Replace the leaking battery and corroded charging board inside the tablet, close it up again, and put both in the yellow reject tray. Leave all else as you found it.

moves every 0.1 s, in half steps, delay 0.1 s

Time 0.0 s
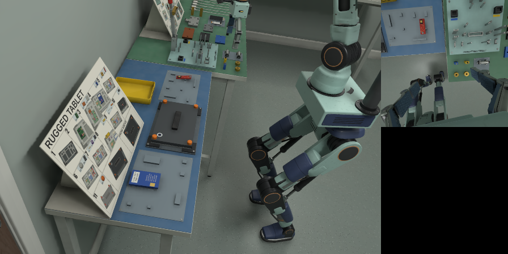C542 R563665575500600500493500600138e632554539

hold
B502502499
B507506496
B513512492
B520518488
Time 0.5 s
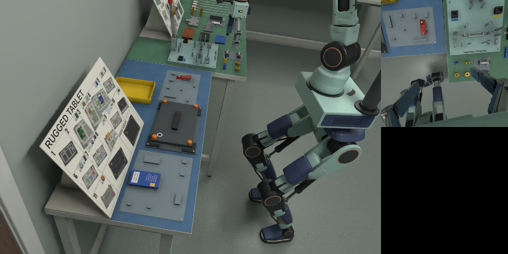C542 R562665574500600500494500600138e631554538

B526523485
B531527482
B534530480
B537533478
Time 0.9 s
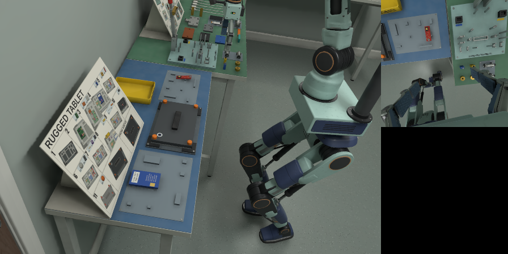C542 R554665568500600500499500600138e622554529

B539534477
B539534477
B537532479
B535531479
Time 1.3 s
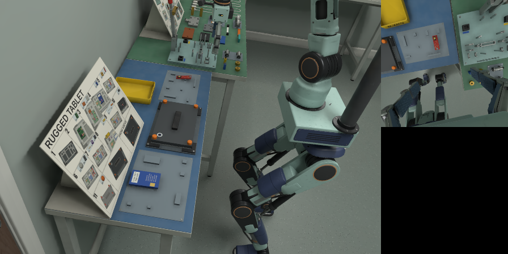C542 R542665559500600500506500600138e607554516

B531527481
B527524484
B521519488
B515514491
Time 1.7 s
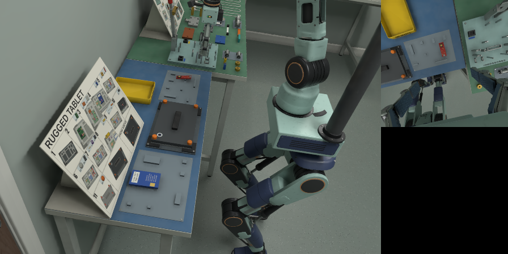C542 R532665553500600500511500599138e594554506

B509508495
hold
hold
hold
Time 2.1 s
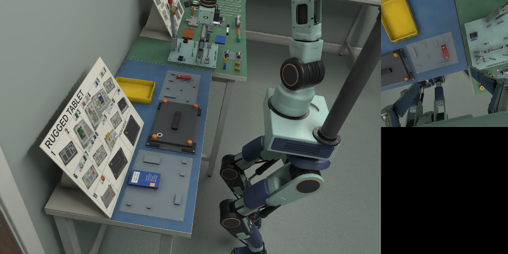C542 R529665552500600500512500599138e589554503

hold
hold
E504502
E516510
E529519
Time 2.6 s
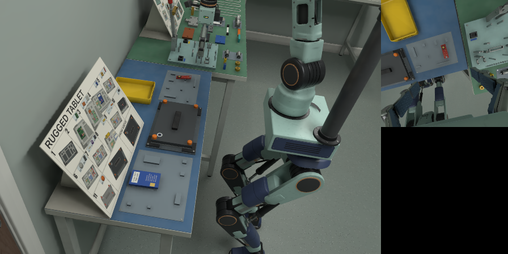C542 R529665552500600500512500599138e589554503

E532520
hold
hold
hold
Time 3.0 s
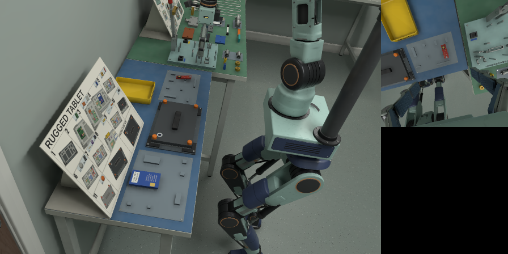C542 R529665552500600500512500599138e589554503

hold
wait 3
R498502482500482500460
R498504462500462500460
R495506442500442500460
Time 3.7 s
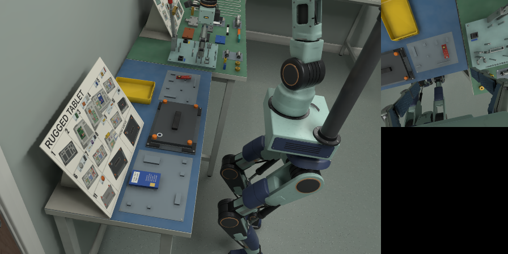C542 R529665551500600500507500600135e590553502

R494508432500430500460
R493510424500422500460
R493508424500422500460
R493508422498422500460
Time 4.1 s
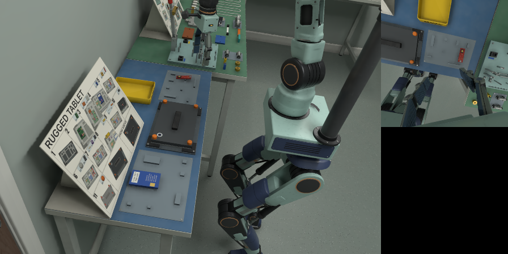C542 R528667536500600501458499591083e592551496

R495510424498424500462
R495510424498424500500
R493508424498422500500
R494510432498430500500
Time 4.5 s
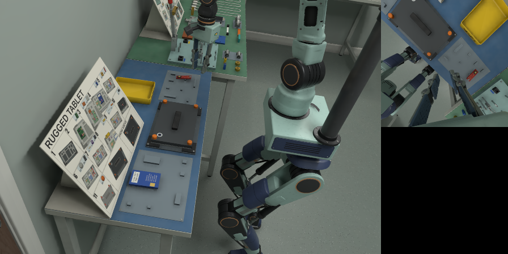C542 R526669519500600500414500552030e593550490

R495514442500442500500
R496520448500466500500
R497522456
R497516474
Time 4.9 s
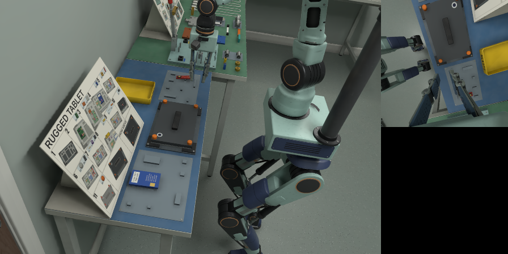C542 R525672506500600501401500512031e593549487

hold
R500500500498500500500
hold
hold
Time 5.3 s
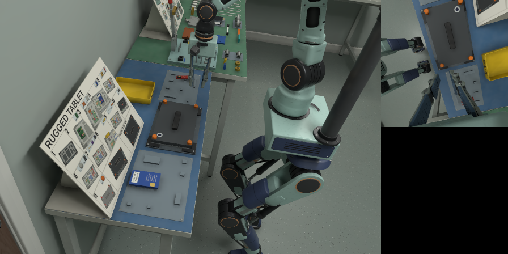C542 R525674503500600500401500511031e592549488

hold
hold
R502518498
R503538494
R503546494e478510533
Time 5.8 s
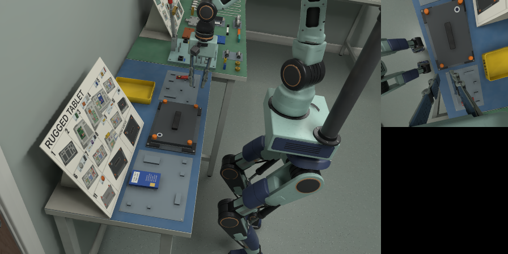C542 R525676503500600499401500512031e591550489

R503548494e476512533
R503548494e475514527
R505550491e471516526
R503546494
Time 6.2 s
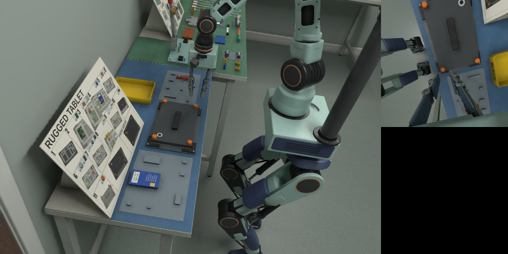C542 R526686501500600499401500511031e586553496

R505544493
R504538496
R502528498
R500516500
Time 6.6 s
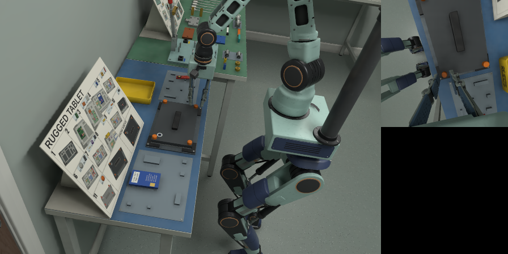C542 R527696500500600499401500511031e579556500

hold
hold
R500498500502500500469
hold
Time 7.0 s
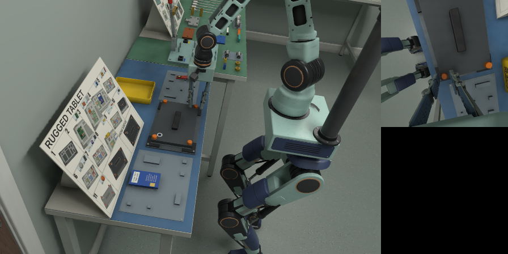C542 R527698500500600499401500511031e578557501

hold
hold
R500500500
hold
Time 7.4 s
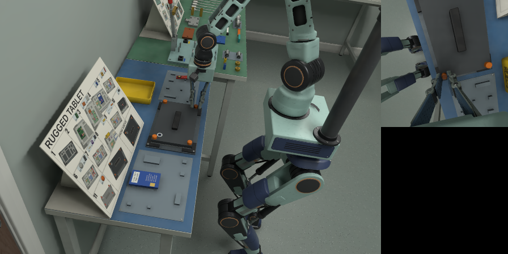C542 R527698500500600500401500511016e577557501

hold
hold
R500486500
R499474506
R496474537
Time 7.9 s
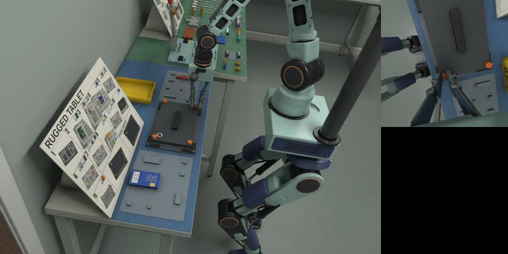C542 R527697500500600500401500512016e578556500

R492484571
R488494604
R489508614
R492534589
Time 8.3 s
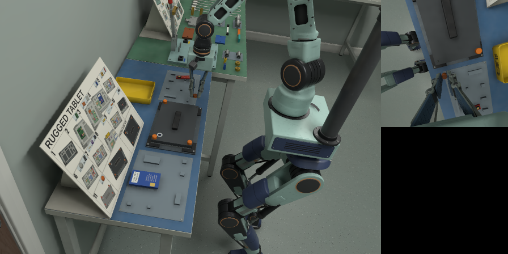C542 R525693514500600500401500511016e582557505

R496556553
R497552523
R499538506502500500514
R502520498
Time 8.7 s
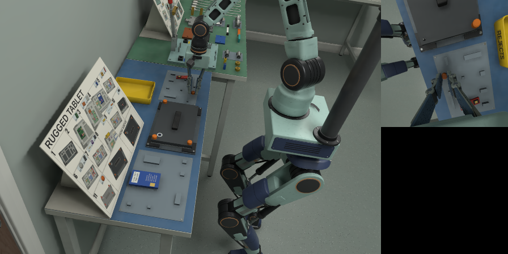C542 R524702527500600499401500511016e577563516

hold
hold
hold
hold
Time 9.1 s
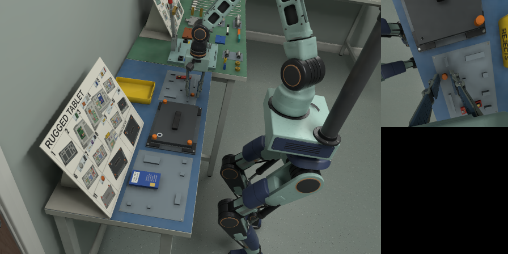C542 R524705527501600500401501512030e575565516

R498474500
R493450495
R466442472
R437450447
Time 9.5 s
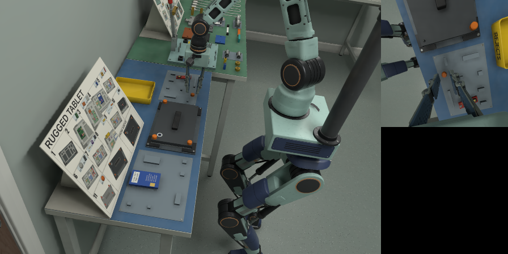C542 R523698526500600500401500512030e578562514

R413472428
R402492419
R406504420
R419510431
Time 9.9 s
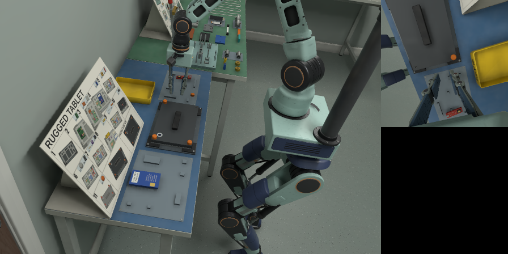C542 R504693511501600500401501512030e570563509

R453524461
R484534488498500502470
R498524500
hold
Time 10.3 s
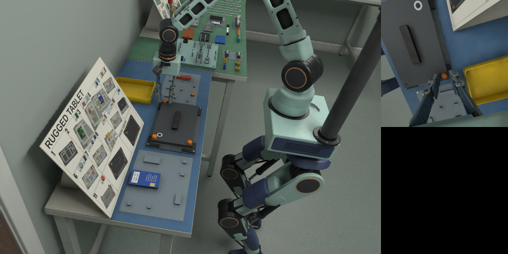C542 R495698503501600500401501512026e560568507

hold
hold
hold
hold
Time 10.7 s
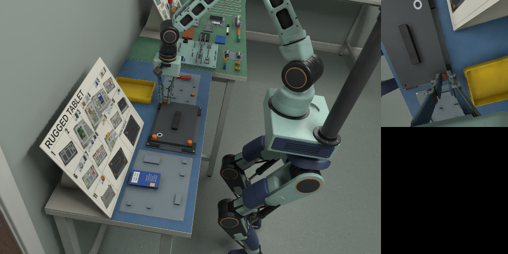C542 R495698503500600499401501512016e559569508

hold
R500484502
R503472508
R516472534
R534486565
R547494593
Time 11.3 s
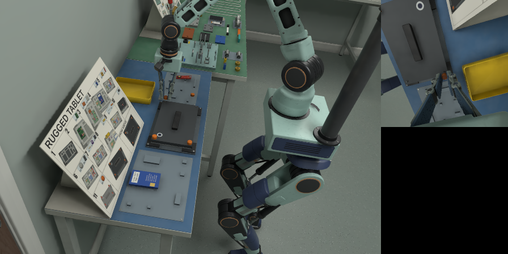C542 R497694506500600500401500512016e563566508

R552506603e541500544
R542534582
R524558550
R510554519
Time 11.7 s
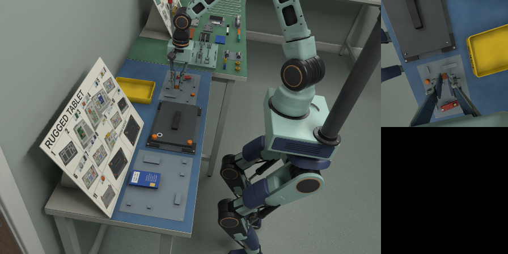C542 R507696526500600499401500512016e571567517

R503538506502500500514
R500518500
hold
hold
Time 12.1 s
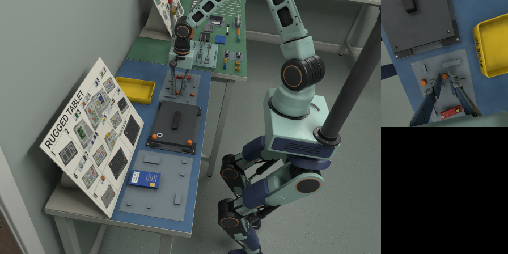C542 R508705529500600499401500512027e567571520

R500500500
hold
hold
R500476500
R497450492
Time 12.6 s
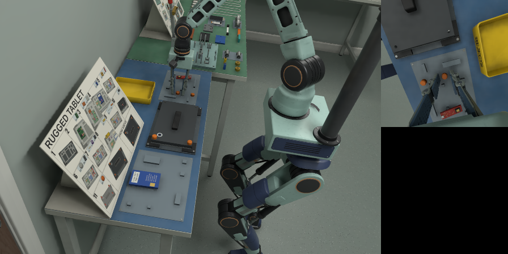C542 R508705529500600499401500512030e567571520

R491442461
R483450423
R476472394
R470490379
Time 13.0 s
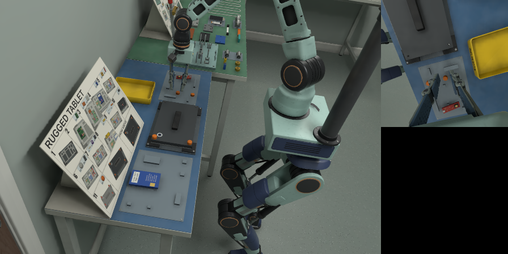C542 R506694520500600500401500512030e571565513

R469500371
R469500373
R471500371
R471500372
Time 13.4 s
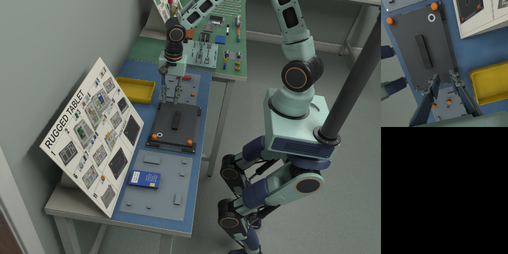C542 R499692493500600500401500512030e563564502

R469500371
R470500377
R473504386
R477512402
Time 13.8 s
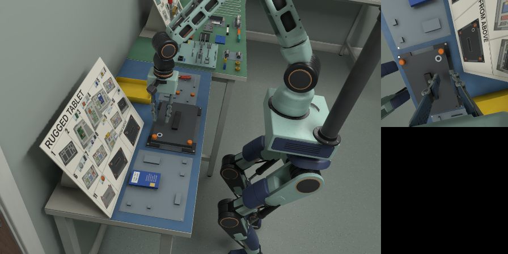C542 R492692465500600500401500512030e555566490

R485524441e467524480
R496532480500500500470e477520497
R500522500
hold
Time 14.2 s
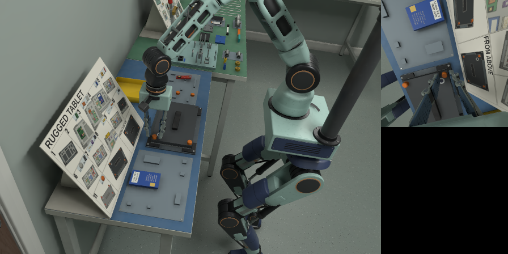C542 R489697451501600500401501512029e547571484

hold
hold
hold
hold
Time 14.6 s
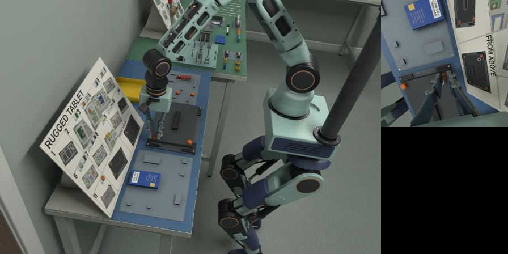C542 R489698451501600500401501512016e547571485

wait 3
R502498502
hold
hold
R502484502
R500472496
R488472465
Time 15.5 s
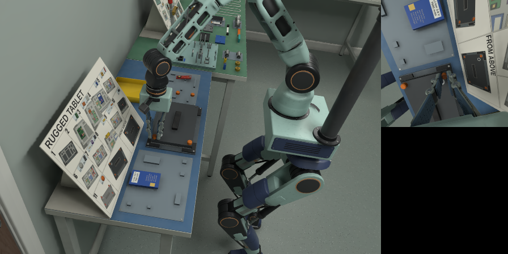C542 R489697451500600500401500512016e548571485

R475484426
R468496397
R463506388
R469532409
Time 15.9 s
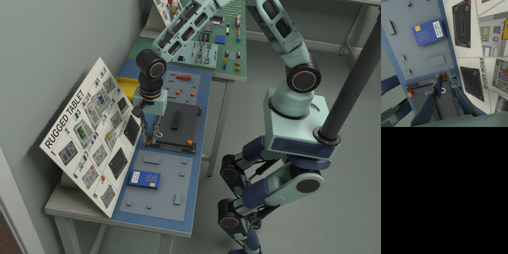C542 R485693438501600500401501512016e544573478

R484556446
R493554477
R497540494498500502514
R500520500
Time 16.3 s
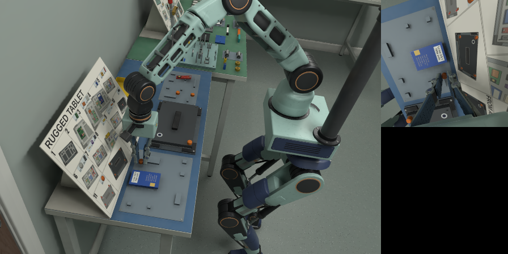C542 R480702424501600500401501512016e536583469

hold
hold
hold
hold
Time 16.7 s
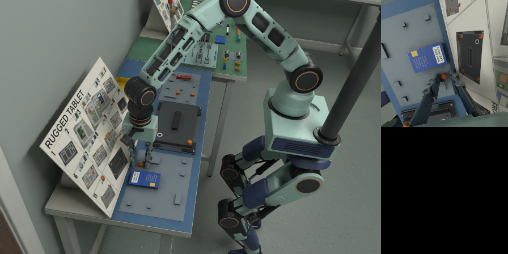C542 R480705424500600500401500512030e535584468

R500476500
R504454504
R530442519
R560446535
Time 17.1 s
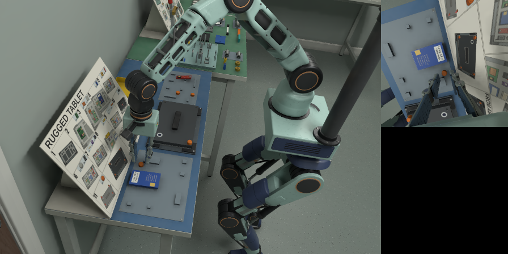C542 R481698424500600500401500512030e537581469

R585466553
R600490561
R606500564
R606502566
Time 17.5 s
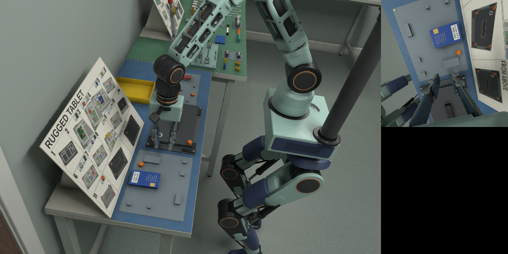C542 R501692436499600500401499512030e552567476

R597506559
R578512547
R543524527
R515532508500500498470
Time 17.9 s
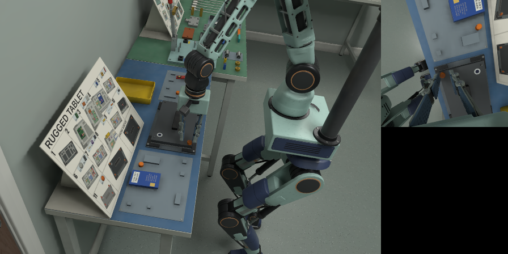C542 R520694448499600500401499512030e566557480

R500524500
hold
hold
hold
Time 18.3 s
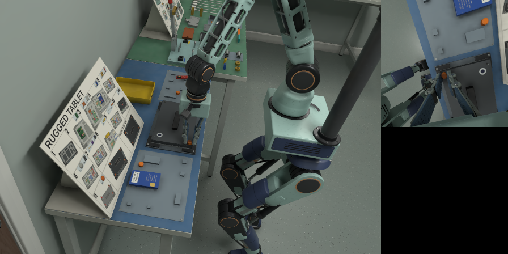C542 R520698448500600499401500512016e564559480

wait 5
R498498498
hold
hold
R498484498
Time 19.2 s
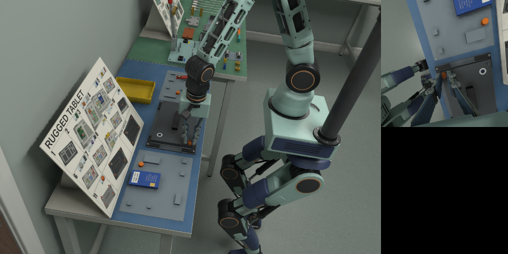C542 R520698448500600500401501512016e564559480

R499472492
R498474468
R497484440
R498496410
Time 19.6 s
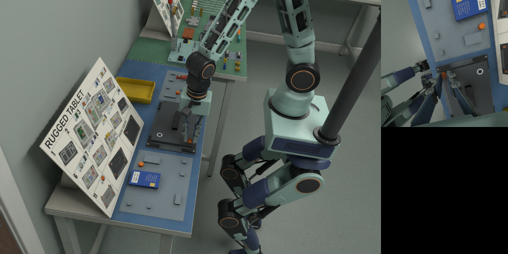C542 R520694445500600499401500512016e566557479

R496508396
R497534422e449530464
R499556458
R500552484
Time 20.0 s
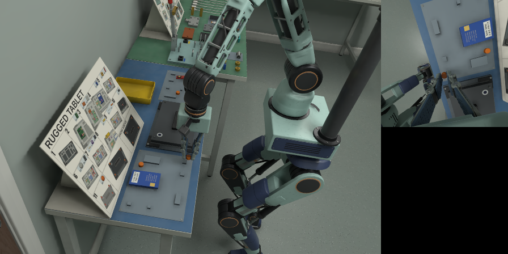C542 R519696426501600501401500512016e558562470

R500534496498500500514
R500516502
hold
hold
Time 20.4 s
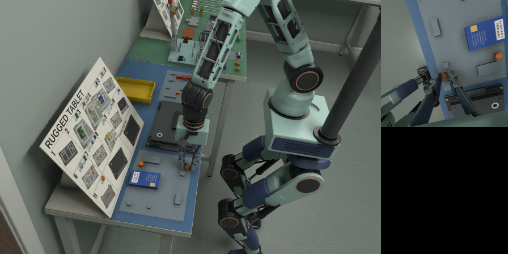C542 R519704423501600499401501512027e552566467

hold
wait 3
R502502500
hold
hold
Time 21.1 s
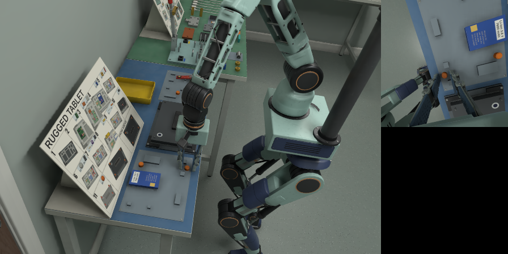C542 R519705424501600499401501512030e553566467

hold
R500478502
R499458506
R494446531
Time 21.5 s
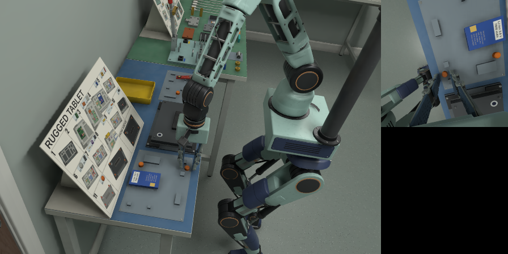C542 R519701424501600499401501512030e554565468

R485448560
R478466587500500500500
R476492603500500500510
R473502616
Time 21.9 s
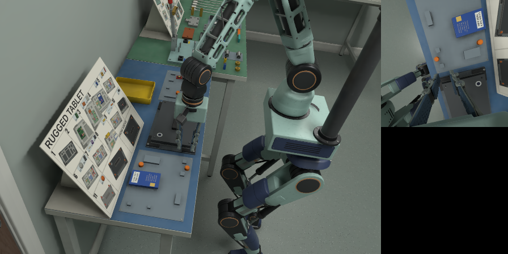C542 R516693439500600499401500512030e562559476

R473500616
R475500614
R476502607
R480508587
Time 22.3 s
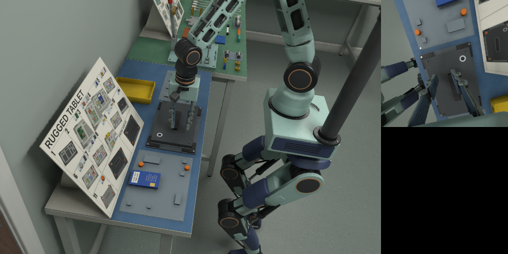C542 R510693464500600499401500512040e565559488

R485516562
R492522533
R497524510502500500460
R500516500
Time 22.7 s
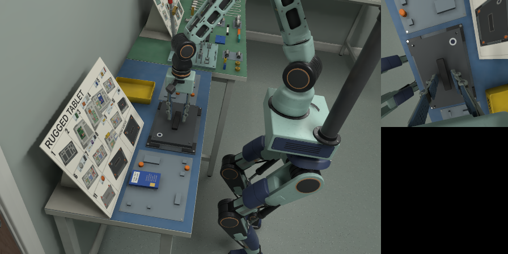C542 R508697476501600499401501512040e564561494

hold
hold
hold
hold
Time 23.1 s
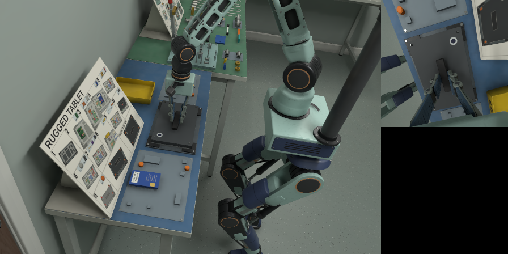C542 R508698476501600499401501512021e562562494

hold
hold
R500482500
R500466500
R501454506
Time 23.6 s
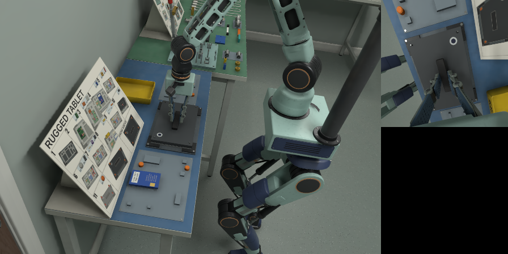C542 R508697476501600500401501512021e563561494

R498458518
R495472557500500500500
R491490596
R485500616
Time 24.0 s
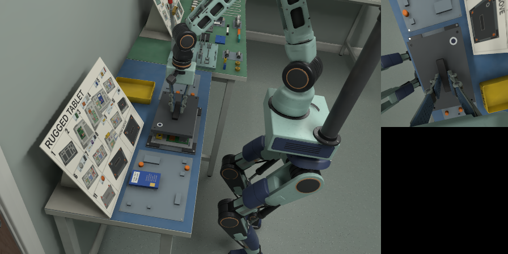C542 R507688482500600500401500512021e570558495

R478500621500502500500
R471500616502512500500
R466500603502526500500
R462500587502546500500e480526533
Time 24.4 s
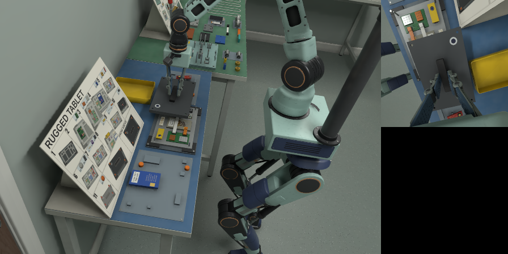C542 R503688507500600499401501516021e569562506

R459500579502564500500
R453500578502572500500
R445500579502574500500
R441500581502574500500
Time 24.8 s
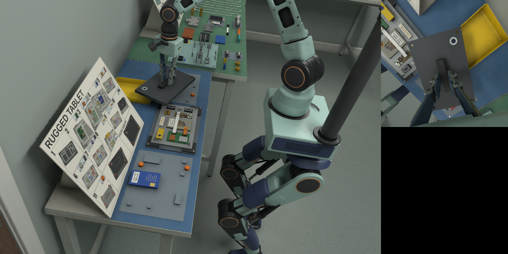C542 R494689526501600499417501556021e563568512

R441500583502572502500
R439500584502572502500
R439500584502572500500
R443502577502572500500
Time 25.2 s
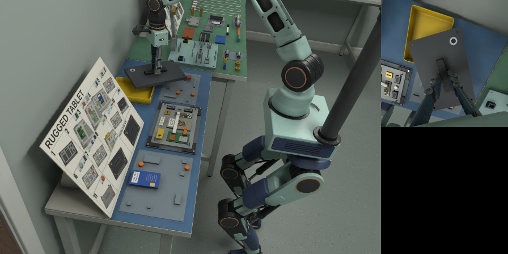C542 R481688545501600499461502592021e553579516

R450504568504568502500
R462522553504548502500
R474540535502524502500
R486544518
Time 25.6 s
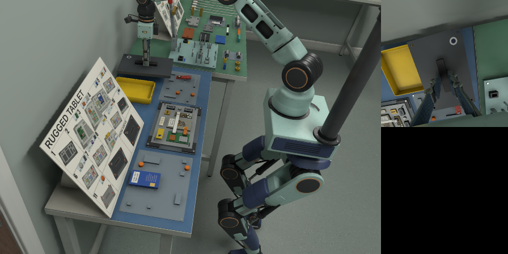C542 R470691559502600499508501600021e543595520

R495538505
R500530500
R502528500500500500519
R502518500
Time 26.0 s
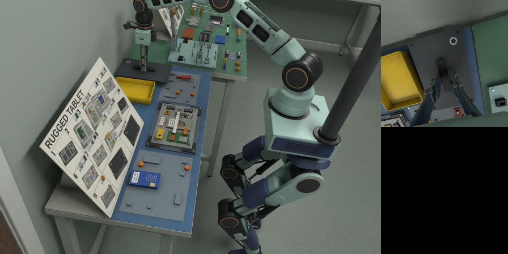C542 R468700562501600500512500599021e540601522

hold
hold
hold
hold
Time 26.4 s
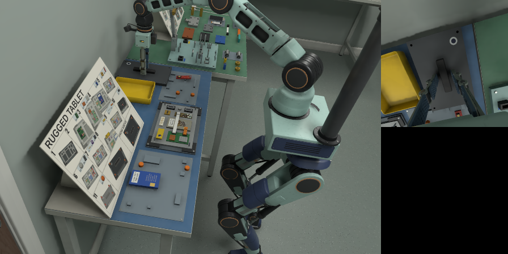C542 R469702562501600500512500599040e540602522

R500476498
R503456490500496500500
R517454460500482502500
R536472425500466500475
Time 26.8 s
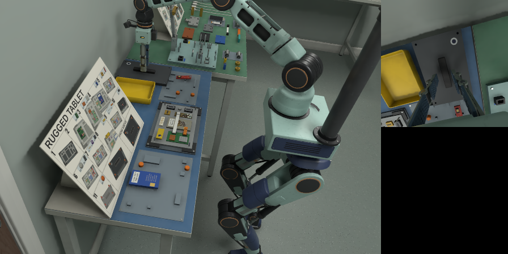C542 R469696560501600500509500600040e541599521

R547484402500456500500
R554494389500452500500e544424467
R555500383498450498500
R557500381498448498500
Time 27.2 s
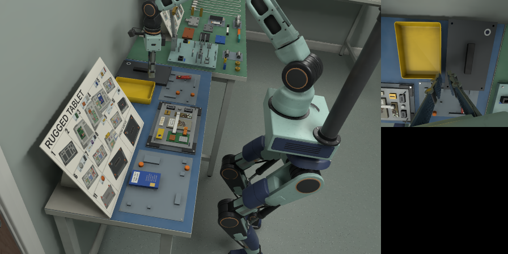C542 R480693538500600501475500597015e550580514

R555500383498448498500
R557500383498448498500
R555500385500450498500
R557500383498448498500
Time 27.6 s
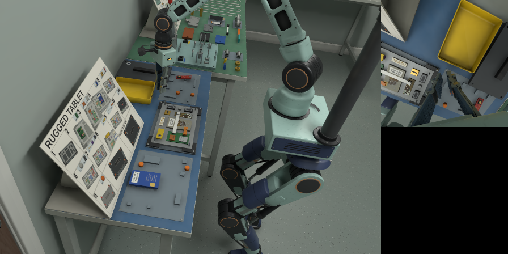C542 R492693512500600500440500580015e558569505

R555498383498448498500
R555500383498448498500
R553500385498450500500
R557500383498450500500
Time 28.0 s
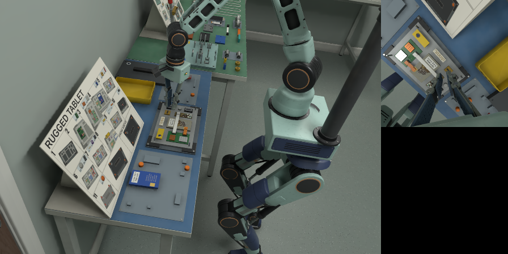C542 R503693486500600500413500550015e564561495

R555498385500450498500
R548502396500454498500
R534510428498468498500
R517516460498482498500
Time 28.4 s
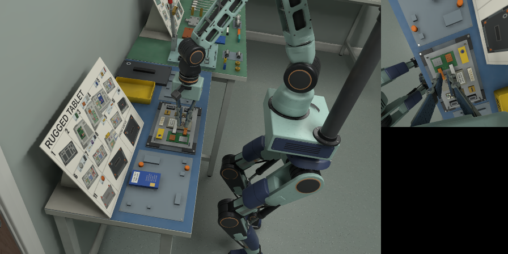C542 R515693462500600501401500517015e568558486

R506514485
hold
R500500500498500500500
hold
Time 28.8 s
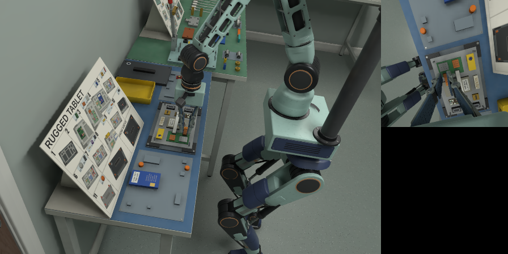C542 R516695459500600500401500512015e566558485

hold
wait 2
R500514500
R500526498
R500526498
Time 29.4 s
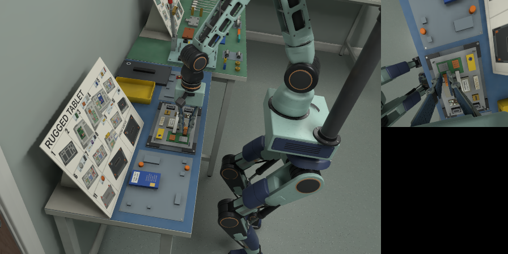C542 R516697459500600500401500512015e565559486

R500518500
R500510500
hold
R500502500500500500492
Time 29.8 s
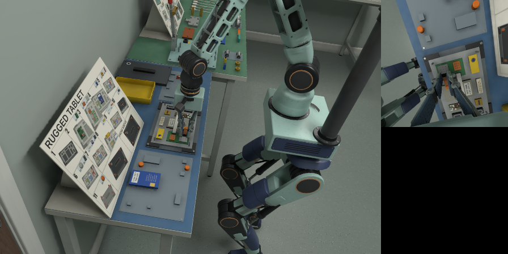C542 R516700459500600500401500512015e562561485

R500502500500500500492
R500502500500500500493
R500502500500500500494
R500502500500500500494
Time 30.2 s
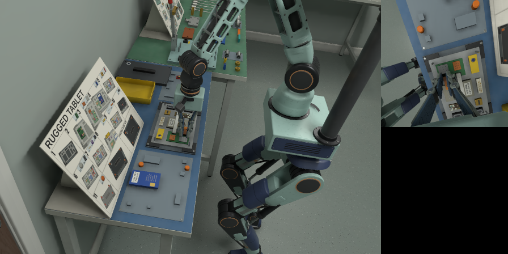C542 R516700459500600500401500512011e562561485

R500502500500500500494
hold
hold
R500502498504500500500
R500502498508500499500
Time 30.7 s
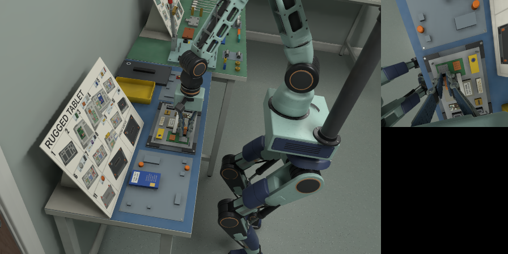C542 R516700459500600500401500512011e562561485

R500502498510500499500
R500502498510500499500
R500502498510500499500
R500502498508498499500
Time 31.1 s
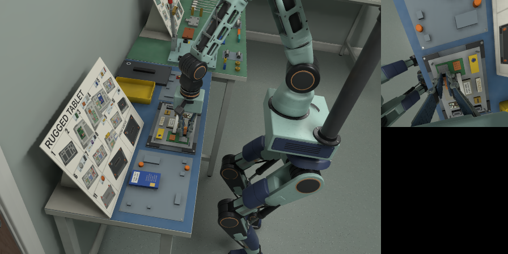C542 R516700459501600507401500512011e561561481

R500496498
R500492500498500500500
R500486500494500501500
R500482502492500501500
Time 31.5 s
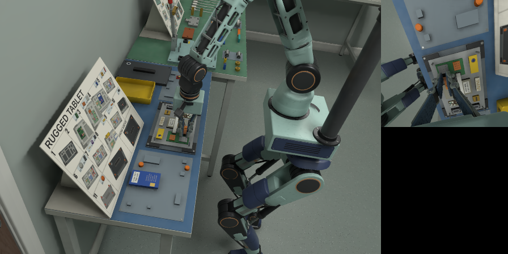C542 R516700458501600510401500511011e561560480

hold
hold
hold
hold
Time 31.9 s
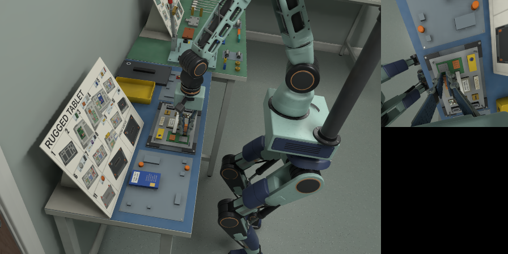C542 R516697458501600506401500511011e563559481

hold
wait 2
R494480485
R486466463
R472476429
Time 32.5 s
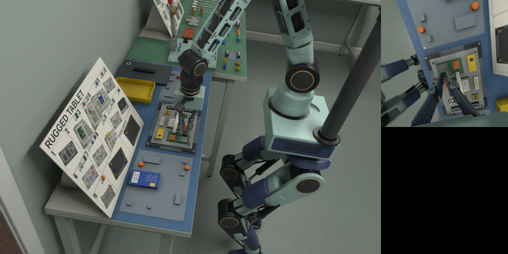C542 R515696457500600506401500511011e564559481

R456494398
R450502383
R450504383e439542457
R455518394
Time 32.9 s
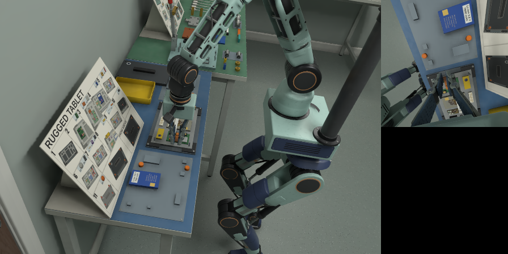C542 R507693437501600507401501512011e556563473

R461534410
R478546446
R492546483
R498538500
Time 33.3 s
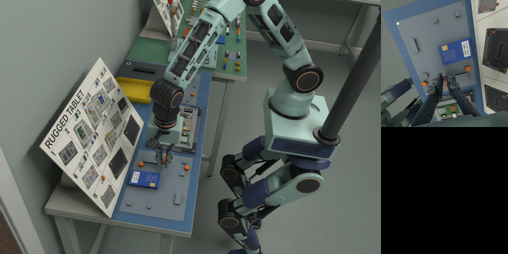C542 R499699419502600507401501511011e544574464

R500526502498500500510
R500514502500500500508
R500504502
hold
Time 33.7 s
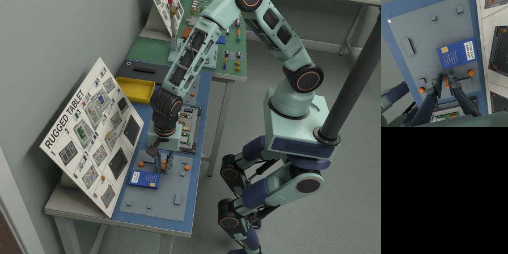C542 R499705419501600506401500512020e542577463

hold
hold
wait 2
R500476502
R501452508
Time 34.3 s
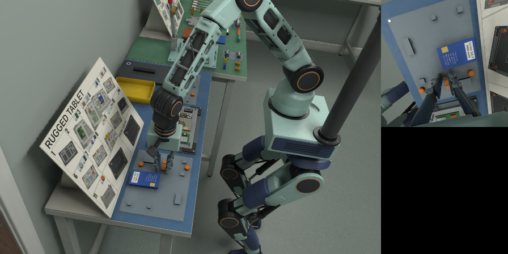C542 R499705419501600506401500512019e542576463

R507444539498500500500
R513450577496500500496
R519470609494500499500
R522492622494500499500
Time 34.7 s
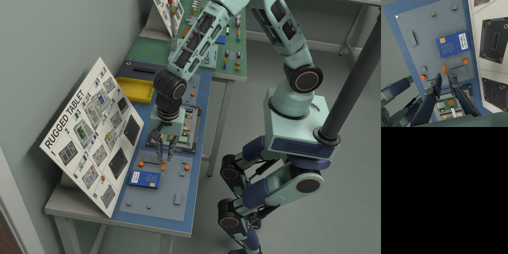C542 R500694428500600505401500512019e550568470

R521502626496500500500
R520502618496500500500
R514516583
R507534543
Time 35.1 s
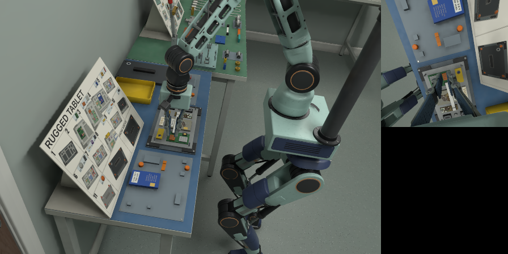C542 R505693454500600500401500511015e560562485

R504538514500500498500
R500528504
R500516502
R500506498502500500485
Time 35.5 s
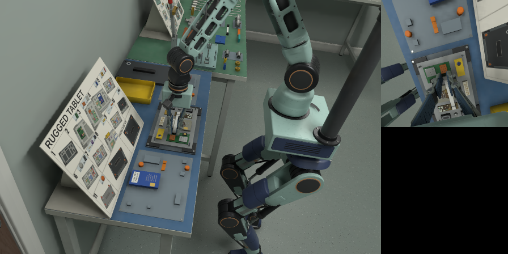C542 R506700460500600499401501511015e557564488

hold
R500502498500500500500
hold
hold
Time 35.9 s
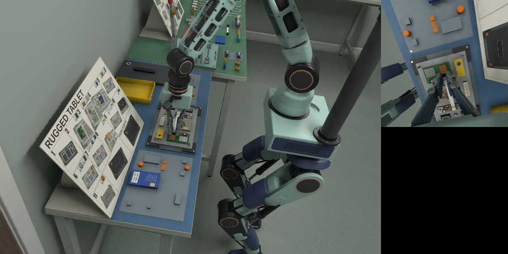C542 R506700460500600500401500511011e556564487

hold
hold
hold
R500502498504500500500
R500502498508500499500
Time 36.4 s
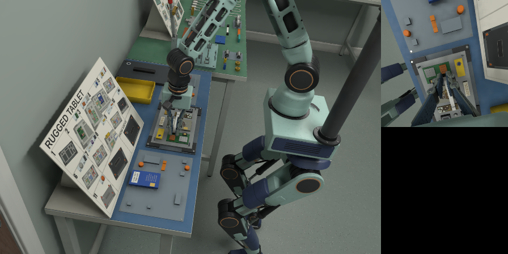C542 R506700460500600500401500511011e556564487

R500502498508500499500
R500502498508500499500
R500500498510500499500
R500500498510500499500
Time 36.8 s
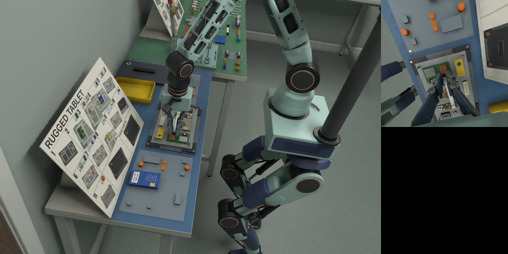C542 R506700460501600506401500511011e556564484

R500496498
R500492500500500500500
R500486500494500501500
R500482500492500501500
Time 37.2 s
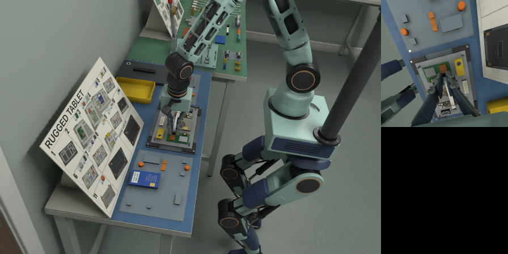C542 R506699460501600509401500511011e556564481

R500488502
R500496502
hold
hold
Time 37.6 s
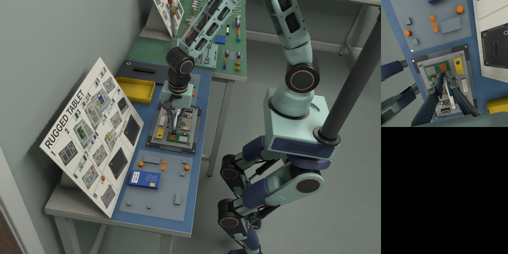C542 R506697460501600506401500512011e558563483

hold
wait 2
R500482484
R502468462
R501476423
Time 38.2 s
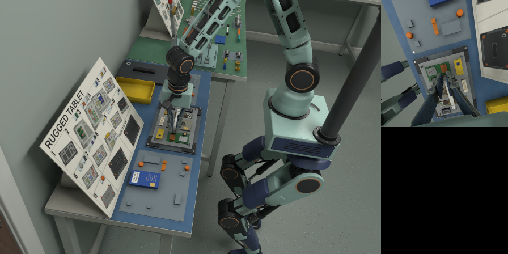C542 R506695457501600506401500512011e559562483

R499492391
R500500377500500498500
R499500373498500500500
R501500373
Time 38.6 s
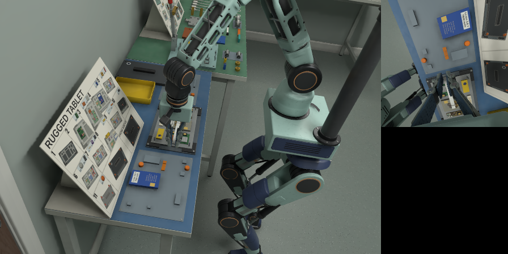C542 R506692434501600506401501512011e556564474

R502504377
R501520389e464538448
R499536407496500500500e462542452
R500544446e472534465
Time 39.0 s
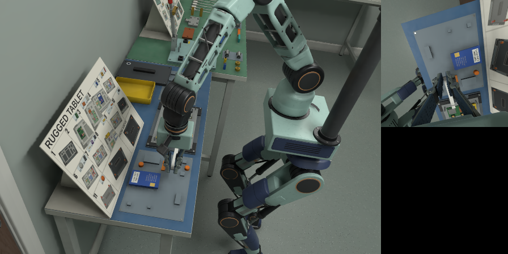C542 R506695408501600506401501512011e548571460

R500544482
R498536502
R498526504500500500510
R500514502500500500508
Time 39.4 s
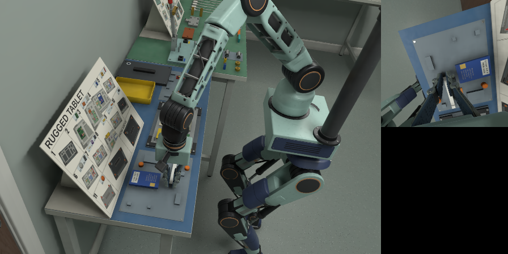C542 R506704404501600505401501512011e543577455

hold
hold
hold
hold
R500478500
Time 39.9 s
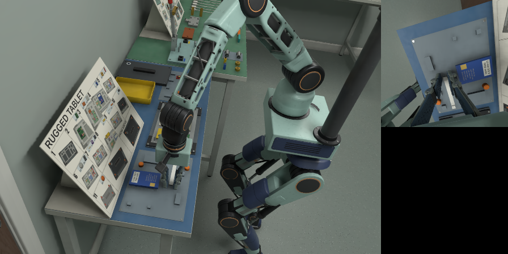C542 R506705404501600505401500512019e543577455

R500454504500502500500
R503444522500514502500
R504450548500528500500
R505470578500548500500
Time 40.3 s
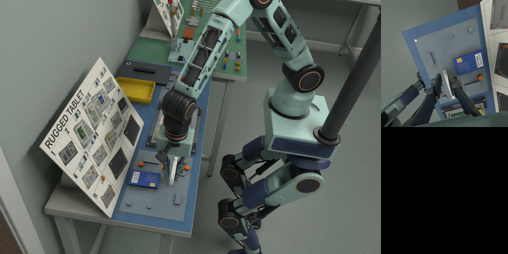C542 R506696407500600505402500519019e547572458

R508490602498566500540
R511498615498574502540
R510500618500574502540
R510500618500576500537
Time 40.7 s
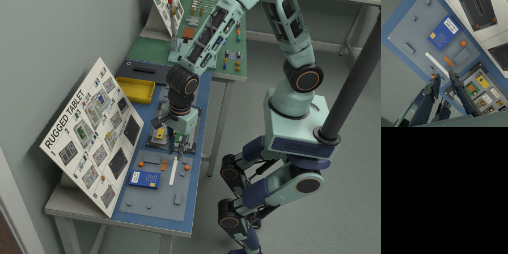C542 R508693430501600503423499563033e556563467

R509500616498574500500
R512500617500574502500
R512500617500574502500
R509500612500570500500
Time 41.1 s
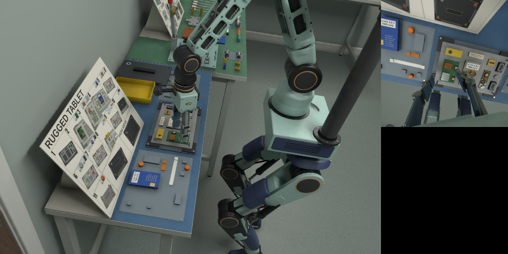C542 R511693456501600501470500595064e564558474

R508502604500566500500
R506512570500544500500
R504520534502520500500
R501516510502506500500
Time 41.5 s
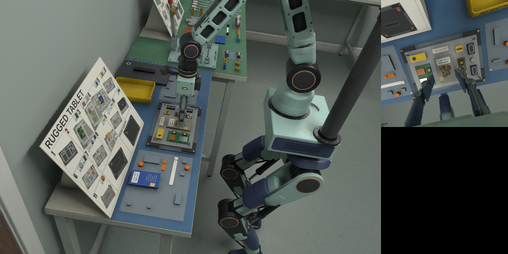C542 R513695474500600499510501599064e568556480

hold
hold
hold
hold
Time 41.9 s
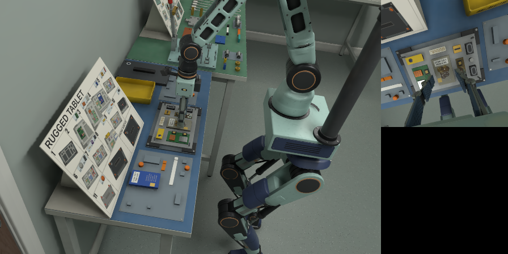C542 R513696475500600500512500599064e567557480

hold
hold
R500514500
R502526500
R502526500
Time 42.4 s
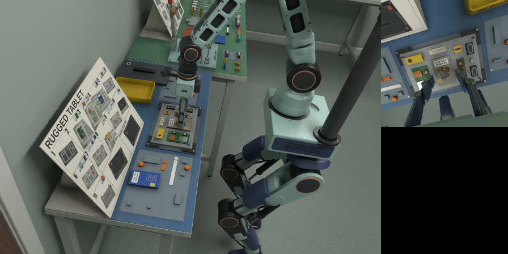C542 R513698475500600500512500599064e566557480

R500520500
hold
hold
R500500500
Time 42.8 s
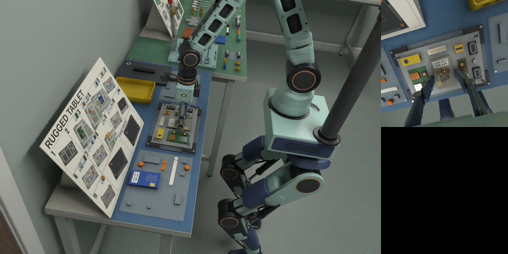C542 R513702475500600500512500599064e562559480

R500500500500500500460
R500500500500500500460
R500500500500500500460
R500500500500500500460
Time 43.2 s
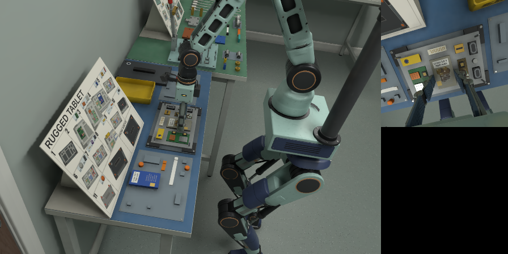C542 R513702475500600500512500599057e562559480

R500500500500500500490
R500500500500500500490
R500500500500500500490
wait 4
R498480500
R493458505
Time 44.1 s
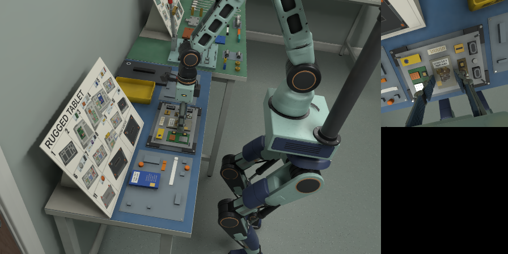C542 R513702475500600500512500599057e562559480

R465454526
R431462550
R407478567
R397494568
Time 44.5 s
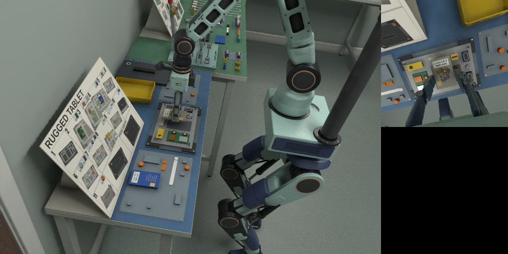C542 R505693481501600500512500599057e564558483

R389502551
R390508527e436554522
R418536506
R459566493
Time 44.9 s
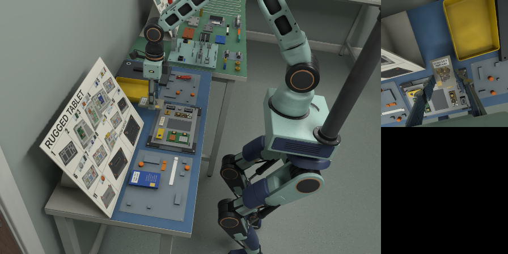C542 R482693492502600499512501599057e550569489

R485562490
R495540495500500504510
R502518498500500502508
R502506500
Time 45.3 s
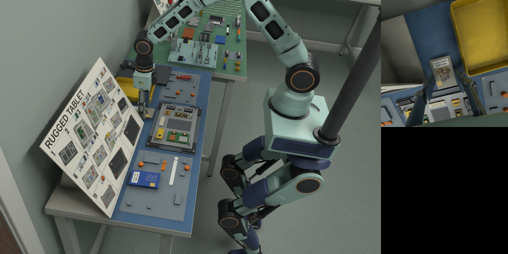C542 R476705491500600500512500599057e542577489

hold
hold
hold
hold
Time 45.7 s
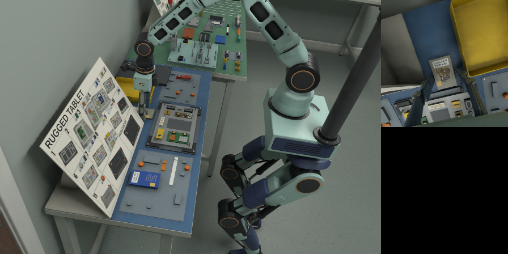C542 R476705491500600500512500599065e542577489

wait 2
R500476500
R504450502
R529438511
R554442510500500500503
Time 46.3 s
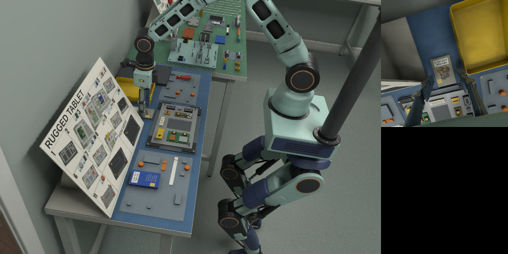C542 R476700491500600500512500599065e544575489

R548466460
R527490402500498498500
R513502370
R507500370
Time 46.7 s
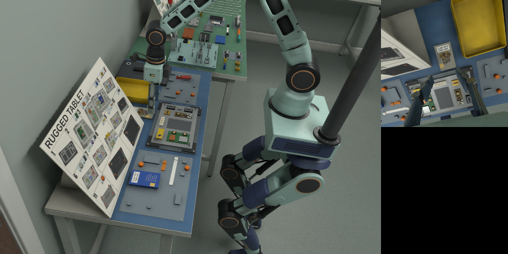C542 R485692482500600500511500599068e553566484

R505498369
R505500369
R505500367498498500500
R505500373
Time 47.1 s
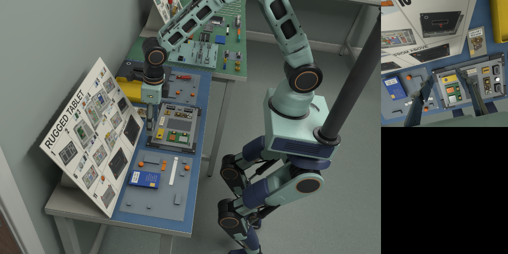C542 R486692453500600500511500599068e552567471

R505500369
R505500369500498500500
R504502375
R504504383
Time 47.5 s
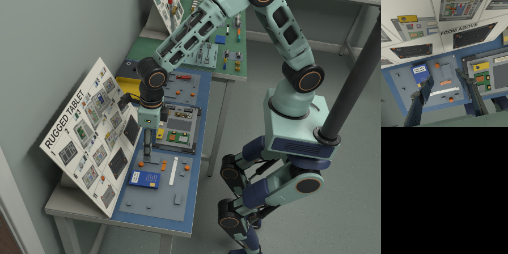C542 R487692424500600500510500600068e549570458

R503520425
R502532466
R499526492
hold
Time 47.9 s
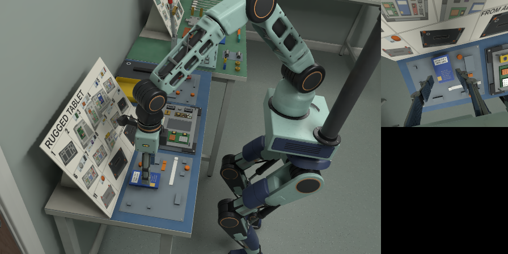C542 R488696407501600501509499600068e547576448

hold
hold
hold
hold
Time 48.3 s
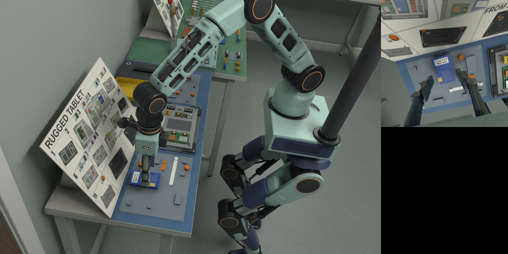C542 R488697407500600500509500600068e546576448

hold
R498514500
R498526502500498502500
R498526502
R500520500e488510503
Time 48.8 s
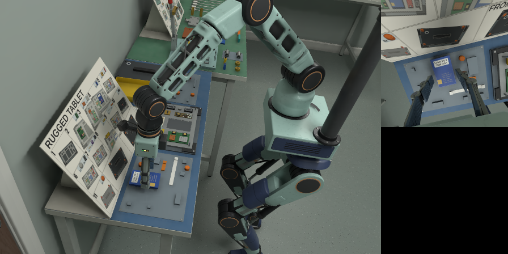C542 R487700407500600500508500600068e545577448

Re491506505
hold
R502500500
R502500500500500500460
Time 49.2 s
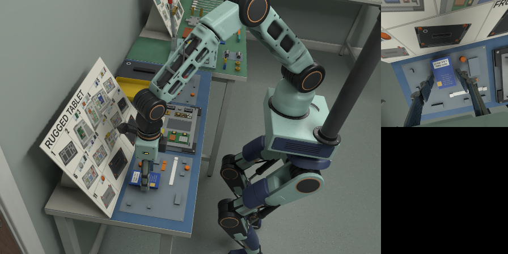C542 R487702407499600500508500600068e544579448

R500500500500500500460
R500500500500500500460
R500500500500500500460
R500500500500500500490
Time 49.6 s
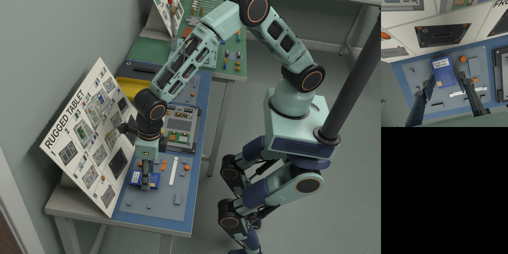C542 R487702407499600500508500600057e544579448

R500500500500500500490
R500500500500500500490
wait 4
R500482500
R503462506
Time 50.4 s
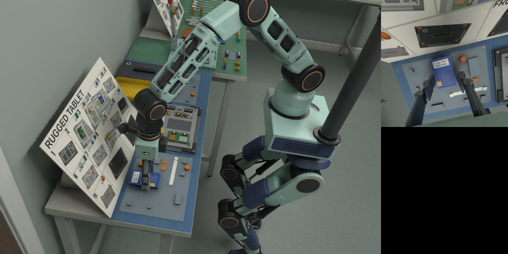C542 R487702407499600500508500600057e544579448

R512450531
R521448560
R530466587500502498500
R538488604
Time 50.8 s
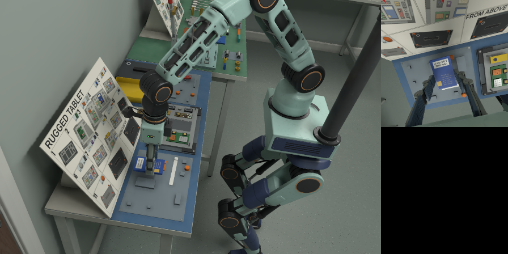C542 R491692416499600500508500600057e549571454

R539500610500502498500
R539500610
R541500614
R541500610502502498500
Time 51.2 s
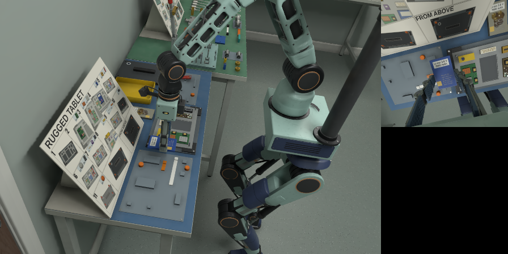C542 R500692440499600499510501600057e558562466

R541500610
R541500610
R538506602502502500500
R535516591
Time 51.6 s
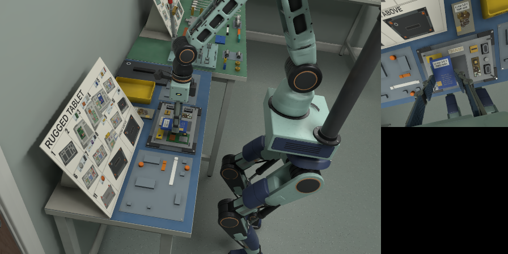C542 R509692465500600499511501599057e566557475

R521528556
R507534523
R500524502
R502508498500500500500
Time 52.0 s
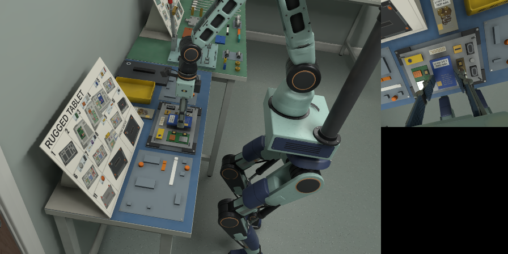C542 R513698475500600500511500599057e566557480

hold
hold
hold
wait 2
R498508500
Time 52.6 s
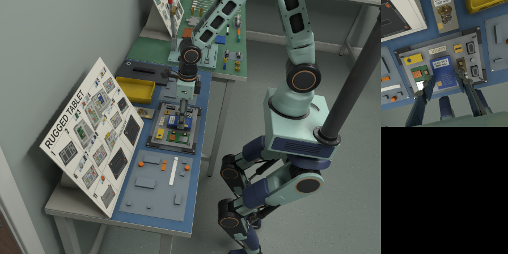C542 R513698475500600500512500599057e565558480

R498516500
R500516500
R500512500
R500506500
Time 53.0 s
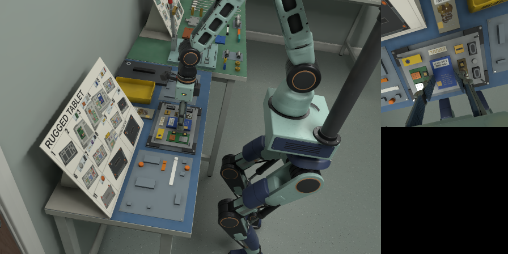C542 R513701475500600500511500599057e563559480

R500502500500500500510
R500502500500500498506
hold
hold
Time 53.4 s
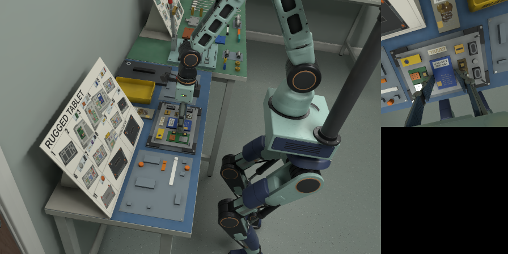C542 R513702475500600500511500599067e562559480

hold
hold
R498482504
R496464517
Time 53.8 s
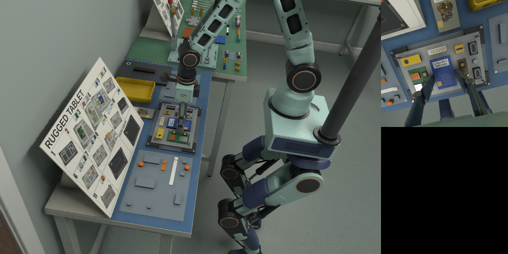C542 R513702475501600500511500599063e562560480

R489470548
R484492572500500500460
R485512564500500500460
R492520537500500500460
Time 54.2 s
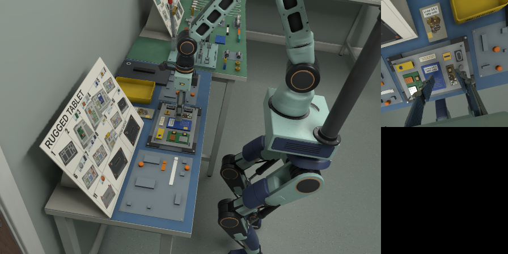C542 R510697486500600500512500599061e565558484

R496522517500500500464
R496520504
R500514500
hold
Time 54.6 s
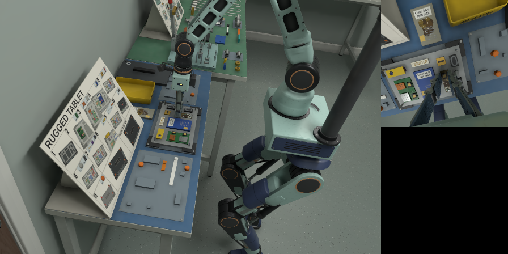C542 R509702489501600499512500599020e561561487

hold
R500502500500500500480
hold
hold
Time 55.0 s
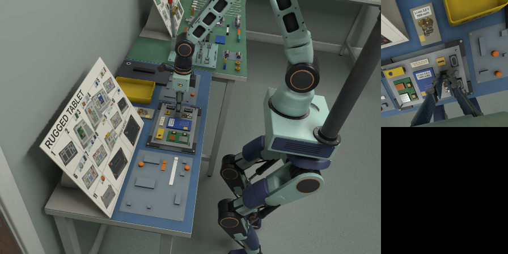C542 R509702489500600500512500599012e561561487

hold
hold
hold
R500482500
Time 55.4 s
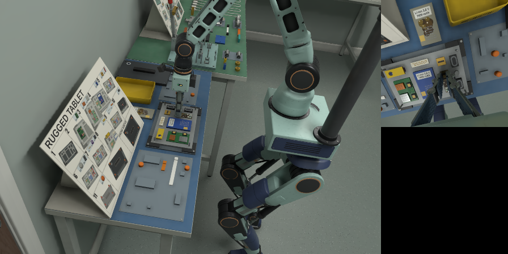C542 R509702489500600500512500599011e561561487

R501464506
R498456536
R494460571
R493476599
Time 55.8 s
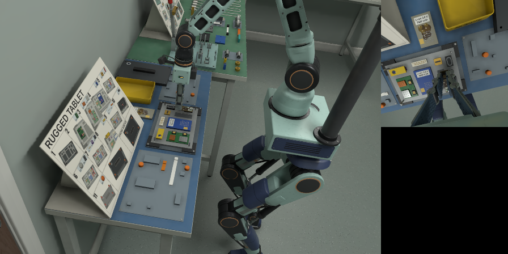C542 R509694494500600500511500599011e566558487

R494492618
R492502620
R492502624
R492502624
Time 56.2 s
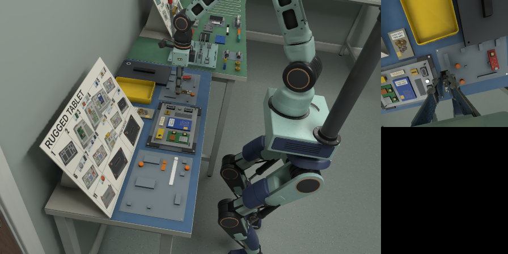C542 R508692520501600499511501599011e566560497

R493510614502500502500
R496536583
R497558545
R498554518
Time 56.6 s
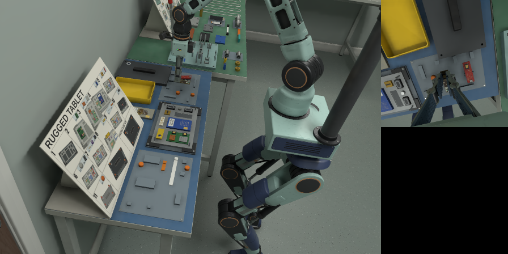C542 R507698541501600499512501599011e563567509

R498534504502500502510
R500518498500500500507
R500508498500500500500
hold
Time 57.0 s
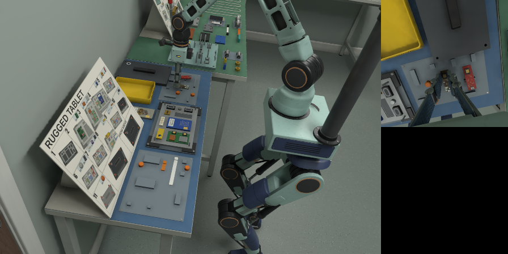C542 R507704542500600499512501599018e559571512

hold
R500502500
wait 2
R500484498
R500464502500500498500
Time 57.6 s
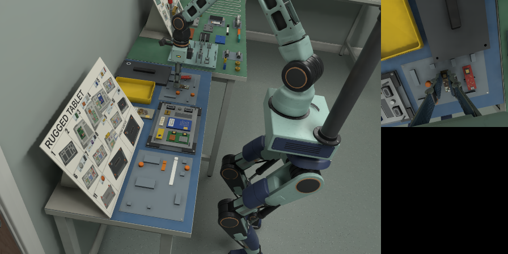C542 R507704542500600500511500599018e559571512

R501446522499500492500e514492502
R499444546498500486500
R500470570497498478500
R501502576497498474500
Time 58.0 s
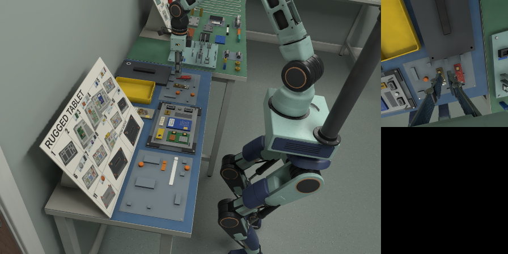C542 R507693549507600499511500599018e562570512

R502528552498500480500
R503534522499500492500
R502520502
hold
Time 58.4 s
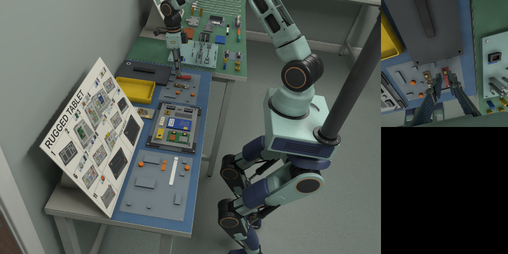C542 R507698558519598497511501599018e554580519

R500500500
hold
hold
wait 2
R502514502
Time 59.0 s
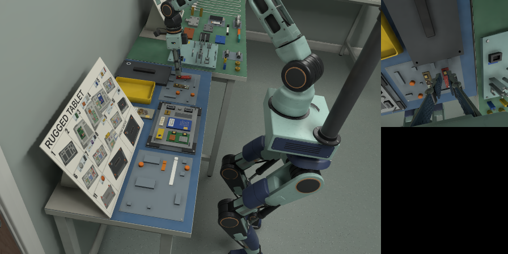C542 R507698558518598498511500599018e554580519

R504526504502500502500
R504528504
R504520500
R502510500
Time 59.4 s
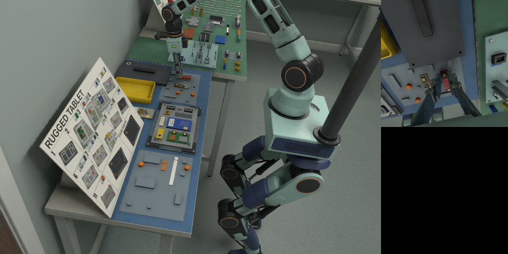C542 R508703559518598499511500599018e554581519

hold
R500502500500500500482
hold
hold
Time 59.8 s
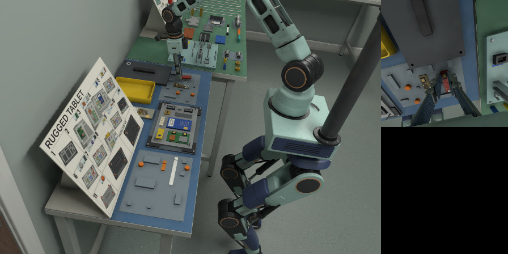C542 R508704559518598499511499599016e553582520

hold
hold
hold
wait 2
R498478500
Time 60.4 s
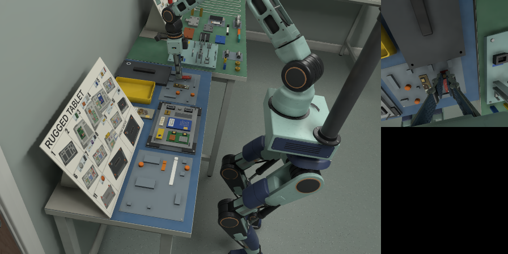C542 R508704559518598499511499599011e553582520

R497454494
R499444460500500504500
R503450419501500506500
R503468391501500508500
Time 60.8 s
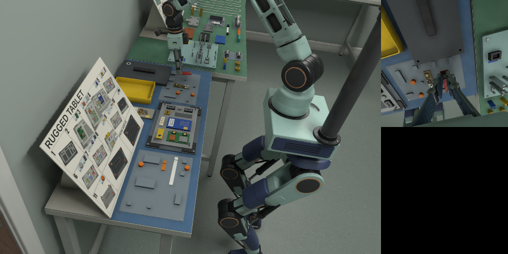C542 R508696555516599499511500599011e556576516

R503488371499500508500
R504498365499500508500
R505498367499502508500
R503500369499502508500
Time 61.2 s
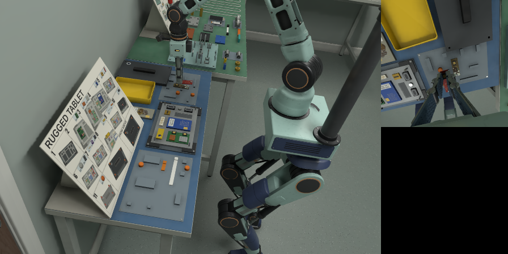C542 R508692528509600500511499599011e563564502

R503502369499500508500
R503504371499500508500
R504510381499500508500
R503526423
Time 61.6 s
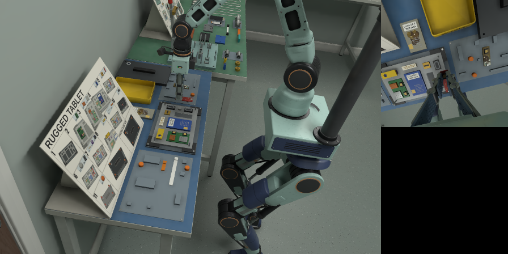C542 R509692500502600500511499599011e567558489

R502538470
R499528494
R500510500
R500500502
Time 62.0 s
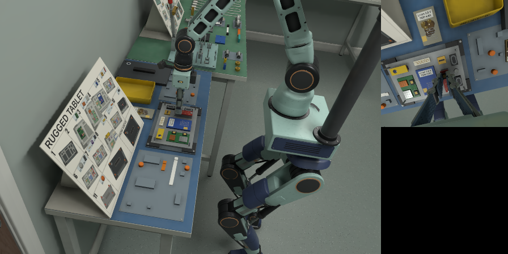C542 R509698489501600500511500599011e564559486

hold
hold
hold
hold
R500508500
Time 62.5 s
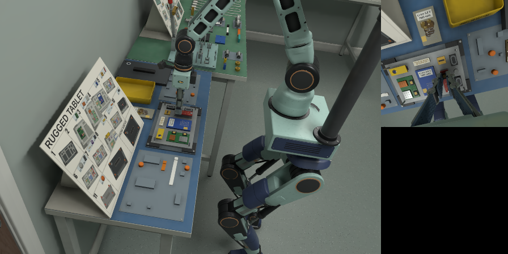C542 R509698489501600500511500599011e564559486

R500518502
R500518502
R500514500
hold
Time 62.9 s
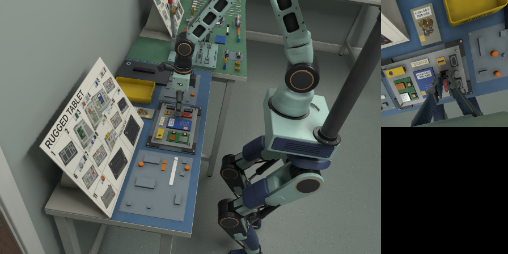C542 R509701489501600500511500599011e562561487

R500504500500500500510
R500502502500500500506
hold
hold
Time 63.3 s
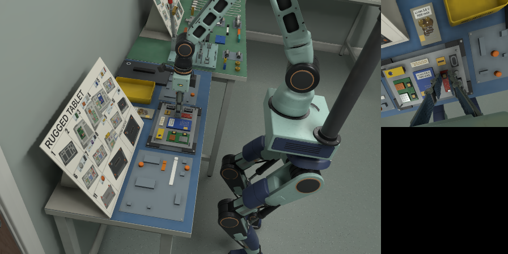C542 R509702489500600500511500599021e561561487

hold
hold
hold
hold
R500482498
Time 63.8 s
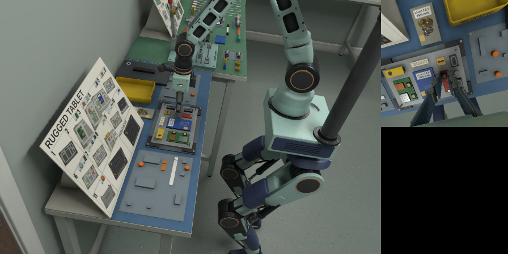C542 R509702489500600500511500599017e561561487

R499462492500498500500
R499456470500484500500
R497468442500468500500
R496482410500452500500
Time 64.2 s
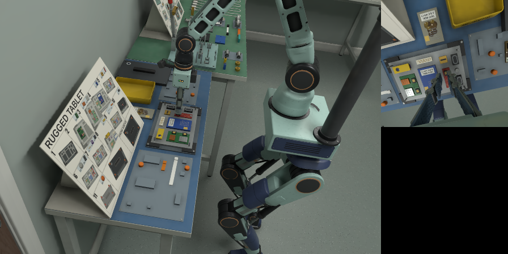C542 R509695487500600500506500600017e566558485

R497494390500440500500
R496500380500434500500
R496502378500434500500
R496500382498436500500
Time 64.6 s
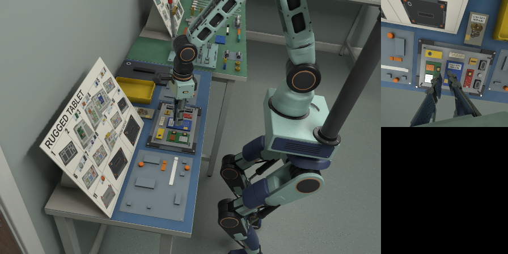C542 R508693464500600501464499593017e565558478

R496498382498436500500e471516479
R496500380498436500500e467522476
R494500380498436500500
R496500382498436500500
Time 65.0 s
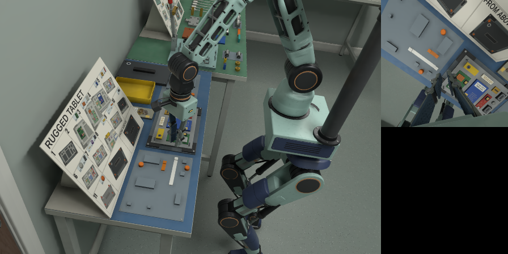C542 R507693437500600500424500565017e559561472

R497502384498436500500
R496508398498444500500
R498516418498454500500
R498528450498474500500
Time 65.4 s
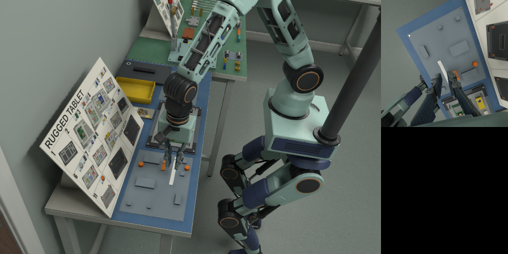C542 R506694413500600500403500523017e551568464

R498536482
R500524498498500502500
R500508502
hold
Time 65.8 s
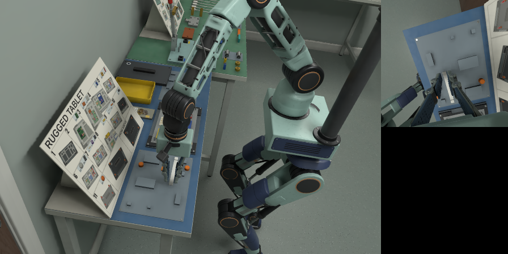C542 R506700406500600500401500512017e546573459

R500500502500500500500
hold
hold
hold
R500514500
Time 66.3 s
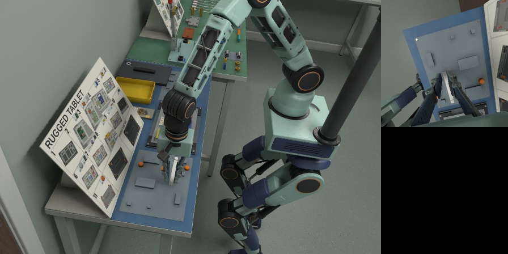C542 R506700406500600500401500512017e546573460

R500526500
R500526500
R500520502
hold
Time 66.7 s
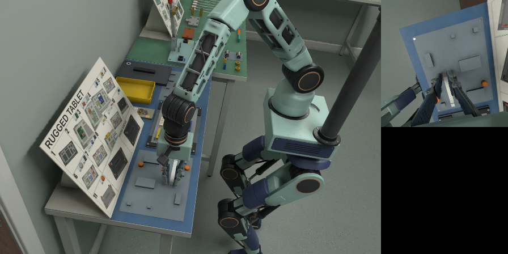C542 R506704406500600500401500512017e545574458

R500502500
R500500500
R500500500500500500483
hold
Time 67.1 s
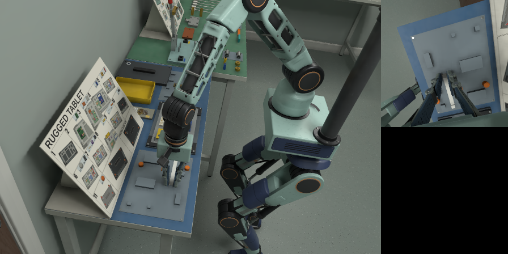C542 R506705406500600500401500512017e544575458

hold
hold
hold
hold
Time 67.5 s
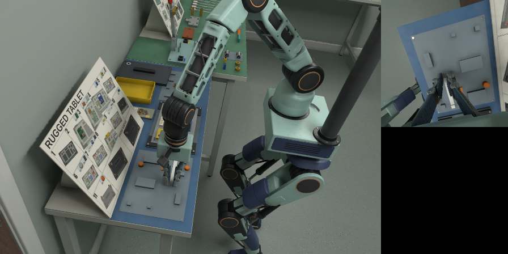C542 R506705406500600500401500512011e544575458

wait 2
R500486500
R500468502
R500448516
R500442538
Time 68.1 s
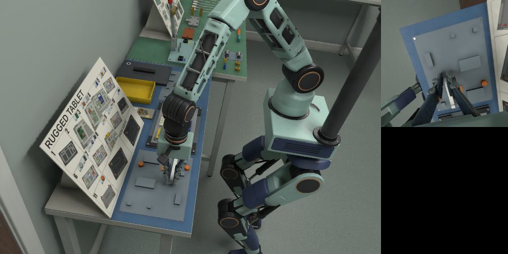C542 R506702406500600500401500512011e546573459

R498456573
R500484603
R500498617
R499500615
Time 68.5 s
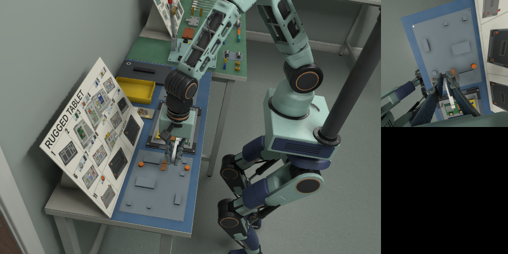C542 R506693421499600499401499512011e553566469

R499500615
R500502617
R501502615
R500504603
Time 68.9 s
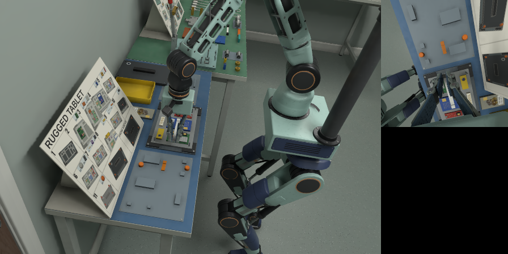C542 R506693447500600499401500511011e559562481

R501518562
R499528528
R499522506
hold
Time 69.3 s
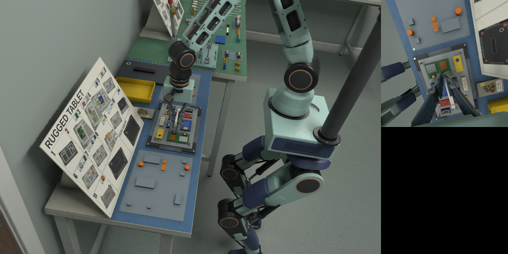C542 R506697462500600499401500512011e560562488

hold
hold
hold
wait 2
R500508500
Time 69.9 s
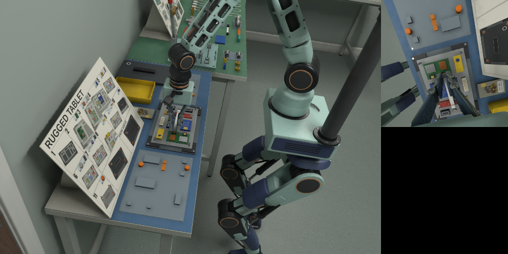C542 R506697462500600500401500511011e560562488

R498514500
R498514500
R500512502
R500506502
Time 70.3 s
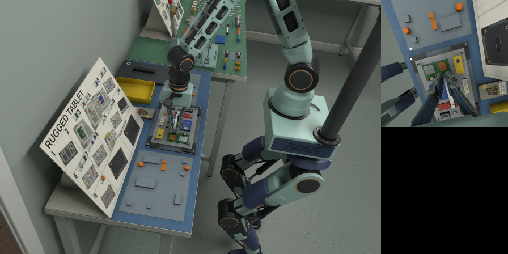C542 R506700462500600500401500512011e558563488

R500502500500500500510
R500502500500500500508
hold
hold
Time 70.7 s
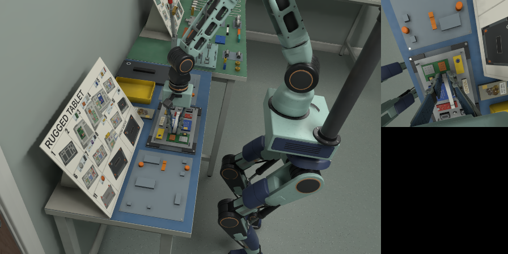C542 R506700462500600500401500512018e557564487

hold
hold
R501490506
R502480516
R505484540
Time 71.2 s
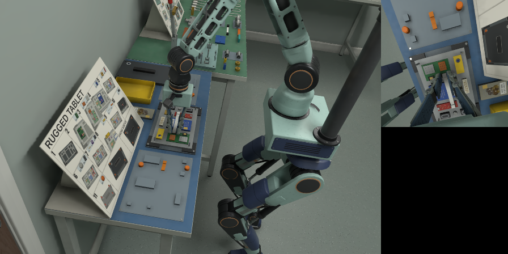C542 R506700463500600500401500511019e558563488

R507494560
R504498556
R504500538e507500525
R502502518e502502516
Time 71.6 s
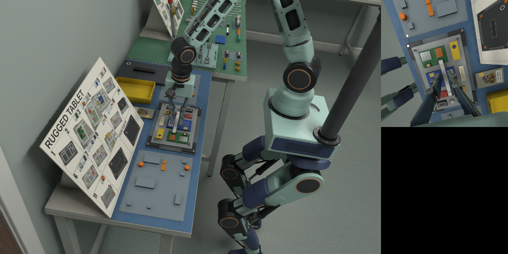C542 R507697473500600500401500512019e562561492

hold
R500500500
R500498500500500500481
hold
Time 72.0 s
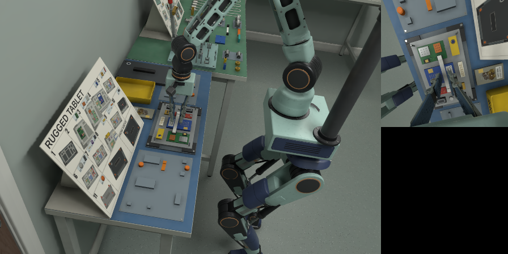C542 R508698475500600500401500511019e563562494

hold
hold
hold
hold
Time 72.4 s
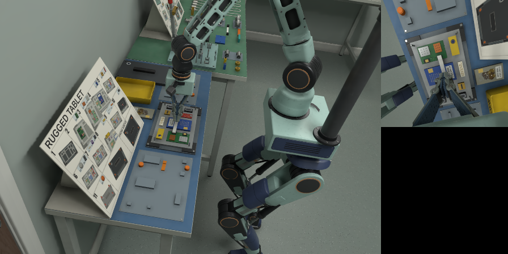C542 R508697476500600500401500512000e563562494

R500502500
R500514500
R500526500
R500528500
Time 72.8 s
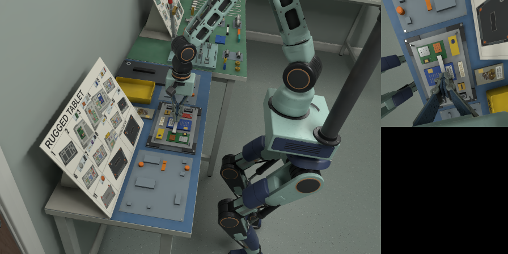C542 R508699476500600500401500511000e562562495

R502524500
hold
hold
R500508500
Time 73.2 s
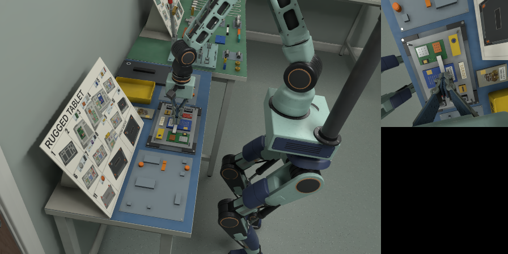C542 R508701476499600500401499511000e560563495

R500498500500500498513
R500484500
R500474500
R500480500
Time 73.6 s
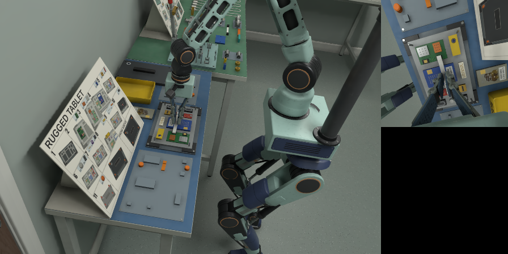C542 R508700476500600500401500511014e561563494

hold
R500500500
hold
hold
hold
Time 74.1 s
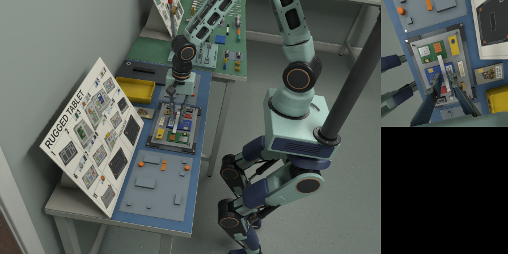C542 R508697476500600500401500512019e563562494

R499484490
R495472476
R491478439
R485494403
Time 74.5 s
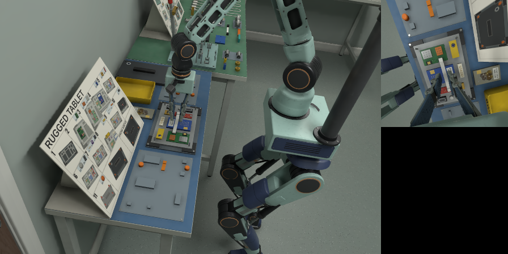C542 R507693472500600500401500512019e564560493

R480500383
R480500380
R481500375
R481502375
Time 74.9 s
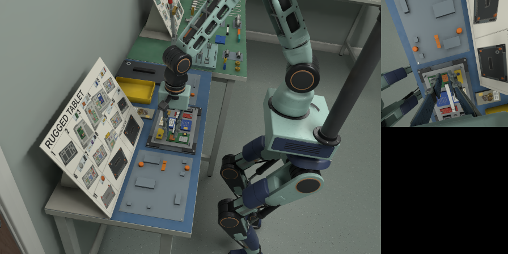C542 R503693446500600500401500512019e558563483

R482506381
R484514395
R491528437
R495536476
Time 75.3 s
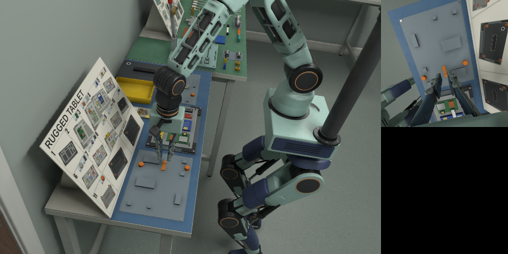C542 R499695422501600500401501511019e549569470

R500524496
R500508500
hold
hold
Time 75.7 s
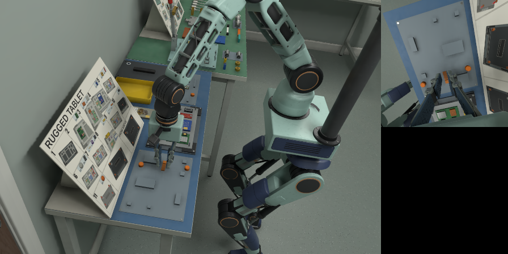C542 R499700421500600500401500512019e545572468

hold
hold
hold
R500514500
R500528500500498500500
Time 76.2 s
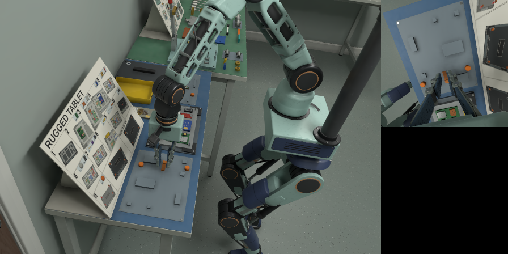C542 R499700421500600500401500512019e545572468

R500528500
R500518500
R500510500
hold
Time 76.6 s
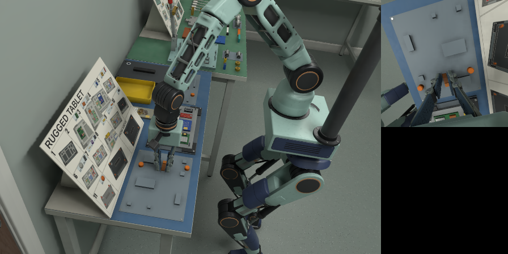C542 R499705421500600500401500511019e543575467

hold
R500502500500500500481
hold
hold
hold
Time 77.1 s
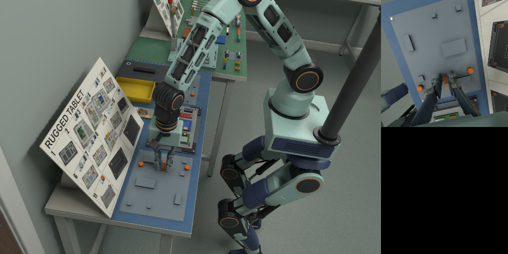C542 R499705421500600500401500511012e543575467

hold
hold
hold
hold
R500486500
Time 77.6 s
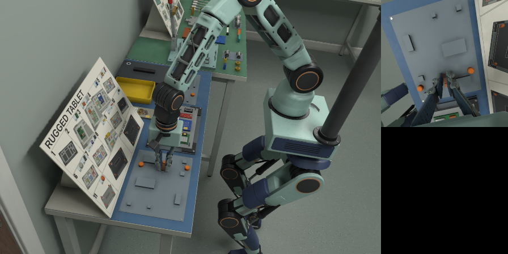C542 R499705421500600500401500511011e543575467

R500468502
R506448515
R516440534
R528458567
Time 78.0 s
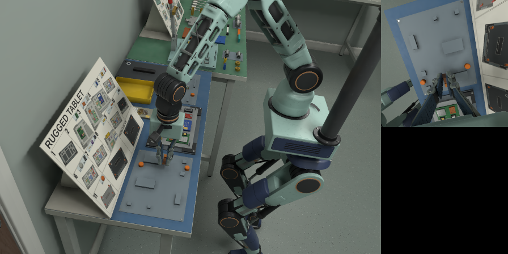C542 R500697423500600500401500511011e547571469

R539484596
R545498610
R547500609500502498500
R547500605
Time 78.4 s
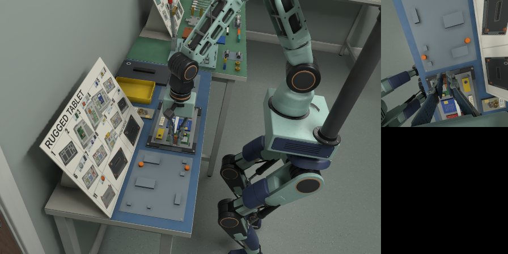C542 R509693444500600499401500511011e558562479

R541504596
R527518561
R511530525
R501522506
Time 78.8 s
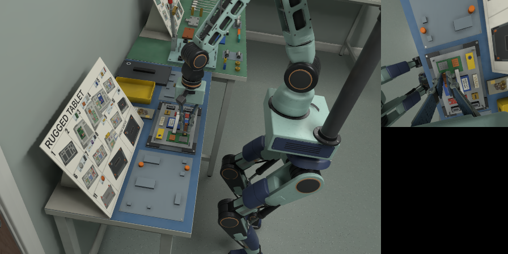C542 R516696461500600499401500512011e567558486

hold
hold
R500500500
hold
hold
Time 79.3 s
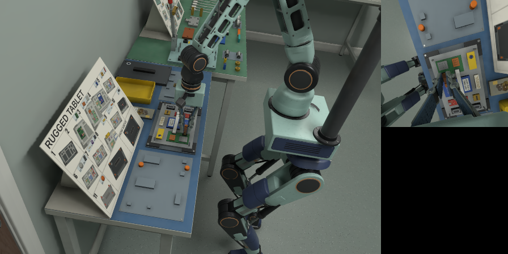C542 R516698461500600499401500511011e565559486

hold
R500508500500498500500
R500514502
R500514502500498500500
R500510500
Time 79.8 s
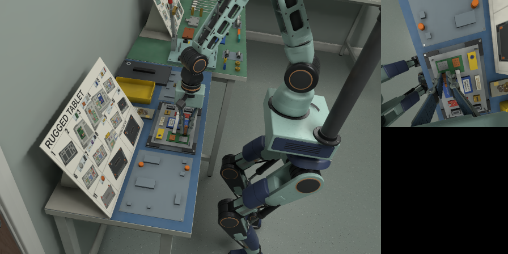C542 R516699461500600499401501511011e563560486

R500506498
R500502500500500500510
R500502500500500500508
hold
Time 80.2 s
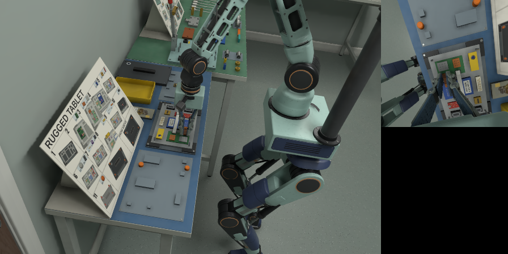C542 R516700461500600500400500510011e562560486

hold
hold
hold
R500488502
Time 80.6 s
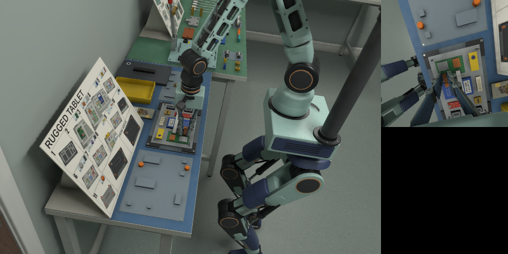C542 R516700461500600500401500510018e562560486

R500476504
R502480514500502500500
R501490522
R500498518500502500500
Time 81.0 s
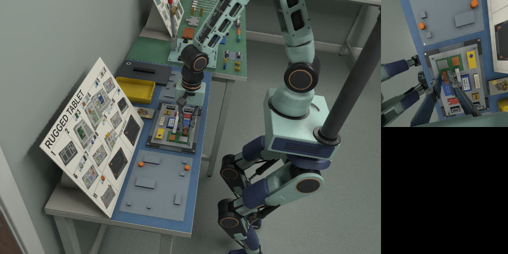C542 R516697462500600500401500511019e566558487

hold
R500500500
R500500500500500500481
hold
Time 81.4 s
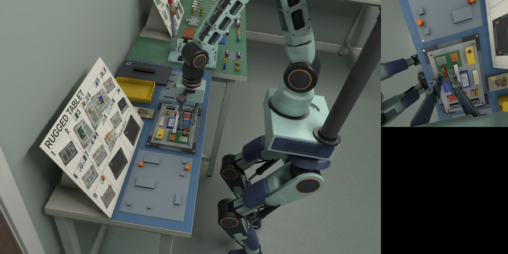C542 R516697465500600500401500511019e566558487

hold
hold
R500502500
R500514500e487508508
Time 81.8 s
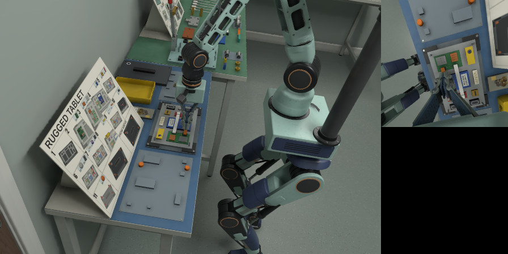C542 R516697465500600500401500511000e566558487

R500526500
R500528500
R502522500
R502520500
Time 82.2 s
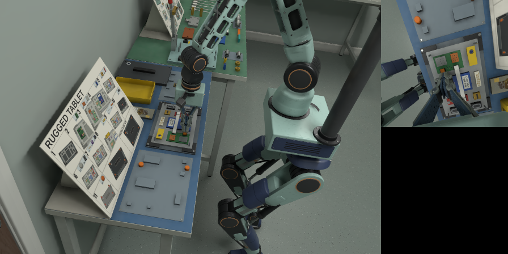C542 R516700465500600500401500511000e563560488

R502518500
R502508500
R502498498500500498513
R502484498
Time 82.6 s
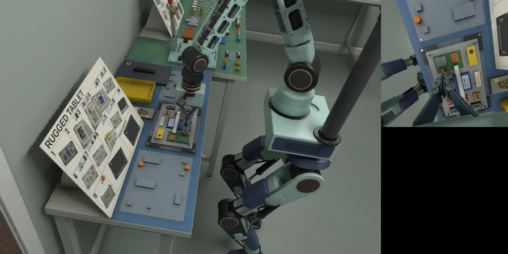C542 R516700465500600500401500511000e563560488

R500474500
R500480502
hold
R500500500
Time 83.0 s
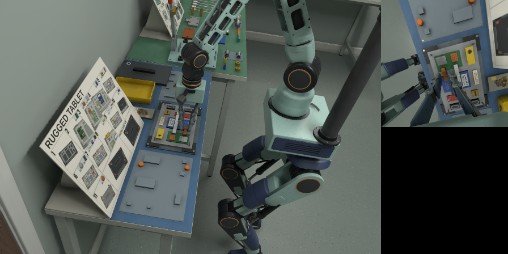C542 R517696465500600500401500511019e566558488

hold
hold
hold
R497488508500504500500
R488478521500510500500
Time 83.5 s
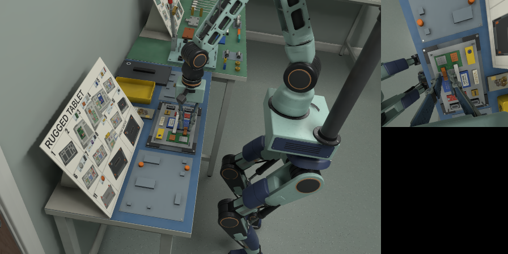C542 R517696465501600500401501512019e566558488

R472482552500524500500
R457494582500540500521
R448500603500548500500
R448502607500550500500
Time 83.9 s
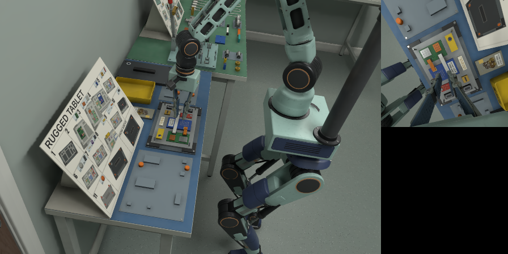C542 R509693479500600499406501534022e568558492

R446502607502550500500
R444502609502550500500
R446500607502550500500
R446500607502550500500
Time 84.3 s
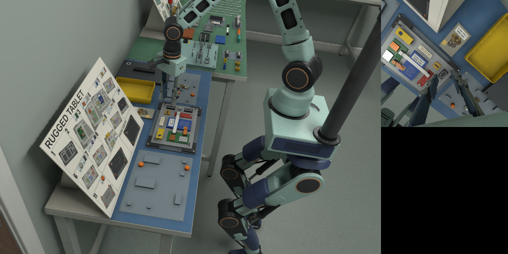C542 R498693503501600499425501567040e563563500

R444502607502550502500
R444502607502550502500
R446500605502550502500
R444500609502550500500
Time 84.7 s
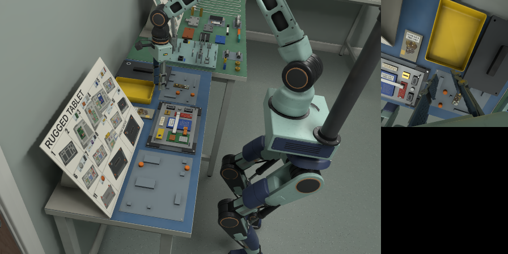C542 R486693526501600499456501590040e556572508

R444502609502550500500
R446502607502550502500
R446500603502548502500
R451502594502544502500
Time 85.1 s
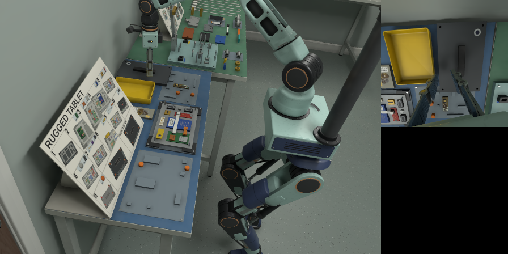C542 R474693550502600499493501600040e547585516

R467514560502528502500
R485522528502514502500
R495516507
hold
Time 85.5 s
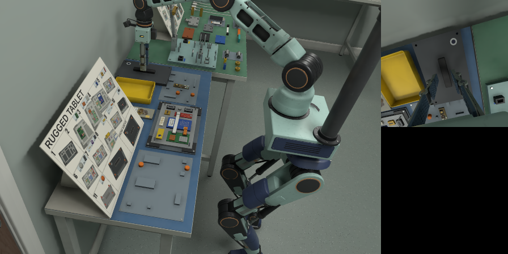C542 R468697561502600499512501599040e540599521

hold
R500500500
hold
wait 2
R500512502
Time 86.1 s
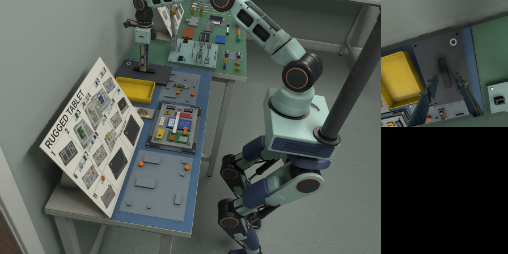C542 R468697561501600500512500599040e540599521

R500522504
R500524504
R500518500
R500510500
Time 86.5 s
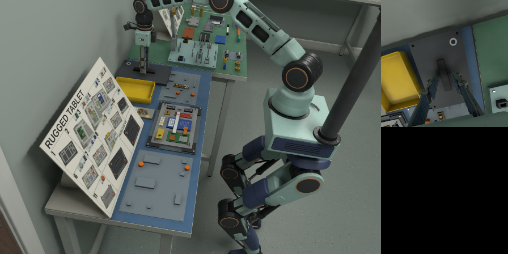C542 R468701562501600500512500599040e540601521

hold
hold
R500500500500500500460
hold
hold
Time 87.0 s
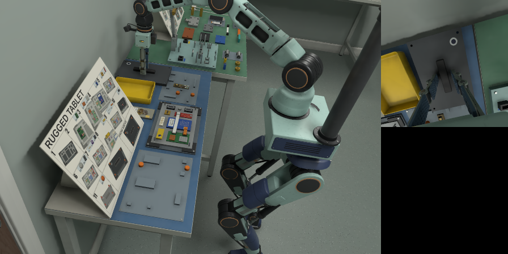C542 R468702562501600500512500599040e540602522

hold
hold
hold
hold
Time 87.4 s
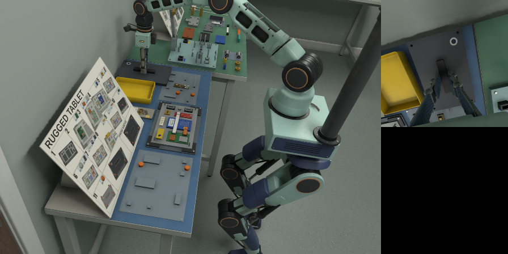C542 R468702562501600500512500599021e540602522

hold
R500478500
R502456496
R517440476
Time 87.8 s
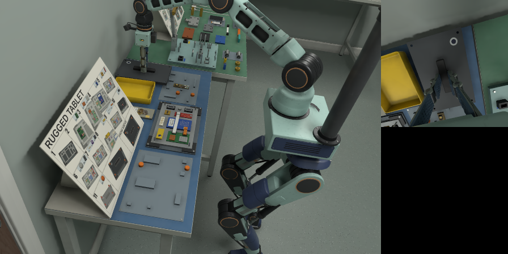C542 R468699562501600500512500599021e540601521

R536440449e540418479
R555458423e551406468
R571482401e551406454
R576498392
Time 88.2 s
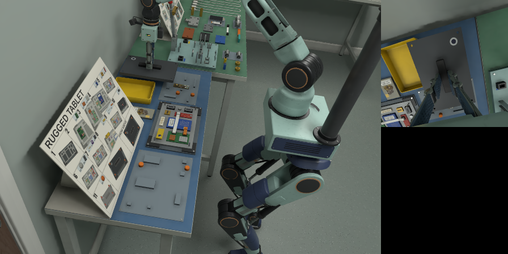C542 R478689549500600500512500599021e548584516

R576500390
R578500388
R574498389498498498500
R562498394498488498500
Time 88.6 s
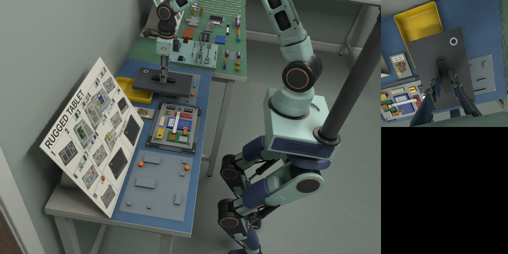C542 R494689525500600500511500599021e559567504

R549500400498474496500
R534500415498452496500
R525500425498430498500
R519500435498424500500
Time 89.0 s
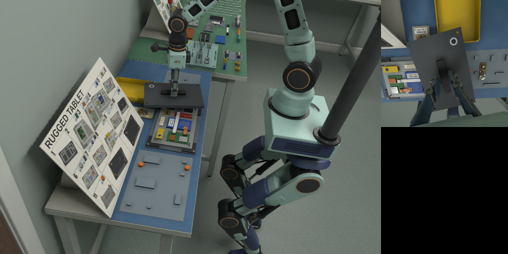C542 R504689504501600500484500599021e567560495

R513498436498422500500
R509498441500424500500
R507500441500424500500
R507500441498422500500
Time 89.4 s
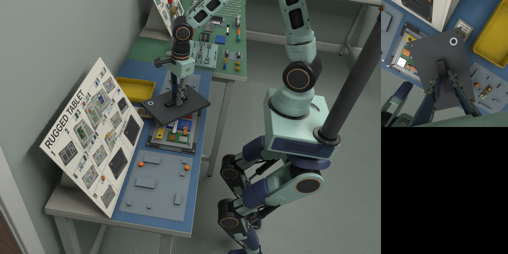C542 R506689490500600500431500572021e569558492

R505500443498422500500
R504500449498426500500
R503504457498434500500
R503520471498460500500
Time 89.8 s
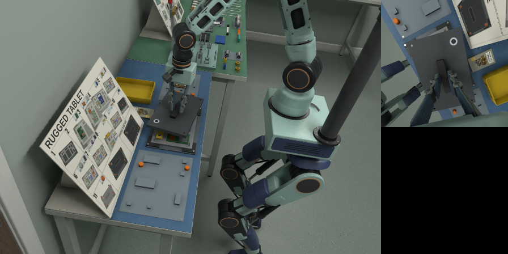C542 R507689478500600500403500523021e569558492

R502534484
R501526492
R500508498
hold
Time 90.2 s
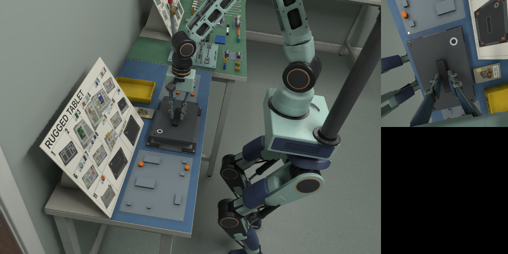C542 R508694475500600499401501512021e565560492

hold
hold
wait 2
R500510500500498500500
R500520500
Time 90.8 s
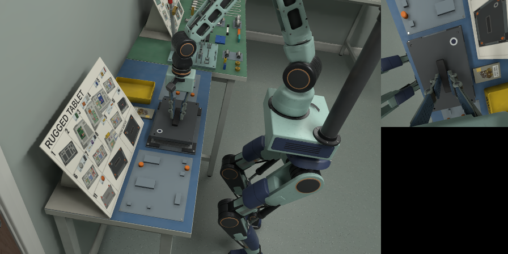C542 R508694475500600499401500512021e565560493

R500524500
R500522500
R500522500
R500524500e485512510
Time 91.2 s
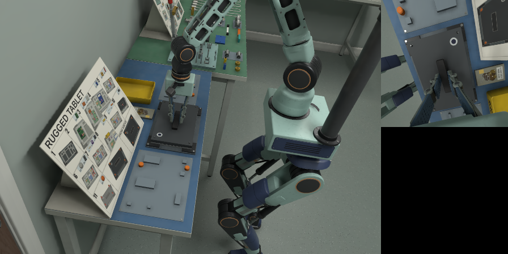C542 R508698475500600499401500511021e562562493

R500526500
R500522500
R500512500
R500500500
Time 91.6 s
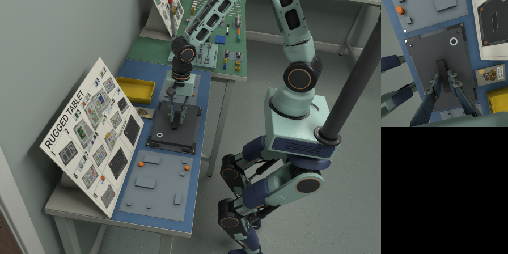C542 R508699475500600499401500511021e561562494

R500498500
hold
hold
R498498500500500500519
hold
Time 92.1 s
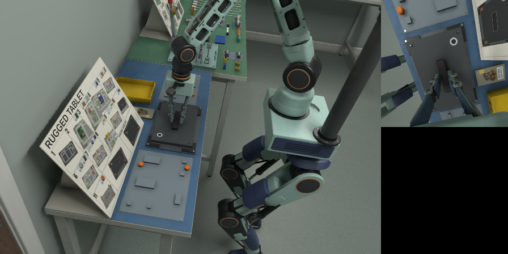C542 R508699475500600499401500511021e562562494

hold
hold
hold
hold
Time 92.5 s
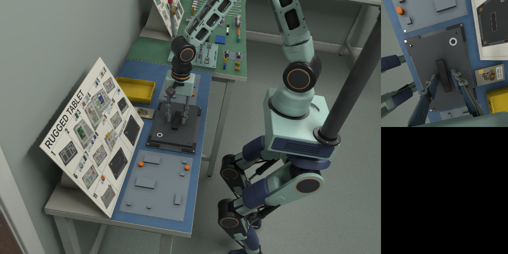C542 R508698475500600499401500511040e562562494

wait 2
R501482494
R504464483
R514472446
R522490409500500500490
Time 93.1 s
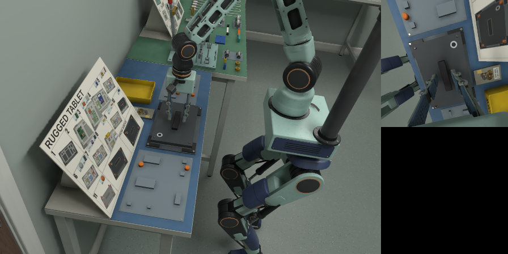C542 R508693472500600500401500512040e565560493

R525500388
R527500384
R527500382
R526500380
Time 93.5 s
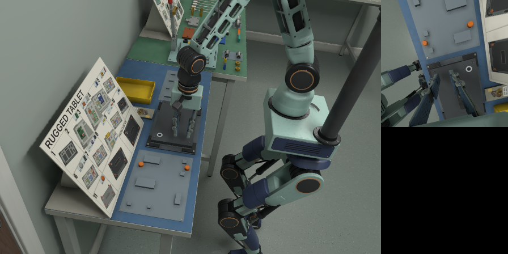C542 R514693448500600500401500511030e564559482

R527506384
R523512401
R515526436
R505536473
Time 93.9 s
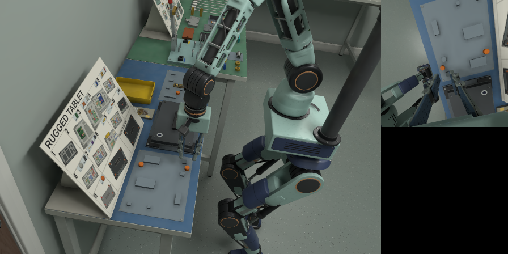C542 R519695424500600500401500511030e560561470

R502526496
R500508502500500500500
hold
R500500500
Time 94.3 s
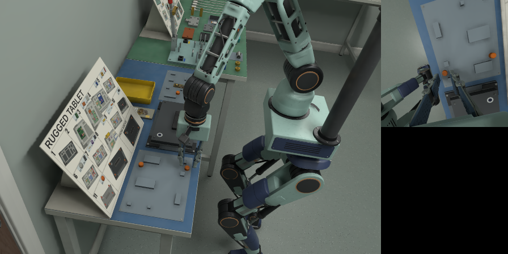C542 R519699423500600500401500511030e556563467

hold
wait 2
R498512500
R498524498
R498524498
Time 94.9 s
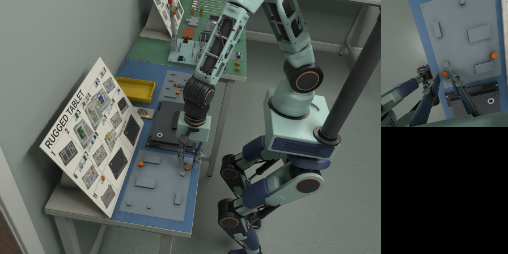C542 R519701423500600500401500511030e556564467

R500518500
R500510500
hold
hold
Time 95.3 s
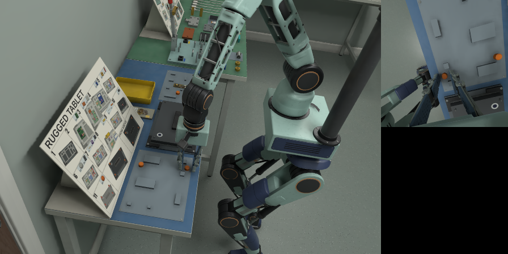C542 R519704423500600500401500511030e553566466

R500500500500500500470
hold
hold
hold
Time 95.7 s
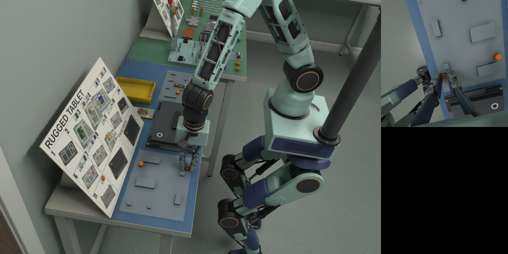C542 R519704423500600500401500511016e553566466

hold
hold
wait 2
R500476502
R501452508
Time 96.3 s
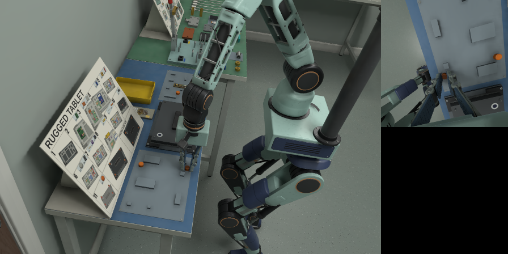C542 R519704423500600500401500511016e553566466

R502444536
R502454570
R503472592
R505492596
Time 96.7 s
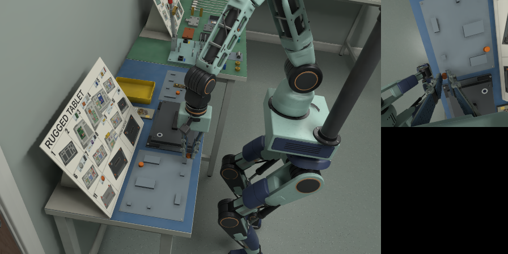C542 R519694431499600500401499511016e562559472

R504506572
R501512542
R500510518
hold
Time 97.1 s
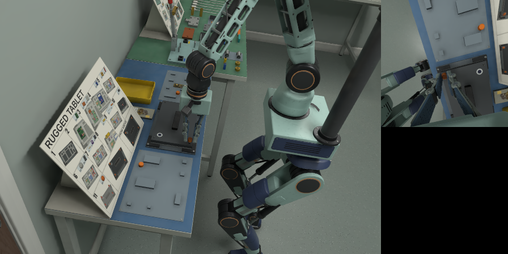C542 R520694447500600500401500511016e567557479

hold
hold
hold
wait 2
R500504500
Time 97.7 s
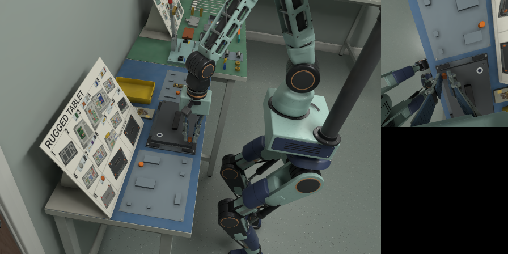C542 R520694447500600500401500511016e567557479

R500510500
R502514498
R500514498
R500520500
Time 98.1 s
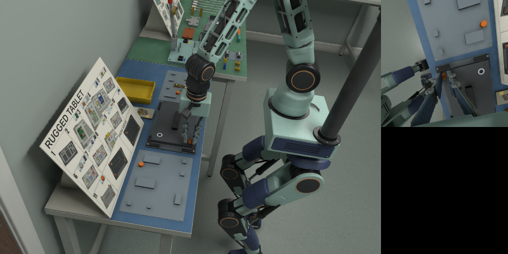C542 R520697447500600500401500511016e565558479

R500524502
R500520500
R500518500
R500508500
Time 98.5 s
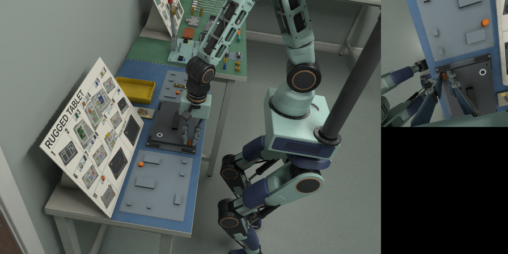C542 R520698447500600500401500511016e563559479

R500500500
R500498500
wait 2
R500498500500500500514
hold
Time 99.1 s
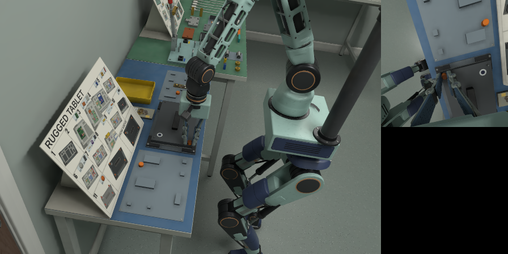C542 R520698447500600500401500511016e564559479

hold
hold
hold
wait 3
R491480495
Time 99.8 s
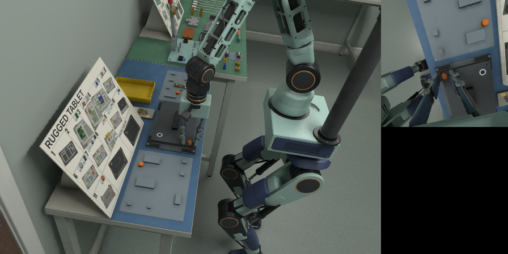C542 R520698447500600500401500511030e564559479

R476464487
R442474465e470516503
R407492442e431542494
R388504435500500498500e417556481
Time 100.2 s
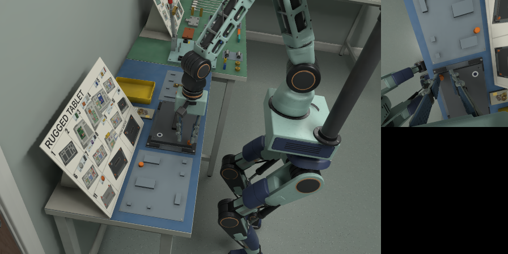C542 R514693443500600500401500511030e562559479

R385502431
R385504431
R396510436
R435528461
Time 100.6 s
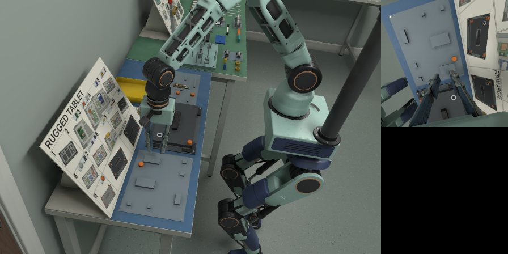C542 R489693429501600500401501511030e544573473

R470540481
R491528495
R498508500
hold
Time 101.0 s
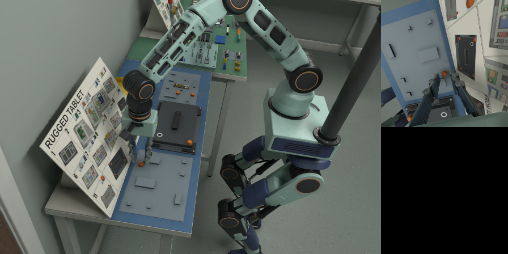C542 R480700423501600500401501511030e537582469

hold
hold
hold
hold
R502512500
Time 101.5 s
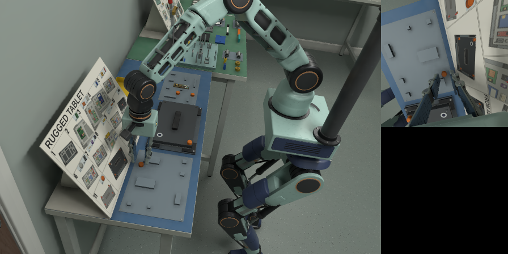C542 R480700423500600500401500511030e537581469

R504522500
R502524500
R500520500
R500512500
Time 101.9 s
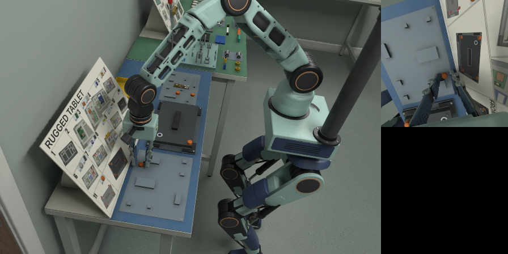C542 R480704423500600500401500511030e536583469

hold
hold
R500500502500500500470
hold
hold
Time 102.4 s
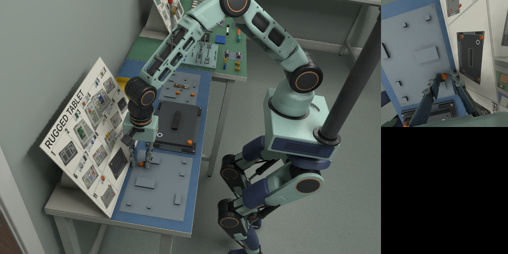C542 R480705423500600500401500511029e535584468

hold
hold
hold
hold
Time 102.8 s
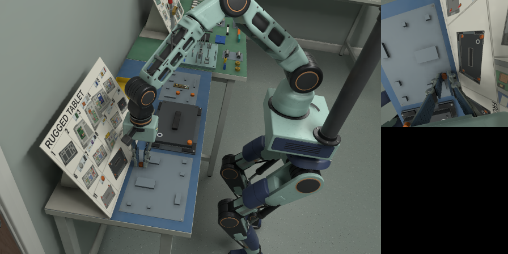C542 R480705423500600500401500511016e535584468

hold
R500472500
R503446508
R515442545
R526456584
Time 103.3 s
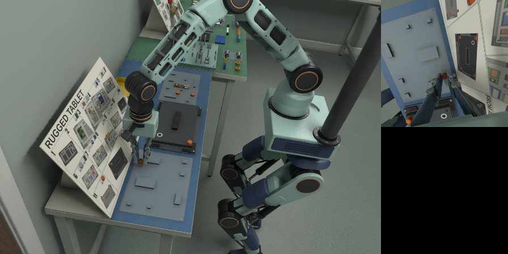C542 R480699424500600500401500511016e538580470

R531476607
R532494605
R525506580
R516512550
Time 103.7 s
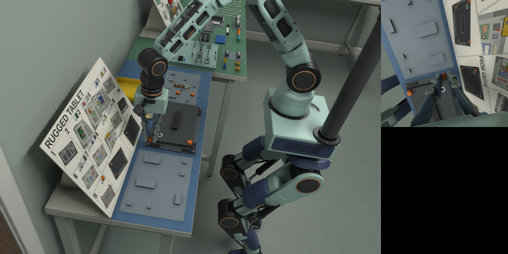C542 R487693444500600499401500511016e547571481

R507510521
hold
hold
hold
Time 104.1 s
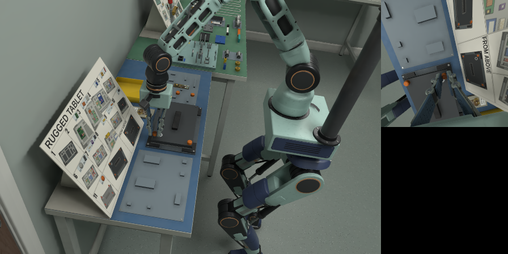C542 R489695451500600500401501511016e549570484

hold
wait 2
R500504500
R498510500
R500514500
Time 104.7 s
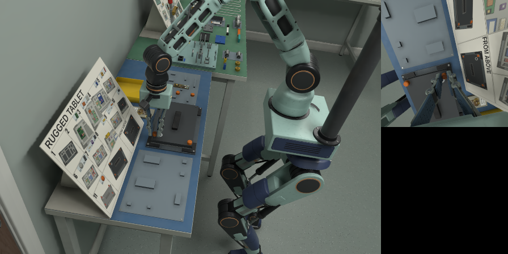C542 R489695451501600500401501511016e549570484

R500514500
R500520500
R500524500
R500518500
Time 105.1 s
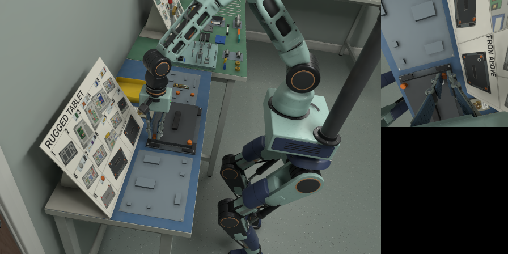C542 R489698451500600500401500511016e547571484

hold
R500508500
R500500500
hold
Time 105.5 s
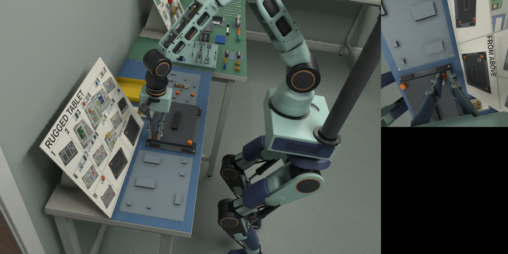C542 R489698451500600500401500511016e547571484

hold
R500498500500500500514
hold
hold
hold
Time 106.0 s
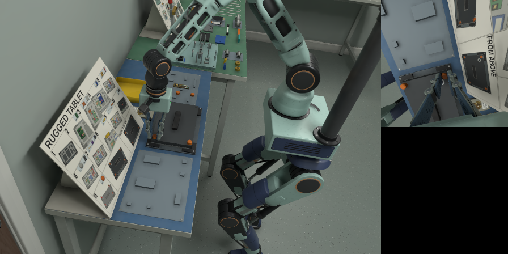C542 R489698451500600500401500511024e547571484

hold
hold
R501482506
R504466518
R512474555
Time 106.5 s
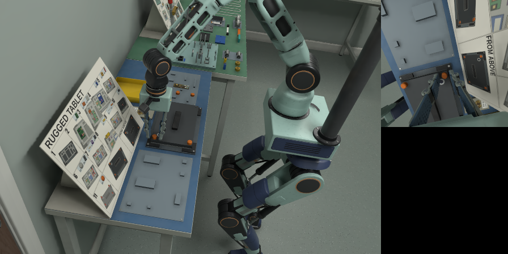C542 R489697452501600500401501511030e548570484

R521492590
R527500612
R528500618
R528500618e537490556
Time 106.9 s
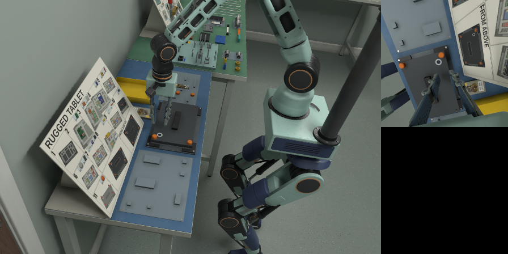C542 R493693469500600500401500511030e556566492

R528502618500500500500
R528502618
R528500616
R528500616
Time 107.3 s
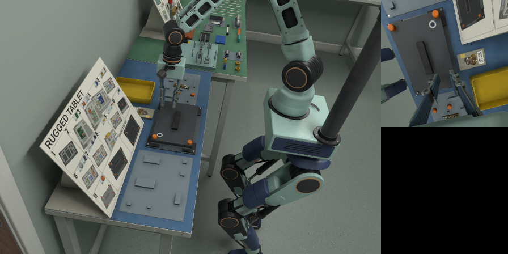C542 R500693495500600499401500511030e564564504

R528502620
R527508614
R524514600
R515526561
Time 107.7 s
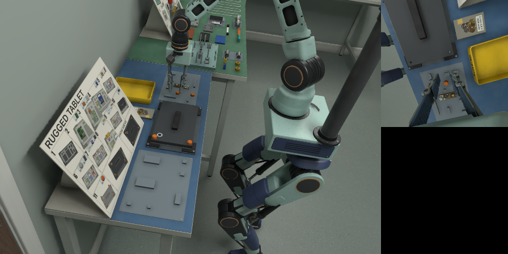C542 R506694521500600499401500511030e570565514

R507536523
R500524502
R498508500
R500500500
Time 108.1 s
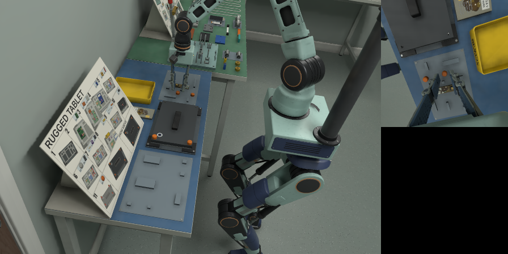C542 R508700529500600499401501511030e570569518

hold
hold
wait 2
R500510500
R500520498
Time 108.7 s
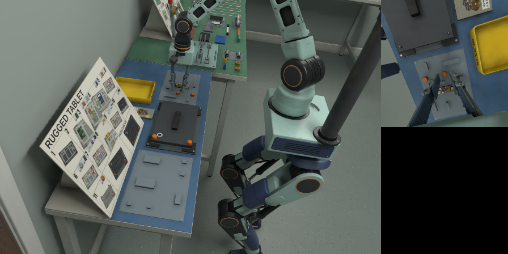C542 R508700529500600500401500511030e569568518

R500524498
R500518500
R502510500
hold
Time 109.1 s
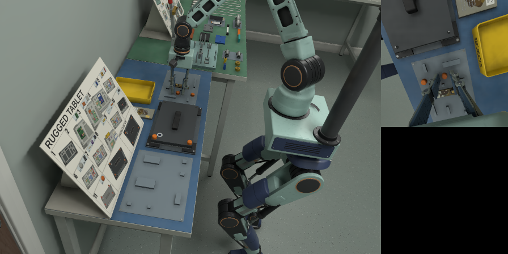C542 R508704529500600500401500511030e567570519

R500500500
R498500500500500500470
hold
R500500500
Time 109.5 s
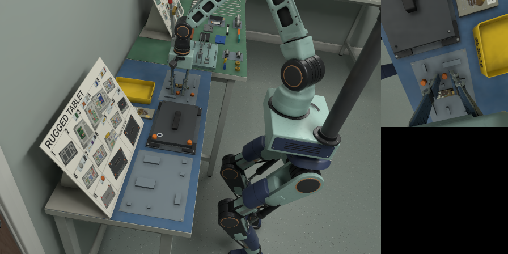C542 R508705529500600500401500511027e567571519

hold
hold
hold
hold
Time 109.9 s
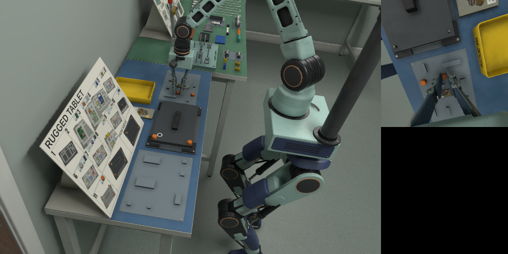C542 R508705529500600500401500511016e567571519

hold
R500472498
R495448493
R481444460
R463456426
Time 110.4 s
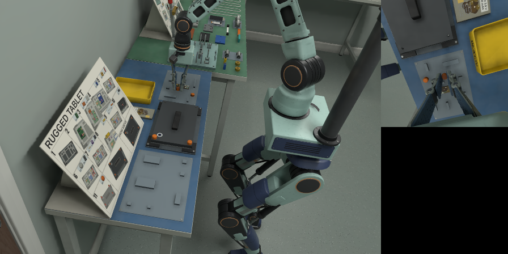C542 R507697527500600500401500511016e570568517

R451474405
R450492401
R463508426
R479514454
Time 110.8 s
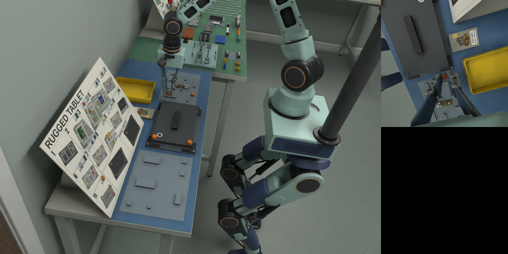C542 R497693507501600500401501511016e565566509

R490510481
R498502496
hold
hold
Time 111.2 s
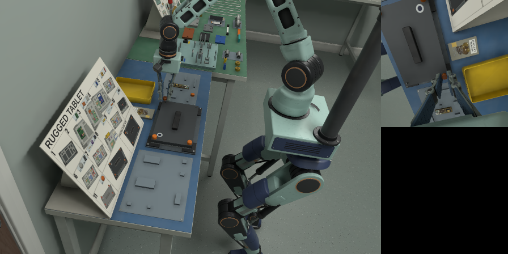C542 R495694503500600500401500511016e561567507

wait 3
R500504500
R500510500
R500514500
R500516500
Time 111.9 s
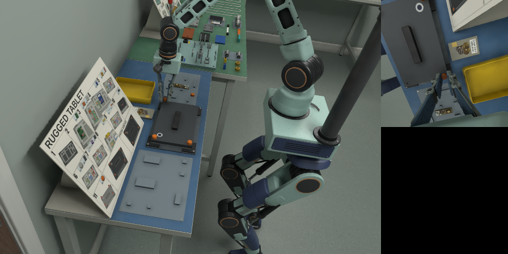C542 R495696503500600500401500511016e561568507

R500520500
R500524500
R500518500
hold
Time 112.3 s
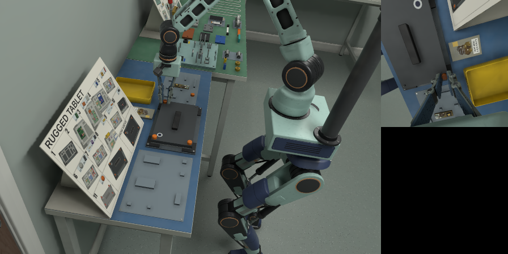C542 R495698503500600500401500511016e559569508

R500508500
R500500500
R500498500
hold
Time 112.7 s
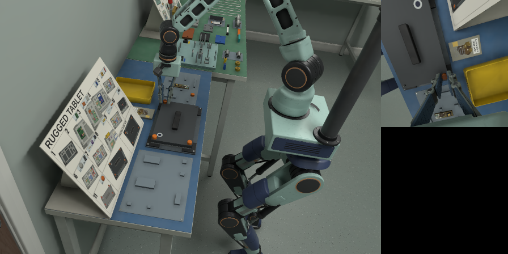C542 R495698503500600500401500511016e559569508

hold
R500498500500500500514
hold
hold
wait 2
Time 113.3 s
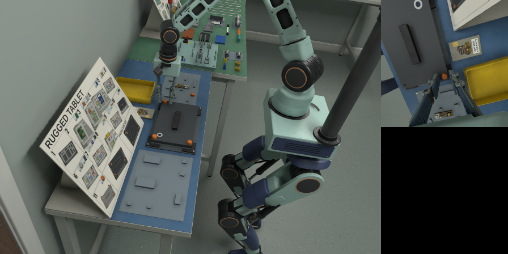C542 R495698503500600500401500511030e560569508

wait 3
R502482504
R511466511
R540474534
R567492559
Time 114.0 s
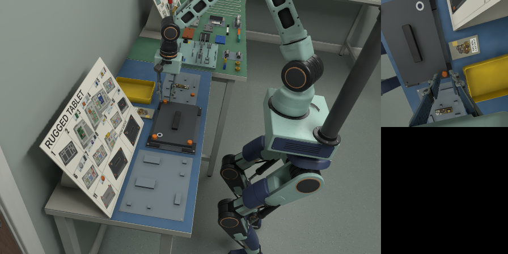C542 R496694504500600500401500511030e562567507

R583500573
R587502572
R585508569
R574514562
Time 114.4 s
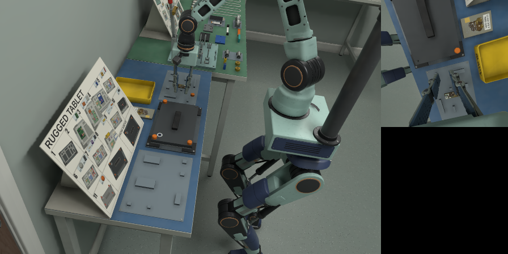C542 R513693519500600500401500511030e575561510

R545526539
R518534516
R502524502
hold
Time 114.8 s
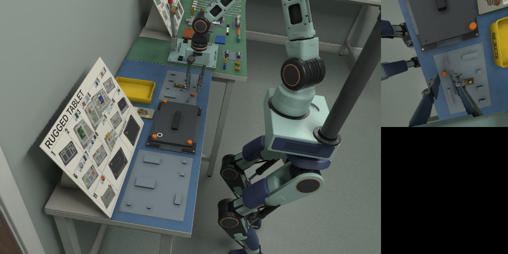C542 R524699528500600499401500511030e579562514

hold
R500500500
hold
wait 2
R500512502
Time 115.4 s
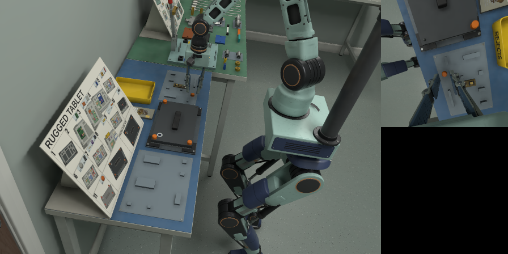C542 R524700527500600500401500511030e578562514

R502522502500502500500
R502522502
R502518500e496510515
R500510500e499506510
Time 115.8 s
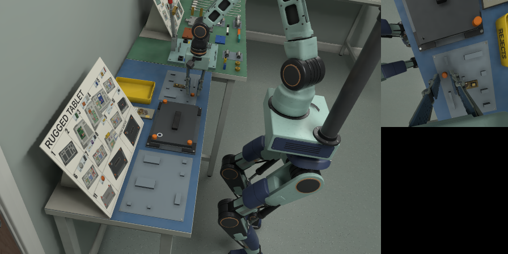C542 R524703528501600500401501512030e576564516

hold
hold
R500500500500500500470
hold
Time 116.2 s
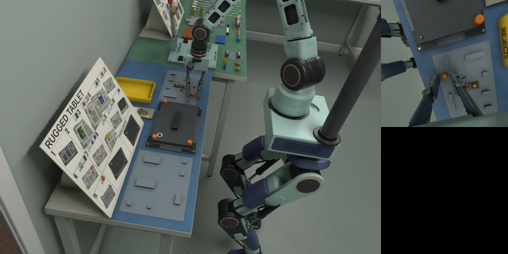C542 R524705528500600500401500512030e576565517

hold
hold
hold
hold
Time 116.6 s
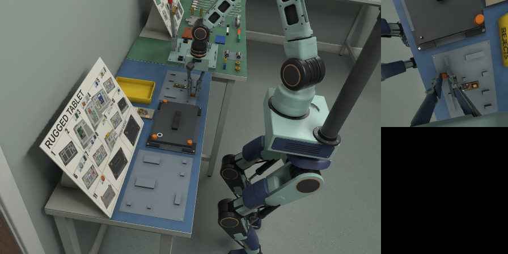C542 R524705528500600500401500512016e576565517

hold
hold
R500474498
R499448492
R503442457
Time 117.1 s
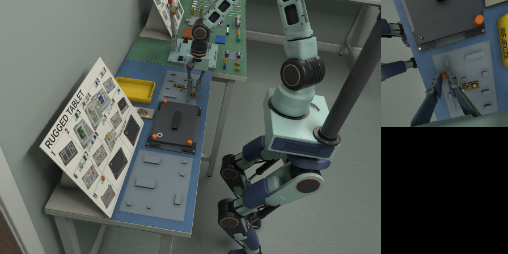C542 R524703527500600500401500512016e577564516

R507454419
R510474394
R510494392
R509506418
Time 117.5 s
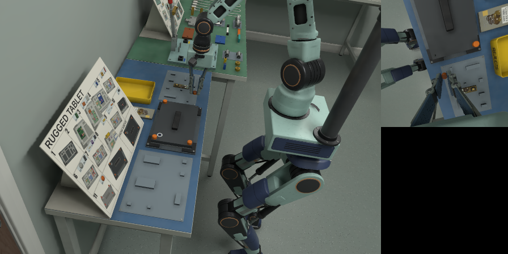C542 R525693512500600501401500512016e582556504

R504512451
R502510480
hold
hold
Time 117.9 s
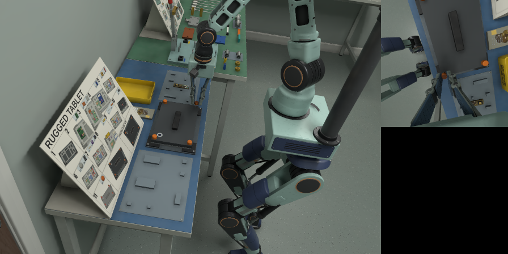C542 R527694500501600500401501512016e580555499

hold
hold
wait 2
R500504500
R500510500
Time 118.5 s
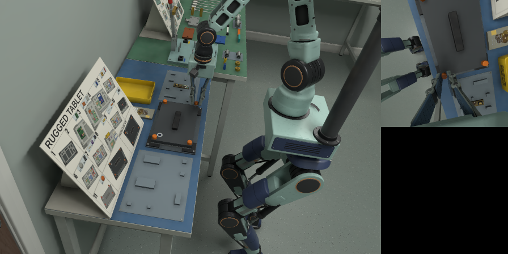C542 R526694500500600500401500512016e580555500

R500512500
R500514500
R502520500
R500526500
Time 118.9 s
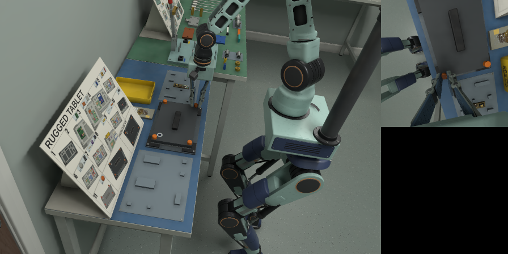C542 R527697500501600499401501512016e578556501

R500518500
hold
R500508502
R500500502
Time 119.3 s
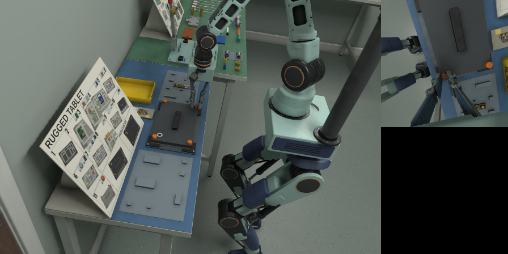C542 R527698500500600500401500512016e577557502

R500498502
hold
hold
R500498502500500500514
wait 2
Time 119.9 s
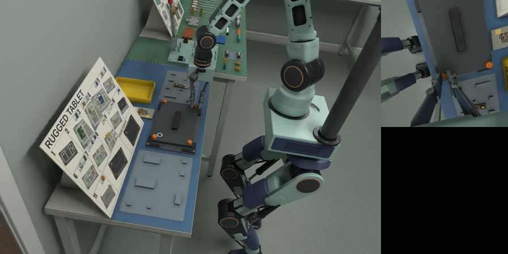C542 R527698500500600499401500512017e577557501

hold
hold
hold
R498480502
R495464511
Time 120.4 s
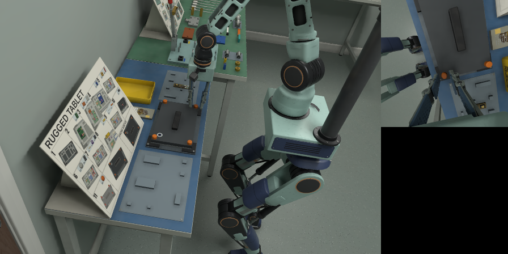C542 R527698500500600499401500512030e578557501

R481470541
R464486573500500500496
R454496592
R451500598
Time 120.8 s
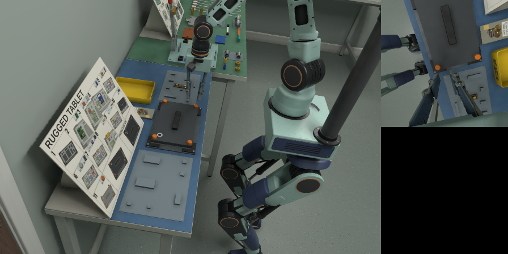C542 R522692509500600500401500512030e580556503

R452502602
R453502600
R455508594
R459516583
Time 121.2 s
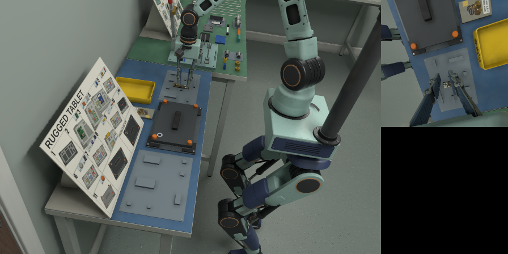C542 R512692531501600499401501512026e575564516

R476528549
R492532519
R498522500
hold
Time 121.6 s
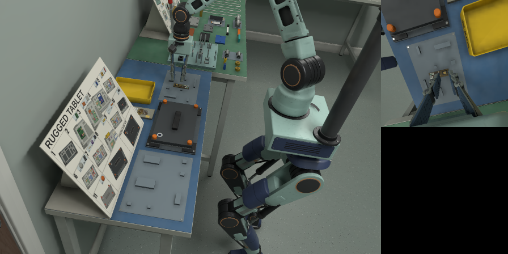C542 R506698543501600499401501512026e571572524

hold
hold
hold
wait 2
R500514502
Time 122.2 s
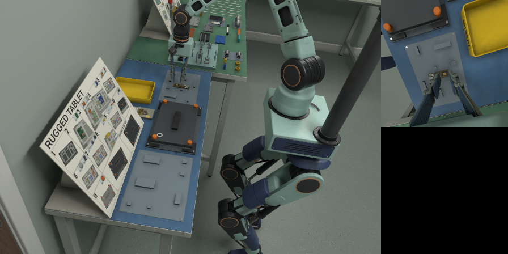C542 R506698542500600500401500512026e570572523

R500528504
R498530502
R498520500
R500510500
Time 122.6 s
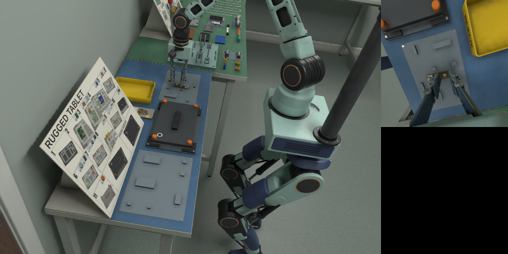C542 R506703543500600500401501512026e569574525

hold
R500504500500500500474
hold
hold
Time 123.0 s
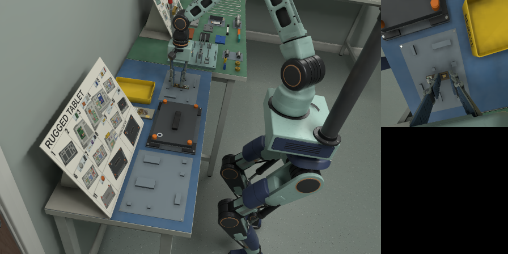C542 R506704543500600500401501512025e568574525

hold
hold
hold
hold
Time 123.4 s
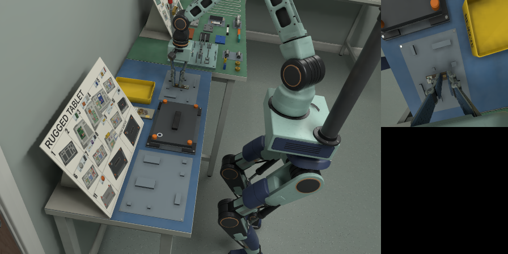C542 R506704543500600500401500512016e568575525

hold
R502482500
R498462500500502500500
R485446494500512500500
R470448485500526500500
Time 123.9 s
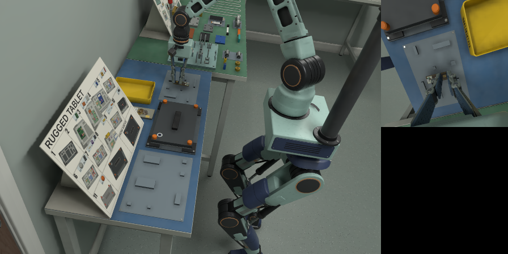C542 R506699543500600500401500514016e570572524

R463466480500546500500
R459486481500564500500e472504481
R453498477500572498500
R449500474500574500500
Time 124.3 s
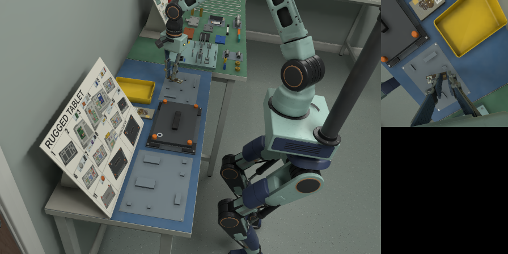C542 R498692539500600500414500551016e567571519

R447500474500572500500
R449500474500572500500
R445502474500574500500
R447500474502570502500
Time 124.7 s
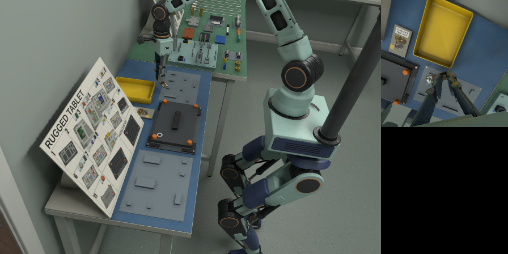C542 R486692533501600499454501589016e557574513

R449500474500570502500
R453502475500566500500
R466510484500546500500
R483514492500522500500
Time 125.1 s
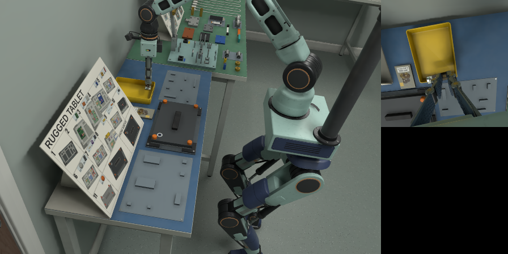C542 R475693528501600499502501600016e548578507

R494510499500508502500
hold
hold
R502500500500500500500
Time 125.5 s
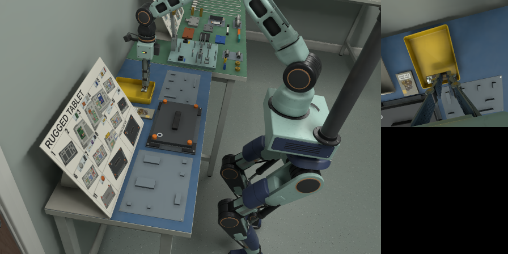C542 R474695527500600500508500600016e546580506

hold
R500500500
hold
hold
R502522500
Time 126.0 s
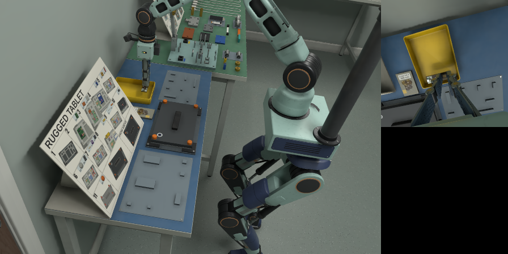C542 R474695527500600500508500600016e546579506

R504542500
R502544500
R502532500500500500510
R500516500500500500508
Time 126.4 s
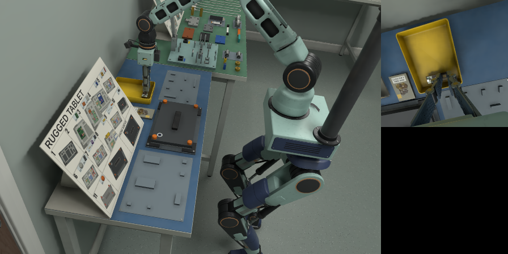C542 R474702527500600500508500600016e544582507

hold
hold
hold
hold
R500474502
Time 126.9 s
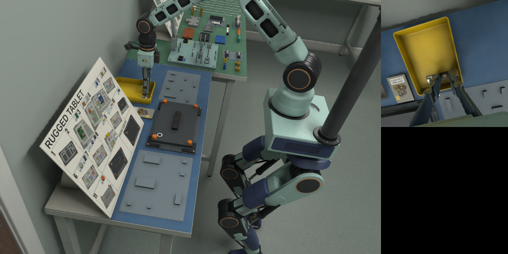C542 R474703527500600500508500600024e543583507

R501448494
R502444462
R503460425500502500540
R504478395500504498540
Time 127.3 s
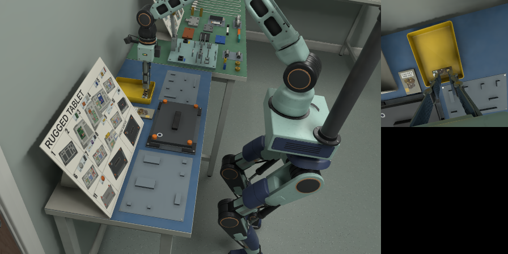C542 R474694522500600500508501600024e546578504

R504492381500504498540
R504506381500502500537
R506518395500502500500
R504530433
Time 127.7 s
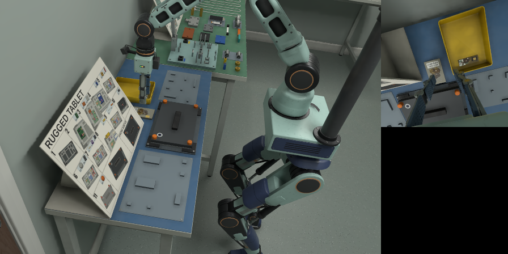C542 R475693496500600500511500599062e547573492

R501538476
R500528498
R500510500
hold
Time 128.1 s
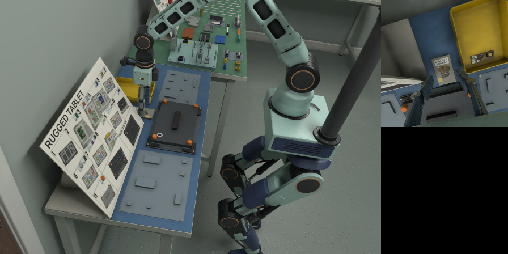C542 R476699491500600500511500599067e544575488

hold
hold
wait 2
R498510500502502498500
R498522500
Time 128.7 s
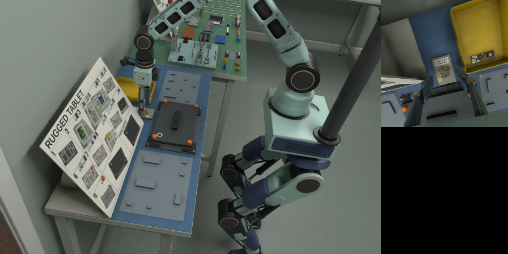C542 R476700491500600500511500599067e544575489

R500524500
R500518502
R500510500
Re499504508
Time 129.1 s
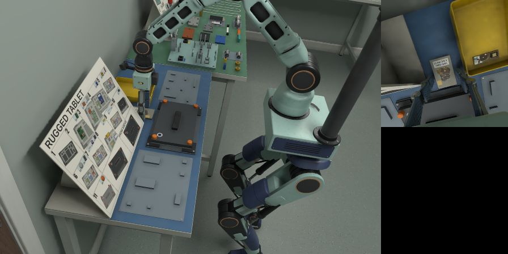C542 R476704491501600500512500599067e542577488

hold
R500498502500500500460
R500498500500500500460
R500500500500500500460
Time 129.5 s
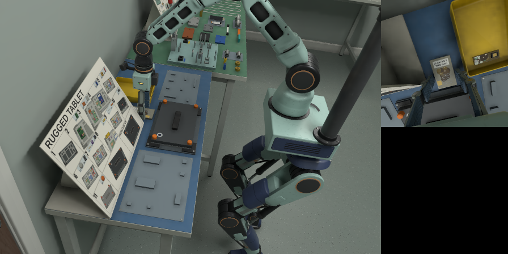C542 R476704491501600500512499599060e542578489

R500502500500500500460
R500506502500500498490
R500506502500500498470
hold
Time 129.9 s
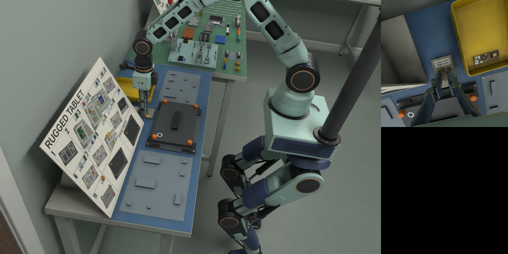C542 R476704490502600500512499599019e542577489

hold
hold
hold
hold
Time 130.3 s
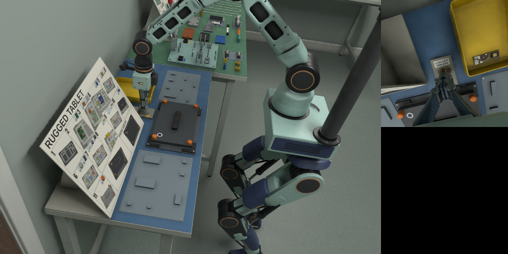C542 R476704491502600500512500599000e542578490

hold
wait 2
R500478500500500502540
R500460500498500502540
R502472500498500502540
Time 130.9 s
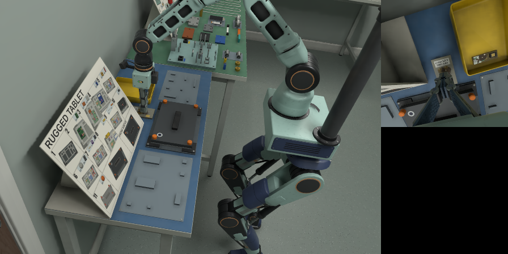C542 R475701491501600500512500599001e543577489

R500496502500500500540
R500506500500500500540
R500502500500500500535
hold
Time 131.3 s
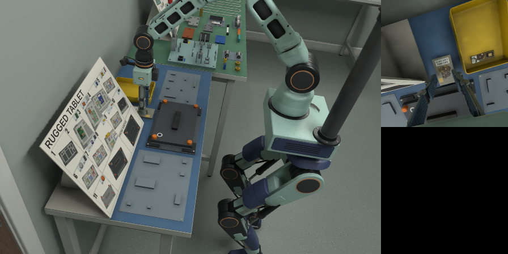C542 R476700491500600500512500599053e544575490

R500500500
hold
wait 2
R500514502
R500526504502500500500
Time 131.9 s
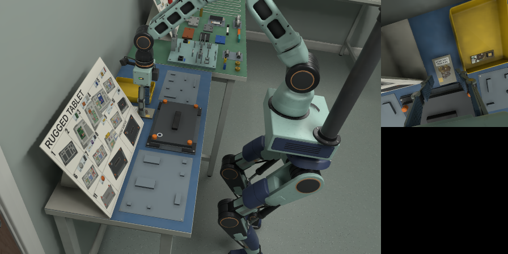C542 R476700491500600500512500599067e544575490

R500528504
R500520502
R500512500
hold
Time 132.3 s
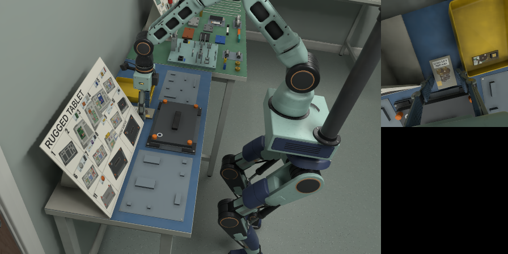C542 R476705491501600500512499599067e542577490

R500500500
R500498500500500500460
R500500500500500500460
R500500500500500500460
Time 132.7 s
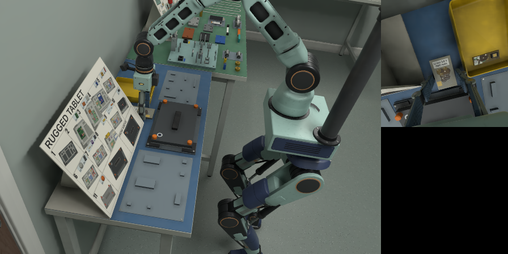C542 R476705491501600501512499599061e542578490

R500500500500500500460
R500500500500500500490
R500500500500500500490
R500500500500500500490
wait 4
R500480500
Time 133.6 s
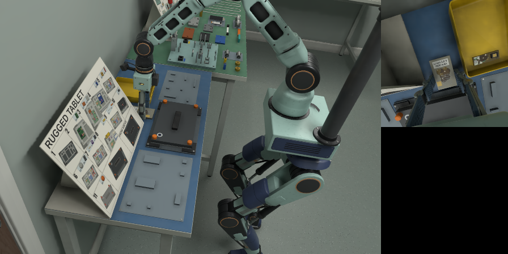C542 R476705491501600501512499599057e542578490

R498460504
R485444526500498500500
R470446554
R455466580498498500500
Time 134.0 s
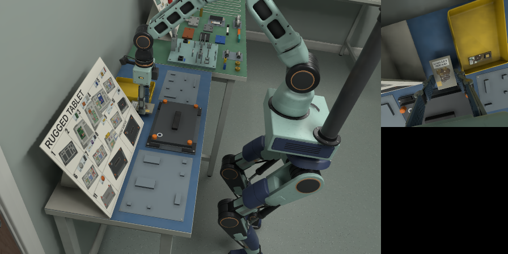C542 R474698494500600501511499599057e544575490

R447490597498496500500
R443500601
R447502597500496502500
R463508565
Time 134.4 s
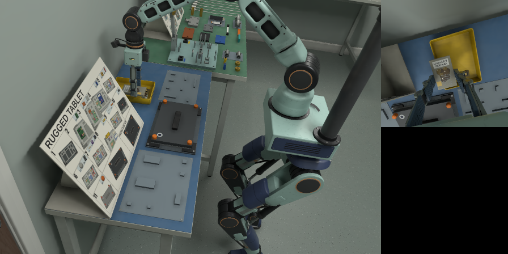C542 R464693514501600499509501600057e540584500

R478514537
R491512513
R498504504
hold
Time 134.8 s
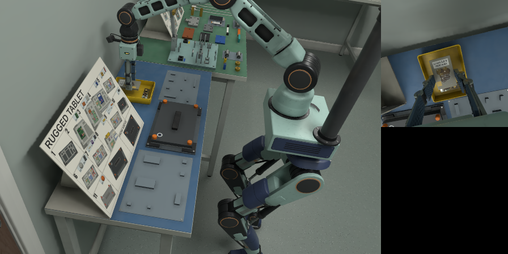C542 R458696523501600499508501600057e536591504

hold
hold
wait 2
R502522500
R502542498
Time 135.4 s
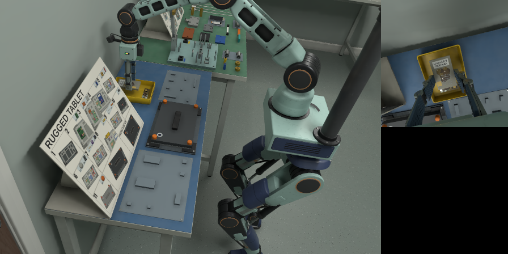C542 R458695523500600500508500600057e536591504

R502544498
R500530500500500500510
R502516500500500500508
R500504500
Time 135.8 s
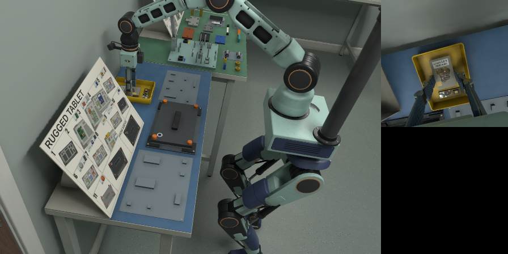C542 R459704523501600500508500600058e534594505

R500500500
hold
hold
hold
R500474500
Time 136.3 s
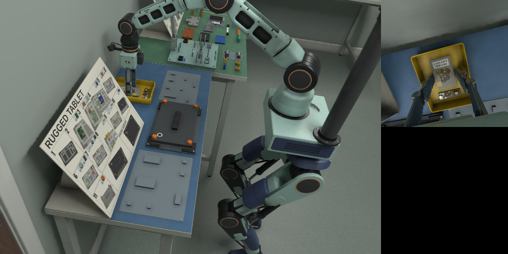C542 R459704523500600500508500600065e534595505

R504446500
R519422492
R542416479
R569426466
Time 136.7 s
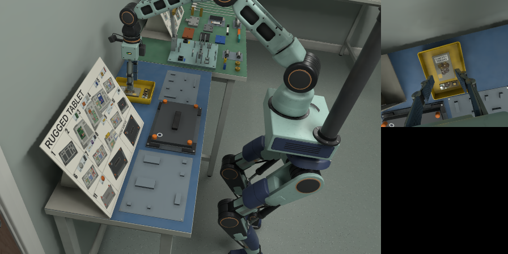C542 R461692522500600500508500600065e538588503

R591446455500500500494
R603456450
R603458448
R601458450
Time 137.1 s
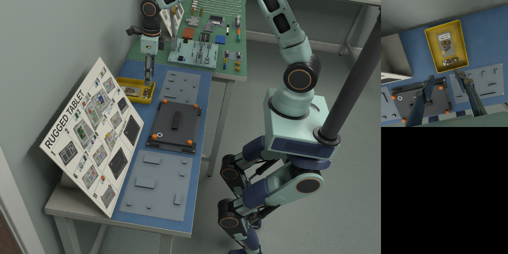C542 R481680512499600500508500600059e554568497

R591462455
R572472463
R548482476
R521492490
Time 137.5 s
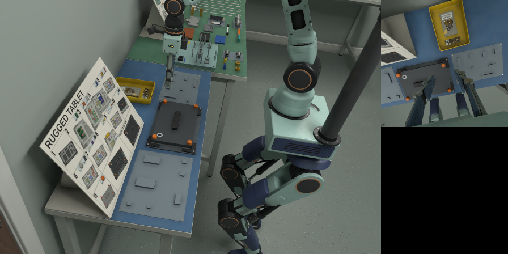C542 R499673503499600500508500600059e572556489

hold
hold
hold
hold
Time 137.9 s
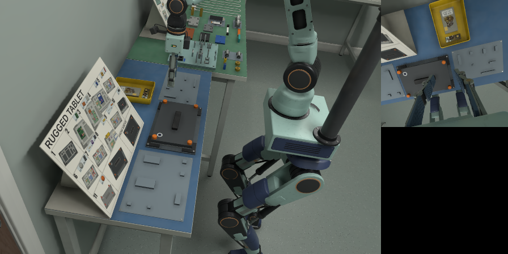C542 R501672502500600500508500600059e574555488

hold
hold
hold
hold
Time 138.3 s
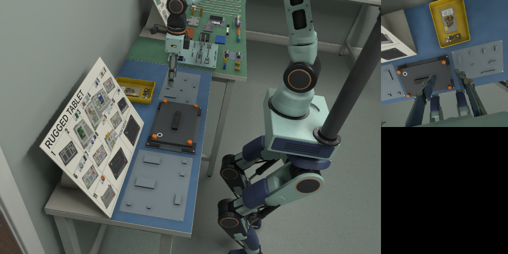C542 R501672502500600500508500600059e574555488

hold
hold
hold
hold
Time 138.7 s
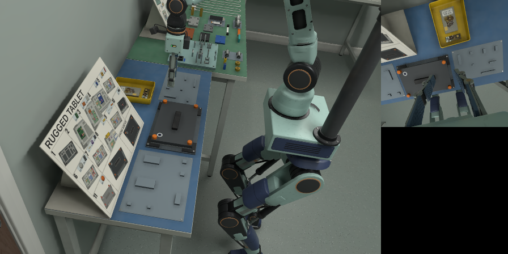C542 R501672502500600500508500600059e574555488

done
